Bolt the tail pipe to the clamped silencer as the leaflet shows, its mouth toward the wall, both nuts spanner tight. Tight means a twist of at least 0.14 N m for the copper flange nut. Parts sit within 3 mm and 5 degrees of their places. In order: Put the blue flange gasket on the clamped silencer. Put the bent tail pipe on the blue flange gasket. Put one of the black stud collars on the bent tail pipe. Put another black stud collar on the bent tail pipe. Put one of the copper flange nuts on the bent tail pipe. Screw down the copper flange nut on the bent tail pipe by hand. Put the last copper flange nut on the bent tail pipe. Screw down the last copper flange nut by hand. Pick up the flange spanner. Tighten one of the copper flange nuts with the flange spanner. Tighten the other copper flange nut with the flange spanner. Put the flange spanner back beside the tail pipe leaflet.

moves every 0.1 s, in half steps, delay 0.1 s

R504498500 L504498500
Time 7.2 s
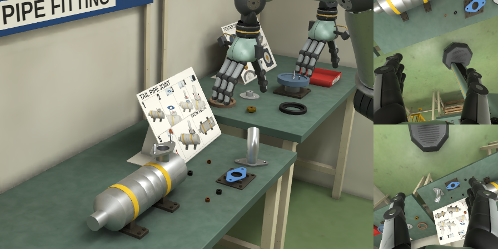C522 R609612652500600499421499439126t500425645i523574647m500574647r477574647e685534669 L544611585500600501579499561126t500576645i523426647m500426647r477426647e590535523

Ri500503499r500503499
Ri500511495r500511495
Ri500517491r500517491
Ri500521487r500521487
Ri500517489r500517489
Ri500511492r500511492
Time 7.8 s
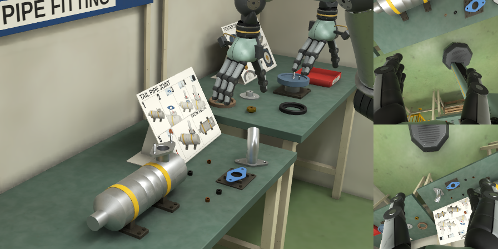C522 R609612652500600499421500439126t500425645i523593637m500574647r477593637e685534668 L544611585500600501579499561126t500576645i523426647m500426647r477426647e590535523

Ri500507494r500507494
hold
hold
R502494499 L502492499
R502482499e497484499 L502480499e497482502
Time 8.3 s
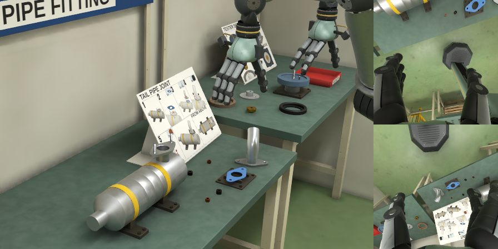C522 R609612652500600499421500439126t500424645i523602629m500574647r477602629e685534668 L544611585500600501579499561126t500576645i523426647m500426647r477426647e590535523

R504464500e498466501 L504464500e497464502
R504452500e499456498 L504452500e499454503
R504448500e499456494 L504446500e503454505
R504452500e498458497 L504450500e500458504
R503458498e496460498 L503456501e498460504
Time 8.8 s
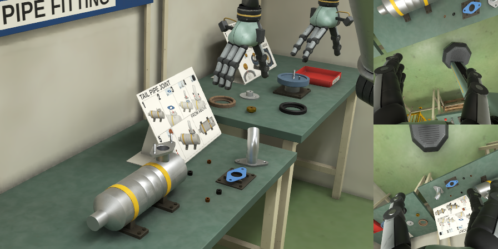C522 R609601652500600499421499439126t500424645i523602629m500574647r477602629e685525668 L544600585500600501579499561126t500576645i523426647m500426647r477426647e591526524

R502458499e497460499 L502458499e498458504
R503462501e497462502 L502464499e496460500
R504474500e495468508 L504474500e491468496
hold
hold
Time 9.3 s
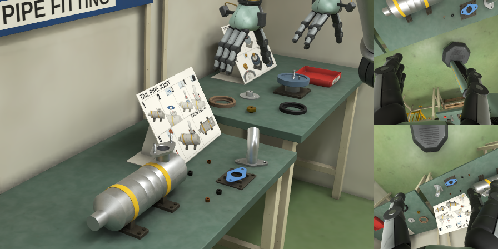C522 R609592652500600499421500439126t500424645i523602629m500574647r477602629e685515668 L544591585500600501579499561126t500576645i523426647m500426647r477426647e590515523

R503500501
hold
hold
B501501501
B505506506
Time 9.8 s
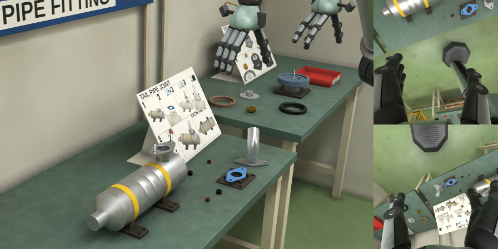C522 R609592652500600499421500439126t500424645i523602629m500574647r477602629e685515669 L544591585500600501579499561126t500576645i523426647m500426647r477426647e590515523

B512515513
B520524521
B527532528
B531538534
B535544539
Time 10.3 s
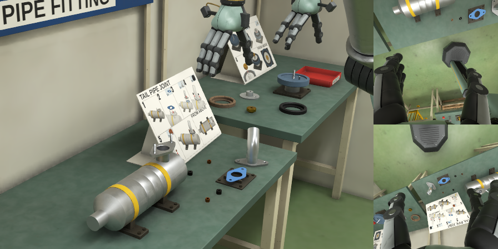C522 R589592647500600499426499433126t500424645i523602629m500574647r477602629e667515669 L530591575500600501574500567126t500576645i523426647m500426647r477426647e581515518

B538548542
B540550543
B540551545
B539550544
B538547542
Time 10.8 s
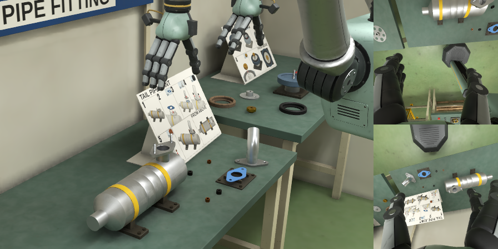C522 R545592629500600499438500422126t500424645i523602629m500574647r477602629e620515664 L497592548500600501562499578126t500576645i523426647m500426647r477426647e559515501

L507496500 B535544539
B531539535
B526532528
B520523521
B513515514
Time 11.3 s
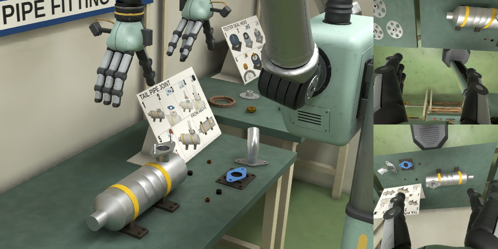C522 R512592610501600499449500414126t500424645i523602629m500574647r477602629e580514654 L476592524500600501552499586126t500576645i523426647m500426647r477426647e543515484

B506507507
hold
hold
hold
hold
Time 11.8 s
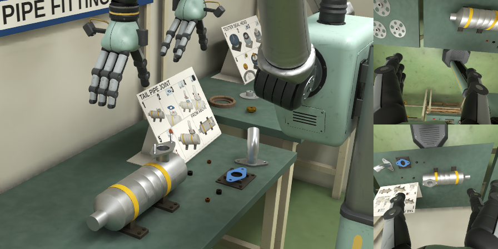C522 R509592608500600499450499413126t500424645i523602629m500574647r477602629e573514652 L475591521500600501550500587126t500576645i523426647m500426647r477426647e540515481

hold
hold
hold
hold
hold
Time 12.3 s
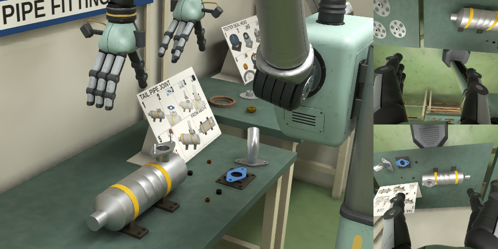C522 R508592607501600499450500413126t500424645i523602629m500574647r477602629e572515651 L474592520500600501550499587126t500576645i523426647m500426647r477426647e540515481

R513520513500490500500t500501500m500499500
R523546526500478500500t500504500m500496500
R535568542500468500500t500508500m500492500
R544584553500462500500t500510500m500490500
R548590555498458501500t500511500m500490500e510528566
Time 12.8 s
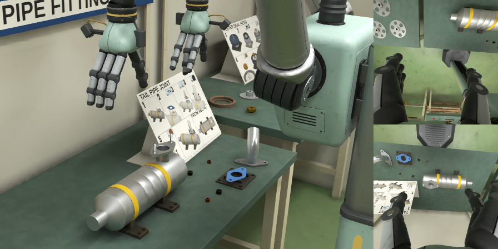C522 R513604614501600500467500406119t500430645i523602629m500567647r477602629e573517660 L474591520500600501550499587126t500576645i523426647m500426647r477426647e540515481

R548590555498458501500t500509500m500490500e510526559
R548588553500458500500t500507499m500490499e507530554
R546588552500458500500t500506499m500489499e505534551
R544590553500458500500t500506500m500496500e504536549
R545590555500458500500t500507500m500496500e502536546
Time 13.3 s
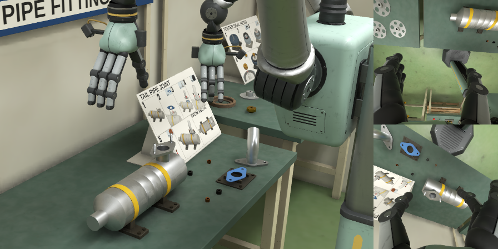C522 R525629629500600499507499400091t500442645i523602629m500551646r477602629e575526677 L474591520500600501550499587126t500576645i523426647m500426647r477426647e540515481

R548590555500458500500e503540543
R548590555500458500500t500503501i500499502m500486500r500499502e503544543
R547590554500458500500t500498500i500501500m500499500r500501500
R546588552500460500500t500500499m500501500e502576562
R546590552501458502500t500504499e511602575
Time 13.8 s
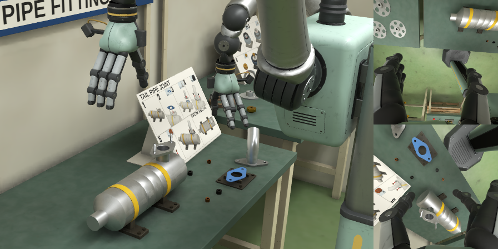C522 R537655644501600499546499411081t500446646i523603629m500545647r477603629e576537689 L474591521500600501550499587126t500576645i523426647m500426647r477426647e540515481

R547592554501458502500e523618577
R545592555500458500500e536622571
R544590553500458500500e548618560
R543594548501460502500e554616547
R540596543501464502500e550598533
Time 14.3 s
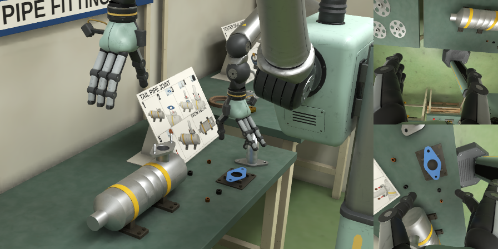C522 R549681659501600499577499436080t500450645i523602630m500548646r477602630e584568709 L474591521500600501550499587126t500576645i523426647m500426647r477426647e540515481

R529586532501474502500e529574517
R515574517501486502500e519566507 Le496498505
R506558506e508552502
R503540501e499532498
R502518499
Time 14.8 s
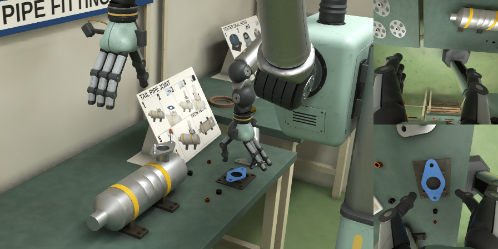C522 R554702665500600500586500449080t500450645i523602630m500548646r477602630e593589714 L474591521500600501550499587126t500576645i523426647m500426647r477426647e540515481

R502504499500500500500
hold
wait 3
R502498499
R502496499
hold
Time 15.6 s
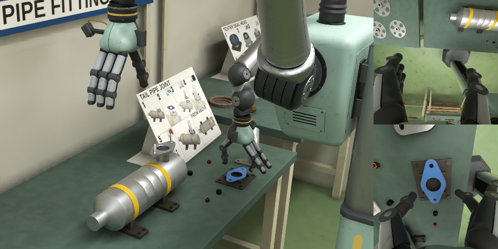C522 R554703665500600500586499449080t500450645i523602630m500548646r477602630e592591713 L474591521500600501550499587126t500576645i523426647m500426647r477426647e540515481

hold
hold
R500512504
R501526509499498498500
R502534511
R501536506499500498500
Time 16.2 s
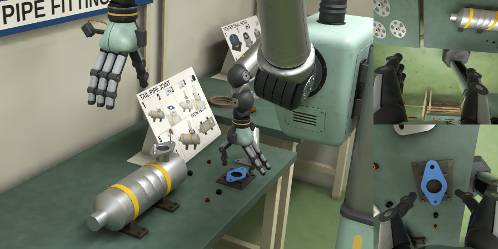C522 R554706666501600499586499450080t500450645i523602630m500548646r477602630e592592713 L474591521500600501550499587126t500576645i523426647m500426647r477426647e540515481

R501530502
R502520499
hold
R503502501
hold
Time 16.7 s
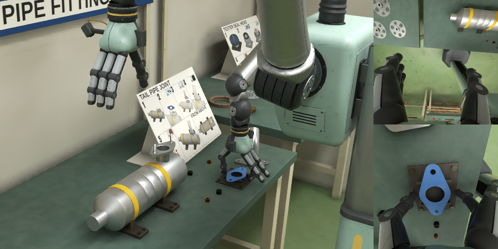C522 R554713667502600499586498450080t500450645i523602630m500548646r477602630e591596713 L474591521500600501550499587126t500576645i523426647m500426647r477426647e540515481

hold
Rt500502500i500501499m500498500r500501499
Rt500505500m500495500
Rt500509500m500491500
Rt500510500m500495500
Rm500495500
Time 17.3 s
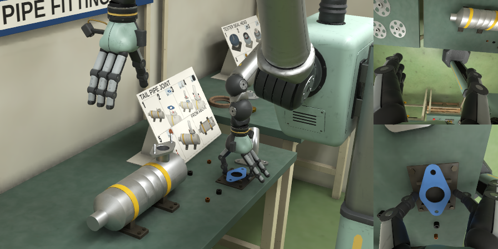C522 R554713667502600499586498450069t500455645i523601630m500542646r477601630e591597713 L474591521500600501550499587126t500576645i523426647m500426647r477426647e540515481

Rt500499500i500501499m500495500r500501499
Rt500498500i500499500m500493500r500499500
Rt500499500i500499501r500499501
Rt500502500i500499501r500499501
hold
hold
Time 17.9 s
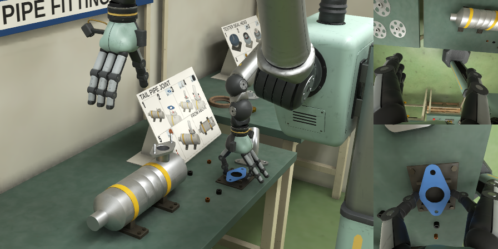C522 R554713667502600499586498450063t500457645i523599633m500537647r477599633e591596713 L474591521500600501550499587126t500576645i523426647m500426647r477426647e540515481

Ri500499500r500499500
hold
hold
R502486499i500498502r500498502
R502470499
R502450499
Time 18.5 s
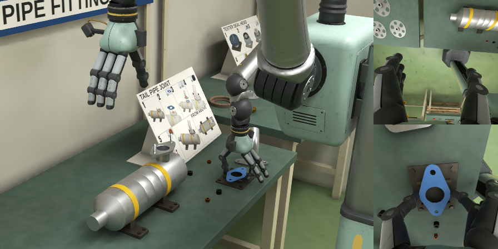C522 R554712667502600499586498450063t500457645i523598633m500537647r477598633e591596713 L474591521500600501550499587126t500576645i523426647m500426647r477426647e540515481

R497434495
R478430476i500501499r500501499e475456497
R460434454
R446442439
R441450433i500499501r500499501
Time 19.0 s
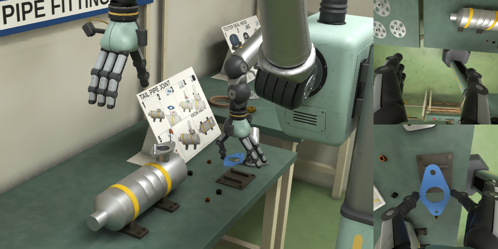C522 R549695662501600499586498450063t500457645i523596635m500537647r477596635e587586712 L474591521500600501550499587126t500576645i523426647m500426647r477426647e540515481

R438448432
R442446435
R444442435i500501499r500501499e430462451
R445442437e435456446
R444442438e440444440
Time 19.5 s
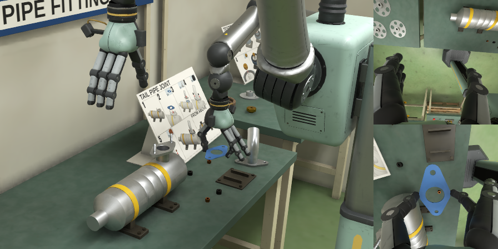C522 R533681643502600499586498450063t500457645i523596635m500537647r477596635e566579700 L474591521500600501550499587126t500576645i523426647m500426647r477426647e540515481

R442444439i500499500r500499500e446446439
R438444440e452454436
R437448442e456448431
R441458454e465456439
R446466469e473472448
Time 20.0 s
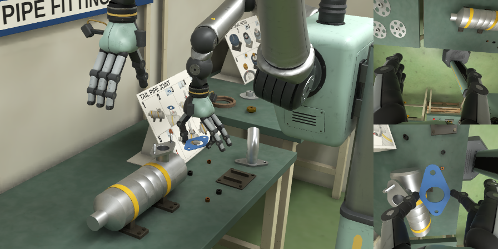C522 R515666626502600499586497450063t500457645i523595635m500537647r477595635e552564683 L474591521500600501550499587126t500576645i523426647m500426647r477426647e540515481

R459480490e485490472
R472492508
R487498510
hold
R503498501501500502500
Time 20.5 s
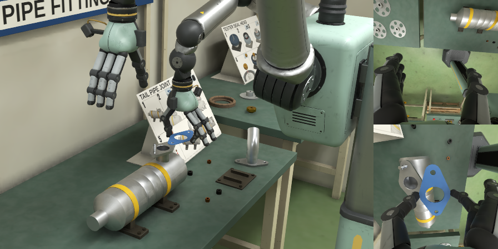C522 R505661623502600498586497450063t500457645i523595635m500537647r477595635e548560676 L474591521500600501550499587126t500576645i523426647m500426647r477426647e540515481

hold
R501498502
R490500511
R477502521
R467504530
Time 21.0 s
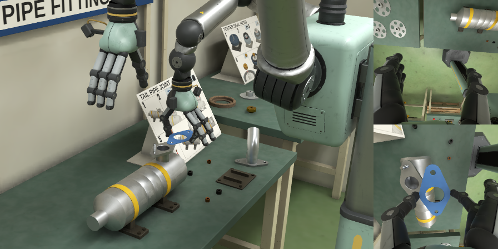C522 R504661624502600499586498450063t500457645i523595635m500537647r477595635e548560676 L474591520500600501550499587126t500576645i523426647m500426647r477426647e540515481

R458506535501500502500
R460510534
R469512526
R480512517499500503500
R490512511
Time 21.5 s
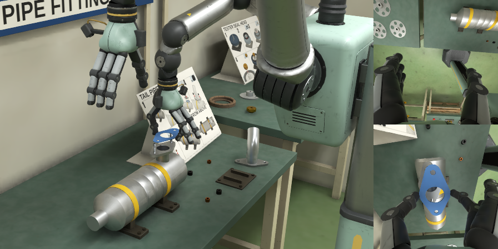C522 R493664632502600499586498450063t500457645i523595635m500537647r477595635e546563674 L474591521500600501550499587126t500576645i523426647m500426647r477426647e540515481

R497508507
hold
R502498499
hold
hold
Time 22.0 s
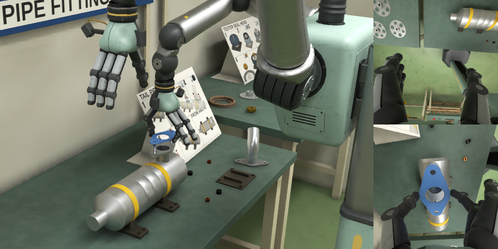C522 R491666634501600499586499450063t500457645i523595635m500537647r477595635e546564674 L474591521500600501550499587126t500576645i523426647m500426647r477426647e540515481

hold
R505498501
hold
hold
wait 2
R503502501500498500500
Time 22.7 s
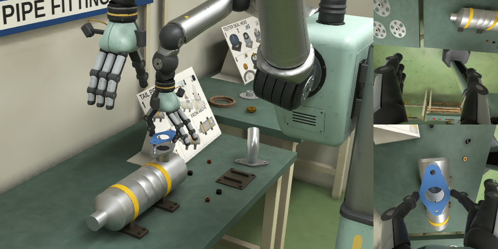C522 R492666634501600499586499450063t500457645i523595635m500537647r477595635e546564674 L474591521500600501550499587126t500576645i523426647m500426647r477426647e540515481

hold
R503502501
R503504501
R503506501
R503508501
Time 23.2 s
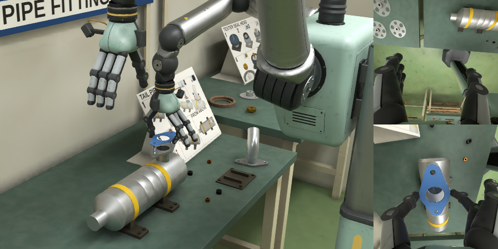C522 R492667634501600499587499451063t500457645i523595635m500537647r477595635e546565674 L474591521500600501550499587126t500576645i523426647m500426647r477426647e540515481

R503508501
R503508501
R503506501
R503506501
R504508502
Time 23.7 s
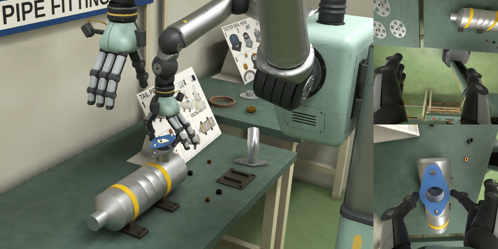C522 R491669634501600499587499451063t500457645i523595635m500537647r477595635e545566674 L474591521500600501550499587126t500576645i523426647m500426647r477426647e540515481

R504508502
R503508501
R504508500
R504508500
R503508501
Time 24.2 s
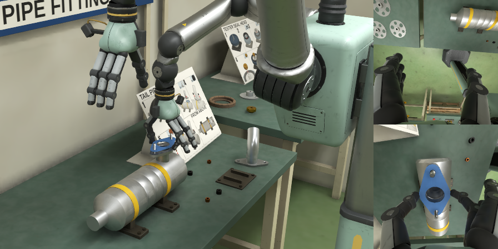C522 R492672634501600499587499451063t500457645i523595635m500537647r477595635e545568674 L474591521500600501550499587126t500576645i523426647m500426647r477426647e540515481

R503506501
R503506501
R503508501
R503508501
R503508501
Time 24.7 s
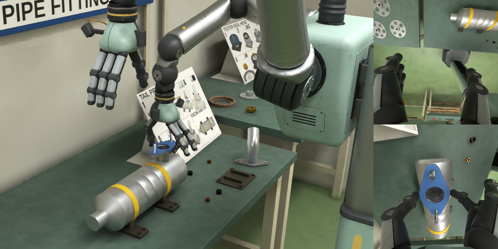C522 R492674634501600499587499450063t500457645i523595635m500537647r477595635e545569674 L474591521500600501550499587126t500576645i523426647m500426647r477426647e540515481

R503506501
R503496501
hold
hold
hold
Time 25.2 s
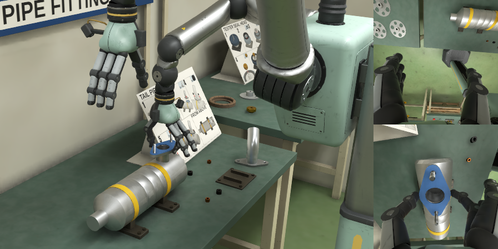C522 R492675634501600499587499451063t500457645i523595635m500537647r477595635e544570674 L474591521500600501550499587126t500576645i523426647m500426647r477426647e540515481

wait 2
Rt500501500i500499501m500497500r500499501
Rt500496502i500496503m500504501r500496503
Rt500483503i500489507m500514502r500489507
Rt500476502i500483510m500529501r500483510
Rt500475499i500483509m500530499r500483509
Rt500483498m500519498
Rm500510498
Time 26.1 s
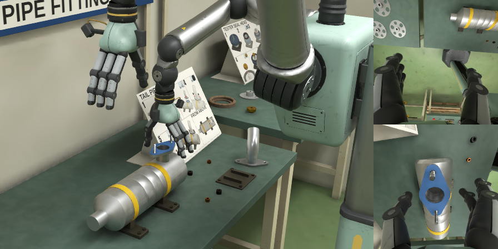C522 R492675634501600499587499451109t500436648i523580644m500563649r477580644e544570674 L474591520500600501550499587126t500576645i523426647m500426647r477426647e540515481

Rt500494499m500506499
Rm500504499
R502490499t500500499i500497500m500498500r500497500
R502466499t500506499i500493500m500493500r500493500
R508442502500504500500t500509499i500491500m500490500r500491500
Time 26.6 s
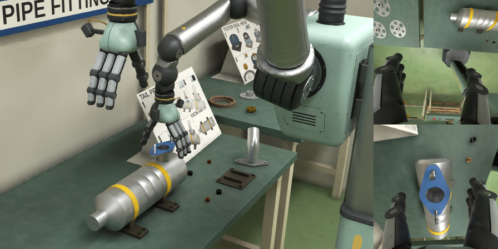C522 R492674634501600499587499451126t500426646i523574647m500573647r477574647e545570674 L474591521500600501550499587126t500576645i523426647m500426647r477426647e540515481

R523426514500518500500t500510499i500490500m500489499r500490500
R540430527500536500500t500509500i500490500m500489500r500490500
R559464544500554500500t500508500i500489500m500490500r500489500e547480554
R573496554500568500500t500506500i500489500m500490500r500489500e553484557
R579510557499574498500t500506500i500489500m500489500r500489500e557496559
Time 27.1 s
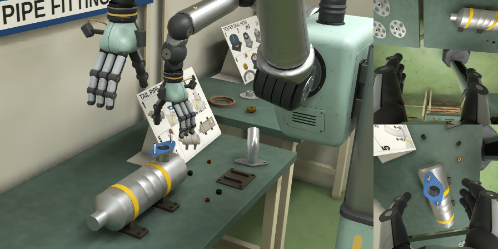C522 R499659639500600499571499430100t500439646i523558647m500557647r477558647e553561683 L474591520500600501550499587126t500576645i523426647m500426647r477426647e540515481

R581512556501576497500t500506499i500489500m500489500r500489500
R581512556502578499500t500507499i500490500m500495500r500490500
R581512556500576500500t500508499i500495500m500495500r500495500
R581512556500576500500t500509500i500496500m500496500r500496500
R582514558502576499500i500499500m500500499r500499500e575506546
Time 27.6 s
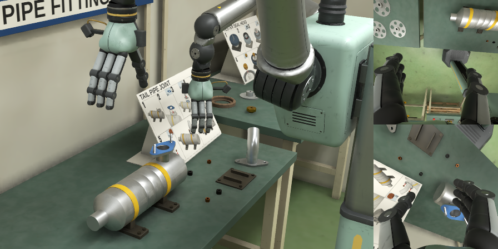C522 R520662655500600499507499400079t500448645i523543647m500545647r477543647e571564701 L474591520500600501550499587126t500576645i523426647m500426647r477426647e540515481

R580514559500576500500t500507501i500494500m500495500r500494500e577492535
R579512557500576500500t500499500i500499500m500499500r500499500e585500535
R580512554500576500500t500501500e589518535
R579514557500576500500t500502500i500499500m500499500r500499500e593524530
R579514557500576500500t500513499i500494500m500494500r500494500
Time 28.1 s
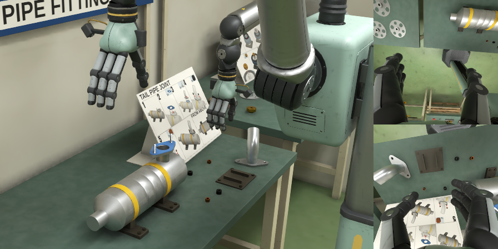C522 R542666671500600500439500421069t500454645i523540647m500541647r477540647e595566712 L474591521500600501550499587126t500576645i523426647m500426647r477426647e540515481

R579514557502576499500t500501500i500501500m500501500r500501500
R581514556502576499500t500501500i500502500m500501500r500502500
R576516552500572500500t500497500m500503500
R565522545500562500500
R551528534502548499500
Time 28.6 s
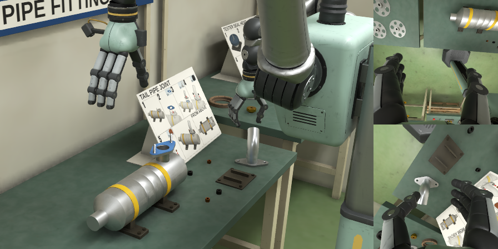C522 R563671686500600500402499481064t500458645i523540647m500540647r477540647e625575717 L474591521500600501550499587126t500576645i523426647m500426647r477426647e540515481

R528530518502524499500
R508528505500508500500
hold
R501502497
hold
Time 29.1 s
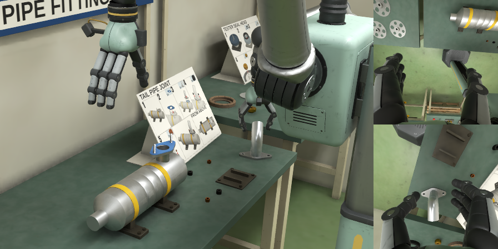C522 R570678691500600500400500505065t500457645i523541647m500541647r477541647e633580716 L474591521500600501550499587126t500576645i523426647m500426647r477426647e540515481

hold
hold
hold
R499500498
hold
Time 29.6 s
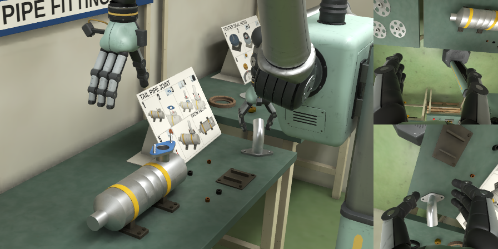C522 R570678691500600500400500504065t500457645i523541647m500541647r477541647e633580716 L474591521500600501550499587126t500576645i523426647m500426647r477426647e540515481

hold
R502498499
B501494499
B503483498
B504474498
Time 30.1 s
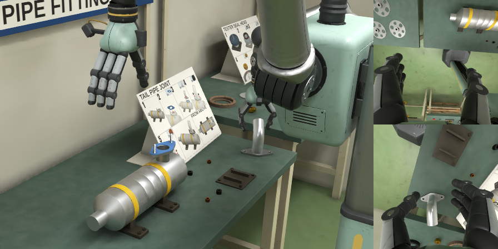C522 R570677692500600500400500504065t500457645i523541647m500541647r477541647e633580717 L474592522500600501550499586126t500576645i523426647m500426647r477426647e540515482

B504474498
B503484498
hold
hold
hold
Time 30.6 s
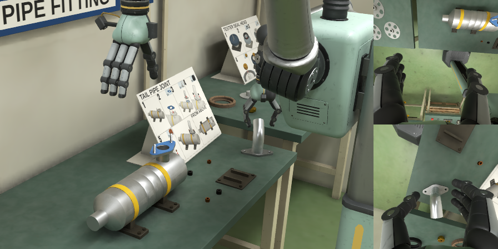C522 R575679703500600499400500505066t500457645i523541647m500541647r477541647e638580726 L478591534500600500551500586126t500576645i523426647m500426647r477426647e543515492

hold
hold
hold
hold
hold
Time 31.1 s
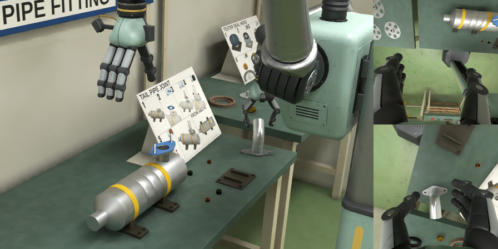C522 R574678702500600500400500505066t500457645i523541647m500541647r477541647e637580726 L477591532500600501551499586126t500576645i523426647m500426647r477426647e543515491

hold
R504496514500498500500
R510494536500496500500
R516494549500494500500
R517494551500494500500
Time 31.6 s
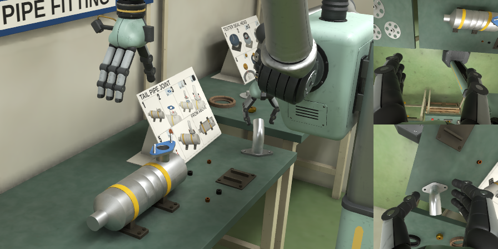C522 R576677706500600500400500503066t500457645i523541647m500541647r477541647e640581725 L477591531500600501551499586126t500576645i523426647m500426647r477426647e543515491

R512494539
R507496526503498501500
R503498512
R501498502500498500500
hold
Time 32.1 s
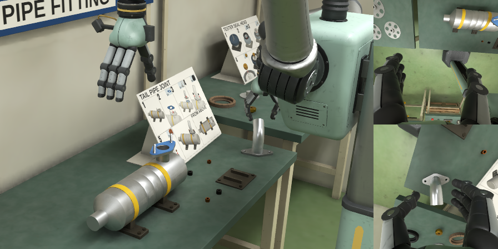C522 R578677715500600500400500500066t500457645i523541647m500541647r477541647e646582724 L477591532500600501551499586126t500576645i523426647m500426647r477426647e543515491

hold
R503520505
R504544514502502499500
R501566518
R501580518
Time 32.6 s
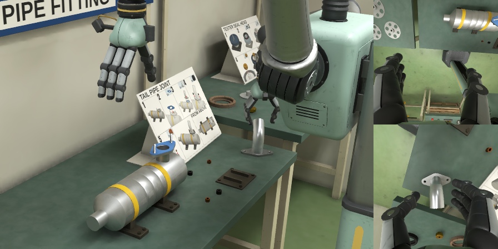C522 R578683717500600500400500500066t500457645i523541647m500541647r477541647e644583724 L477591532500600501551499586126t500576645i523426647m500426647r477426647e543515491

R503578517e483528503 Le500500500
R501564513
R503546510
R501528506
R502512503
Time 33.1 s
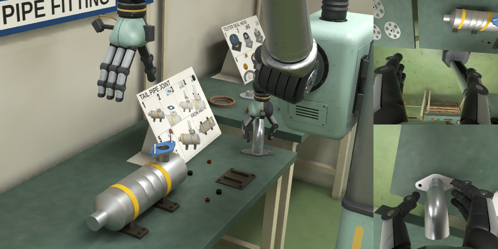C522 R578701721501600500400501500066t500457645i523541647m500541647r477541647e639589726 L477591532500600501551499586126t500576645i523426647m500426647r477426647e543515491

hold
R502498499
hold
Rt500502500i500498500m500498500r500498500
Rt500505500i500495500m500495500r500495500
hold
Rt500505500i500495500m500495500r500495500
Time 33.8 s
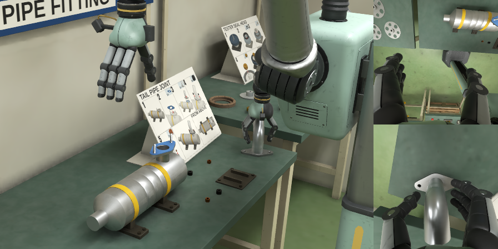C522 R578702721500600500400500500061t500459645i523538647m500538647r477538647e639589726 L477591532500600501551499586126t500576645i523426647m500426647r477426647e543515491

Rt500505500i500495500m500495500r500495500
Rt500505500i500495500m500495500r500495500
Rt500505500i500495500m500495500r500495500
Rt500505500i500495500m500495500r500495500
Rt500505500i500495500m500495500r500495500
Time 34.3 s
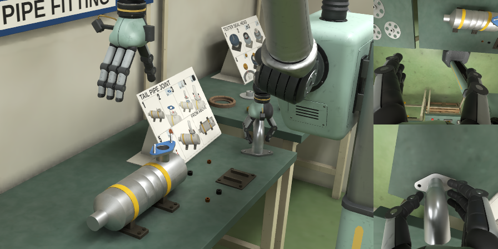C522 R578702721500600500400500500048t500466645i523531647m500531647r477531647e639589726 L477591532500600501551499586126t500576645i523426647m500426647r477426647e543515491

Rt500506500i500495500m500495500r500495500
Rt500506500i500494500m500495500r500495500
Rt500506500i500494500m500499500r500495500
Rt500500499i500494500r500495500
Ri500494500r500495500
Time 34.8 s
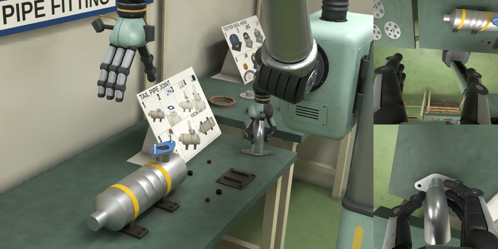C522 R578702721500600500400500500039t500471646i523523647m500528647r477524647e639589726 L477591532500600501551499586126t500576645i523426647m500426647r477426647e543515491

Ri500494500r500495500
Ri500494500r500495500
Ri500494500r500494500
Ri500494500r500499500
Rt500500501i500494500
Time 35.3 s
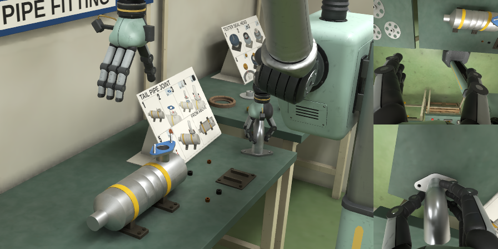C522 R578702721500600500400500500041t500469645i523515647m500528647r477518647e639589726 L477591532500600501551499586126t500576645i523426647m500426647r477426647e543515491

Ri500494499
Ri500494499
Rt500506498i500497498m500496499r500496498
Rt500517495i500492497m500491498r500490497
Rt500522493i500490496m500489497r500488496
Rm500489497
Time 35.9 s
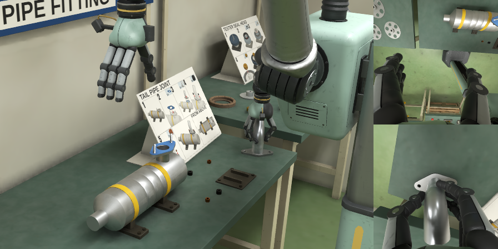C522 R578702721500600500400500500038t500471645i523509646m500527647r477518646e639589726 L477591532500600501551499586126t500576645i523426647m500426647r477426647e543515491

Ri500491496m500488497r500488496
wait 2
R499484498i500493497
R499466498
R498442497t500521493i500496499m500487497r500486496
R495424491t500524492i500496499m500485496r500485495
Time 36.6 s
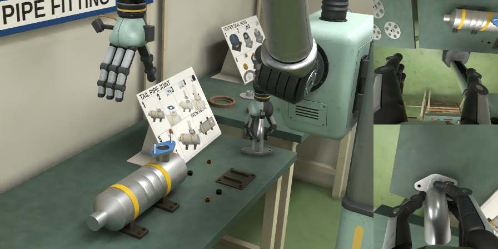C522 R578699721500600500400500501036t500472645i523504644m500526647r477517647e640588725 L477591532500600501551499586126t500576645i523426647m500426647r477426647e543515491

R471424468500498500500t500526490i500495498m500483495r500483493
R446434442500494500500t500527489m500482495r500482493
R430442428500494500500m500481494r500481492
R427450423500494500500i500497499e409474508
R430454423500494500500e401470502
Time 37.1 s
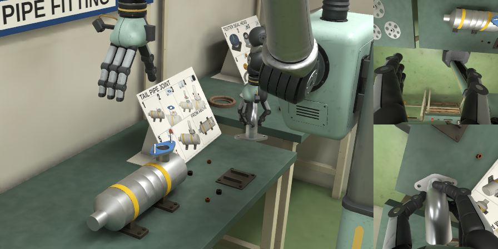C522 R568681711500600500400500498036t500473644i523502644m500527647r477518647e633584727 L477591532500600501551499586126t500576645i523426647m500426647r477426647e543515491

R430454423500494500500e397460497
R430454423500492500500e395450489
R430452423500490500500i500499500e393440478
R432452422500484500500e397442469
R431452425500478500500e405450464
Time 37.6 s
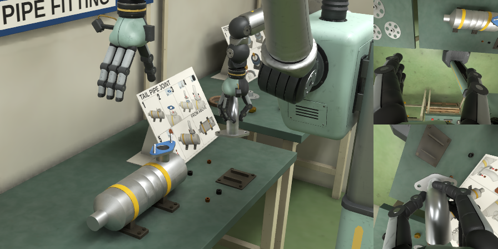C522 R548670690500600500400500490036t500473644i523502644m500527647r477518647e605572724 L477591532500600501551499586126t500576645i523426647m500426647r477426647e543515491

R431448425500472500500e408442453
R433446428500464500500e417442448
R433442428498452501500e424450443
R436442429498444501500e433458444
R436442429500440500500e435460439
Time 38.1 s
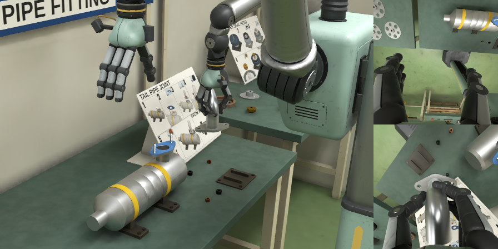C522 R529656669501600500409501460036t500473644i523502644m500527647r477518647e582557712 L477591531500600501551499586126t500576645i523426647m500426647r477426647e543515491

R434446430500440500500i500500501e438462432
R429452429501446502500e438468428
R426458428499456503500e437476424
R424470429498472501500e437486419
R420480429500482500500e437496412
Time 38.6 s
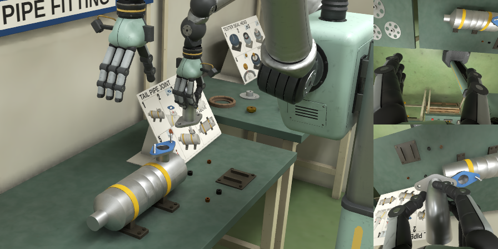C522 R509643649500600500441500419036t500473644i523502645m500527647r477518647e564547693 L477591531500600501551499586126t500576645i523426647m500426647r477426647e543515491

R427492437501490502500e444506419
R441500449499494503500e457510433
R468510470m500480493r500480491
R488516488
R500510500501500502500
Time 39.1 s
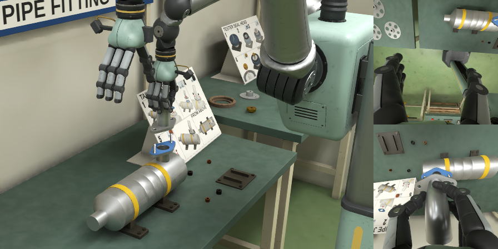C522 R491643634501600500449500414036t500473644i523502645m500527647r477517647e551549673 L477592531500600501551499586126t500576645i523426647m500426647r477426647e543515491

hold
R503496501
hold
Ri500501500
hold
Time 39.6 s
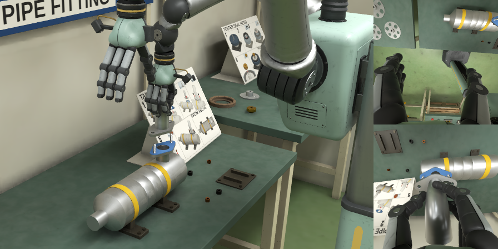C522 R490644633500600500449500414036t500473644i523502645m500527647r477517647e550550673 L477591531500600501551499586126t500576645i523426647m500426647r477426647e543515491

R507496503
R508496505
hold
hold
Ri500502501
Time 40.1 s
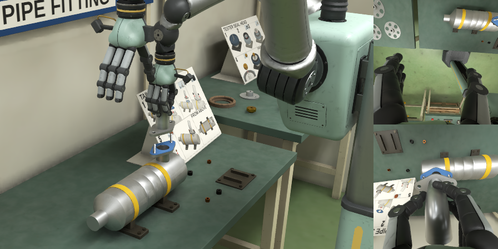C522 R491644634500600500449500414036t500473644i523503645m500527647r477517647e550550673 L477591531500600501551499586126t500576645i523426647m500426647r477426647e543515491

hold
R504500500
R504508500
R505514497
R507518496499502503500
R507518496
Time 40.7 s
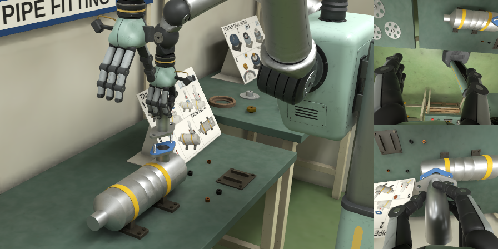C522 R491647633500600500449500414036t500473644i523503645m500527647r477517647e550551673 L477591531500600501551499586126t500576645i523426647m500426647r477426647e543515491

R505512497
R503506498
R504500500t500526490i500503502r500479491
hold
hold
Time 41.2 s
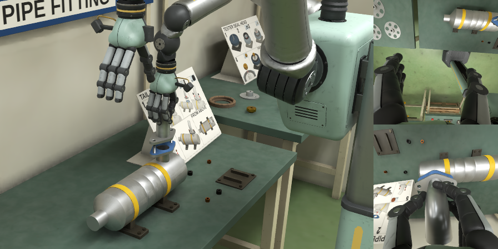C522 R492651633499600500449500414036t500473644i523503645m500527647r477517647e549553674 L477591531500600501551499586126t500576645i523426647m500426647r477426647e543515491

hold
R504498500
R504500500
R504500500502500499500
R503500501
R503502501
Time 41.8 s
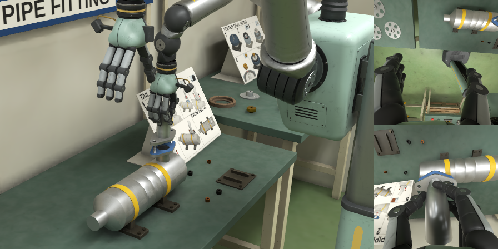C522 R492651633500600501449500414036t500473644i523503645m500527647r477517647e549554674 L477591531500600501551499586126t500576645i523426647m500426647r477426647e543515491

R504506500
R505506501
R504506502
R503506501
R503506501
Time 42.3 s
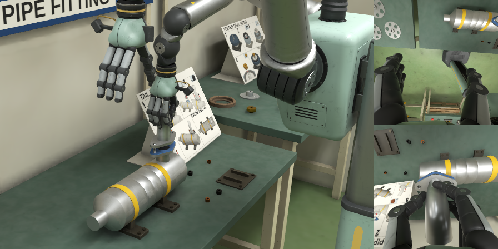C522 R492654633500600501449501414036t500473644i523503645m500527647r477517647e548555674 L477591531500600501551499586126t500576645i523426647m500426647r477426647e543515491

R503506501
R503506501
R504506500i500504502m500479493
R504506500
R503506501
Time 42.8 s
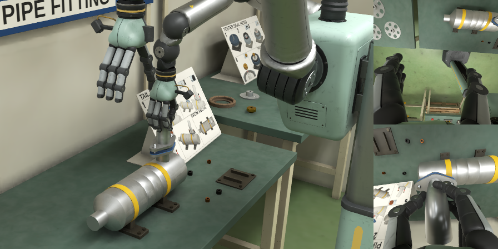C522 R492656633500600501449501414036t500473644i523503645m500527647r477517647e547557674 L477591531500600501551499586126t500576645i523426647m500426647r477426647e543515491

R503506501
R503506501498500501500
R503506501
R504496500500500500500
hold
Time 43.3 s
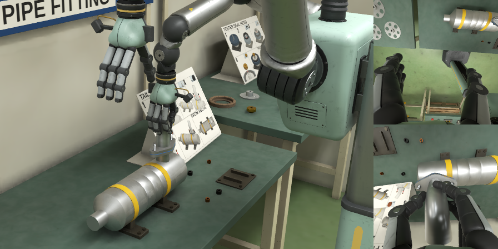C522 R492659633500600500449500414035t500473644i523503646m500527647r477517647e547559675 L477591531500600501551499586126t500576645i523426647m500426647r477426647e543515491

hold
hold
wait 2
R503496501
R503500501
R503504501
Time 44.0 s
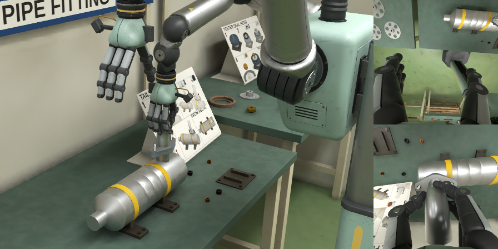C522 R492659633500600500449500414035t500473644i523503646m500527647r477517647e547558674 L477591531500600501551499586126t500576645i523426647m500426647r477426647e543515491

R504506500
R504508500
R503496501500500500500
hold
hold
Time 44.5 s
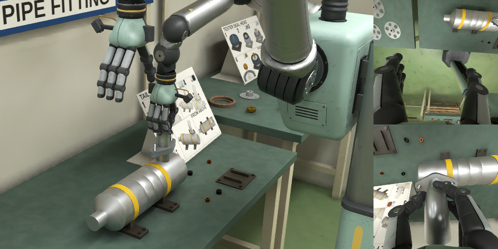C522 R492659633500600500449500414035t500473644i523504646m500527646r477517647e547559675 L477591531500600501551499586126t500576645i523426647m500426647r477426647e543515491

R504496500
hold
hold
R504500500t500521492i500504501m500480493r500484493
Rt500517496i500505502m500485496r500490497
Rt500500504i500542507m500504503r500514505
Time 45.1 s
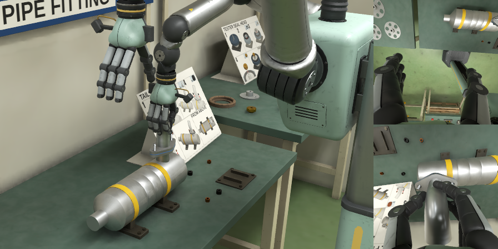C522 R492659633499600500449500414036t500473644i523504646m500527646r477517647e547559675 L477591531500600501551499586126t500576645i523426647m500426647r477426647e543515491

Rt500472506i500568502m500529504r500550502
R503500498t500458501i500583488m500543500r500573489
Rt500456497m500539497r500567480
Ri500530485
Ri500513491m500510498r500518488
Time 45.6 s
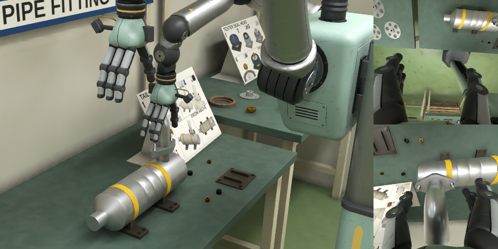C522 R492659632500600500449500414115t500435648i523588640m500568648r477591639e547559674 L477591531500600501551499586126t500576645i523426647m500426647r477426647e543515491

Ri500512491m500504499r500507494
R505498501t500498498m500500499r500504496
R520488490t500503499i500506495m500495500
R539478479500498500500t500507499m500492500
R557482482500488500500t500509500m500490500r500503497
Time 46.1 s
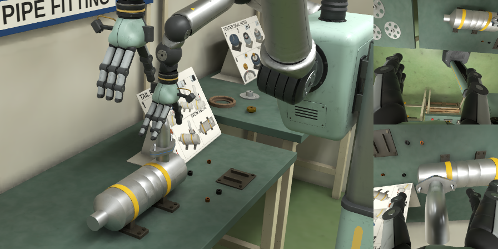C522 R494658631500600500449500414124t500428645i523602630m500570647r477599632e547558675 L477591531500600501551499586126t500576645i523426647m500426647r477426647e543515491

R570494492500474500500t500510500m500490500
R558524523499454498500t500509500m500490500
R536556555499436498500t500507499m500490499e516510535
R524572570499428498500t500506499m500489499
R520572572499426498500t500506500m500489500
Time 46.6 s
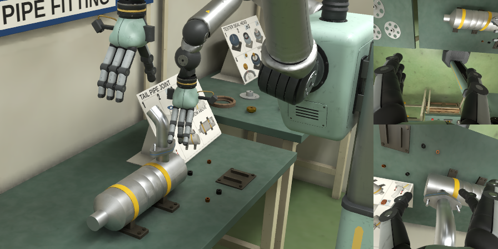C522 R508664637500600500487500401095t500441645i523600632m500554647r477599632e552557683 L477591531500600501551499586126t500576645i523426647m500426647r477426647e543515491

R523564568499428498500t500507500m500489500
R522552564500428500500t500508500m500489500
R519542551500426500500t500509500m500489500e508504514
R512532539500426500500t500509499m500488500e506514513
R508528533500426500500t500509499m500488500e507526519
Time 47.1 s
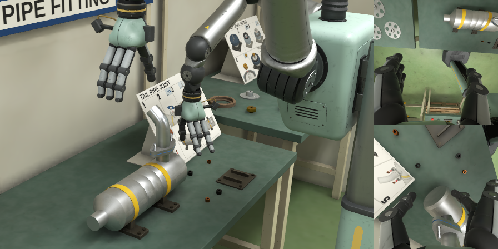C522 R512680653501600500554500416070t500450645i523600632m500538646r477599632e556561691 L477591531500600501551499586126t500576645i523426647m500426647r477426647e543515491

R506530529500426500500t500509500m500488500e505536520
R505528527500426500500t500509500m500489500e505538520
R507526526500428500500t500510500m500495500e505532516
R506526525500426500500t500511500m500496500e510530520
R505526523500426500500t500512500e506528513
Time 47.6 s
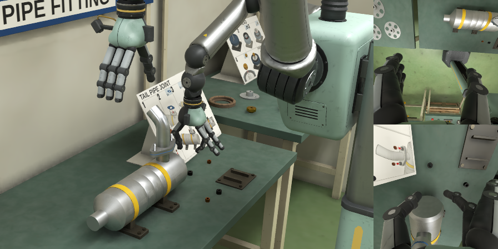C522 R513688661501600500596499470043t500463645i523600632m500524647r477599632e558569697 L477591531500600501551499586126t500576645i523426647m500426647r477426647e543515491

R506528525500426500500t500512500e505532511
R506530525500426500500t500504499i500502498m500491498r500503497e506534513
R504534526500428500500t500501500i500503497m500499500r500504497e508530514
R503536524501428502500t500502500m500501500e507538512
R504542518500438500500t500503500i500503497m500499500e503540510
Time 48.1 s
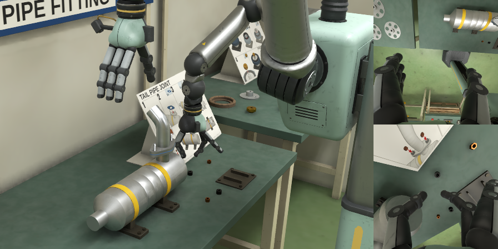C522 R514697668501600500592499539028t500472645i523600632m500519646r477600632e560577701 L477592531500600501551499586126t500576645i523426647m500426647r477426647e543515491

R503548517500452500500t500511497i500500499m500486495r500499501e499542503 Le494496501
R503548510500472500500t500501500i500503497m500502500r500501499e501548502 Le496504505
R503538501t500501501i500503498e508548505
R502520499i500502498m500509503e507528503
Ri500504496r500502498e503512501
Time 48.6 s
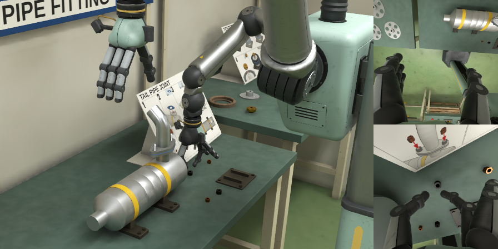C522 R514709670501600500576499565024t500477645i523599632m500519646r477601631e561589702 L477591531500600501551499586126t500576645i523426647m500426647r477426647e543515491

hold
hold
hold
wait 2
R500500500
hold
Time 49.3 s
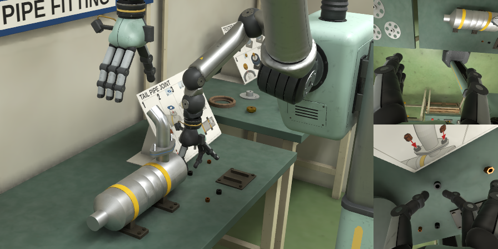C522 R514709670500600500576499564027t500477645i523602629m500521647r477601631e562591703 L477591531500600501551499586126t500576645i523426647m500426647r477426647e543515491

R502498499
hold
hold
R502500503
R503504505
R502506508
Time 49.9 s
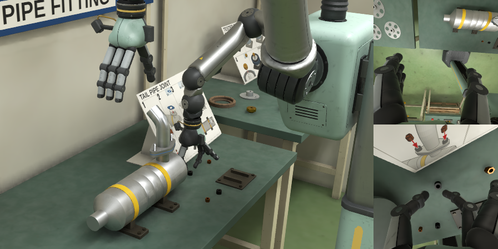C522 R514709670501600500576499564027t500477645i523602629m500521647r477601631e562591702 L477591531500600501551499586126t500576645i523426647m500426647r477426647e543515491

R501506509499500503500
R501506509
R502506508
R502506508
R501508506
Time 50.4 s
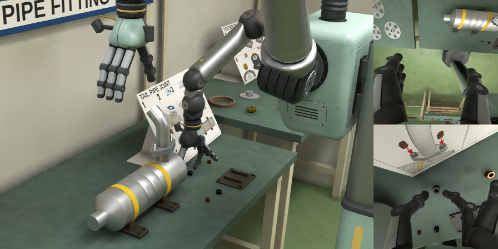C522 R514711672500600500576500564027t500477645i523602629m500521647r477601631e562592703 L477591531500600501551499586126t500576645i523426647m500426647r477426647e543515491

R502506503
R503506501e503514501
R503506501e507522503
R503506501e507520503
R503506501
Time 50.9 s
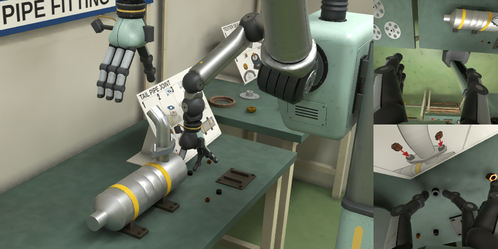C522 R514713673500600500576500564027t500477645i523602629m500521647r477601631e563595704 L477591531500600501551499586126t500576645i523426647m500426647r477426647e543515491

R503506501
R502504499
R502504499
R503498501
Rt500499500
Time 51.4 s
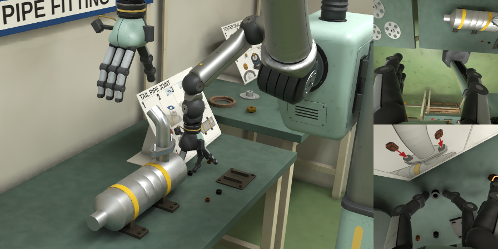C522 R514715673499600500576500564026t500478645i523602629m500522647r477601631e564597704 L477591531500600501551499586126t500576645i523426647m500426647r477426647e543515491

hold
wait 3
Rt500502500m500498500r500502498
Rt500505500m500495500
Rt500505500m500495500
Rt500505500m500495500r500502498
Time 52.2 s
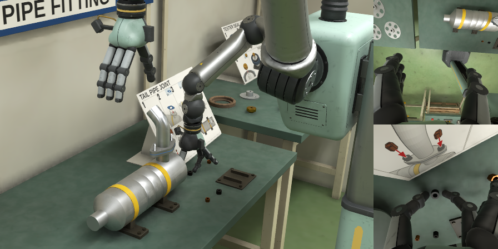C522 R514715673500600500576500564024t500478645i523602629m500520647r477601631e564597704 L477591531500600501551499586126t500576645i523426647m500426647r477426647e543515491

Rt500505500m500495500
Rt500501500m500499500
Rt500504499i500498502m500494498r500501499
Ri500496504r500498501
Ri500495505r500497502
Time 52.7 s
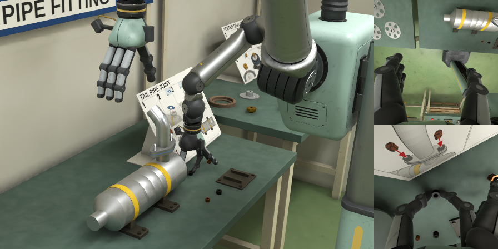C522 R514715673500600500576500564014t500483645i523602630m500515647r477599632e564597704 L477591531500600501551499586126t500576645i523426647m500426647r477426647e543515491

Ri500494505
Ri500497503r500501499
hold
Ri500499501r500503498
R502496499
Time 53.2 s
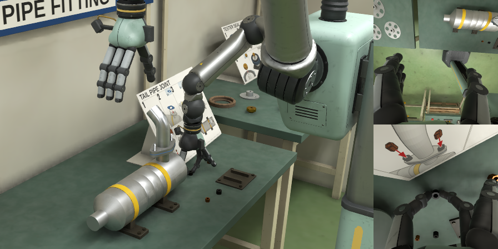C522 R514715673500600500576500564014t500483645i523596635m500515647r477593637e564597704 L477591531500600501551499586126t500576645i523426647m500426647r477426647e543515491

R502486499
R503470501
R503450501500502500500
R501434497500508500500
R495420484500530500500
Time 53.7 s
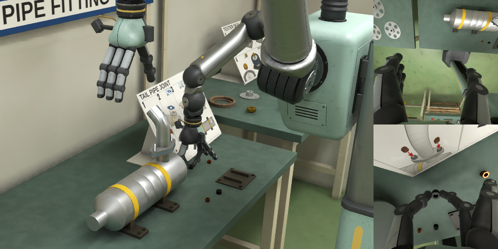C522 R514707673499600500577500563014t500483645i523595635m500515647r477596635e565593705 L477591531500600501551499586126t500576645i523426647m500426647r477426647e543515491

R492416472500554500500t500504498
R493414465500564500500m500494498r500499500
R493412462498568501500t500505498i500499501m500493497r500499501e493460492
R492412460498568501500i500498501m500492497r500498501e484444482
R487410456499570498500i500497502r500495504e479430473
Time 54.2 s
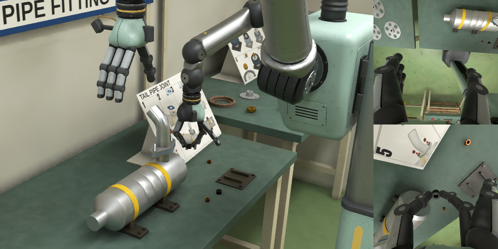C522 R511683665499600500599501515013t500484644i523595636m500514646r477595636e565583706 L477591531500600501551499586126t500576645i523426647m500426647r477426647e543515491

R478414452499570498500r500497502e469426456
R471418448500570500500i500495503e467434450
R462424446500570500500e467442445
R460432445500568500500i500495503r500502499e468446440
R461450451500560500500i500495503e471456440
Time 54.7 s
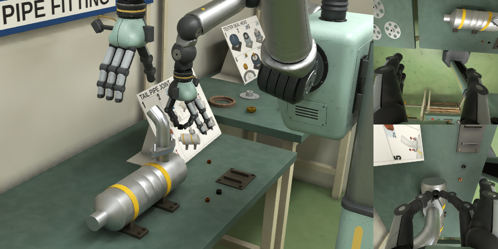C522 R503661651500600500587500451013t500484644i523589640m500514646r477589640e558564695 L477591531500600501551499586126t500576645i523426647m500426647r477426647e543515491

R471472459498548501500e475476452
R485498479498526501500
R498518497500508500500i500497501
R502516503
R503506501
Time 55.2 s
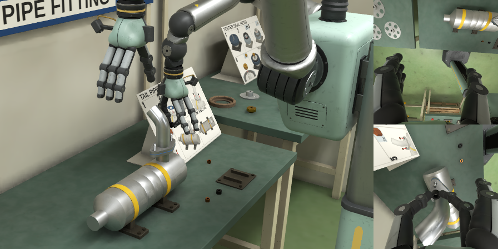C522 R497658644500600500569500428013t500484644i523583642m500514646r477591638e552559685 L477591531500600501551499586126t500576645i523426647m500426647r477426647e543515491

hold
hold
hold
hold
R504504502
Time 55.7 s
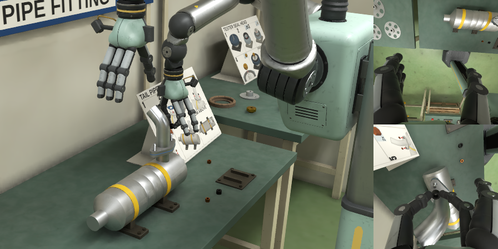C522 R497659643500600500570500428013t500484644i523583643m500514646r477591638e552560685 L477591531500600501551499586126t500576645i523426647m500426647r477426647e543515491

R503512505
R503518505498500501500
R503518505
R504514502
R503510501
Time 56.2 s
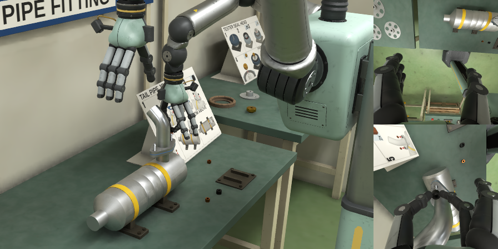C522 R497663644500600500570500428013t500484644i523583643m500514646r477591638e552562686 L477591531500600501551499586126t500576645i523426647m500426647r477426647e543515491

hold
hold
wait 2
R505500501
R505504501
R503506501
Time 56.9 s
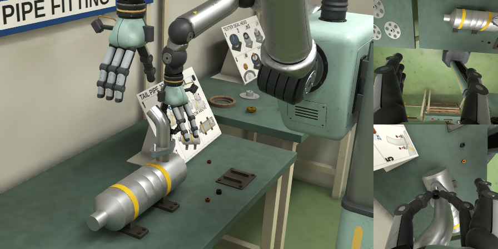C522 R497664644500600500570500428013t500484644i523583643m500514646r477591638e552563686 L477591531500600501551499586126t500576645i523426647m500426647r477426647e543515491

R503508501
R503508501
R503508501501500502500
R502508499
R503510498
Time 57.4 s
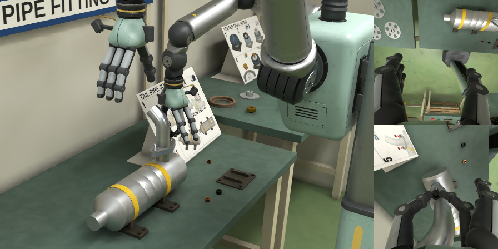C522 R497666644499600500570500428013t500484644i523583643m500514646r477591638e551564686 L477591531500600501551499586126t500576645i523426647m500426647r477426647e543515491

R503508501
R503508501
R503508501
R503508501
R503508501
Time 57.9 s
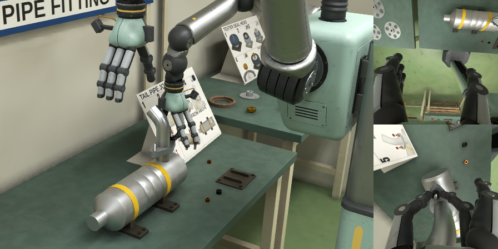C522 R498669644499600500570501428013t500484644i523583643m500514646r477591638e551566686 L477591531500600501551499586126t500576645i523426647m500426647r477426647e543515491

R503498501
hold
hold
hold
hold
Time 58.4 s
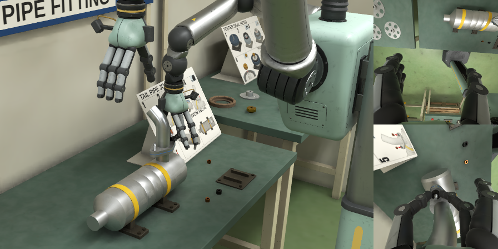C522 R497670644499600500570501428013t500484644i523583642m500514646r477591638e551567686 L477591531500600501551499586126t500576645i523426647m500426647r477426647e543515491

hold
Rm500493498
Rt500502499m500497499
Rt500499500m500500499
Rm500501500
Rt500499500
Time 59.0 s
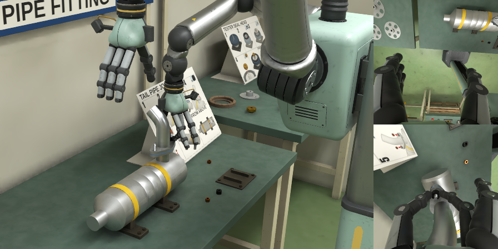C522 R497670644499600500570501428014t500483645i523583642m500515646r477591638e551566686 L477591531500600501551499586126t500576645i523426647m500426647r477426647e543515491

Rt500499500m500501500
Rt500498500m500502500
Rt500495500m500505500
Rt500496500i500502499r500501499
Ri500510494r500506496
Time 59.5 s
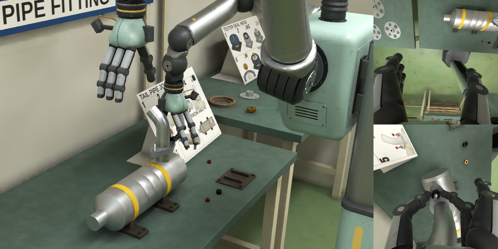C522 R497670644499600500570501428019t500480645i523583643m500517646r477591638e551566686 L477591531500600501551499586126t500576645i523426647m500426647r477426647e543515491

hold
hold
R503494501
R503474501
R507458500500502500500i500505497m500501500r500503498
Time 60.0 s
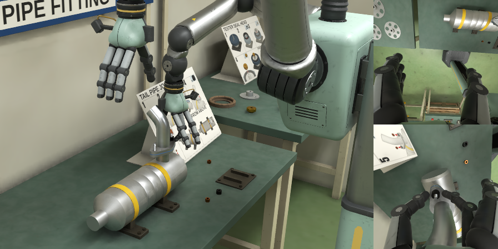C522 R497669644499600500570501428025t500478645i523592637m500520646r477596634e551566686 L477591531500600501551499586126t500576645i523426647m500426647r477426647e543515491

R529472508500518500500i500507495r500504496
R555502518499536498500t500499500i500507494r500504496
R571536513499548498500i500505496r500504497
R577560503500554500500i500504497r500502498
R575570489500560500500r500504496e509554527
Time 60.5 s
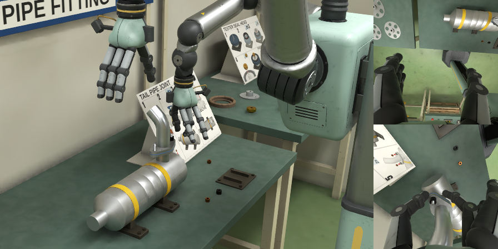C522 R507668646500600500551500414026t500477645i523600631m500521646r477598633e556567693 L477591531500600501551499586126t500576645i523426647m500426647r477426647e543515491

R575572480500564500500i500501499e504556518
R573572477500564500500e503558512
R573576477498566501500
R568576482498562501500
R565578484500558500500
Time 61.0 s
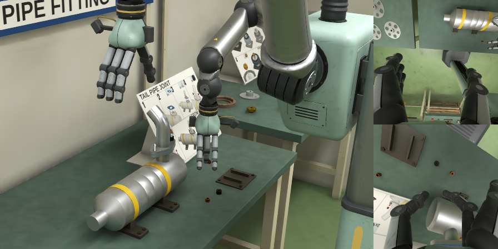C522 R527688642500600500493500400027t500477645i523602629m500521646r477602629e558583699 L477592531500600501551499586126t500576645i523426647m500426647r477426647e543515491

R550574486500544500500
R532566490500526500500
R516550495500512500500
R504532500
R502516503
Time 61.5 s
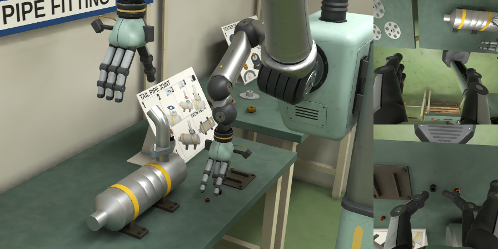C522 R538707639501600500459500409027t500477645i523602629m500521646r477602629e559599698 L477591531500600501551499586126t500576645i523426647m500426647r477426647e543515491

hold
hold
R502498499
hold
hold
R501502502
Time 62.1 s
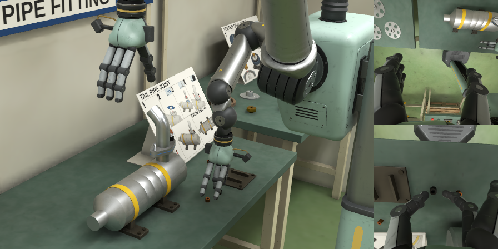C522 R538709639501600500460500409027t500477645i523602629m500521646r477602629e559601698 L477591531500600501551499586126t500576645i523426647m500426647r477426647e543515491

R502506503499502503500e500498500
R503508505
R503508505
R503508505
R501508506
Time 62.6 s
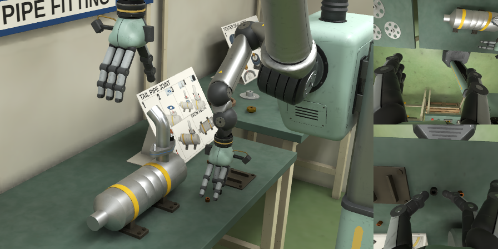C522 R538711639500600500459500409027t500477645i523602629m500521646r477602629e559601699 L477591531500600501551499586126t500576645i523426647m500426647r477426647e543515491

R500508504
R501506502
R503506501
R503506501
R503506501
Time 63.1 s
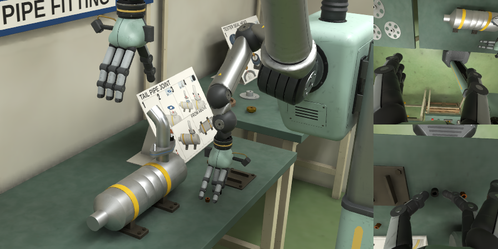C522 R537713640500600500459500409027t500477645i523602629m500521646r477602629e560602699 L477591531500600501551499586126t500576645i523426647m500426647r477426647e543515491

R503506501
R502506499
R502504499
R503498501
hold
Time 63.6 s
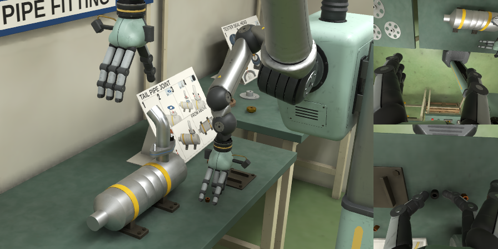C522 R538715640500600500459500409027t500477645i523602629m500521646r477602629e560604698 L477591531500600501551499586126t500576645i523426647m500426647r477426647e543515491

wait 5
Rt500503500m500497500
Rt500505500m500496500
hold
Rt500504500m500496500
Rt500504500m500496500
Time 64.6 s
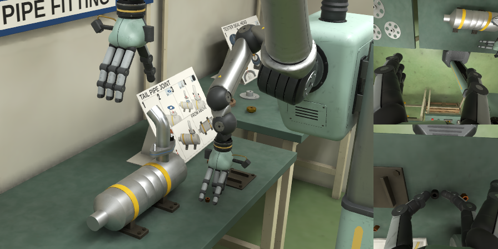C522 R538715640500600500459500409020t500480645i523602629m500518646r477602629e560604699 L477591531500600501551499586126t500576645i523426647m500426647r477426647e543515491

Rt500504500m500496500
Rt500501500m500499500
Rt500503499i500498502m500495498r500498502
Rt500504498i500494505m500493497r500495504
Rr500494505
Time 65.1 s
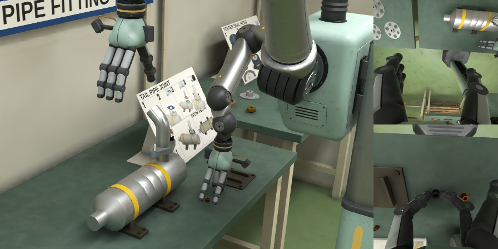C522 R538715640500600500459500409014t500483645i523602630m500515646r477601630e560604699 L477591531500600501551499586126t500576645i523426647m500426647r477426647e543515491

Rt500505498i500494505m500493498r500494505
Ri500494505r500494505
Ri500493505r500493505
Ri500493505r500493504
Rr500493504
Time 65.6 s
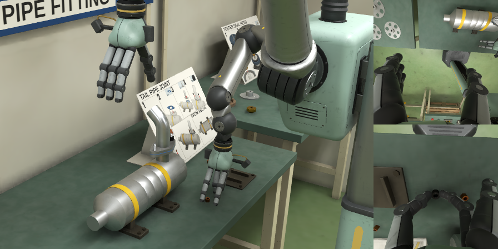C522 R538715640500600500459500409013t500483644i523592638m500514646r477592638e560604699 L477591531500600501551499586126t500576645i523426647m500426647r477426647e543515491

R502490499i500496503r500493504
R502478499
R502458499i500499500r500495503
R499438498i500502498
R483430480500504500500
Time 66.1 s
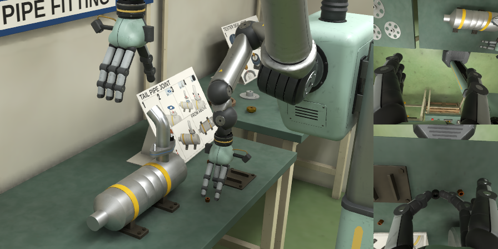C522 R537708640499600500459499409013t500483644i523587641m500514646r477583642e560601699 L477591531500600501551499586126t500576645i523426647m500426647r477426647e543515491

R462432453500508500500i500498501
R446434439500518500500i500495503e451464446
R436434441500532500500e448446438
R433432444500542500500e455440438
R435430451500548500500e463434438
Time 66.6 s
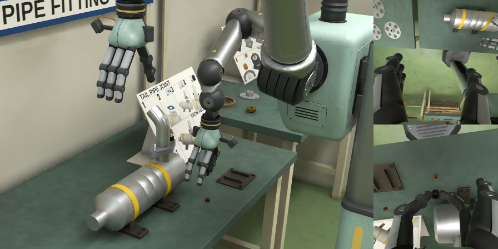C522 R524689627499600500443500418013t500483644i523585642m500514646r477582643e551589690 L477592531500600501551499586126t500576645i523426647m500426647r477426647e543515491

R435430455500550500500e469432437
R431428460500552500500e476432437
R427426469498554501500e484444447
R426426482499558503500e490444450
R427428502501560502500e494454459
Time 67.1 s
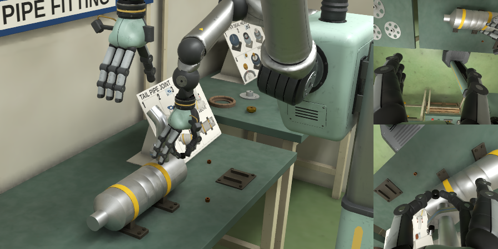C522 R504670616500600500410500456013t500483644i523584642m500514646r477582643e543571673 L477591531500600501551499586126t500576645i523426647m500426647r477426647e543515491

R426430521500562500500e498466471
R434444533498558501500e501466474
R443464537499550503500e498480478
R463488527501534502500
R487514513500514500500
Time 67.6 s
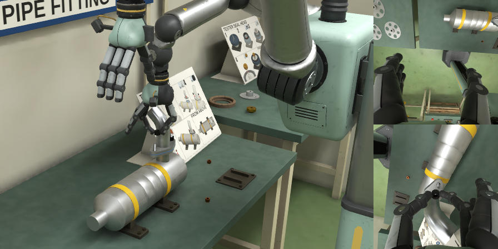C522 R486656622500600500400500507013t500484644i523584642m500514646r477582643e543561665 L477591531500600501551499586126t500576645i523426647m500426647r477426647e543515491

R499520503
R503510501501500502500
hold
hold
hold
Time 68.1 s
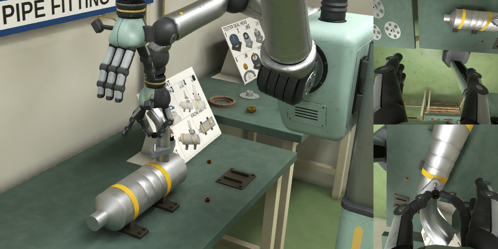C522 R485659623500600500401500511013t500484644i523584642m500514646r477582643e542563664 L477591531500600501551499586126t500576645i523426647m500426647r477426647e543515491

R503500501
R503506501
R504510500
R504514500
R503516501
R503514501
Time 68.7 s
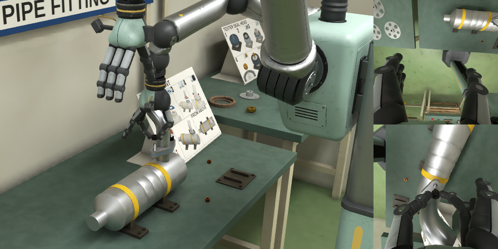C522 R485661623500600500401500511013t500484644i523584642m500514646r477582643e541565664 L477591531500600501551499586126t500576645i523426647m500426647r477426647e543515491

R503508501
hold
R504500502
hold
hold
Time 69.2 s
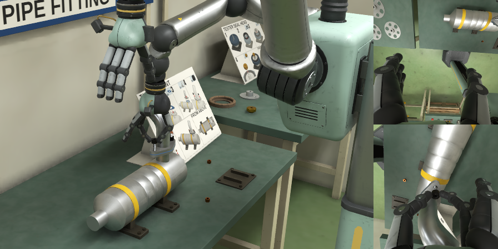C522 R485664623500600500401500511013t500484644i523584642m500514646r477582643e541566664 L477591531500600501551499586126t500576645i523426647m500426647r477426647e543515491

hold
R504498500497498499500
R503500498
R503504501
R503508501
R503508501
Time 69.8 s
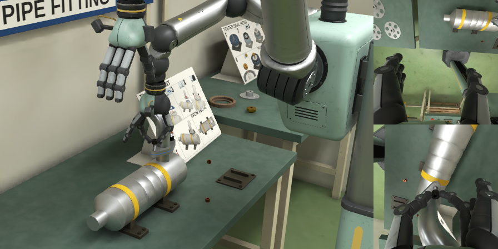C522 R485664623500600499400500510013t500484644i523584642m500514646r477582643e541567665 L477591531500600501551499586126t500576645i523426647m500426647r477426647e543515491

R503508501
R503508501
R503508501
R503508501
R503508501
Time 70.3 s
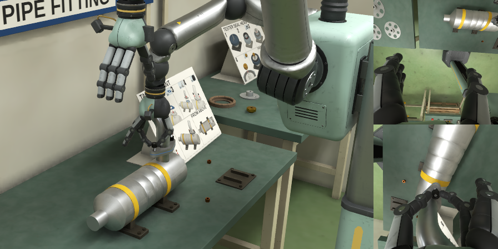C522 R485667623500600499400500510013t500484644i523584642m500514646r477582643e540569665 L477591531500600501551499586126t500576645i523426647m500426647r477426647e543515491

R503508501
R504508500
R504508500
R503508501
R503498501
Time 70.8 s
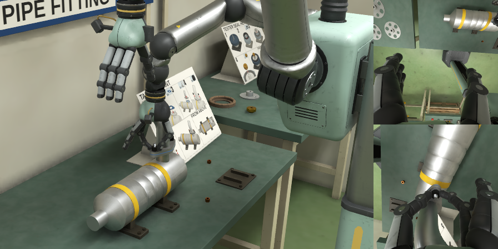C522 R485670623500600499400500510013t500484644i523584642m500514646r477582643e540571665 L477591531500600501551499586126t500576645i523426647m500426647r477426647e543515491

hold
Rt500504499i500499500m500492497
hold
hold
hold
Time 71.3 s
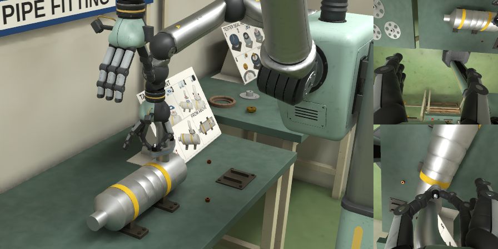C522 R485670623500600499400500510013t500483644i523583643m500514646r477582643e540571665 L477591531500600501551499586126t500576645i523426647m500426647r477426647e543515491

Ri500499500
Rt500502500m500497499
Rt500500499i500501500m500501500
Rt500499500i500501500
hold
Rt500499500m500501500
Rt500498500m500502500
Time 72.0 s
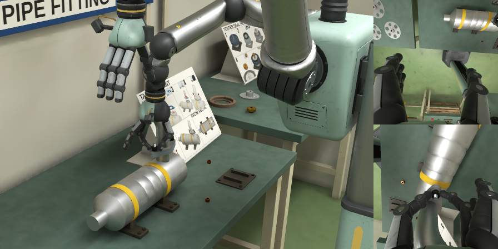C522 R485670623500600499400500510015t500482644i523583643m500516646r477582643e540571665 L477591531500600501551499586126t500576645i523426647m500426647r477426647e543515491

Rt500495500m500504500
Rt500494500
Rt500496500
hold
hold
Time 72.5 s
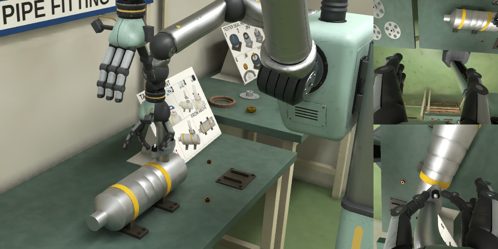C522 R485670623500600499400500510025t500477644i523583643m500520646r477582643e540571665 L477591531500600501551499586126t500576645i523426647m500426647r477426647e543515491

Rt500501500
Rt500499500i500506496r500506497
R503482501i500519487r500521486
R503456501t500503499i500517488m500494498r500518488
R513456478t500508498i500506496m500488496r500507495
R527480444501496502500t500500501i500505496m500501501r500505495
R545508440500474500500t500500501m500501501r500503497
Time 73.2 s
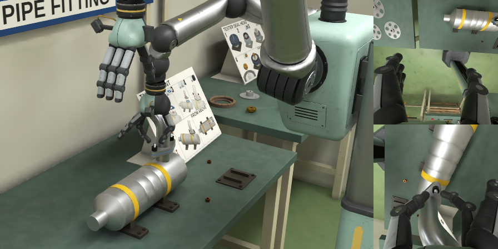C522 R486663621500600499400500510018t500479644i523599632m500515645r477599632e541567665 L477591531500600501551499586126t500576645i523426647m500426647r477426647e543515491

R560528468500446500500m500507502r500505496e501498502
R566536497500430500500e508492521
R566534516500424500500m500503501
R566538523500422500500
R565546526499424498500
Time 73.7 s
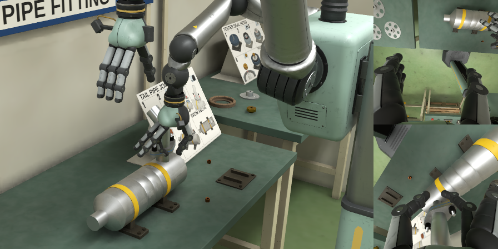C522 R500670614499600500408499461022t500479645i523603629m500519646r477603629e542566667 L477591531500600501551499586126t500576645i523426647m500426647r477426647e543515491

R570558527499424498500e508508525
R572572529500426500500e505514520
R572582529500432500500
R567588529500438500500
R554586523500452500500
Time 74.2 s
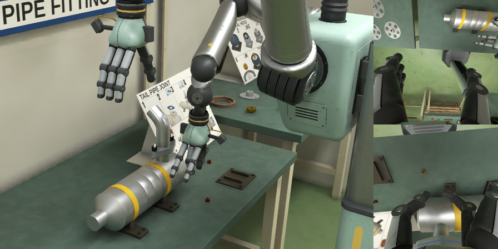C522 R519688621500600499456499410023t500479645i523603629m500520647r477603629e544569674 L477591531500600501551499586126t500576645i523426647m500426647r477426647e543515491

R540580516500466500500e496568509
R520562506500482500500e501570518
R509546504e506564517
R503526501e506542513
R503510501e503522505
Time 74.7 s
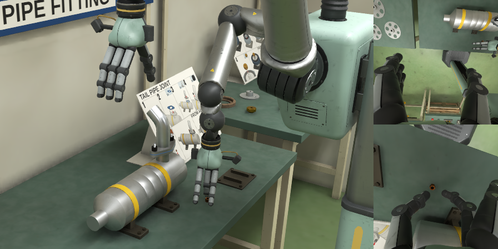C522 R527708625500600499482499402023t500479645i523603629m500520647r477603629e544586678 L477591531500600501551499586126t500576645i523426647m500426647r477426647e543515491

hold
hold
hold
R503500501500494500500
R504504502500486500500
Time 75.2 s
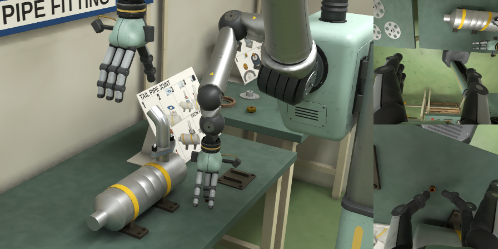C522 R527709625500600499482499402023t500479645i523603629m500520647r477603629e544589679 L477591531500600501551499586126t500576645i523426647m500426647r477426647e543515491

R503508505500482500500e505518509
R504510507501482502500e508526514
R506510506501482502500
R505508504500480500500
R504508502500484500500
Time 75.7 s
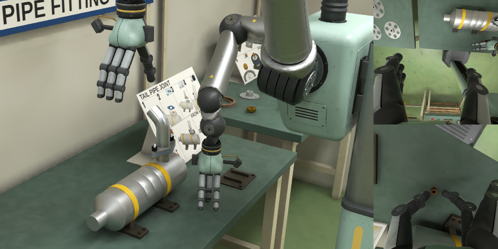C522 R528712626500600500497500400023t500479645i523603629m500520647r477603629e545592680 L477591531500600501551499586126t500576645i523426647m500426647r477426647e543515491

R503506501500492500500e502510503
R503506501e505520504
R503506501e506522506
R503506501e505518504
R504506502
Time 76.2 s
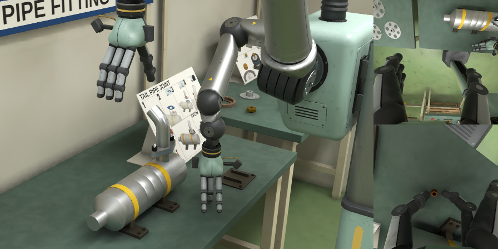C522 R528714626500600500505500400023t500479645i523603629m500520647r477603629e546595681 L477591531500600501551499586126t500576645i523426647m500426647r477426647e543515491

R503504501
R502506499
R503498501
hold
hold
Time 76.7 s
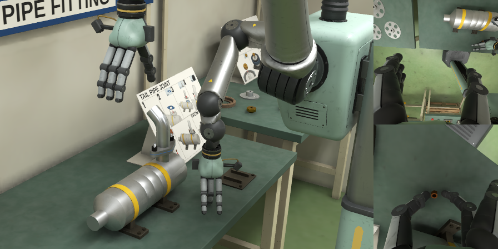C522 R528715626500600500505500400022t500479645i523603629m500519647r477603629e546597682 L477591531500600501551499586126t500576645i523426647m500426647r477426647e543515491

hold
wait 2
Rt500502500m500498500
Rt500504500m500495500
Rt500504500m500495500
Rt500504500m500495500
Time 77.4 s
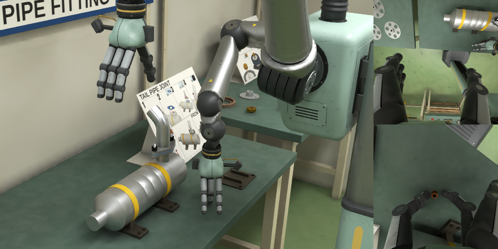C522 R528715626500600500505500400020t500480645i523603629m500518647r477603629e546597682 L477591531500600501551499586126t500576645i523426647m500426647r477426647e543515491

Rt500504500m500495500
Rt500504500m500495500
Rt500504500
R501500502t500502499m500496498r500499501
Rt500504498i500497503m500491496r500496503
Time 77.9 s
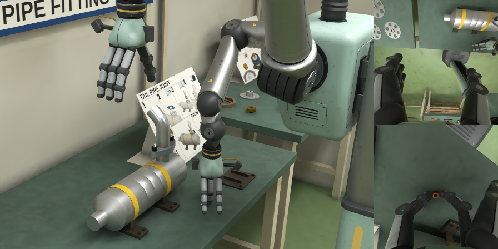C522 R528714626500600500505500400010t500485645i523603629m500513647r477603629e546597682 L477591531500600501551499586126t500576645i523426647m500426647r477426647e543515491

Ri500494505r500493506
Rt500505498i500492506m500491497r500494505
Ri500494505r500494505
R502498499i500494505r500494505
Ri500493505r500494504
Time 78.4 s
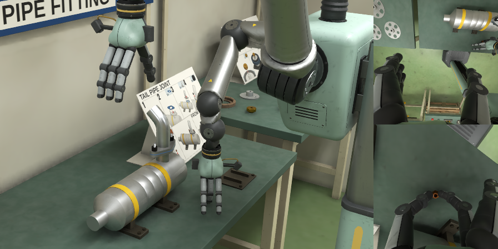C522 R528715627500600500505500400009t500485645i523595635m500512646r477596635e546597682 L477591531500600501551499586126t500576645i523426647m500426647r477426647e543515491

Ri500497502r500497502
R503496501
R503484501i500498501
R503468501
R500450500500504500500
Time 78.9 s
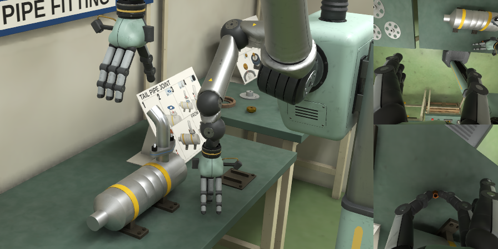C522 R528713626500600500505500400009t500485645i523590639m500512647r477588641e546596682 L477591531500600501551499586126t500576645i523426647m500426647r477426647e543515491

R496434498500512500500i500496502
R480418491500532500500
R467412487500554500500e496454493 Le498500501
R460416484500566500500i500496502e494458487
R457420484500568500500
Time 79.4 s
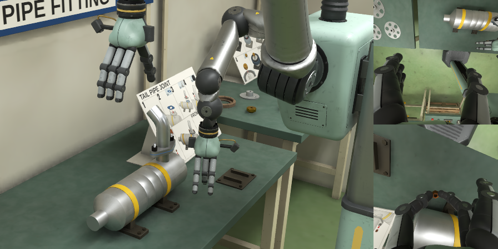C522 R524694625500600500481500402009t500485645i523585642m500512647r477588641e547585684 L477591531500600501551499586126t500576645i523426647m500426647r477426647e543515491

R456422482500568500500e491464477
R454424481500568500500e489448470
R448428480500568500500e487434456
R443430479501568502500e488444453
R437432477501566502500e488462453
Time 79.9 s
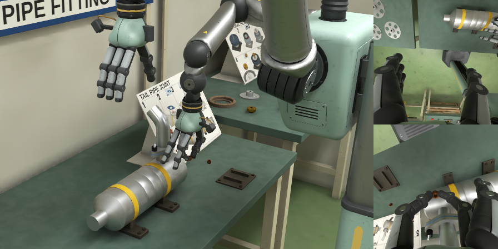C522 R510673620500600500425500434009t500485645i523582643m500512647r477588641e545571677 L477591531500600501551499586126t500576645i523426647m500426647r477426647e543515491

R431436483500566500500e489460448
R428440504500568500500e493464453
R429446522501566502500e496476467
R443466533499556503500e498484478
R459490532499540503500e496498486
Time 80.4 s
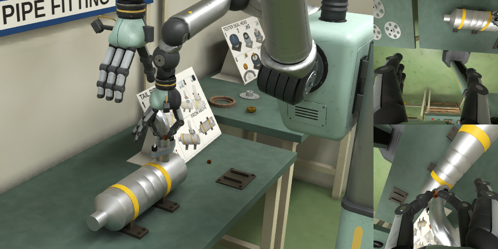C522 R491657618501600501400501492009t500485645i523582643m500512647r477588641e542561665 L477591531500600501551499586126t500576645i523426647m500426647r477426647e543515491

R479510522501522502500e495510491
R496520509
R504514500
hold
hold
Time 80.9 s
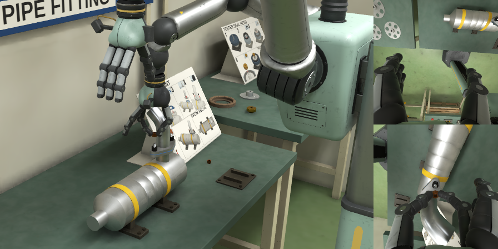C522 R485658623501600501401500511009t500485645i523582643m500512647r477588641e542562663 L477591531500600501551499586126t500576645i523426647m500426647r477426647e543515491

R503498501
R503500501
R503506501498500501500
R503512501
R503516501
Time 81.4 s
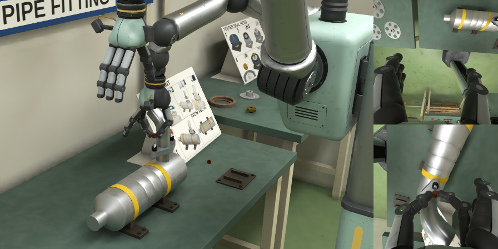C522 R485660623500600500401500511009t500485645i523582643m500512647r477588641e542563664 L477591531500600501551499586126t500576645i523426647m500426647r477426647e543515491

R503516501498498501500
R504512500
R503508501
hold
hold
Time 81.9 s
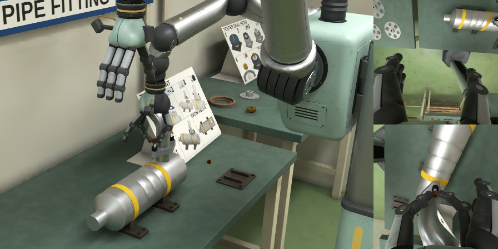C522 R485663623500600499401500510009t500485645i523582643m500512647r477588641e541566665 L477591531500600501551499586126t500576645i523426647m500426647r477426647e543515491

hold
hold
hold
R505496501
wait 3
R503500501
R503504501502502499500
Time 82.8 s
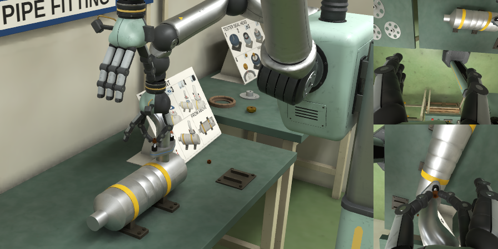C522 R485663623500600499401500510009t500485645i523582643m500512647r477588640e541566665 L477591531500600501551499586126t500576645i523426647m500426647r477426647e543515491

R503504501
R503504501
R503504501
R503504501
R503502501
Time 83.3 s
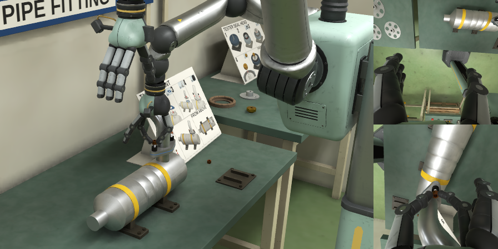C522 R485665623500600500401500511009t500485645i523582643m500512647r477588640e541567664 L477591531500600501551499586126t500576645i523426647m500426647r477426647e543515491

R504502500
R504504500
R503504501
R503496501
hold
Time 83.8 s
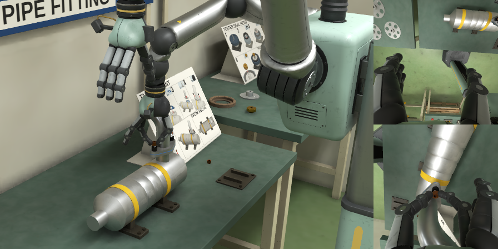C522 R485666623500600500401500511008t500485644i523582643m500511647r477589640e541567664 L477591531500600501551499586126t500576645i523426647m500426647r477426647e543515491

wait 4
Rt500503499m500496498r500501499
Rt500500499m500499500r500501500
Rt500499500m500501500
Rt500499500r500501499
Rt500499500m500501500
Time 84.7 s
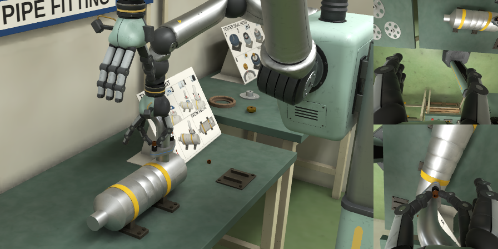C522 R485665623500600500401500511011t500484645i523582643m500513647r477588641e541567664 L477591531500600501551499586126t500576645i523426647m500426647r477426647e543515491

Rt500499500m500501500r500498501
Rt500495500i500501499m500505500r500499501
Rt500494500i500511494m500507500r500507495
Rt500495500i500514492r500512492
Rt500498500i500513491r500507495
Ri500508494
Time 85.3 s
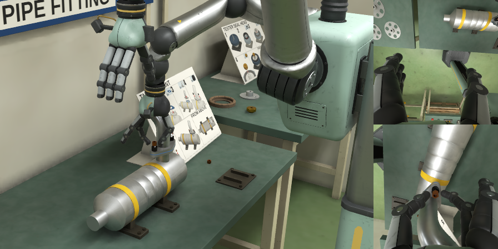C522 R485665623500600500401500511022t500479645i523592638m500519647r477592638e541567664 L477591531500600501551499586126t500576645i523426647m500426647r477426647e543515491

Ri500507494r500507494
Rr500507494
Ri500504496r500504496
Ri500502498r500504496
Rr500502498
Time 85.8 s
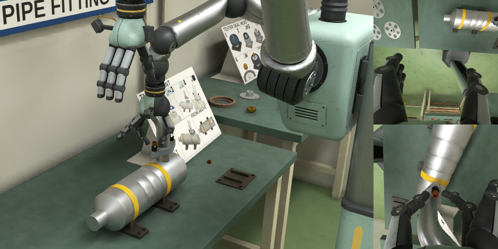C522 R485665623500600500401500511024t500478645i523601630m500520647r477600631e541567664 L477591531500600501551499586126t500576645i523426647m500426647r477426647e543515491

Ri500504496
R502502496503500498500
R503508489510500494500
R511508484516500492500
R524502485516500492500
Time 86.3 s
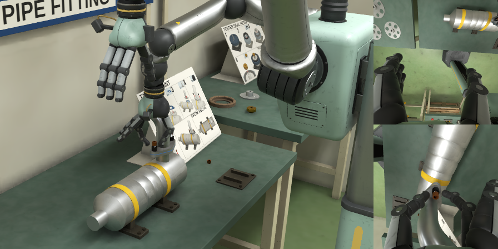C522 R485666622503600504401502511024t500478645i523600631m500520647r477603629e539568659 L477591532500600501551499586126t500576645i523426647m500426647r477426647e543515491

R525498494510500494500
R511498510
R503496520
R503496524m500499499
R511496522m500497499
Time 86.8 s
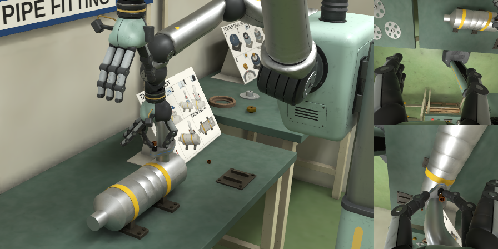C522 R488667621507599511401506511026t500478645i523600631m500522647r477603629e538568654 L477591531500600501551499586126t500576645i523426647m500426647r477426647e543515491

R520496514
R500496512m500493498
R459500513m500490497
R449500508m500491498
R478500495m500499500
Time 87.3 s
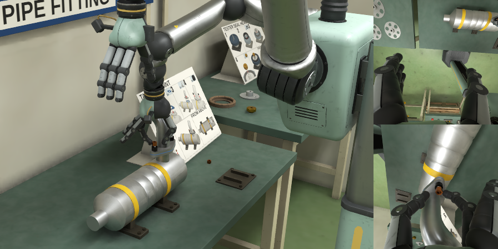C522 R485667625507599511401506512024t500478645i523600631m500520646r477603629e538568654 L477591532500600501551499586126t500576645i523426647m500426647r477426647e543515491

R501502483m500502501
R502502476
R494502478t500504499
R484500486501500502500t500505499
R505500492t500506499
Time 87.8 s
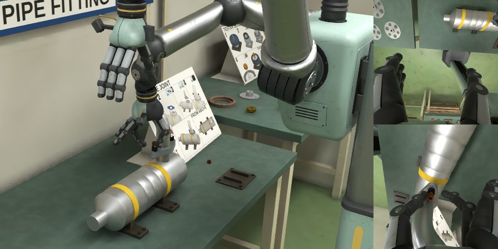C522 R482667622508599511401506512027t500475646i523600631m500520646r477603629e537571647 L477591531500600501551499586126t500576645i523426647m500426647r477426647e543515491

R548498494e507482538
R558494500t500503499e510476548
R530494510t500499500
R506496517
R504496521
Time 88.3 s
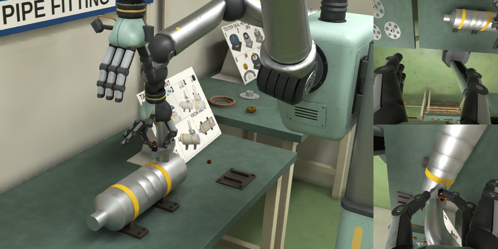C522 R488667620506599512401505511024t500480645i523600631m500522647r477603629e538567653 L477591532500600501551499586126t500576645i523426647m500426647r477426647e543515491

R511496519
R520496514m500495499
R501498513
R460500515m500490498
R449500505m500492498
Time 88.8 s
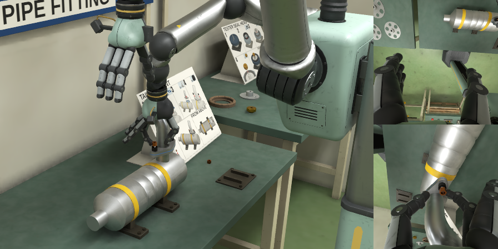C522 R488666625507599512401505511028t500478645i523600631m500524648r477603629e539567656 L477591531500600501551499586126t500576645i523426647m500426647r477426647e543515491

R479500492m500499499
R501502483m500502500
R500502477
R492502479t500504499
R486502488t500505499
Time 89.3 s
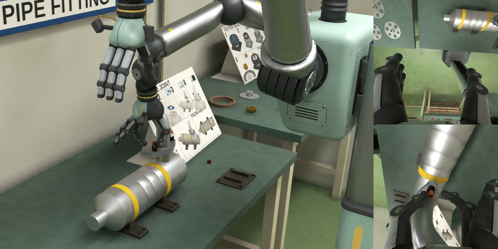C522 R482667623507599512401506512027t500474646i523600631m500519646r477603629e537570649 L477591531500600501551499586126t500576645i523426647m500426647r477426647e543515491

R505500492t500506499
R548496494t500507498
R558494500t500504499
R530494510t500500499
R507496515t500498500e503492505
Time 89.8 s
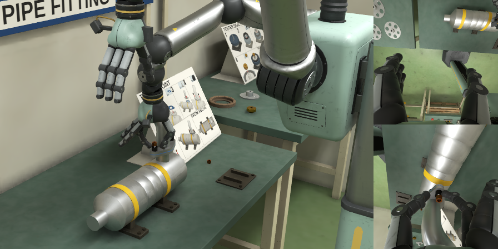C522 R487667620507599512401505512022t500480644i523600631m500520646r477603629e538569653 L477592531500600501551499586126t500576645i523426647m500426647r477426647e543515491

R504498518m500498500
R510496517t500499501
R518496515m500495500
R499498514m500493499
R460500515m500490498
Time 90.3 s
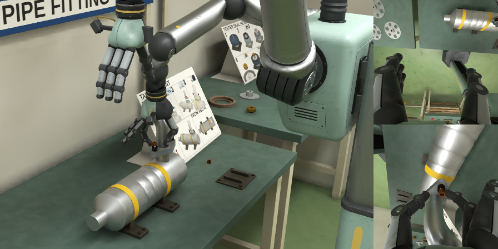C522 R489666624506599512401505511031t500478645i523600631m500527648r477603629e539567657 L477592531500600501551499586126t500576645i523426647m500426647r477426647e543515491

R450500507m500493498
R479500492m500500499
R501502483m500502500
R502502476
R492502479t500504499
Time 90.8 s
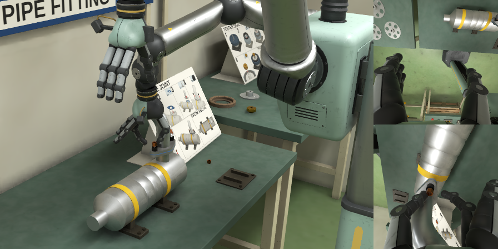C522 R482667624507599512401506512026t500475646i523600631m500519646r477603629e537570650 L477591531500600501551499586126t500576645i523426647m500426647r477426647e543515491

R484502486t500505498
R505500492t500506498
R548496494t500507498
R558494500t500504499
R531494509t500500501
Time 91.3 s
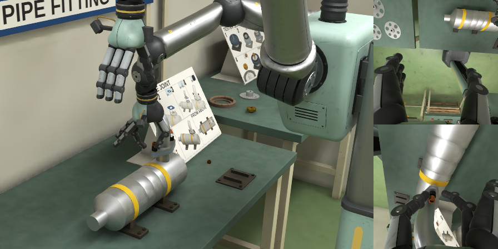C522 R484667620507599512401506512023t500479644i523600631m500520646r477603629e537570650 L477592531500600501551499586126t500576645i523426647m500426647r477426647e543515491

R507496515
R504496521t500498501
R510496520t500499500e504494514
R518498515m500495499e506488513
R501498513e500498496
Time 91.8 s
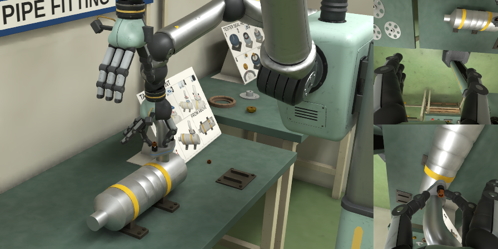C522 R488666623506599512401505511028t500479645i523600631m500525647r477603629e538568656 L477592531500600501551499586126t500576645i523426647m500426647r477426647e543515491

R462500514m500491498e491514461
R450500507
R479500492m500499500
R500502484m500501501
R500502477
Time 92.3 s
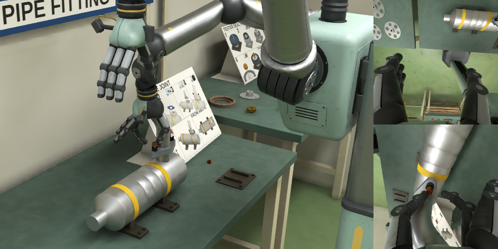C522 R482667625507599512401506512025t500476646i523600631m500518646r477603629e537569650 L477591531500600501551499586126t500576645i523426647m500426647r477426647e543515491

R492502479t500504499m500501500
R484502486t500505499
R497500490t500506499
R524498493t500507498
R535496495
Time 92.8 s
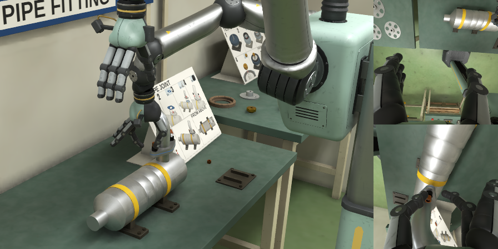C522 R480668620507599512401506512026t500476646i523600631m500520646r477603629e537571645 L477591531500600501551499586126t500576645i523426647m500426647r477426647e543515491

R523496500t500501499
Rt500498500
hold
hold
hold
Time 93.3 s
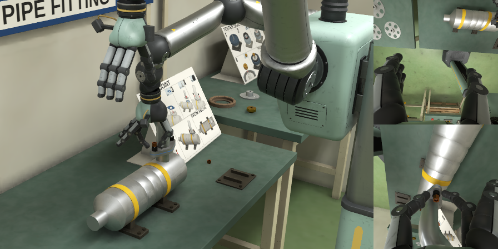C522 R485667620507599512401505512023t500479644i523600631m500520646r477603629e537570649 L477591531500600501551499586126t500576645i523426647m500426647r477426647e543515491

R521498499
R533496501
R521496508
R504496514
R500498519m500499500
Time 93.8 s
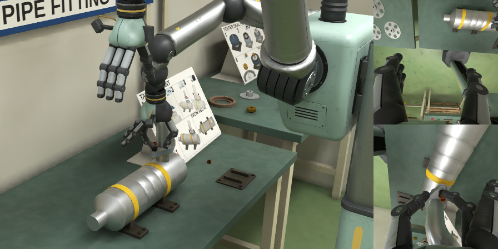C522 R488667620507599512401505511025t500478644i523600631m500521647r477603629e538569653 L477591531500600501551499586126t500576645i523426647m500426647r477426647e543515491

R506498522
R516496518
R516496514m500495499
R481500514m500491498
R446500514m500489497
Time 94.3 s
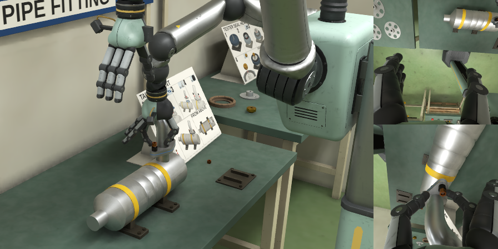C522 R489666624506599512401505511031t500478644i523600631m500527648r477603629e539568657 L477591531500600501551499586126t500576645i523426647m500426647r477426647e543515491

R460500499m500495499
R492500486m500501500
R501502478
R496502479t500505500
R489500486t500506499
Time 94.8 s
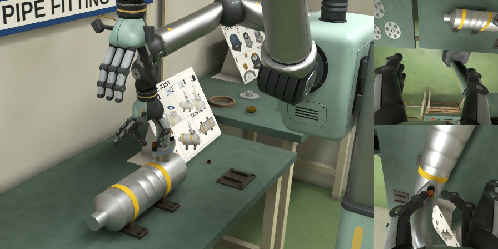C522 R482667623507599512401506511027t500474645i523600631m500519646r477603629e537571649 L477591531500600501551499586126t500576645i523426647m500426647r477426647e543515491

R490500492t500507499
R526498493e503490517
R565496496t500506499e510478555
R551494504t500502499e508486544
R516494514t500499500e504494514
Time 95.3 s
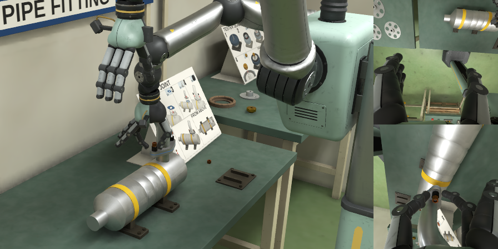C522 R486667619507599512401505512022t500480645i523600631m500520646r477603629e537569651 L477592531500600501551499586126t500576645i523426647m500426647r477426647e543515491

R501496518499500498500t500498500
R505498520m500498500
R515498517
R516498514m500495499
R481500514m500492498
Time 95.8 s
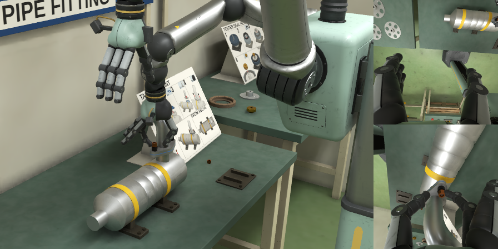C522 R488666623507599511401505511029t500479645i523601631m500526648r477603629e539568656 L477592531500600501551499586126t500576645i523426647m500426647r477426647e543515491

R447500513m500489498
R460500499m500495499
R492500486t500499500m500500501
R501502478m500502501
R495502477t500504499m500502500
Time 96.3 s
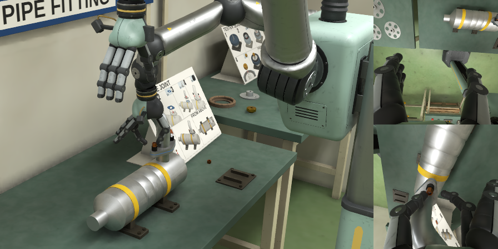C522 R482667624508599512401506511026t500474645i523601631m500518646r477603629e537570650 L477591531500600501551499586126t500576645i523426647m500426647r477426647e543515491

R488500484t500505499
R490500492t500506499
R529498494t500507499
R565496496
R550494505t500502500
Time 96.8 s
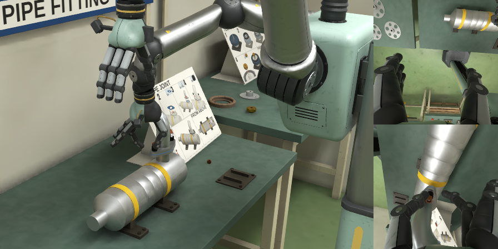C522 R482668620508599512401506511024t500478645i523601631m500520646r477603629e537571648 L477592531500600501551499586126t500576645i523426647m500426647r477426647e543515491

R514494512t500499500
R503496517t500498500m500499500
R505496520e502492508
R513496518m500496499e505484509
R514498515m500494499e504484502
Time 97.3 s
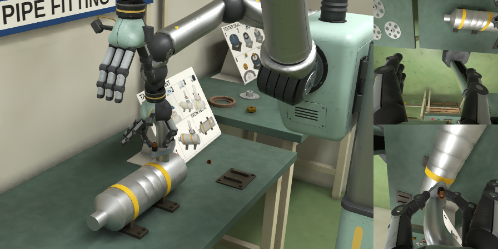C522 R488667622507599511401506511028t500479645i523601631m500525647r477603629e538569655 L477592531500600501551499586126t500576645i523426647m500426647r477426647e543515491

R482500516m500492498e496496474
R447500513m500490498e489510443
R460500499m500496499e491516454
R492500486m500500501
R501500478m500502500
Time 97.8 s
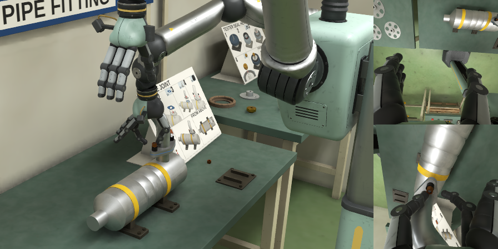C522 R482667625508599512401506512025t500476645i523601631m500518646r477603629e538568649 L477591531500600501551499586126t500576645i523426647m500426647r477426647e543515491

R495502477t500504499
R488500484t500505499m500501500
R489500490t500506499
R526498493
R565496496t500506499
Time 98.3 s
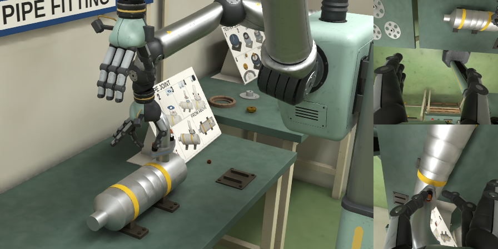C522 R480667620507599511401506511027t500476645i523601631m500520647r477603629e537570644 L477591531500600501551499586126t500576645i523426647m500426647r477426647e543515491

R551494504t500502499
R516494514t500499500
R501496518
R505498520
R515498517m500496499
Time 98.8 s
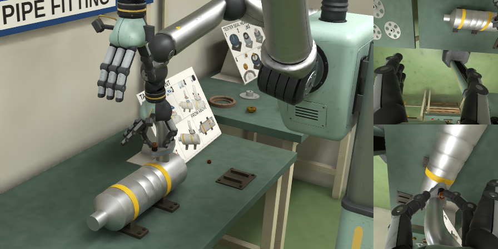C522 R488667621507599511401506511026t500479645i523601631m500523647r477603629e538567654 L477591531500600501551499586126t500576645i523426647m500426647r477426647e543515491

R514496515
R480498517m500491498
R447500513m500489497e487516445
R460500499m500495499
R491500485m500501500
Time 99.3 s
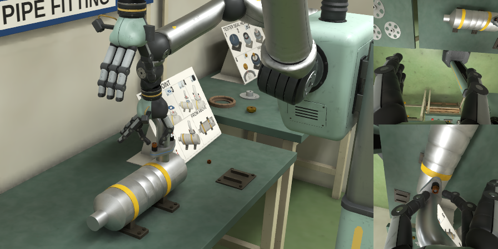C522 R483667625507599511401506512022t500479645i523601631m500519646r477603629e538568652 L477591532500600501551500586126t500576645i523426647m500426647r477426647e543515491

R501502478
R497504476
R488502484t500505499
R486500492t500506499
R510500494t500507498
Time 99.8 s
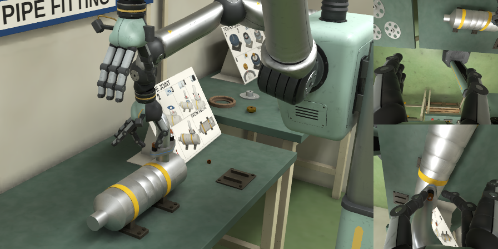C522 R481667621508599511401506511027t500474646i523601631m500520646r477603629e537570645 L477591531500600501551499586126t500576645i523426647m500426647r477426647e543515491

R536498494
R533496496t500502499
Rt500499500
Rt500498501
hold
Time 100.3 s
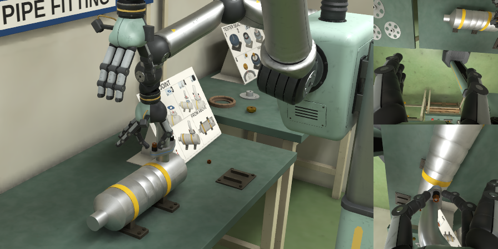C522 R485667619507599511401506511022t500480644i523601631m500520646r477603629e537569649 L477591532500600501551499586126t500576645i523426647m500426647r477426647e543515491

hold
hold
R523498500
R537496499501500502500
R522496505
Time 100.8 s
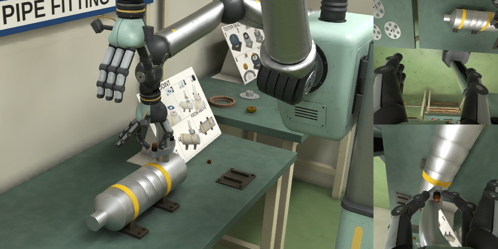C522 R486667619507599512401506511024t500478645i523601631m500520646r477603629e537568650 L477591531500600501551499586126t500576645i523426647m500426647r477426647e543515491

R501496513
R496496516
R498498520m500500501
R504498521
R512496523
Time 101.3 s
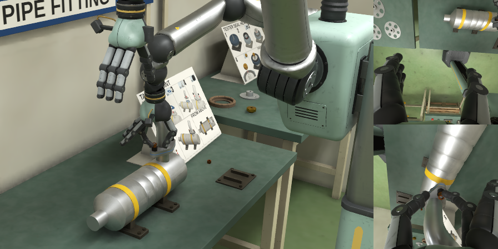C522 R487667621506599512401505511024t500478645i523601631m500521646r477603629e538568654 L477592531500600501551499586126t500576645i523426647m500426647r477426647e543515491

R519496516
R519496507m500495499
R496498505m500493498e499496487
R476498507m500490497
R479498504m500492497
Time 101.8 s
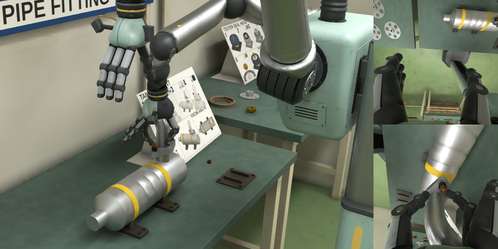C522 R488666625506599512401505511028t500478645i523601631m500524648r477603629e539566656 L477591532500600501551499586126t500576645i523426647m500426647r477426647e543515491

Rm500499500
Rm500502501
hold
hold
R503498501
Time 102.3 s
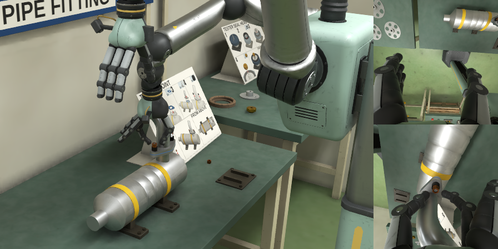C522 R485667625507599512401505511023t500478645i523601631m500520647r477603629e538567654 L477591531500600501551499586126t500576645i523426647m500426647r477426647e543515491

R492498502
R475500508
R477500505
R497498495
R509500488500500500500
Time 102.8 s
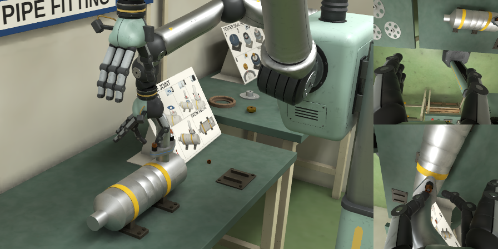C522 R482667626507599512401506511026t500476646i523601631m500520647r477603629e538568651 L477591531500600501551499586126t500576645i523426647m500426647r477426647e543515491

R510500482t500503499
R504500476
R495500477
R488502484t500504499
R484502493
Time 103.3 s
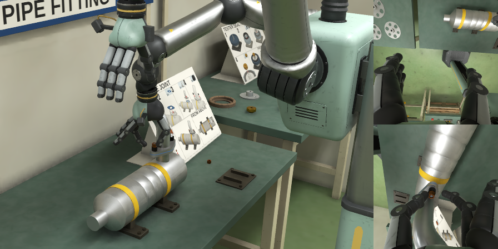C522 R482667622507599512401506511026t500476645i523601631m500520647r477603629e537569647 L477591531500600501551499586126t500576645i523426647m500426647r477426647e543515491

R496500498
R527498498t500504499
R537496499t500503499
R523496500t500500499
Rt500499500
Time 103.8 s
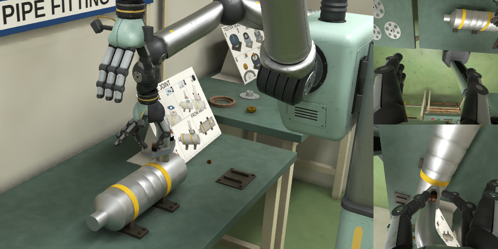C522 R484667620507599512401506511022t500480645i523601631m500520647r477603629e537569648 L477591531500600501551499586126t500576645i523426647m500426647r477426647e543515491

hold
Rt500498501
hold
R504494502t500500501m500499500
R505472501
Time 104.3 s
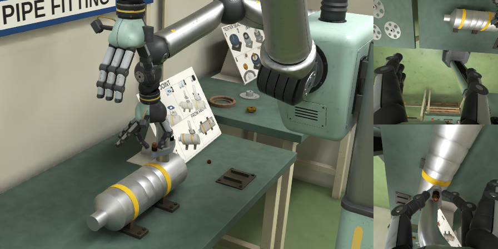C522 R484667620507599512401506511024t500478645i523601631m500520647r477603629e537569649 L477591531500600501551499586126t500576645i523426647m500426647r477426647e543515491

R512450500500496500500t500501500
R543454502496474498500
R580472505494450494500e525452564
R602494510491436494500e529460574
R611512512491430494500e528476572
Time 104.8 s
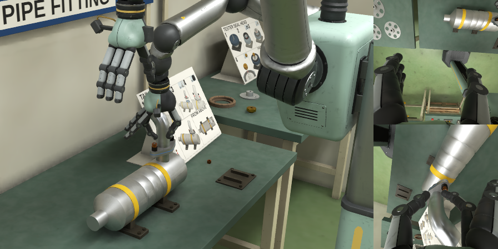C522 R493659620506599511401507492022t500479645i523601630m500519647r477603629e541560657 L477592531500600501551499586126t500576645i523426647m500426647r477426647e543515491

R607526526491428494500e529486571
R596534542491428494500e530498573
R576540564493432492500e533502574
R560544580494438494500
R544548592493446497500
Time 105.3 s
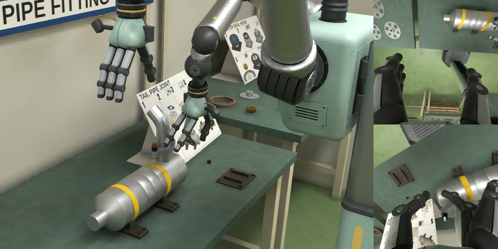C522 R519666629504600507428508431022t500479645i523601630m500519647r477603629e550556678 L477591531500600501551499586126t500576645i523426647m500426647r477426647e543515491

R530548599495452499500
R522548601496460498500e540516562
R519548601497466499500e544520560
R515548598496470500500e551548572
R517548597496476500500e563564581
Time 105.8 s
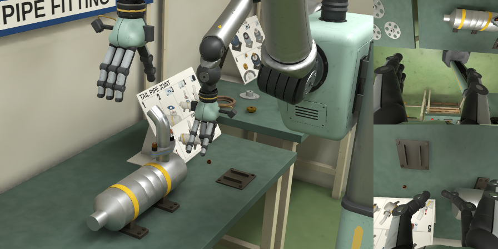C522 R527680656503600504464505407022t500479645i523601630m500519647r477603629e561561697 L477591531500600501551499586126t500576645i523426647m500426647r477426647e543515491

R517548602497484502500e567568572
R515550601498492504500e573574566
R512552596498496504500e566568551
R514558592e559570539
R509558569498500501500
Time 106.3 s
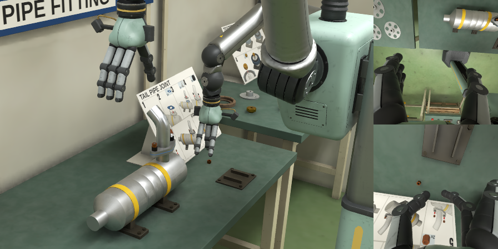C522 R530694684501600501477501403022t500479645i523601630m500519647r477603629e580580716 L477591531500600501551499586126t500576645i523426647m500426647r477426647e543515491

R507560547
R503548520
R502534503501500502500
R502518499
hold
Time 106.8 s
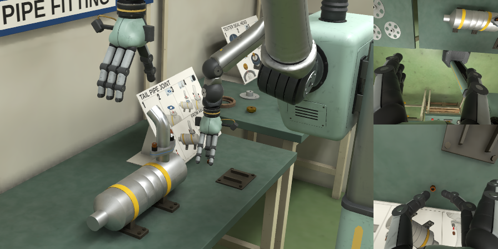C522 R531708695501600500477500403022t500479645i523601630m500519647r477603629e584591718 L477591532500600501551499586126t500576645i523426647m500426647r477426647e543515491

hold
hold
hold
R499498498
hold
hold
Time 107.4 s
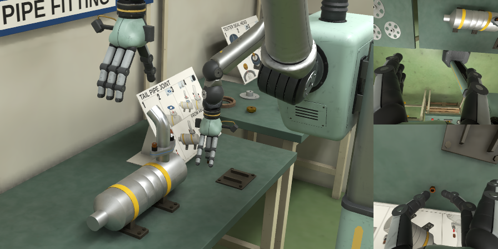C522 R531709694501600500477500403022t500479645i523601630m500519647r477603629e584591718 L477591531500600501551499586126t500576645i523426647m500426647r477426647e543515491

hold
R500502500500496500500
R501506502500492500500
R503508505500488500500e505514501
R503508505499486503500e512518504
R505508504499486503500e503512501
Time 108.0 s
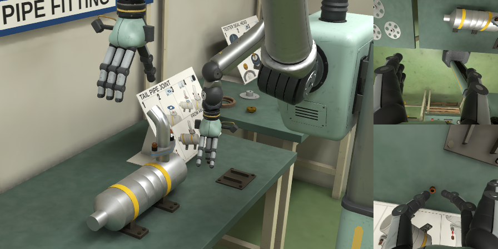C522 R531710695501600500482500402022t500479645i523601630m500519647r477603629e584593718 L477591531500600501551499586126t500576645i523426647m500426647r477426647e543515491

R505508504500486500500e499510498
R503508505500488500500e496506498
R503508501
R502506499
R503506501
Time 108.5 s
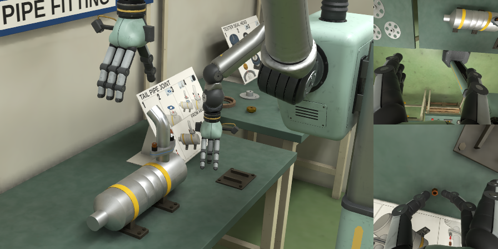C522 R531713696500600500493500400022t500479645i523601630m500519647r477603629e585595718 L477591531500600501551499586126t500576645i523426647m500426647r477426647e543515491

R503506501
R502504499
R502504499
R502506499
R502498499
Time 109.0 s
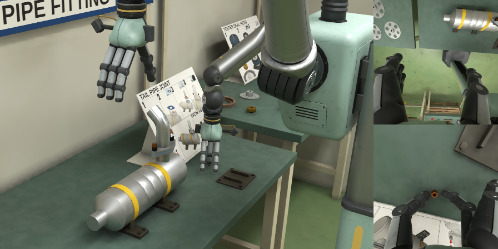C522 R531715696500600500493500400022t500479645i523601630m500519647r477603629e585596718 L477591531500600501551499586126t500576645i523426647m500426647r477426647e543515491

hold
hold
hold
hold
hold
Rt500501500i500501499m500499500
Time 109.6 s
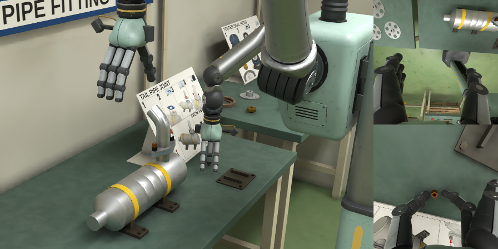C522 R531715696500600500493500400022t500479645i523601630m500519647r477603629e585596718 L477591531500600501551499586126t500576645i523426647m500426647r477426647e543515491

Rt500504500m500496500
Rt500505500m500495500
Rt500505500i500502498m500495500
Rt500505500m500495500
Rt500505500m500495500
Rt500503499i500502498m500495498r500499501
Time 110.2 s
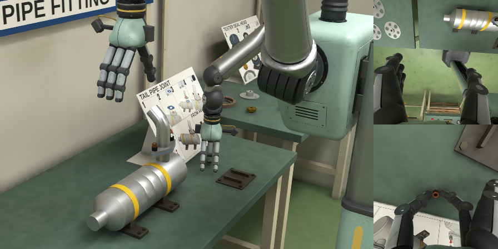C522 R531715696500600500493500400012t500484645i523600632m500514647r477603629e585596718 L477591531500600501551499586126t500576645i523426647m500426647r477426647e543515491

Rt500505498i500499501m500491496r500494505
Ri500496503
Rt500506498i500495504m500491497r500494505
Ri500495504r500494505
Ri500494504r500494505
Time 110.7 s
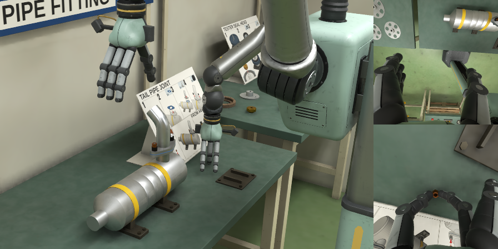C522 R531715696500600500493500400009t500486645i523596635m500512646r477597634e585596718 L477591531500600501551499586126t500576645i523426647m500426647r477426647e543515491

Ri500496503r500493505
Rr500497502
R503490501i500497502
R503476501i500499500r500498501
R501454497500498500500
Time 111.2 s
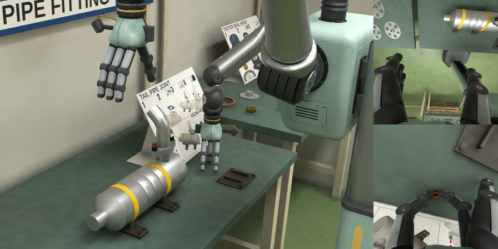C522 R532714696500600500493500400008t500486645i523591639m500512647r477590639e585595718 L477591531500600501551499586126t500576645i523426647m500426647r477426647e543515491

R499436494i500499501r500497502
R484430474500494500500i500495503r500497502
R468430447500486500500i500496502
R457432430502478499500i500500499e446462472 Le497500502
R453434426502474499500i500499500e440462466
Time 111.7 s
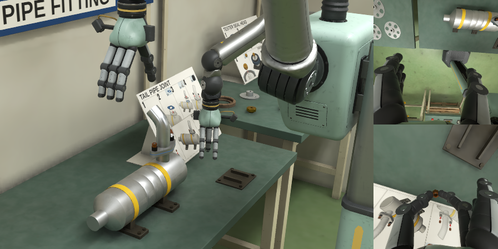C522 R528698690499600500499499400008t500486645i523586642m500512647r477586641e584587718 L477591532500600501551499586126t500576645i523426647m500426647r477426647e543515491

R452436429500470500500i500496502e443464464
R453434430499464498500e442462458
R454432432499460498500e445456456
R456432431500458500500
R458428432500460500500
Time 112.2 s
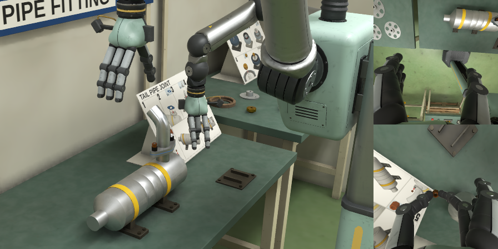C522 R514680671500600500530500405008t500486645i523582643m500512647r477586642e569576708 L477591531500600501551499586126t500576645i523426647m500426647r477426647e543515491

R458428432500464500500
R461430432500468500500e457452442
R461430432500470500500e464432433
R464440437500472500500e467444434
R470458446500476500500e471472445
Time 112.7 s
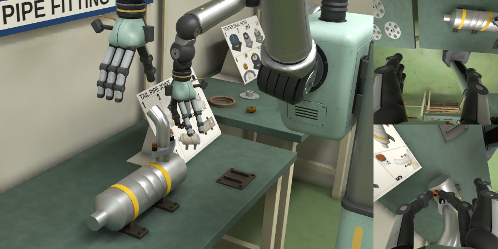C522 R502661651500600500560500420008t500486645i523582643m500512647r477586642e557561693 L477591531500600501551499586126t500576645i523426647m500426647r477426647e543515491

R481488465500484500500e478494464
R494514487
R502520499
R504508502498500501500
hold
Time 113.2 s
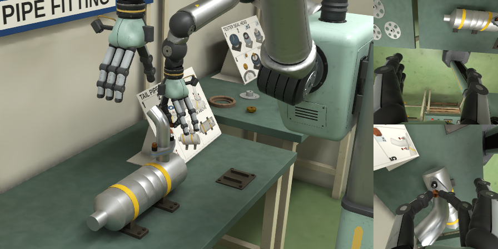C522 R497658643500600500570500428008t500486645i523582643m500512647r477586642e552559684 L477591531500600501551499586126t500576645i523426647m500426647r477426647e543515491

hold
hold
hold
hold
hold
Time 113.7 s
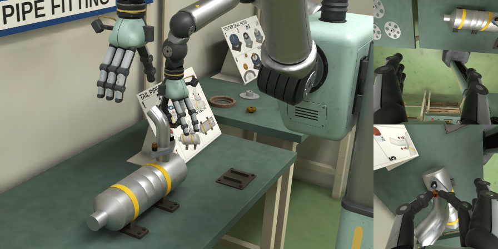C522 R498658643500600500570500428008t500486645i523582643m500512647r477586642e553559685 L477591531500600501551499586126t500576645i523426647m500426647r477426647e543515491

hold
R504506502
R502512503
R500516504
R500518504501500502500
R502514503
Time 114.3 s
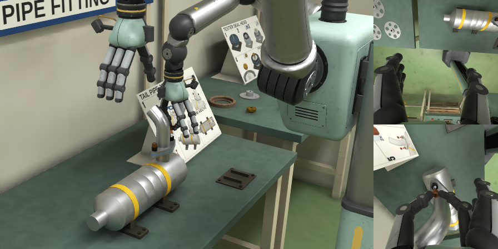C522 R497661644500600500570500428008t500486645i523582643m500512647r477586642e552561685 L477591531500600501551499586126t500576645i523426647m500426647r477426647e543515491

R504508502
R504504502
hold
R503498501
hold
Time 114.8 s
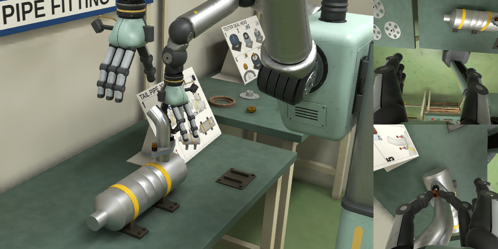C522 R497664644500600500570500428008t500486645i523582643m500512647r477586642e552562685 L477591531500600501551499586126t500576645i523426647m500426647r477426647e543515491

hold
R502500499
hold
R502502499
R502504499
R503504501
R503502501500502500500
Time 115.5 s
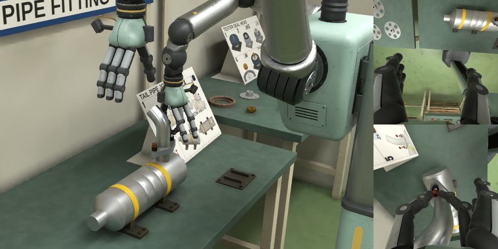C522 R497664644500600500570500428008t500486645i523582643m500512647r477586642e551563685 L477591531500600501551499586126t500576645i523426647m500426647r477426647e543515491

R503504501
R503504501
R503504501
R503498501
hold
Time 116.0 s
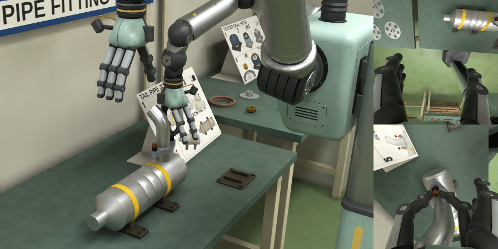C522 R497666644500600500569500428008t500486645i523582643m500512647r477586642e551564685 L477591531500600501551499586126t500576645i523426647m500426647r477426647e543515491

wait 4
R502498499t500504498m500495498
Rt500501500m500499500
Rt500499500m500501500
hold
Rt500499500m500501500
Rt500499500m500501500
Rt500496500m500504500
Rt500493500i500509495m500507500r500507495
Rt500495500i500514492r500510493
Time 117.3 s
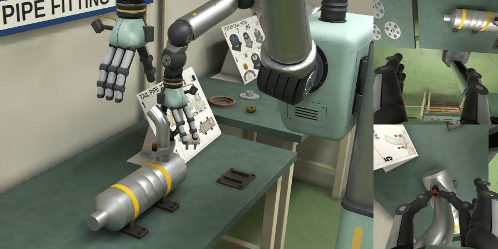C522 R497665644500600500569500428014t500483646i523582643m500514647r477586642e551564685 L477591531500600501551499586126t500576645i523426647m500426647r477426647e543515491

Ri500515490r500511492
Ri500511492r500510492
Rt500500499i500504496r500508494
Ri500504497
Ri500504496
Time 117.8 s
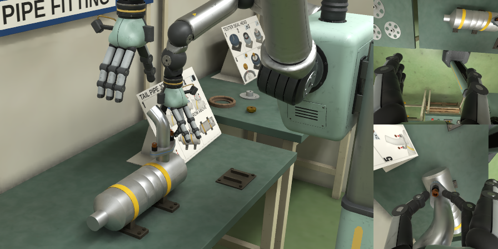C522 R497665644500600500569500428024t500478645i523598633m500521647r477600632e551564685 L477591531500600501551499586126t500576645i523426647m500426647r477426647e543515491

Rr500501499
hold
Ri500502499
R507500503500498500500
R513506511
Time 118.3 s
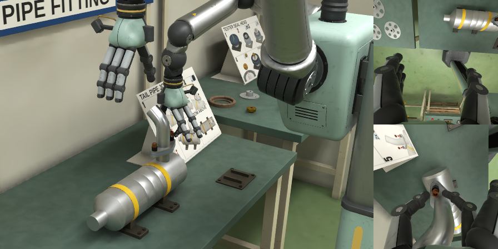C522 R497665644500600500569500428024t500478645i523602629m500521647r477602629e551564685 L477591531500600501551499586126t500576645i523426647m500426647r477426647e543515491

R511510519498498501500
R499506526
R489500521499498498500
R490498503
R494500487
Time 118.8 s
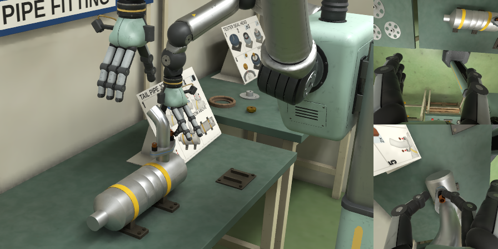C522 R497667649500600499570499429025t500478645i523603629m500521647r477602629e552564687 L477591532500600501551499586126t500576645i523426647m500426647r477426647e543515491

R492498484
R486498488m500499499
R483498499m500497499
R495498496m500495498
R522498470m500492498
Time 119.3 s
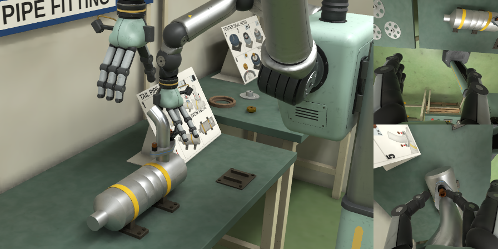C522 R494667646501600499571499429030t500478645i523603629m500526648r477602629e550565684 L477591531500600501551499586126t500576645i523426647m500426647r477426647e543515491

R540500457m500492498
R531498481m500497500
R518498510m500501500
R520500518m500502501
R525500515t500505499
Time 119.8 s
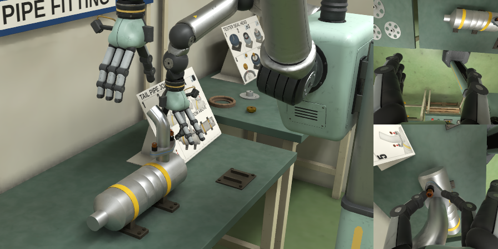C522 R499667642500600500571500429027t500474646i523603629m500519646r477603629e551565685 L477591531500600501551499586126t500576645i523426647m500426647r477426647e543515491

R527498502
R514498503t500506499
R479498527500500500500t500507499
R458498539t500506499
R472500519t500501500e493498488
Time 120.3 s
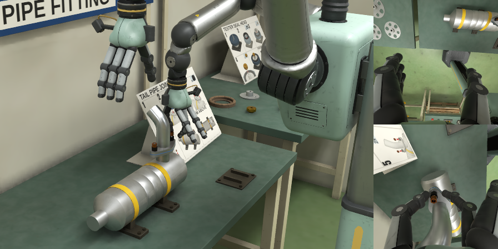C522 R499667647500600500570500429023t500479645i523603629m500520647r477603629e553565688 L477591531500600501551499586126t500576645i523426647m500426647r477426647e543515491

R491500496t500499500
R492496486t500498500
R486498488
R482498497m500497499
R493498497t500499500m500495498
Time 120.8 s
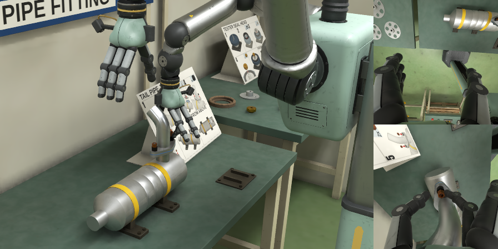C522 R494667646501600500571499429028t500479645i523603629m500525648r477603629e550565684 L477591531500600501551499586126t500576645i523426647m500426647r477426647e543515491

R522500470m500492498
R541500459m500492498
R532498483m500498500
R517496508m500501500
R519500516t500503499
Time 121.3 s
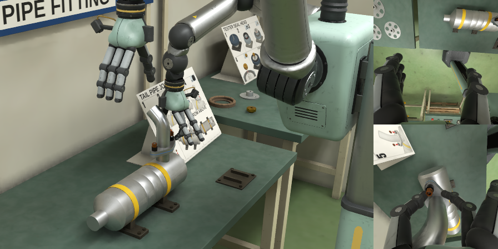C522 R498667641500600500571500429026t500475646i523603629m500519646r477603629e550565684 L477591531500600501551499586126t500576645i523426647m500426647r477426647e543515491

R525500515t500505499
R528498504t500506499
R515498505
R479498527t500507499
R458498539t500506499
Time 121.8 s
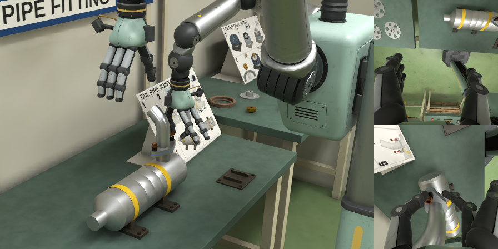C522 R502667644500600500570500429025t500477645i523603629m500520646r477603629e553565688 L477591531500600501551499586126t500576645i523426647m500426647r477426647e543515491

R472500519t500501500
R490500495t500498500
R492498486m500499500
R487496489
R483498499m500497500
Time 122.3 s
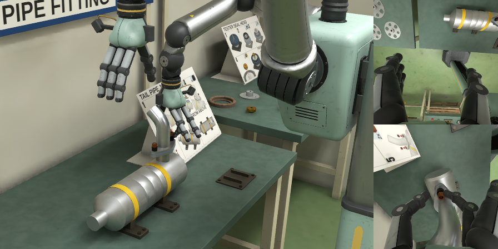C522 R495667646501600499571499429027t500479645i523603629m500523647r477603629e551566686 L477591531500600501551499586126t500576645i523426647m500426647r477426647e543515491

R492498495m500495500
R521498469m500492499e499492494
R541498459m500492498
R530498484m500498499
R517498508m500501500
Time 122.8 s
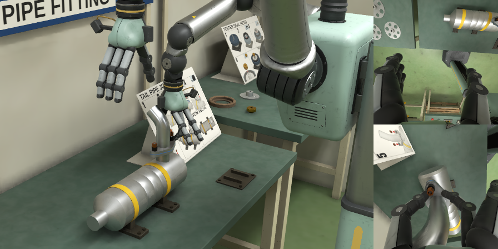C522 R498667640500600500571500429025t500476645i523603629m500519646r477603629e550565684 L477591531500600501551499586126t500576645i523426647m500426647r477426647e543515491

R520500518t500503499
R525500515t500504499
R527500502t500506499
R514498503
R480498529t500507498
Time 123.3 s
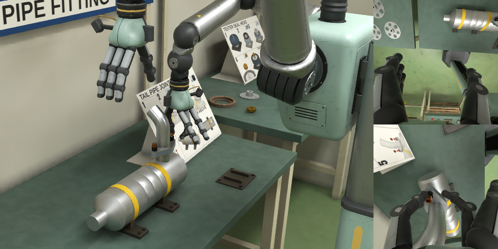C522 R502667643500600500570500429027t500475646i523603629m500520647r477603629e552564688 L477591532500600501551499586126t500576645i523426647m500426647r477426647e543515491

R459498541
R474500518t500501500
R489500493t500499501
R491498485t500498501
R486498488
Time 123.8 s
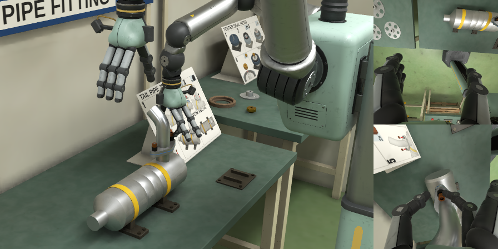C522 R496667647501600500571499429025t500479645i523603629m500522647r477603629e552565686 L477591532500600501551499586126t500576645i523426647m500426647r477426647e543516491

R483498499
R493498497m500495499
R522498470m500492498
R541498459m500492498
R532498483m500498499
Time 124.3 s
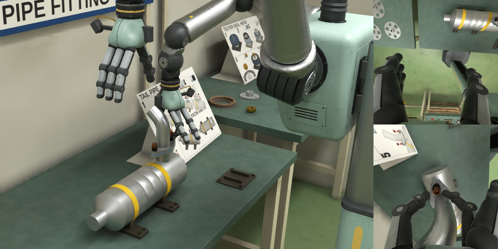C522 R496667641501600499571499429023t500479645i523603629m500520647r477603629e550566684 L477592531500600501551499586126t500576645i523426647m500426647r477426647e543515491

R517498508m500501500
R520500518t500503499e510494513
R525500515t500504499
R527498502t500506498
R519498500
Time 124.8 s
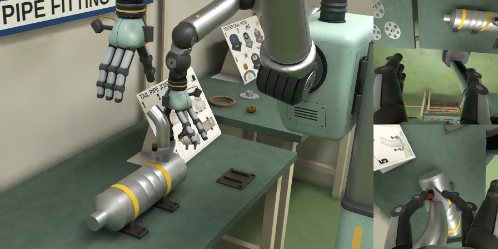C522 R501667643500600500570500429027t500474646i523603629m500520646r477603629e552565687 L477591531500600501551499586126t500576645i523426647m500426647r477426647e543516491

R495498515t500507498
R481498526t500506498
R488500519t500502499
Rt500499500
Rt500498501
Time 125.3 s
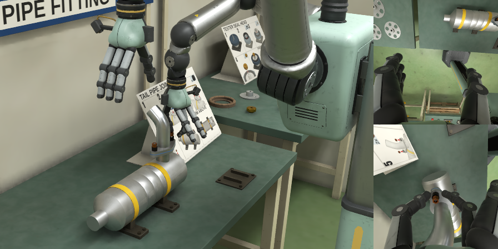C522 R500667646501600500571499429021t500481644i523603629m500520646r477603629e553565688 L477592531500600501551499586126t500576645i523426647m500426647r477426647e543516491

R503498501t500498501
R498496504
R485496514501500502500
R479498515
R487500501
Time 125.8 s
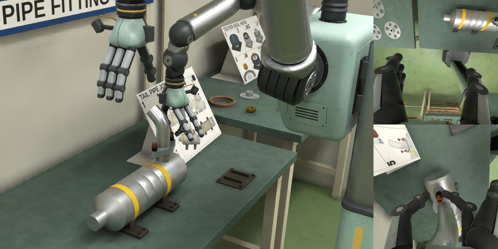C522 R497667648500600500570500429023t500479645i523603629m500520646r477603629e553565688 L477591531500600501551499586126t500576645i523426647m500426647r477426647e543516491

R493498488
R491498485
R483498487
R480498498
R492498495m500494499
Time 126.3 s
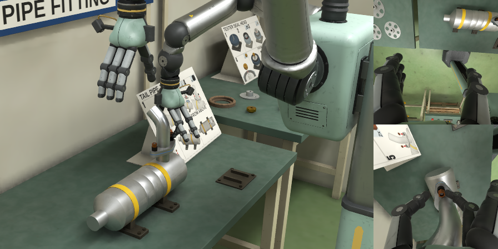C522 R494667646500600500571500429029t500479645i523603629m500526648r477603629e550565685 L477591531500600501551499586126t500576645i523426647m500426647r477426647e543516491

R523498469m500491498
R542498458m500491498
R532498483m500497499
R518498510m500501500
R520500518m500502501
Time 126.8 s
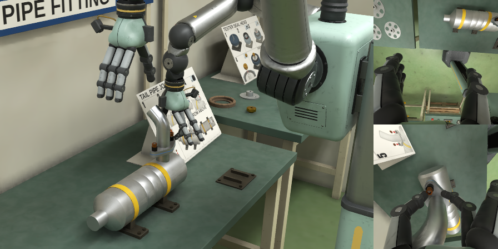C522 R498667641499600500571501429025t500475646i523603629m500518646r477603629e550565684 L477591531500600501551499586126t500576645i523426647m500426647r477426647e543516491

R524500513t500504499
R527500502t500505499e507494508
R514498503t500506499
R479498527
R458498542t500506498
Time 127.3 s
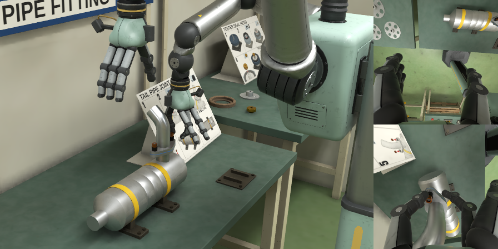C522 R501667644500600500570500429025t500477645i523603629m500520647r477603629e553564688 L477591531500600501551499586126t500576645i523426647m500426647r477426647e543516491

R470500520t500501499
R490500495t500499500
R491498485
R486498488m500497499
R483498499m500495499
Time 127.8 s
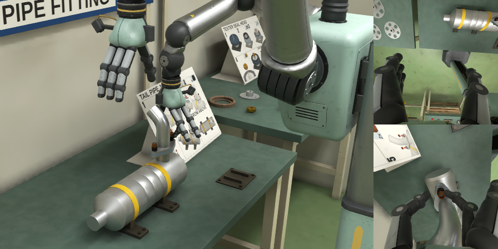C522 R495667646500600500571500429027t500479645i523603629m500524648r477603629e551565685 L477591531500600501551499586126t500576645i523426647m500426647r477426647e543516491

R493498497t500499500
R523498469m500491498
R542498458m500490497
R532498483m500497499
R517498508m500501500
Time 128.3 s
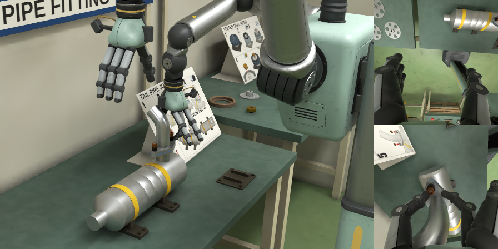C522 R498667640499600500570501429024t500476645i523603629m500518646r477603629e550566684 L477591531500600501551499586126t500576645i523426647m500426647r477426647e543516492

R519500516m500503501
R524500513t500505499
R527498502
R512498504t500506499
R477498528t500507499e498496497
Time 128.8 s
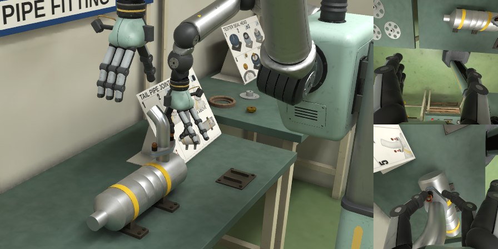C522 R502667643499600500570501429027t500475645i523603629m500520646r477603629e552565688 L477591532500600501551499586126t500576645i523426647m500426647r477426647e543516491

R459498541t500506499
R472498519t500501500
R490500495t500499500
R490498487t500498500
R485498490
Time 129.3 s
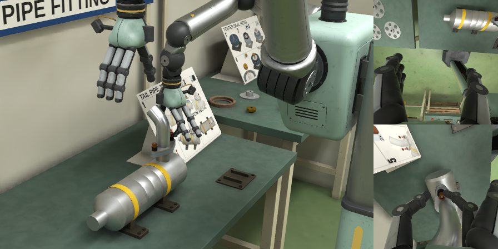C522 R496667647500600500571500429026t500480645i523603629m500523647r477603629e551565686 L477591531500600501551499586126t500576645i523426647m500426647r477426647e543515491

R482498497m500495499
R494498494m500493498
R523500469m500490498
R542500458m500490498
R532496483m500497499
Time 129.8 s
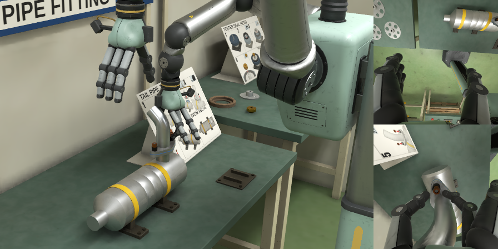C522 R496667642500600500571500429023t500478645i523603629m500519646r477603629e550566684 L477592531500600501551499586126t500576645i523426647m500426647r477426647e543515491

R517496508m500501500
R519500516m500503501
R525500515t500504499
R527498502t500506499
R512498504
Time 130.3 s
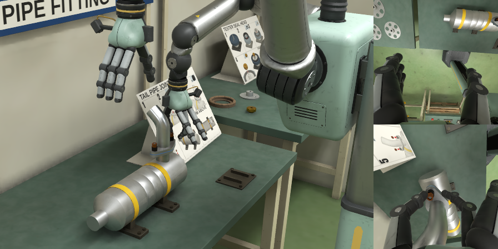C522 R501667643499600500570501429027t500474646i523603629m500520647r477603629e552565687 L477591531500600501551499586126t500576645i523426647m500426647r477426647e543515491

R477498528t500507499
R458498539t500506499
R472498519t500501500
R491498496t500499500
R490498487t500498500
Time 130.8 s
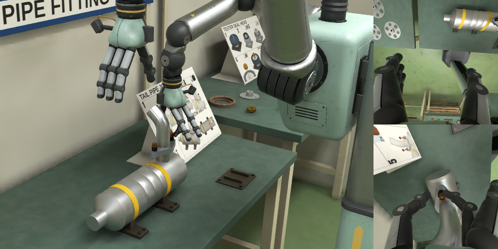C522 R496667648500600500571500429024t500480645i523603629m500522647r477603629e552566687 L477591531500600501551499586126t500576645i523426647m500426647r477426647e543515491

R484498489m500497499
R482498497
R492498495t500499500m500493498
R523500469m500491498e499494494
R542500458m500491498
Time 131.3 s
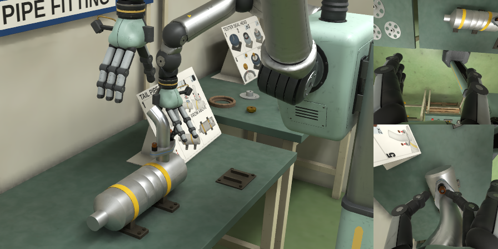C522 R494667644500600500570500429027t500478645i523603629m500523647r477603629e550566684 L477592531500600501551499586126t500576645i523426647m500426647r477426647e543515491

R532496483m500498500
R518496510m500501500
R520500518t500503499
R525500515t500505499
R527498502
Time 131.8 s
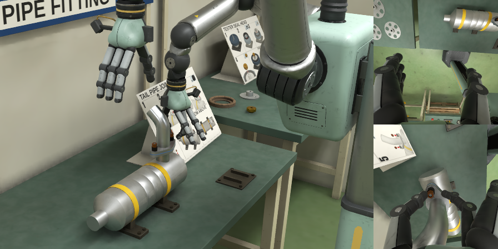C522 R500667643499600500570501429027t500474646i523603629m500519646r477603629e551565686 L477591531500600501551499586126t500576645i523426647m500426647r477426647e543515491

R516498500t500506498
R495498515t500507498
R482500525t500507498m500501500
R488500519t500503499
Rt500499500
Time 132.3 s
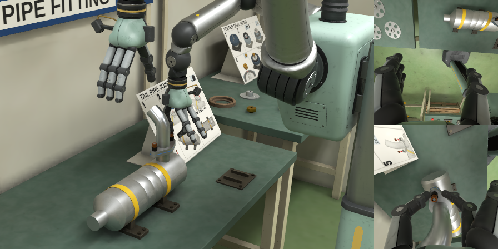C522 R500667646500600500570500429022t500480644i523603629m500520646r477603629e553565688 L477591531500600501551499586126t500576645i523426647m500426647r477426647e543516491

Rt500498501
Rt500498501
R499498505
R487498517500502500500
R481500519t500499500
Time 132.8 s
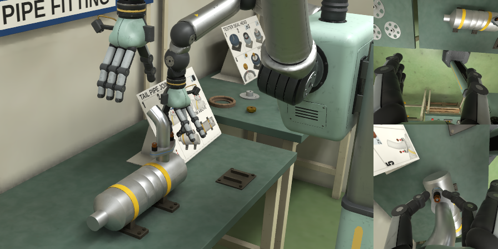C522 R499667647500600500570500429024t500479645i523603629m500520646r477603629e553565688 L477591531500600501551499586126t500576645i523426647m500426647r477426647e543516491

R490500503
R500498488
R499496482
R494498483
R486498485m500500501
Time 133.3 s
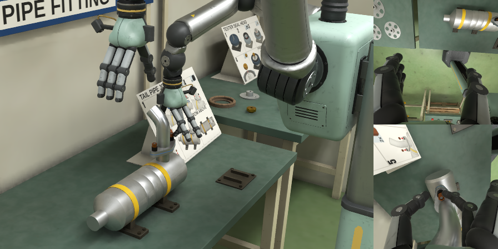C522 R496667647500600500570500429026t500478645i523603629m500521646r477603629e552566687 L477591531500600501551499586126t500576645i523426647m500426647r477426647e543516491

R481498493m500498500
R484498505m500496500
R493498504
R512498488m500492498
R521498478m500490498
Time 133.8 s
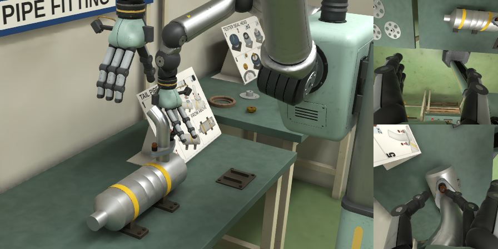C522 R493667645500600500570500428029t500478645i523603629m500525648r477603629e549566684 L477591531500600501551499586126t500576645i523426647m500426647r477426647e543515491

R516498483
Rm500499500
Rm500502500
Rm500503500
R507500496
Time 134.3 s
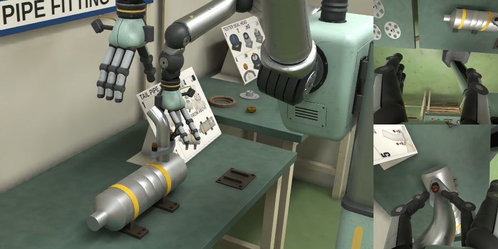C522 R495667642500600500570500428023t500478645i523603629m500519646r477603629e549566684 L477591531500600501551499586126t500576645i523426647m500426647r477426647e543515491

R517500482
R523500479e500492496
R514498496e503492501
R508498514500498500500
R510500520t500502500
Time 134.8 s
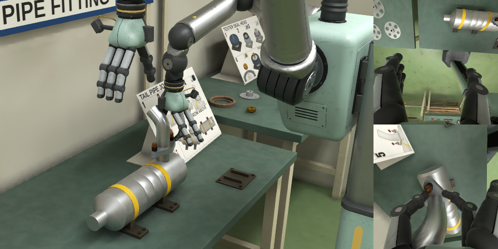C522 R498667640500600500570500429026t500476645i523603629m500520646r477603629e550565683 L477591531500600501551499586126t500576645i523426647m500426647r477426647e543516491

R515500521
R523500519t500503499
R526498508t500504499
R524498497t500504499
R514498496t500505499
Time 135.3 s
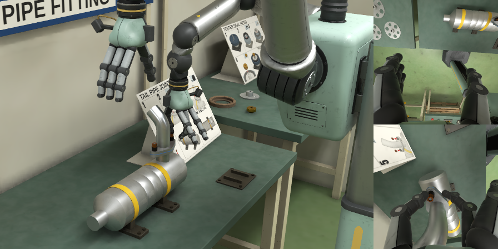C522 R502667644500600500570500429026t500476645i523603629m500520646r477603629e552565688 L477591532500600501551499586126t500576645i523426647m500426647r477426647e543516491

R491498512
R480498524t500504499
R488500519
R498500508t500499500
hold
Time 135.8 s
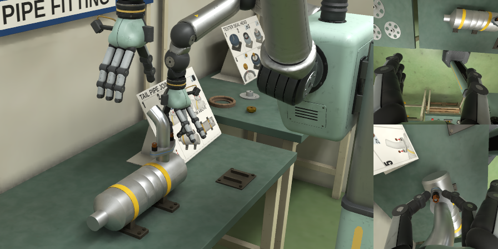C522 R499667646500600500570500429022t500480644i523603629m500520646r477603629e553565688 L477591531500600501551499586126t500576645i523426647m500426647r477426647e543516491

hold
R504482500
R503466501t500499500
R503458501
R503456501
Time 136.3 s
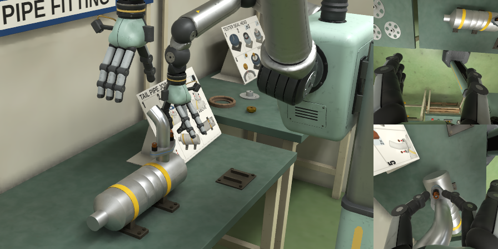C522 R500663646500600500570500429024t500479645i523603629m500520646r477603629e554563688 L477591531500600501551499586126t500576645i523426647m500426647r477426647e543516491

R503464501
R503476501
R503486501
hold
hold
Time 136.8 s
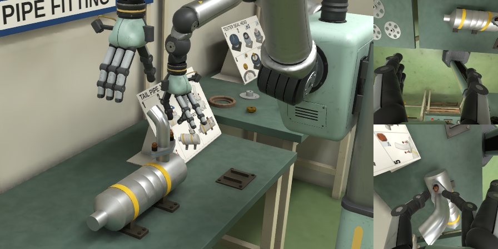C522 R500656646500600500570500429024t500478645i523603629m500520646r477603629e555559688 L477591531500600501551499586126t500576645i523426647m500426647r477426647e543516491

hold
Rt500497501m500503501
Rt500484505m500515504
Rt500469505m500534504
Rt500457501m500543500
Rt500461497m500539496
Rt500473495
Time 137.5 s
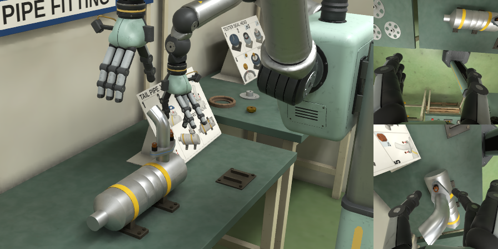C522 R500656646500600500570500429079t500453650i523603629m500550651r477603629e555559688 L477591531500600501551499586126t500576645i523426647m500426647r477426647e543516491

Rt500485496
Rt500490497
Rt500494498
Rt500497499
R506496513t500503500m500497500
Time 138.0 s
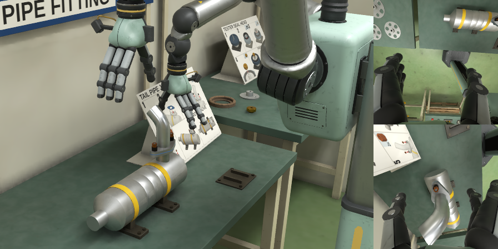C522 R500656646500600500570500429126t500425645i523603629m500573647r477603629e555559688 L477591531500600501551499586126t500576645i523426647m500426647r477426647e543516491

R513492537500498500500t500507500m500493500
R522484564500494500500t500510500m500490500
R530480587500492500500t500511500m500490500e550480547
R533478601500492500500t500509500m500490500
R535476603500492500500t500508500m500489500
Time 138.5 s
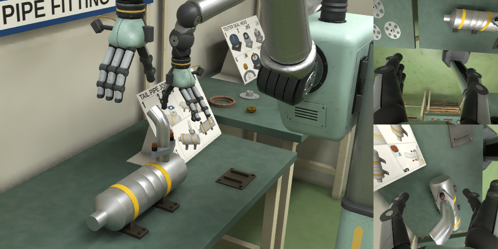C522 R503653659500600500573500432111t500434645i523603629m500563647r477603629e563556696 L477591531500600501551499586126t500576645i523426647m500426647r477426647e543515491

R535476603500492500500t500506500m500489500
R533476601500490500500t500506499m500489499
R532476600500490500500t500506499m500489497
R532476602500492500500t500507499m500489493e550486524
R533478601502492499500t500508500m500489490
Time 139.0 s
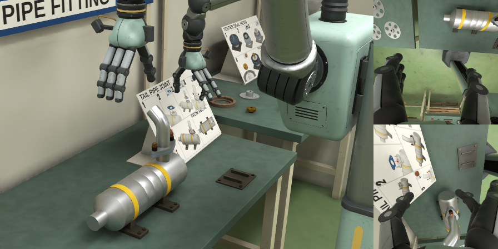C522 R512647687499600500579500438084t500444645i523603629m500546646r477603629e580553709 L477591531500600501551499586126t500576645i523426647m500426647r477426647e543516491

R533476601502492499500t500509499m500490487
R533476601500492500500t500510496m500490490
R533476601500492500500t500510493m500490495
R530478596502492499500t500509490m500490498
R527480582502492499500t500509487m500494499
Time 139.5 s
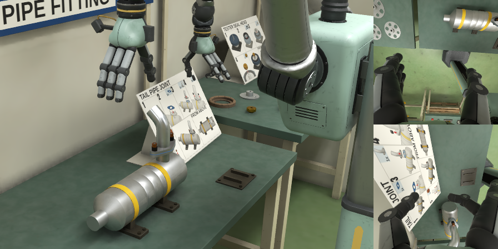C522 R520641716499600499583500445054t500457642i523603629m500529631r477603629e593551714 L477591531500600501551499586126t500576645i523426647m500426647r477426647e543516491

R521484562t500509490m500494500e507494500
R514488543502496499500t500509494m500496500e501494497
R510492524t500507498e498496497
Rt500506500
Rt500506501
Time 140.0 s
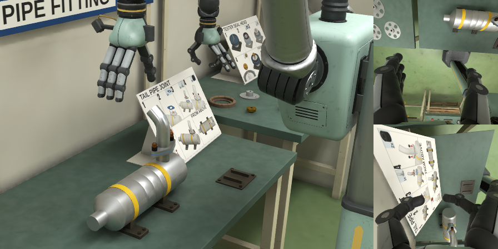C522 R525638732500600500586500449032t500471628i523603629m500520631r477603629e596550715 L477591532500600501551499586126t500576645i523426647m500426647r477426647e543516491

Rt500503500m500498499
Rt500505498i500497503m500493497r500497503
Rt500502500i500500499m500501500r500501500
Rt500501500i500500499m500499500r500500499
Rt500501501m500504502
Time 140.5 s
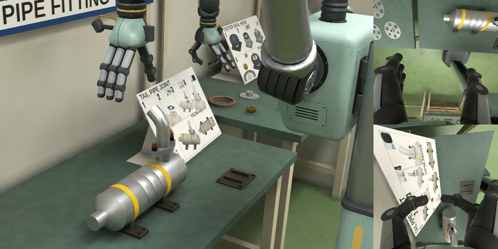C522 R525638732500600500586500449022t500477628i523602630m500516629r477602630e596550715 L477591531500600501551499586126t500576645i523426647m500426647r477426647e543516491

Ri500504496m500502501r500502498
Ri500504496
Rt500501500
hold
hold
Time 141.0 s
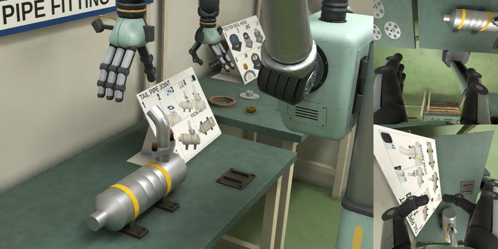C522 R525638732500600500586500449024t500478629i523599633m500520631r477601631e596550715 L477591531500600501551499586126t500576645i523426647m500426647r477426647e543516491

B505499500
Ri500504496 B515496500
B526494500
R494506506r500502498 B535492500
B542490499
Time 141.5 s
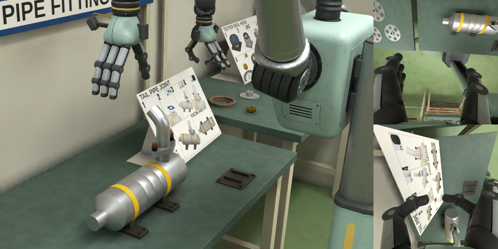C522 R520637736500600500586500449024t500478629i523598633m500520631r477601630e591550719 L472591536500600501551499586126t500576645i523426647m500426647r477426647e538515496

Ri500504496 B548488499
B550488500
B551488500
B550489499
Ri500504496 B545490499
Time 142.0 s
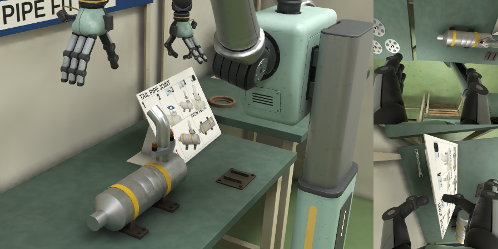C522 R499638757500600500586500449024t500478629i523598633m500520631r477601631e572550737 L451591557500600501551499586126t500576645i523426647m500426647r477426647e519516514

B540490500
B533492500
B524495500
Ri500504496 B513497500
hold
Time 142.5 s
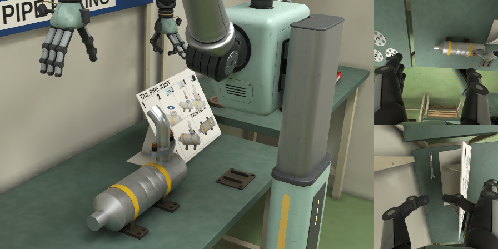C522 R486638770501600500586499449024t500478629i523598633m500520631r477601631e558550752 L437591570500600501551499586126t500576645i523426647m500426647r477426647e505516528

hold
hold
Ri500504496
hold
hold
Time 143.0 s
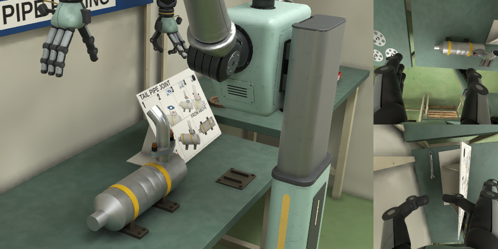C522 R486637769500600500586500449024t500478629i523597634m500520631r477601631e557550752 L438591569500600501551499586126t500576645i523426647m500426647r477426647e504516529

hold
hold
Ri500504497
hold
R500500500500506500500
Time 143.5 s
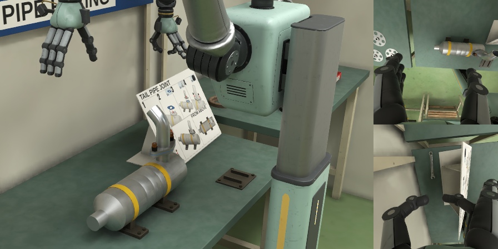C522 R486637769500600500586500449024t500478629i523598633m500520631r477601631e557550752 L438591570500600501551499586126t500576645i523426647m500426647r477426647e504516529

R500504500500520500500i500504496
R499504498500538500500
R501506497501554502500i500504497
R500506496501562502500i500503498
R501506497500562500500i500503497
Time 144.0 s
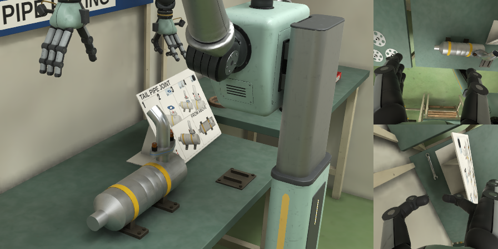C522 R486639769500600500564500424024t500478629i523601631m500520631r477601631e556552753 L438591570500600501551499586126t500576645i523426647m500426647r477426647e504516529

R499508498500562500500e491510501
R498508497501564502500i500502498e491498496
R498510497501564502500e493498497
R499510498501564502500
R501514497500566500500
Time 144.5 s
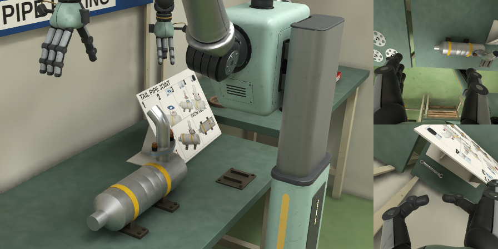C522 R484642769500600501510501400024t500478629i523601631m500520631r477601631e555553754 L438591570500600501551499586126t500576645i523426647m500426647r477426647e504515529

R499518498498564501500
R499520498499564503500
R501522497501564502500e493518504
R501524497500564500500e489504497
R498526497500564500500e489506497
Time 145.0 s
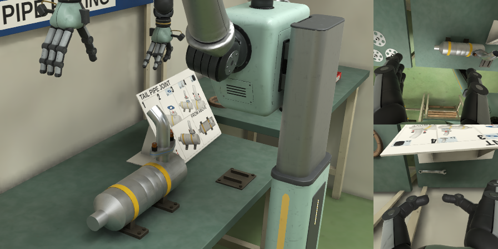C522 R484647769500600500450500413024t500478629i523601630m500520631r477601631e555559755 L438591570500600501551499586126t500576645i523426647m500426647r477426647e504516529

R499528498501562502500e490518503
R499532498501564502500
R500534500501564502500
R502536499500564500500
R501538497498564501500
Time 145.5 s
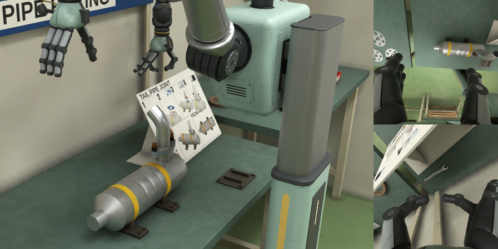C522 R483656768500600501409501458024t500478629i523601630m500520631r477601631e553563756 L438591570500600501551499586126t500576645i523426647m500426647r477426647e504515529

R501542497499562503500
R501548502501562502500e492528502
R503554501501564502500
R503564501500562500500
R504572502500558500500
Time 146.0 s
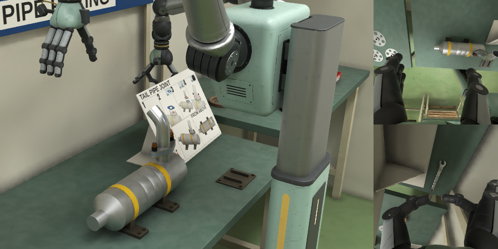C522 R483670768500600500402500517024t500478629i523601630m500520631r477601631e551572758 L438591570500600501551499586126t500576645i523426647m500426647r477426647e504516529

R505578504501550502500
R503578505501538502500
R505580504501524502500
R505580504501512502500
R504574507
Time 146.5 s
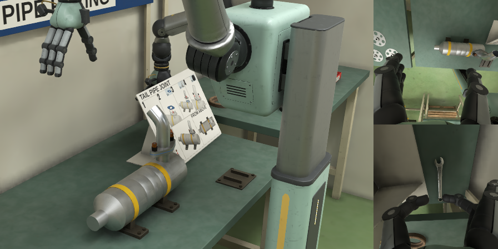C522 R484692770501600500414501552024t500478629i523601630m500520631r477601631e548586758 L438591570500600501551499586126t500576645i523426647m500426647r477426647e504516529

R504564507
R503550505
R504534502
R503520501
R502508499
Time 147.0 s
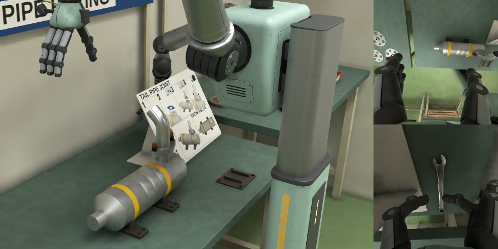C522 R484707772501600500415500553024t500478629i523601630m500520631r477601631e546596756 L438591570500600501551499586126t500576645i523426647m500426647r477426647e504516529

hold
hold
hold
R499506503
R496516505501500502500
R492526507500500504500
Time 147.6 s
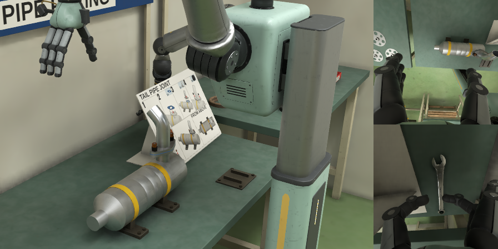C522 R484708772500600500415500553024t500478629i523601630m500520631r477601631e545597755 L438591570500600501551499586126t500576645i523426647m500426647r477426647e504516529

R492530510
R495530508502502503500
R498526504
R500520500501500502500
R502512499
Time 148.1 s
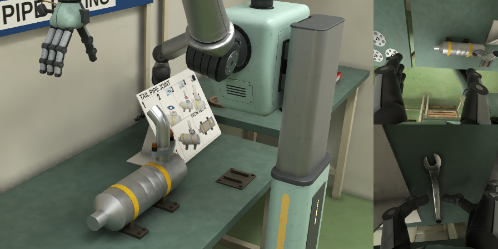C522 R482716774498600501415498553024t500478629i523601630m500520631r477601631e542603753 L438591570500600501551499586126t500576645i523426647m500426647r477426647e504516529

hold
hold
hold
R501500502
R501502502
R502504499
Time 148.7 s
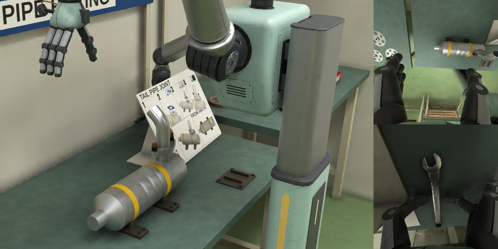C522 R482718774497600501415497553024t500478629i523601630m500520631r477601631e542604753 L438591570500600501551499586126t500576645i523426647m500426647r477426647e504516529

R502504499
R502504499
R502498499
hold
hold
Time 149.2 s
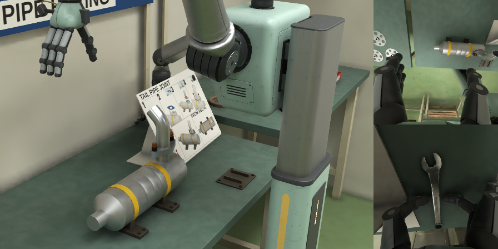C522 R482719774497600501415497553024t500478629i523601630m500520631r477601631e542605752 L438591570500600501551499586126t500576645i523426647m500426647r477426647e504516529

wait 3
Rt500501500i500501499m500499500r500501499
Rt500504500m500496500
Rt500505500m500495500
Ri500502498m500495500r500502498
Rt500504500m500495500
Rm500495500
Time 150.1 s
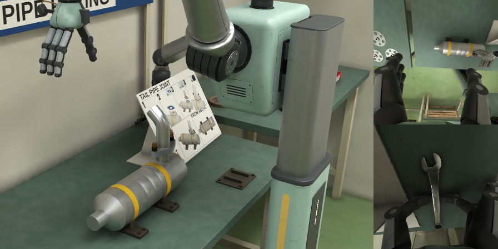C522 R482719774497600501415497553015t500482629i523600631m500515631r477600631e542605752 L438591570500600501551499586126t500576645i523426647m500426647r477426647e504516529

Rt500503500m500495500
Rt500503500m500495500
Rt500499500m500499500
R502500499t500501498i500501499m500497497r500502499
Rt500502498i500498502m500495497r500498502
Ri500495504m500495497r500495504
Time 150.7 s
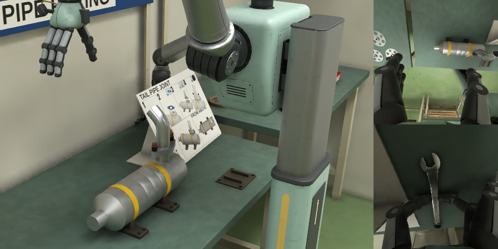C522 R482719774497600501415497553009t500484629i523600632m500511631r477600631e542605752 L438591570500600501551499586126t500576645i523426647m500426647r477426647e504516529

R503500498t500503499i500495504m500495498r500494505
Ri500495504r500494505
Ri500495503r500495504
R502502499i500496503
hold
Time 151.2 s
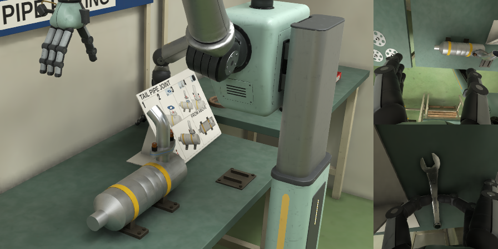C522 R482719774497600501415497553008t500485629i523595636m500510630r477595636e542605752 L438591570500600501551499586126t500576645i523426647m500426647r477426647e504516529

R503502498i500494504
Ri500496503
R503500498
hold
hold
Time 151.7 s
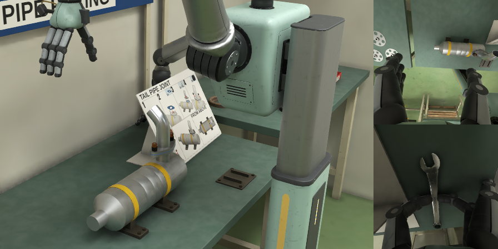C522 R481719774497600502415496553008t500485629i523593637m500510630r477594637e542605753 L438591570500600501551499586126t500576645i523426647m500426647r477426647e504516529

R503494498
R505484497
R505468497
R505450497499500498500
R508432493498500497500
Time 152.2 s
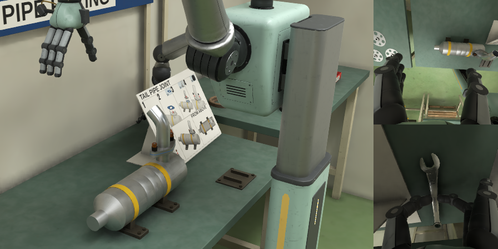C522 R482714774497600501415497553007t500485629i523591639m500510630r477592638e544603754 L438591570500600501551499586126t500576645i523426647m500426647r477426647e504516529

R508420490
R508414490499500498500
R506414491e512452512
R502412492499500498500e509448504
R503414493
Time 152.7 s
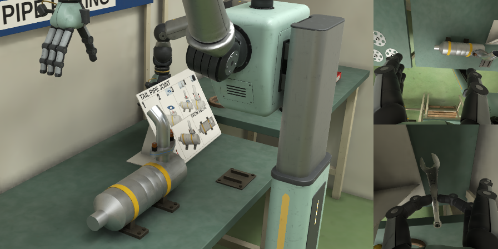C522 R483692771499600501415498553007t500485629i523590639m500510630r477592638e550591758 L438591570500600501551499586126t500576645i523426647m500426647r477426647e504516529

R501414495
R501416495e501446497
R501414495e501436495
R503412493e500440493
R503412493e500434488
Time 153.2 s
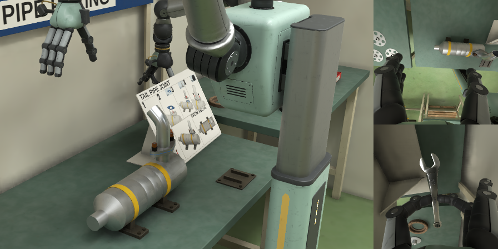C522 R483669770499600500415499553007t500485629i523590639m500510630r477592638e553576759 L438591570500600501551499586126t500576645i523426647m500426647r477426647e504516530

R502412492e501434486
R504414488e502440485
R508418483e504444484
R509428480e505450485
R508442479e504454484
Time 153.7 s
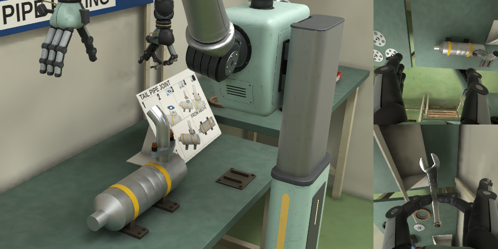C522 R484646767499600500415499553007t500485629i523590639m500510630r477592638e556559756 L438591570500600501551499586126t500576645i523426647m500426647r477426647e504516529

R506456482e501466486
R507472489e498484492
R504486495
hold
R502498499
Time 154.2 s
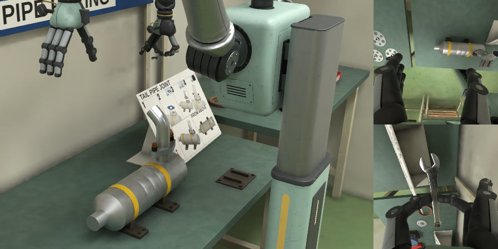C522 R485638764499600500415499553007t500485629i523590639m500510630r477592638e557551753 L438591570500600501551499586126t500576645i523426647m500426647r477426647e504516529

hold
B499500500
B491498500
B476495500
B461493501
B453491501
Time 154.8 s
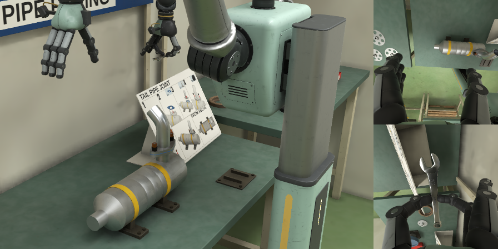C522 R488639762500600500415500553007t500485629i523590639m500510630r477592638e562551752 L440592569501600501551499586126t500576645i523426647m500426647r477426647e508516528

B450490501
B455491501
B467494501
B485497500
hold
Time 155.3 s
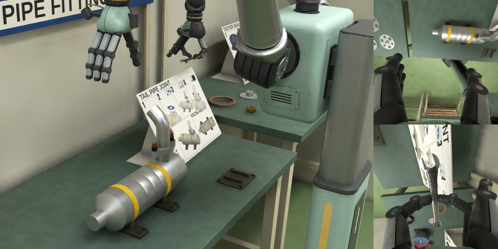C522 R514637753498600500415498552007t500485629i523590639m500510630r477592638e584551744 L468590559499600501551499586126t500576645i523426647m500426647r477426647e531516520

hold
hold
hold
hold
hold
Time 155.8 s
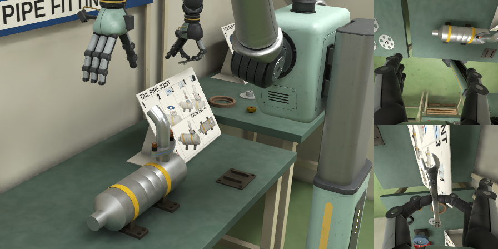C522 R511638754500600500415500552007t500485629i523590639m500510630r477592638e585551744 L465592560500600501551499586126t500576645i523426647m500426647r477426647e532516519

hold
hold
hold
R506502491500494500500
R515504482500486500500
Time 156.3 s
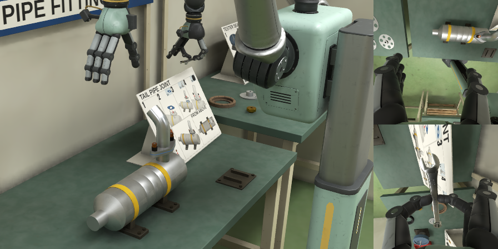C522 R512638754499600500415499552007t500485629i523590639m500510630r477592638e585551743 L466591560500600501551499586126t500576645i523426647m500426647r477426647e532516519

R523510469500472500500
R530520454500460500500
R540530438499444498500
R546536425499432498500e524504509
R550542420499428498500e520504506
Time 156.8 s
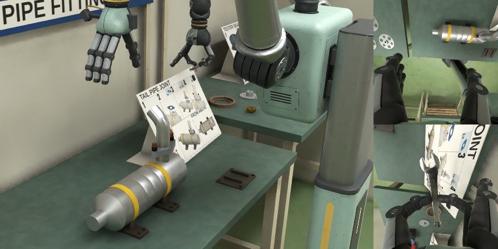C522 R519643743500600500403500523007t500485629i523590639m500510630r477592638e590552746 L466591559500600501551499586126t500576645i523426647m500426647r477426647e532516519

R550544420499428498500e513508506
R550548420499428498500e506512506
R548550422497428499500e498512504
R546554425496428498500
R544558426497428499500t500504498i500501499m500495498e483538510
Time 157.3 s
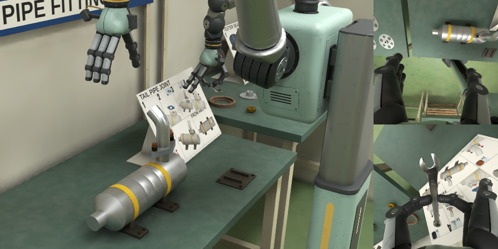C522 R532656721501600500411500455007t500485629i523590639m500510630r477592638e594555747 L466591559500600501551499586126t500576645i523426647m500426647r477426647e532516519

R544562429497428499500e476546510
R544566429497428499500e466550506
R539566429497426499500e457554503
R536562432497428499500
R532560434497428499500
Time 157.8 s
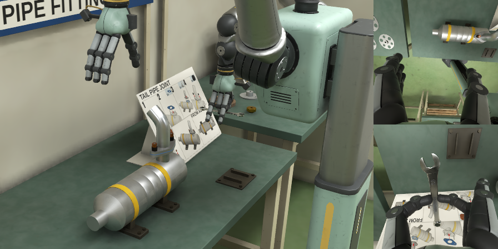C522 R543674702502600499461500408007t500485629i523588641m500510631r477592638e585567749 L466591559500600501551499586126t500576645i523426647m500426647r477426647e532516519

R531560435497428499500e448566492
R524558436496428500500e446568484
R522556440496428500500e441552475
R518552440497428502500e436546468
R516552441497426502500e438546463 Le498500504
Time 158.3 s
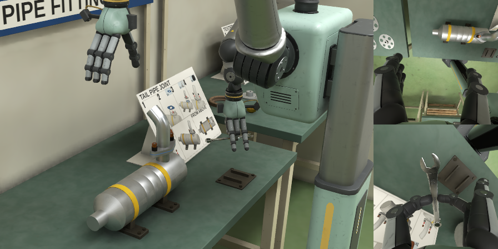C522 R550690684504600498529497404007t500485629i523588641m500510631r477592638e569581744 L466591559500600501551499586126t500576645i523426647m500426647r477426647e532515519

R511554442496426500500
R511554444496430500500
R510556454498442501500
R506552468498460501500e479556473
R505542485498480501500e503550493
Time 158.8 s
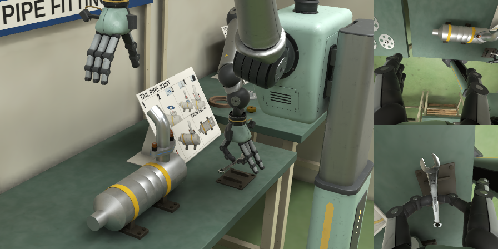C522 R553706669504600498582495442007t500485629i523588641m500510631r477592638e553596733 L466591559500600501551499586126t500576645i523426647m500426647r477426647e532516520

R505530497498494501500e514540501
R503514501
hold
R503500501
hold
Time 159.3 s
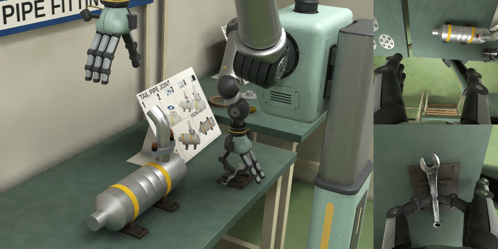C522 R553713667504600497586495450007t500485629i523588641m500510631r477592638e555604732 L466591559500600501551499586126t500576645i523426647m500426647r477426647e532515519

hold
R503500501
R502504499
R502506499
R503504501
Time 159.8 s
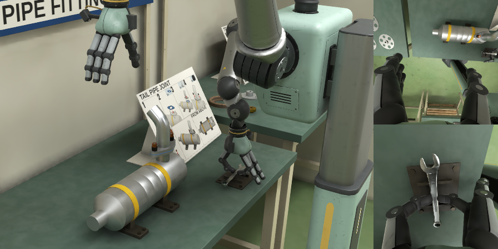C522 R553714667504600497586495450007t500485629i523588641m500510631r477592638e555605732 L466591559500600501551499586126t500576645i523426647m500426647r477426647e532515519

R501504502
R501506502
R503498501
hold
hold
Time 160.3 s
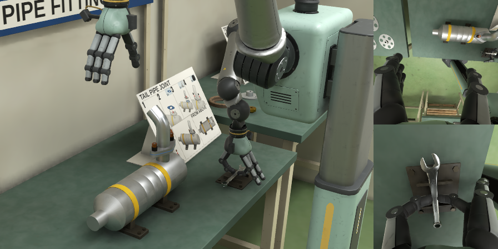C522 R554714667504600497586495450007t500485629i523588641m500510631r477592638e555605732 L466591559500600501551499586126t500576645i523426647m500426647r477426647e532515519

hold
hold
Rm500494497
Rt500502499i500502499m500496498
Rt500501500i500501500m500499500
Rt500499500m500501500
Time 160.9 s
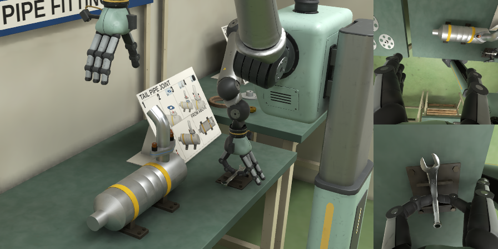C522 R553714667504600497586495450007t500485629i523588641m500510631r477592638e555605732 L466591559500600501551499586126t500576645i523426647m500426647r477426647e532515519

hold
Rt500498500m500502500
Rt500498500m500502500
Rt500496500i500501499m500504500
Rt500498500i500507495m500505500r500505496
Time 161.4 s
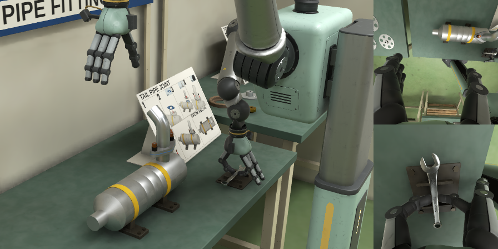C522 R553714667504600497586495450011t500483629i523587642m500512631r477592638e555605732 L466591559500600501551499586126t500576645i523426647m500426647r477426647e532515519

Ri500512491
Ri500511492
Ri500508494r500504497
hold
Ri500510492r500504497
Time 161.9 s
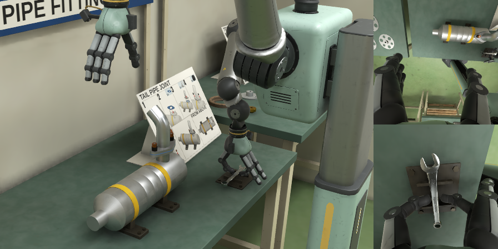C522 R553714667504600497586495450017t500481629i523594637m500517631r477595636e555605732 L466591559500600501551499586126t500576645i523426647m500426647r477426647e532515519

Rr500504496
Ri500507494r500504496
hold
Ri500502498r500506495
hold
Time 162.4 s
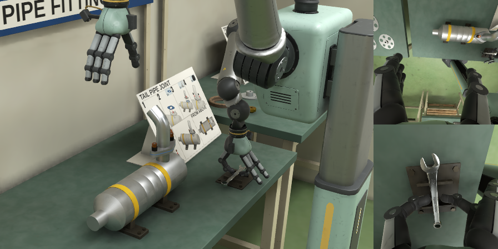C522 R553714667504600497586495450018t500481629i523601630m500517631r477596635e555605732 L466591559500600501551499586126t500576645i523426647m500426647r477426647e532515519

R501500502
Ri500502498r500503497
Ri500503497
hold
Rr500503497
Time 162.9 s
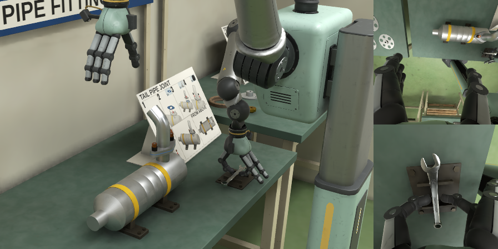C522 R553715667504600497586495450018t500481629i523601631m500517631r477600631e555605732 L466591559500600501551499586126t500576645i523426647m500426647r477426647e532515519

R503502498509498495500
R503504498517498490500
R501506497523498488500
R500506500523500488500
R503504501514500492500
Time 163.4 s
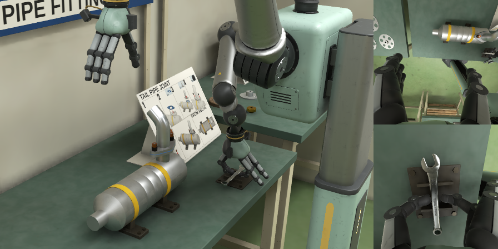C522 R554716667512599510587495450018t500481629i523601631m500517631r477600631e547606723 L466591559500600501551499586126t500576645i523426647m500426647r477426647e532515519

R504500502505500497500
hold
hold
Rt500501500i500502498m500498499r500502498
Rt500505500m500494499
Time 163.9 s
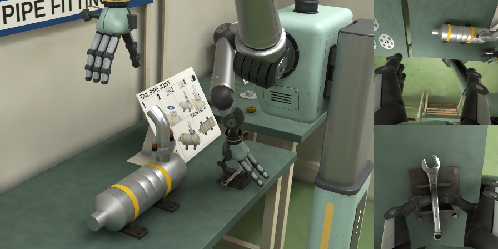C522 R554716667514598514586495450017t500481629i523601631m500517631r477600631e543607718 L466591559500600501551499586126t500576645i523426647m500426647r477426647e532515519

hold
Rm500495500
Rt500500499m500499499
Rt500501498i500501499m500495497r500501499
Rt500504497i500498502m500492495r500498502
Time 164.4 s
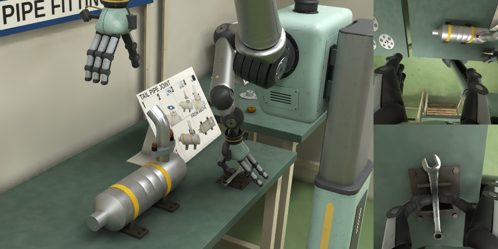C522 R554716667514598515586495450011t500484629i523600632m500513631r477600632e543607718 L466591559500600501551499586126t500576645i523426647m500426647r477426647e532515519

Rt500505497i500495504m500491495r500495504
Rt500506497i500493505m500491495r500494505
Ri500493505m500491496r500494505
Ri500493505r500494504
Ri500493504
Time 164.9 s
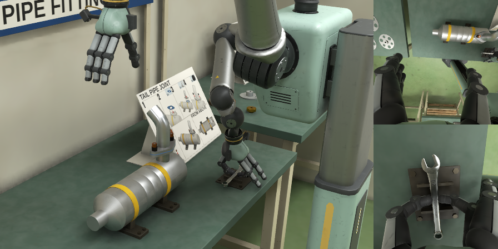C522 R554716667514598515586495450008t500485628i523592638m500511630r477593638e543607718 L466591559500600501551499586126t500576645i523426647m500426647r477426647e532515519

hold
hold
R503486501i500495503m500491495
R502472499500498500500i500494503
R496460500497486499500
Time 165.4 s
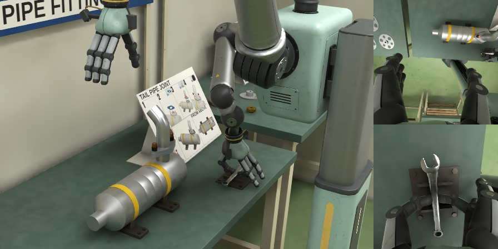C522 R554714667514598515586495450008t500485628i523584643m500511630r477585643e543607718 L466591559500600501551499586126t500576645i523426647m500426647r477426647e532515519

R487452498495472499500
R479452496492454498500i500497501
R473456498487438498500
R470460497487432498500e500452507
R468462498488432500500e500452504
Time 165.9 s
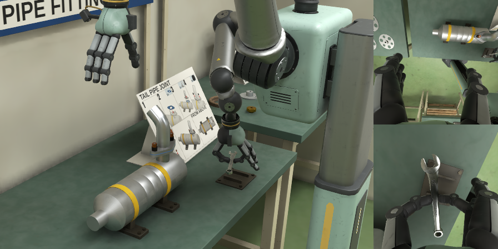C522 R548702666510599512599491489008t500485628i523578645m500511630r477585643e542596720 L466591559500600501551499586126t500576645i523426647m500426647r477426647e532515519

R467462496490430499500e500454504
R469462495491430501500e504458507
R469462495491430501500e506462506
R470464497492432502500e509458511
R470462497492430502500
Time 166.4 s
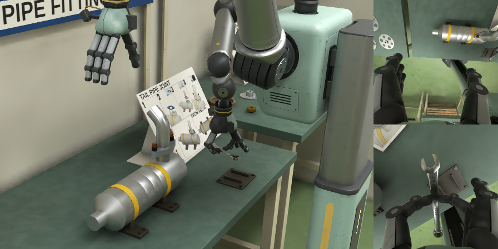C522 R539692665503600507584493553008t500485628i523577645m500511630r477585643e542584722 L466592559500600501551499586126t500576645i523426647m500426647r477426647e532516520

R467462496495430503500
R467464496495430503500
R469462495496430505500
R470462497497430507500
R468460498499430505500
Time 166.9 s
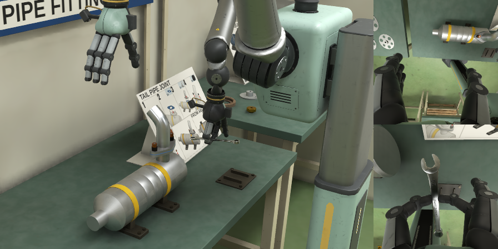C522 R529682664496600502533499594008t500485628i523577645m500511630r477585643e545574723 L466591559500600501551499586126t500576645i523426647m500426647r477426647e532515519

R470462497499430505500
R469462495500430507500
R467462496501430509500e512464497
R469464495502432508500
R470472493502438508500
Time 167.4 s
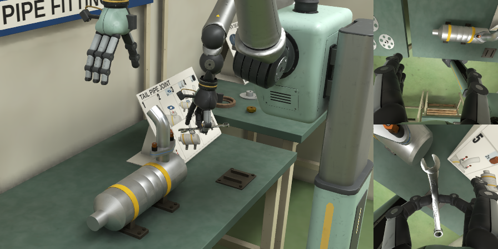C522 R520672663489599498467499594008t500485628i523577645m500511630r477585643e548564724 L466591559500600501551499586126t500576645i523426647m500426647r477426647e532515519

R472482489501448506500
R477496486502470503500
R482508483501488502500
R493510488
R500504496
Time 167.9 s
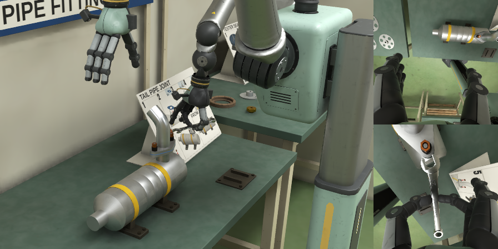C522 R513670659487599495439496579008t500485628i523577645m500511630r477585643e547561721 L466591559500600501551499586126t500576645i523426647m500426647r477426647e532515519

hold
hold
hold
hold
hold
R499500498501500502500
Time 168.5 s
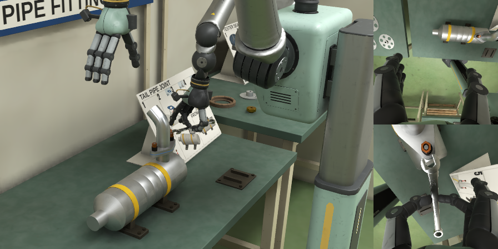C522 R512670658487599495439496579008t500485628i523577645m500511630r477585643e546562721 L466591559500600501551499586126t500576645i523426647m500426647r477426647e532515519

R495502496
R495502496
R498500497
R501498495499502503500
R506498494499504503500
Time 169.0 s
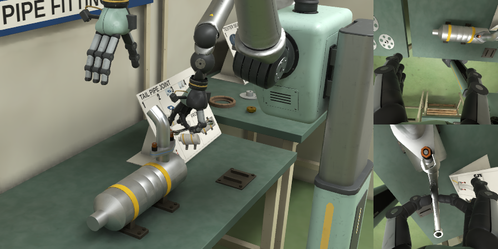C522 R511671658486599496439495579008t500485628i523577645m500511630r477585643e545562720 L466591559500600501551499586126t500576645i523426647m500426647r477426647e532515519

R509498492500510500500
R509498492500514500500
R508498490500516500500
R508498490500516500500
R508498490500516500500
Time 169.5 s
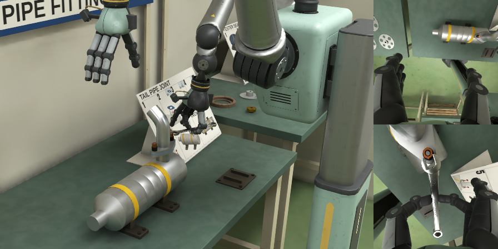C522 R512671655485599497448495585008t500485628i523577645m500511630r477585643e543563718 L466591559500600501551499586126t500576645i523426647m500426647r477426647e532515519

R508498490500516500500
R508498490500516500500
R507498489500516500500
R505498492500510500500
R502498496
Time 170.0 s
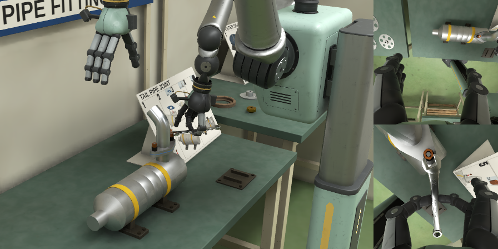C522 R514671652485599499461495592008t500485628i523577645m500511630r477585643e541563714 L466591559500600501551499586126t500576645i523426647m500426647r477426647e532515519

R499498498
R499498498
hold
R502498499
hold
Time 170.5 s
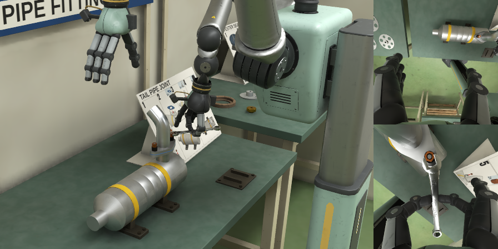C522 R513671652485599500463495593008t500485628i523577645m500511630r477585643e540563713 L466591559500600501551499586126t500576645i523426647m500426647r477426647e532515519

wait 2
R501500502
R500500500499502503500
R499500498499504503500
R498500497
R498500497
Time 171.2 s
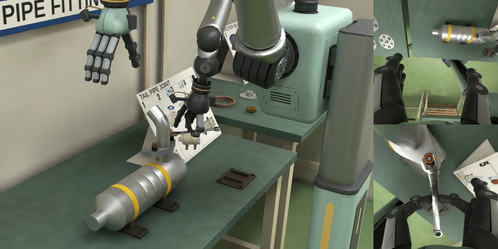C522 R512671651484599499464495593008t500485628i523577645m500511630r477585643e540564713 L466591559500600501551499586126t500576645i523426647m500426647r477426647e532515519

R498500497
hold
hold
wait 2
R504498495500508500500
R505498490500518500500
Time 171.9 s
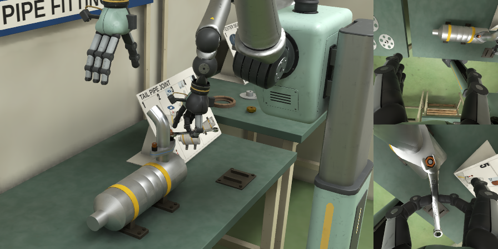C522 R512672651484599499464495593008t500485628i523577645m500511630r477585643e539564712 L466591559500600501551499586126t500576645i523426647m500426647r477426647e532515519

R507500489500520500500
R506500491500518500500t500505498m500490494e491498482
R505498490500520500500
R505498490500520500500
R506498487500520500500
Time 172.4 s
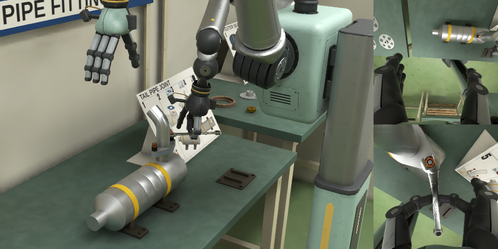C522 R512672648485599502481495598008t500485628i523577645m500511630r477585643e537564708 L466591559500600501551499586126t500576645i523426647m500426647r477426647e532516520

R505498490500518500500
R503498493500510500500
R503498498
hold
hold
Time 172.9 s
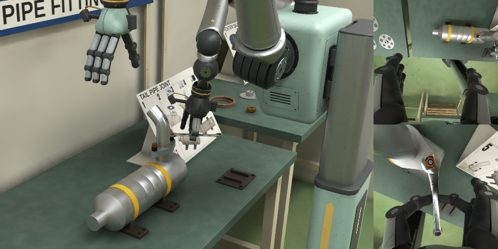C522 R513672646485599504494495600008t500485628i523577645m500511630r477585643e535565705 L466591559500600501551499586126t500576645i523426647m500426647r477426647e532516520

hold
R503498493500510500500
R504498491501518502500
R503498486501522502500
R503498486500522500500
R502498487500522500500
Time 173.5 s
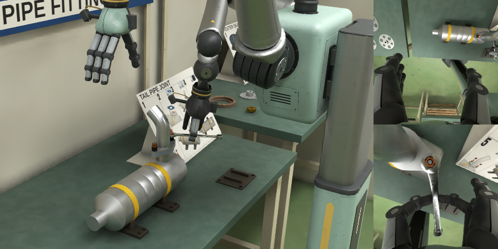C522 R513672644486599506505495600008t500485628i523577645m500511630r477585643e534565702 L466591559500600501551499586126t500576645i523426647m500426647r477426647e532516520

R502498487500522500500
R502498487500520500500
R502498487501520502500
R501498486501522502500e492486472
R499498487500522500500e495476468
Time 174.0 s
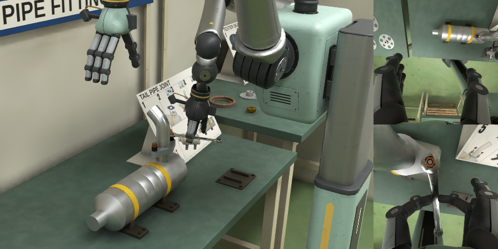C522 R513672641487599509525495597008t500485628i523577645m500511630r477585643e531567698 L466591559500600501551499586126t500576645i523426647m500426647r477426647e532516520

R499496487500522500500e495484473
R499498487500520500500e495496480
R499498491498512501500e497500488
Re499504498
hold
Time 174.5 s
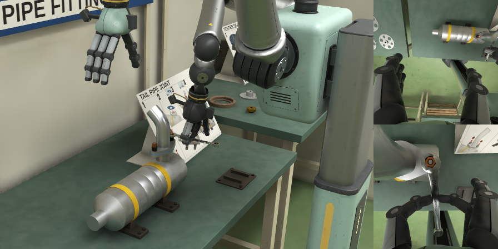C522 R512672638489599511542495591008t500485628i523577645m500512630r477585643e530563692 L466591559500600501551499586126t500576645i523426647m500426647r477426647e532515519

hold
hold
hold
R505498504500492500500
R505498509500484500500
R508498509501484502500
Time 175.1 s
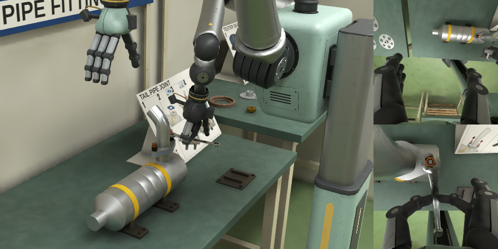C522 R512672638489599510540495591008t500485628i523577645m500511630r477585643e530564693 L466591559500600501551499586126t500576645i523426647m500426647r477426647e532515519

R510498505
R512498500
R513498499
R513498499
R514498501
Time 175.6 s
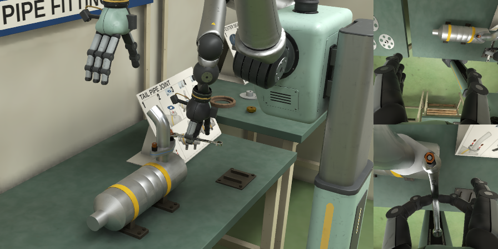C522 R514672639487599510534495594008t500485629i523577645m500511630r477585643e531563694 L466591559500600501551499586126t500576645i523426647m500426647r477426647e532515519

R514498501
R513498499
R511500498
R507500500
hold
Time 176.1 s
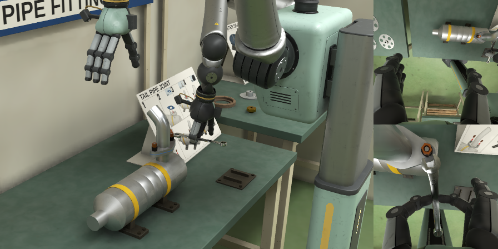C522 R517672639487599510534495594008t500485629i523577645m500511630r477585643e531563694 L466591559500600501551499586126t500576645i523426647m500426647r477426647e532515519

hold
R503496501
R513488499
R526478496
R545472482
R561468470e503462466
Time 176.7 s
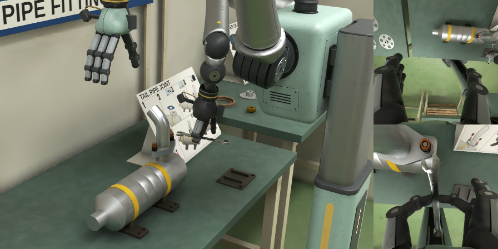C522 R519670638487599510534495594008t500485629i523577645m500511630r477585643e531562694 L466591559500600501551499586126t500576645i523426647m500426647r477426647e532515519

R567468464e506448447
R564472463e503460451
R552478471501500497500
R533486485
R514492496
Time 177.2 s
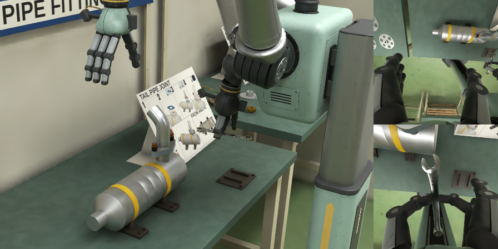C522 R535662629488599510534495594008t500485629i523577645m500511630r477585643e532552682 L466591559500600501551499586126t500576645i523426647m500426647r477426647e532515520

hold
hold
R503500498
hold
R503498501 B500501500
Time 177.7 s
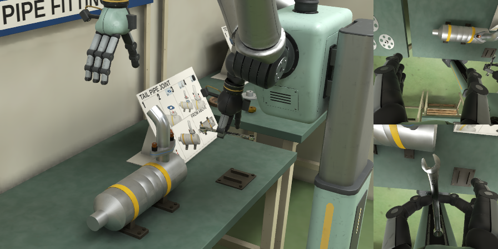C522 R537661629488599510534494594008t500485629i523577645m500511630r477585643e532552682 L466591559500600501551499586126t500576645i523426647m500426647r477426647e532515520

B504508500
B512520500
B519532500
B525542501
B527547501
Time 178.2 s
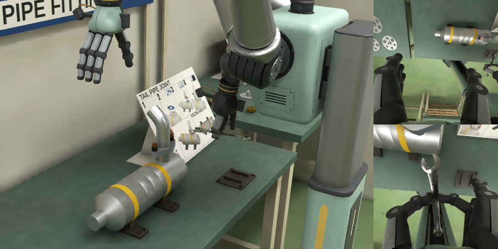C522 R530661625488599510534495594008t500485629i523577645m500511630r477585643e524552677 L460590556499600500551500586126t500576645i523426647m500426647r477426647e524515515

B527546501
B523540501
B518530500
B510517500
hold
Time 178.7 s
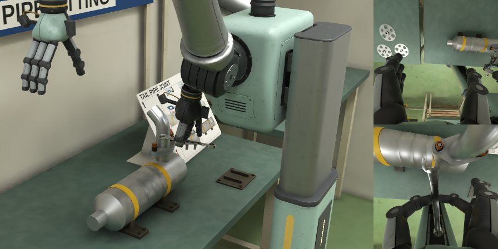C522 R505662611489599510533494594008t500485629i523577645m500511630r477585643e501552664 L434592541500600501550499586126t500576645i523426647m500426647r477426647e502515502

hold
hold
hold
R495502496500500500500
hold
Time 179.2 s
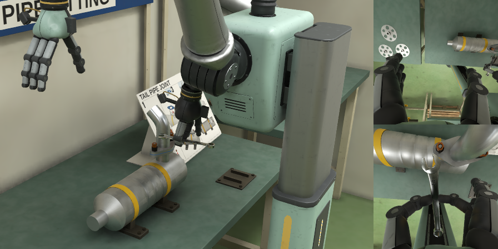C522 R506661611488599510533495594008t500485629i523577645m500511630r477585643e500552664 L435591541500600501550500586126t500576645i523426647m500426647r477426647e500515501

hold
hold
hold
hold
R501502497500508500500
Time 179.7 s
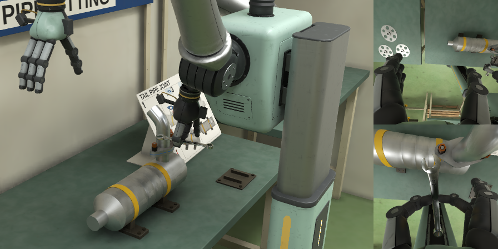C522 R505661611488599510533495594008t500485629i523577645m500511630r477585643e500552664 L434591541500600501550499586126t500576645i523426647m500426647r477426647e500515501

R500506496500516500500
R500510493500526500500
R501512490498536501500
R502516487498544501500
R499520487500550500500
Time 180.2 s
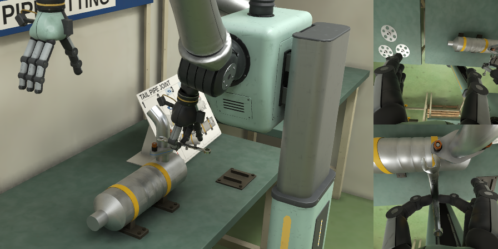C522 R504664609490599512551495586008t500485629i523577645m500511630r477585643e498555661 L434591541500600501550499586126t500576645i523426647m500426647r477426647e500515501

R492522491500544500500
R486524499500534500500
R485522507500518500500
R488514512
R494506509499500503500
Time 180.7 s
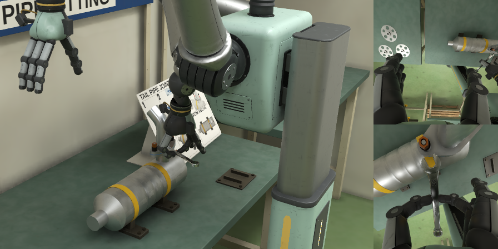C522 R501670608496599514577494563008t500485629i523577645m500511630r477585643e496561659 L434591541500600501550499586126t500576645i523426647m500426647r477426647e500515501

hold
hold
hold
hold
R503500501500498500500
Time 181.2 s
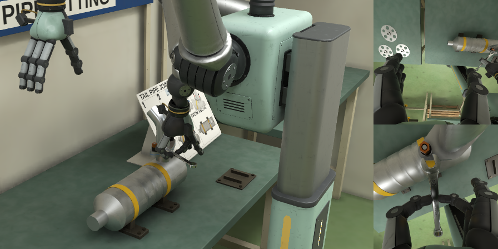C522 R500671608495599514577495563008t500485629i523577645m500511630r477585643e496562659 L434591541500600501550499586126t500576645i523426647m500426647r477426647e500515501

R503500501500496500500
R500498504500496500500
R497498507
R497498507
R499498505
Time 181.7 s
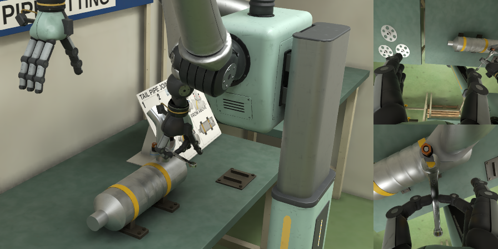C522 R499671609494599514576495565008t500485629i523577645m500511630r477585643e496561660 L434591541500600501550499586126t500576645i523426647m500426647r477426647e500515501

R498498501500502500500
R495498496500506500500
R494498494500510500500
R493498492500514500500
R493498492498516501500
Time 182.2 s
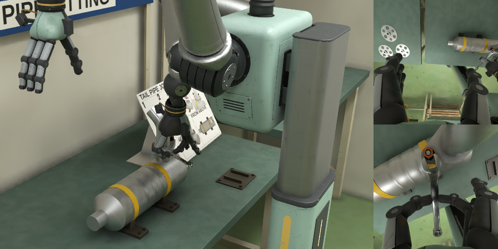C522 R498671609495599514578495562008t500485629i523577645m500511630r477585643e496562660 L434591541500600501550499586126t500576645i523426647m500426647r477426647e500515501

R494498494498516501500
R492498495500516500500
R492498495500516500500
R492500495501516502500
R492500495501516502500
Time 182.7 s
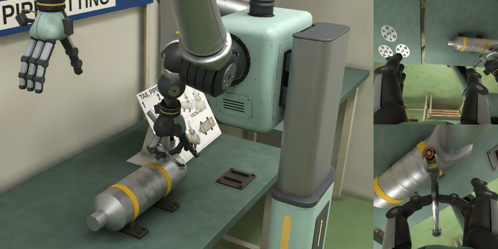C522 R495671607498599514587495549008t500485629i523577645m500511630r477585643e495563659 L434591541500600501550499586126t500576645i523426647m500426647r477426647e500515501

R495498499500510500500
R499498503
R500498504
R501498506500498500500
hold
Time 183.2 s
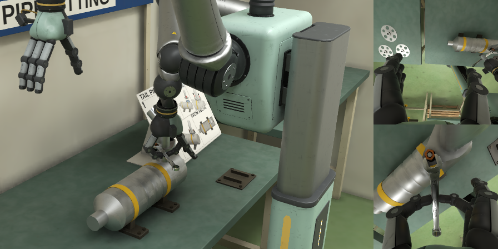C522 R493671607499599515591495542008t500485629i523577645m500511630r477585643e495564659 L434591541500600501550499586126t500576645i523426647m500426647r477426647e500515501

hold
hold
R501500502500502500500
R499500503498504501500
R500500504498504501500
R499498505
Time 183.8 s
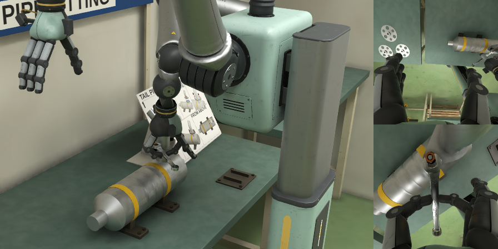C522 R493672608499599515591495541008t500485629i523577645m500511630r477585643e495564660 L434591541500600501550499586126t500576645i523426647m500426647r477426647e500515501

R497500507501502502500
hold
R501500502500500500500
R501498502
hold
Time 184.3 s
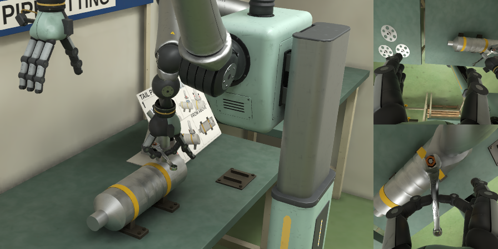C522 R492672609499599515592495540008t500485629i523577645m500511630r477585643e495564661 L434591541500600501550499586126t500576645i523426647m500426647r477426647e500515501

hold
hold
R499498498500508500500
R495498496500516500500
R492498495500520500500
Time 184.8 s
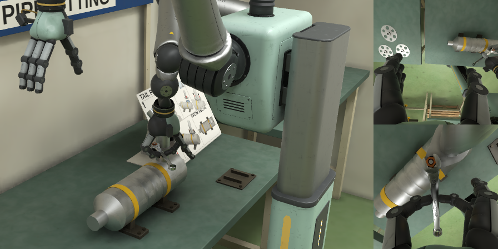C522 R491672609500599515593495536008t500485629i523577645m500511630r477585643e495564661 L434591541500600501550499586126t500576645i523426647m500426647r477426647e500515501

R491498496500520500500
R491498496499520503500
R491498496499520503500
R492498498500518500500
R492500498500518500500
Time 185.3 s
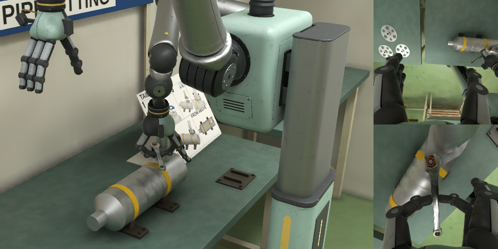C522 R488672608502599514598496518008t500485629i523577645m500511630r477585643e495566661 L434591541500600501550499586126t500576645i523426647m500426647r477426647e500515501

hold
R500498500500504500500
hold
hold
hold
R496498500500508500500e503482486
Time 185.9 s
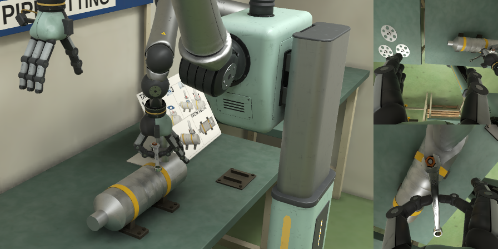C522 R487672607503599514599495511008t500485629i523577645m500511630r477585643e494567661 L434591541500600501550499586126t500576645i523426647m500426647r477426647e500515501

R490498499500518500500e505474485
R490498499500520500500e502488492
R491498501500520500500e500498500
R491498501500520500500
R488500500500522500500
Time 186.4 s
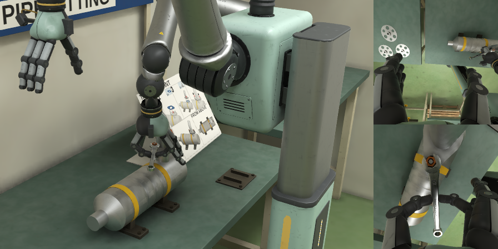C522 R485672607505599514600495497008t500485629i523577645m500511630r477585643e495563659 L434591541500600501550499586126t500576645i523426647m500426647r477426647e500515501

R488500500500522500500
R489498502498522501500
R488496503499522503500
R489498502501518502500
R494498501500512500500
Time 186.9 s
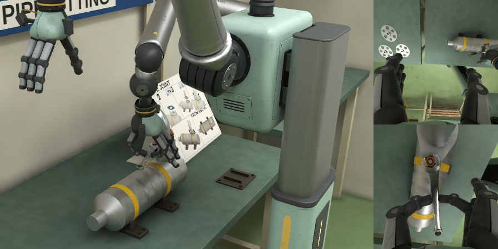C522 R482672607507599512597496476008t500485629i523577645m500512630r477585643e495565660 L434591541500600501550499586126t500576645i523426647m500426647r477426647e500515501

hold
hold
hold
hold
R503498501500496500500
R506498499500488500500
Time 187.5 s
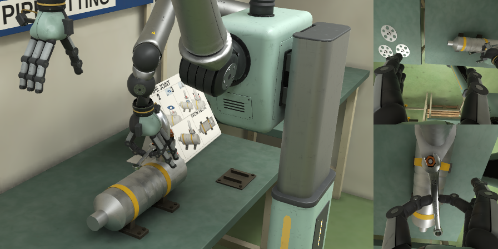C522 R481672607508599512596495471008t500485629i523577645m500512630r477585643e495566660 L434591541500600501550499586126t500576645i523426647m500426647r477426647e500515501

R512498497500482500500
R511498495500486500500
R508498493
R504498491
R503498489
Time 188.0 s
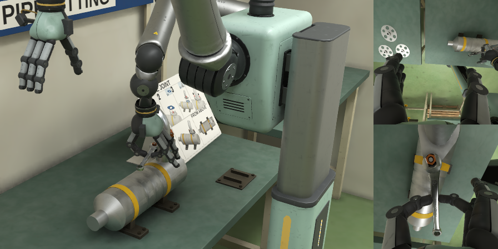C522 R482672606507599513598496481008t500485629i523577645m500511630r477585643e495565659 L434591541500600501550499586126t500576645i523426647m500426647r477426647e500515501

R503498489
R504498491
R504498491
R504498491
R503500493
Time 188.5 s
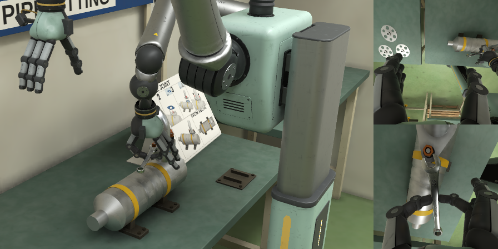C522 R482672603507599513598495481008t500485629i523577645m500511630r477585643e494566656 L434591541500600501550499586126t500576645i523426647m500426647r477426647e500515501

hold
R503498501
hold
hold
R503488493
R503478486500502500500
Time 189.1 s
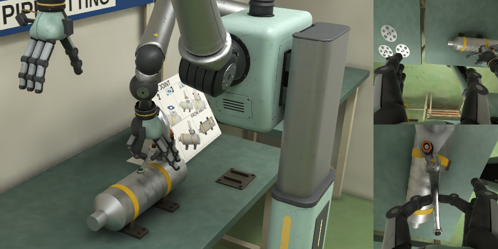C522 R483672602507599513598495481008t500485629i523577645m500511630r477585643e494566656 L434591541500600501550499586126t500576645i523426647m500426647r477426647e500515501

R507458500502518503500e508474505
R512438523501538506500e518448526
R514418543501556509500e532422549
R520406556501566509500e542416561
R521406562501570509500e551418565
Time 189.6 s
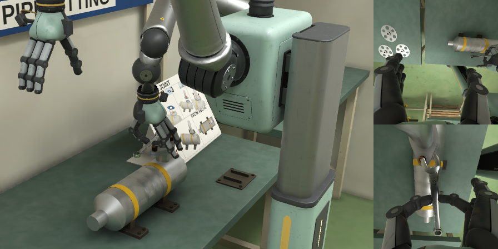C522 R484658606506599512590500456008t500485629i523577645m500511630r477585643e498554661 L434591540500600501550499586126t500576645i523426647m500426647r477426647e500515501

R518410568501574509500e562420568
R517420578501576509500e569432575
R517432590500574507500e568454585
R516448600500572507500e564480594
R514466608500570507500e573480585
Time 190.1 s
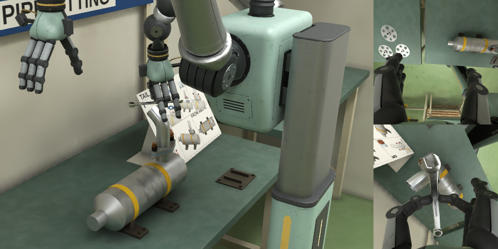C522 R488636626504600508540506409008t500485629i523577645m500511630r477585643e516535682 L434591540500600501550499586126t500576645i523426647m500426647r477426647e500515501

R513480614499568505500e579482576
R510490613500564504500e571500574
R506496614500564504500e564518574
R502500616500566504500e567506556
R498500616500568504500e564500543
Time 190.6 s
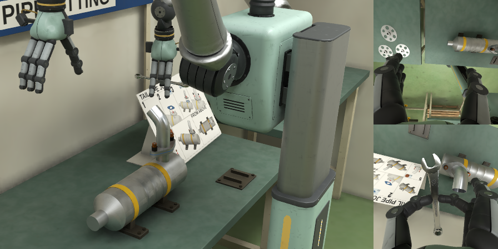C522 R491631657503600505477505403008t500485629i523577645m500511630r477585643e536534705 L434591541500600501550499586126t500576645i523426647m500426647r477426647e500516501

R495500615501570506500e554512542
R491504613500570504500e544524541
R487506613500572504500
R484504613502572503500
R484504613502572503500
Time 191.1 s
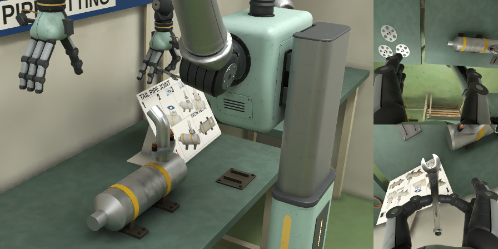C522 R488632689502600502421503439008t500485629i523577645m500511630r477585643e551539718 L434591541500600501550499586126t500576645i523426647m500426647r477426647e500516501

R484506613502574503500
R483508611500572504500e504522514
R484506613500574504500e497520511
R485504610501572502500e488522507
R484504601501566502500e482522504
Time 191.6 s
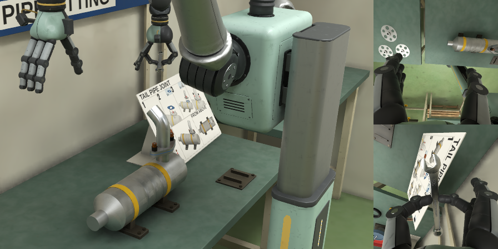C522 R483634720501600500400501505008t500485629i523577645m500511630r477585643e554546723 L434591541500600501550499586126t500576645i523426647m500426647r477426647e500516501

R487506583501556502500e478518502
R489502563501542502500
R494500541501528502500
R498500520501514502500
R500498504501504502500
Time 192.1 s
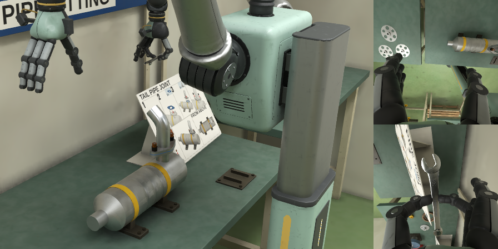C522 R479636741501600499414501551008t500485629i523577645m500511630r477585643e550550724 L434591541500600501550499586126t500576645i523426647m500426647r477426647e500515501

hold
hold
hold
hold
hold
hold
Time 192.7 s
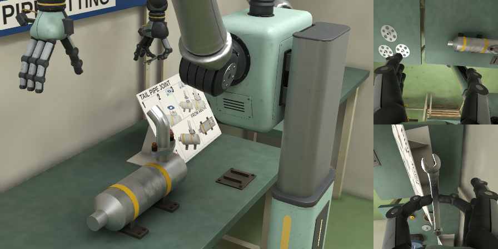C522 R479636742500600499415500553008t500485629i523577645m500511630r477585643e550551724 L434591541500600501550499586126t500576645i523426647m500426647r477426647e500515501

Rt500506497m500491495
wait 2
B501498500
B504488500
R502500499 B510472500
B514460500
B516455499
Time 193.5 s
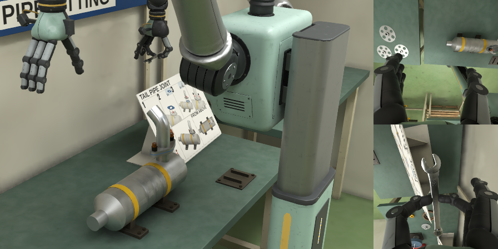C522 R480635745500600500415500553008t500485629i523577645m500511630r477585643e551551730 L435592544500600502550498586126t500576645i523426647m500426647r477426647e501515507

B515455499
B512463499
B507480500
hold
hold
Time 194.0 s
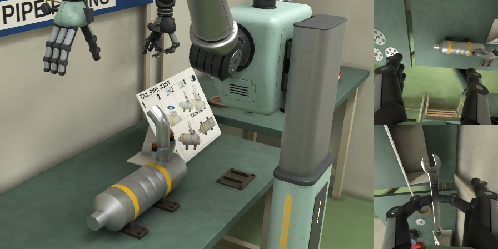C522 R485637771500600498415501553008t500485629i523577645m500511630r477585643e556551751 L440591571500600500551500586126t500576645i523426647m500426647r477426647e506516528

hold
hold
hold
hold
hold
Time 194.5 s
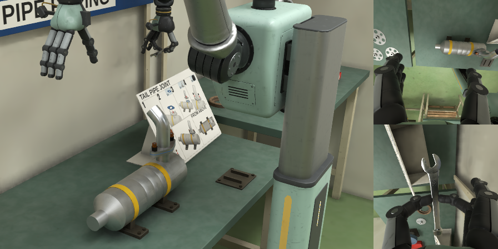C522 R484636768500600500415500553008t500485629i523577645m500511630r477585643e555551751 L439591567500600501550499586126t500576645i523426647m500426647r477426647e505515528

hold
hold
hold
R500514500
R499534503
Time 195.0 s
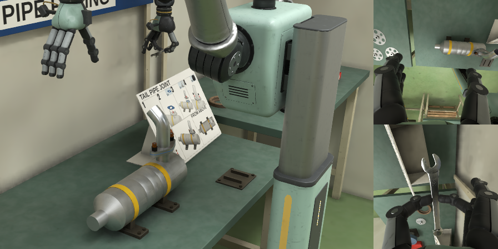C522 R484636768500600500415500553008t500485629i523577645m500511630r477585643e555551751 L439591567500600501550499586126t500576645i523426647m500426647r477426647e505515528

R498552504
R494564501
R493576500
R496582500501500502500e484540508
R497588502500500504500
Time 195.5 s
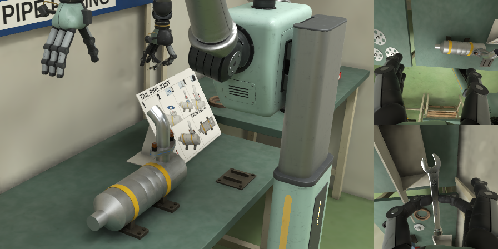C522 R483651769500600499415501553008t500485629i523577645m500511630r477585643e552559753 L439591568500600501551499586126t500576645i523426647m500426647r477426647e505515528

R498586501e492562514
R501590502498500504500
R501588502499500505500e501568513
R503586501499500505500
R503586501499500505500
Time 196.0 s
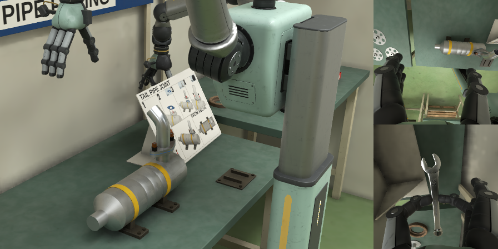C522 R482676770497600499415498553008t500485629i523577645m500511630r477585643e550575756 L439591568500600501550499586126t500576645i523426647m500426647r477426647e505515528

R500588500499500505500
R501586502499500505500
R501586502499500505500
R501584502498500508500e490552495
R500574500e489546490
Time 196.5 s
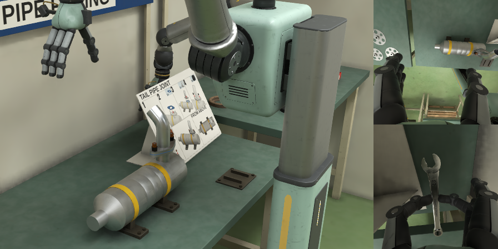C522 R482701770493600497416496553008t500485629i523577645m500511630r477585643e548590756 L439591568500600501551499586126t500576645i523426647m500426647r477426647e505515528

R500558500499498505500e489538490
R499540498499498505500e493528492
R502524499e494516494
R502510499
hold
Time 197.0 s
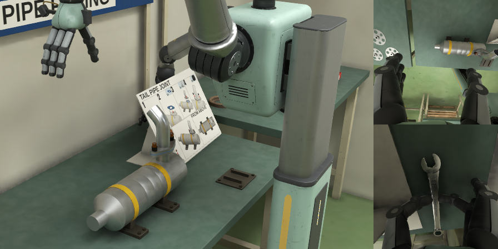C522 R481716771489599495415493553008t500485629i523577645m500511630r477585643e546599754 L439591568500600501551499586126t500576645i523426647m500426647r477426647e505515528

hold
hold
hold
hold
R503496501
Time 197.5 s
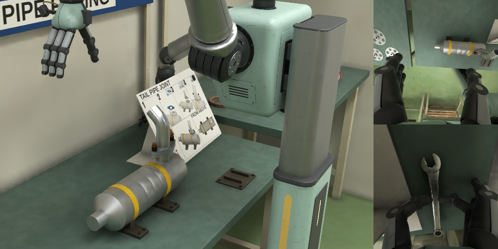C522 R481716771489599495415493553008t500485629i523577645m500511630r477585643e546599754 L439591568500600501551499586126t500576645i523426647m500426647r477426647e505515528

hold
hold
hold
R502500499t500505497m500493496
R502502499t500504498m500494497
R502504499t500503498m500495498
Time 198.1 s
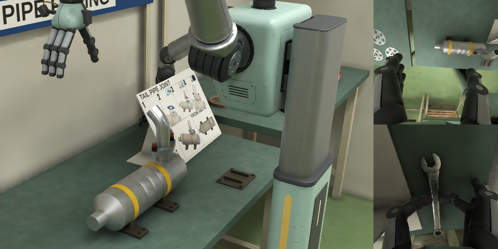C522 R481716771489599495415493553008t500485629i523577645m500511630r477585643e546599754 L439591568500600501551499586126t500576645i523426647m500426647r477426647e505515528

R502504499
R502504499i500502499m500495498
R502504499t500503499i500503499r500506496
R502506499t500502499i500504498
R502498499i500504498m500496498r500506496
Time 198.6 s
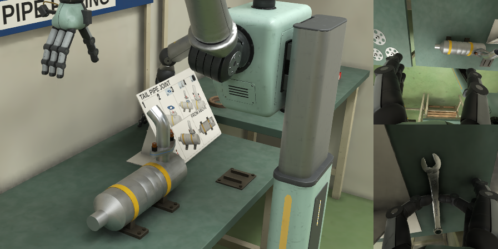C522 R481718771489599495415493553009t500485629i523579645m500512631r477586642e546600754 L439591568500600501551499586126t500576645i523426647m500426647r477426647e505515528

Ri500504498
Rr500505497
hold
R503496501
hold
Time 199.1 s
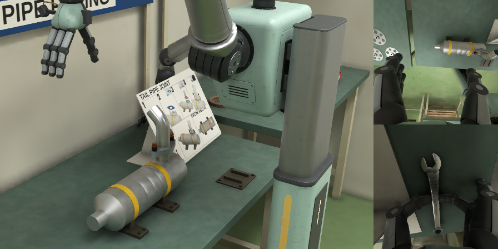C522 R481718771489599495415493553009t500485629i523583642m500512631r477591639e546600754 L439591568500600501551499586126t500576645i523426647m500426647r477426647e505515528

hold
R503500501i500502499
R502502499
R502504499
R502502499
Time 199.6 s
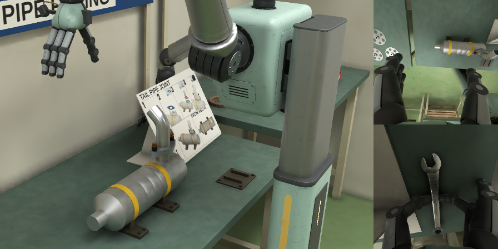C522 R481718771489599495415493553009t500485629i523585642m500512631r477592638e546600754 L439591568500600501551499586126t500576645i523426647m500426647r477426647e505515528

R502500499
R502500499
hold
hold
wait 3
R501500497
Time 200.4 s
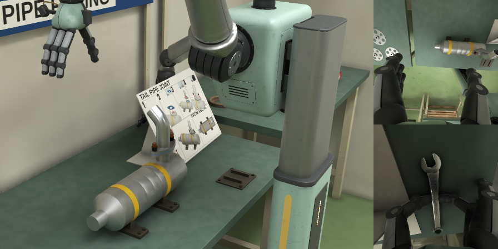C522 R481719771489599496415493553009t500485629i523586641m500512631r477593638e546601754 L439591568500600501551499586126t500576645i523426647m500426647r477426647e505515528

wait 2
Rt500501499m500497498
Rt500501500m500499500
Rt500499500m500501500
R503500498
Rt500498500m500501499
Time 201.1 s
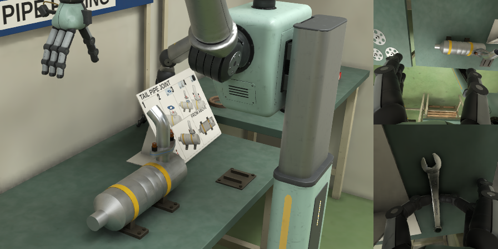C522 R481719771489599496416493553011t500484629i523586641m500513631r477593637e546601754 L439591568500600501551499586126t500576645i523426647m500426647r477426647e505515528

hold
Rt500495500m500503500
Rt500492501i500505497m500507500r500502498
Rt500492501i500512492m500506500r500506495
Rt500493501i500513490r500507494
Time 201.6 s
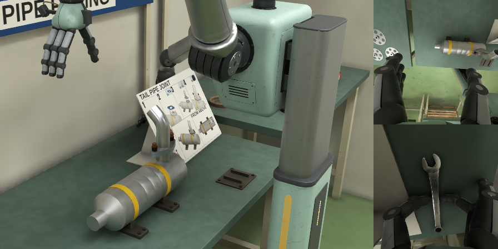C522 R481719771489599495415493553020t500480628i523588640m500517631r477594637e546601754 L439591568500600501551499586126t500576645i523426647m500426647r477426647e505515528

Rt500494501i500511491r500508494
hold
Ri500504497
hold
Rt500499502
hold
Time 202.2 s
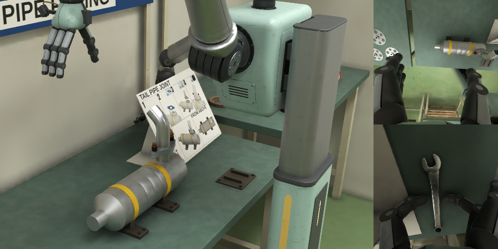C522 R481719771489599495415493553027t500475629i523602629m500520631r477602630e545601753 L439591568500600501551499586126t500576645i523426647m500426647r477426647e505515528

Rt500500502
R502494499t500496502m500503500
R500474500501502497500t500492501m500507500
R500446500504502495500t500490501m500510500
R500416500504500495500t500490503m500511503
R502400499503500493500t500490507m500511507e504438507
R502394499503500493500t500490511m500512511e501436506
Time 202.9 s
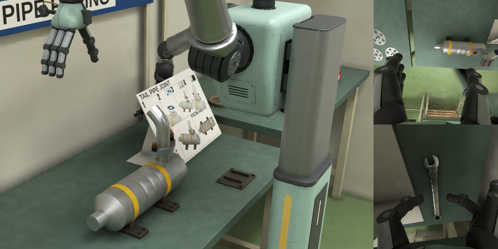C522 R481708771492600497416495553044t500467631i523602629m500529631r477602630e547594755 L439591568500600501551499586126t500576645i523426647m500426647r477426647e505515528

R501394497501500495500t500490512m500510512e504438502
R501396497500500496500t500489509m500511509
R502394499500500496500t500489505m500510505
R502394499t500489502m500511502
R501392497501500497500t500489500m500511500
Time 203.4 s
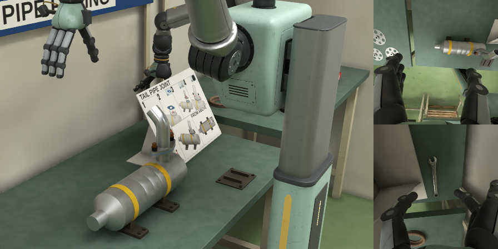C522 R481680771496600499415497553079t500450645i523602629m500548646r477602630e551577757 L439591568500600501551499586126t500576645i523426647m500426647r477426647e505515528

R502394496501500495500t500489499m500511500e494446487
R503396498t500489499m500511500e492442484
R504394495501500497500t500490500m500511500e497436480
R511396491501500497500t500490501m500511500e504432479
R528404481t500491500m500510500e522430482
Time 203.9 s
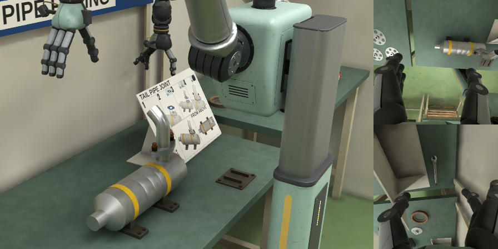C522 R481651770498600500415499553112t500434645i523602629m500564647r477602630e553561754 L439591568500600501551499586126t500576645i523426647m500426647r477426647e505515528

R545416470m500506500e542438488
R568448458t500496499e564454498
R582476450e578476509
R577490453e571494513
R563496462e556504511
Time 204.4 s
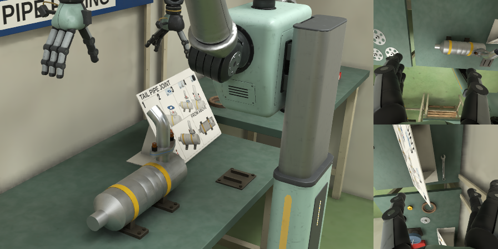C522 R495633761499600500415499553126t500425645i523602629m500574647r477602630e568547753 L439591568500600501551499586126t500576645i523426647m500426647r477426647e505515528

R546498472499502498500
R530498480
R516498488
hold
hold
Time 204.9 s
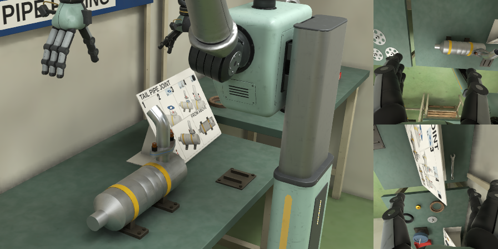C522 R506632754499600500416499554126t500424645i523602629m500574647r477602630e579548755 L439591568500600501551499586126t500576645i523426647m500426647r477426647e505515528

hold
hold
hold
hold
hold
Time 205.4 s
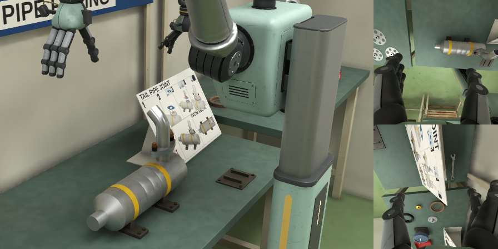C522 R506632754500600500416500554126t500424645i523602629m500574647r477602630e579548755 L439591568500600501551499586126t500576645i523426647m500426647r477426647e505515528

hold
hold
hold
hold
hold
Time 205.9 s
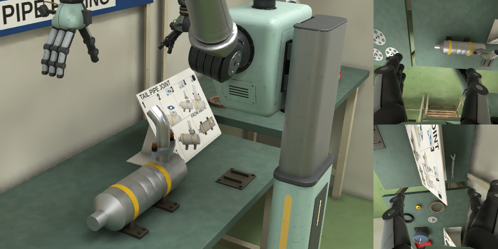C522 R506632754500600500416500554126t500424645i523602629m500574647r477602630e579548755 L439591568500600501551499586126t500576645i523426647m500426647r477426647e505515528

done
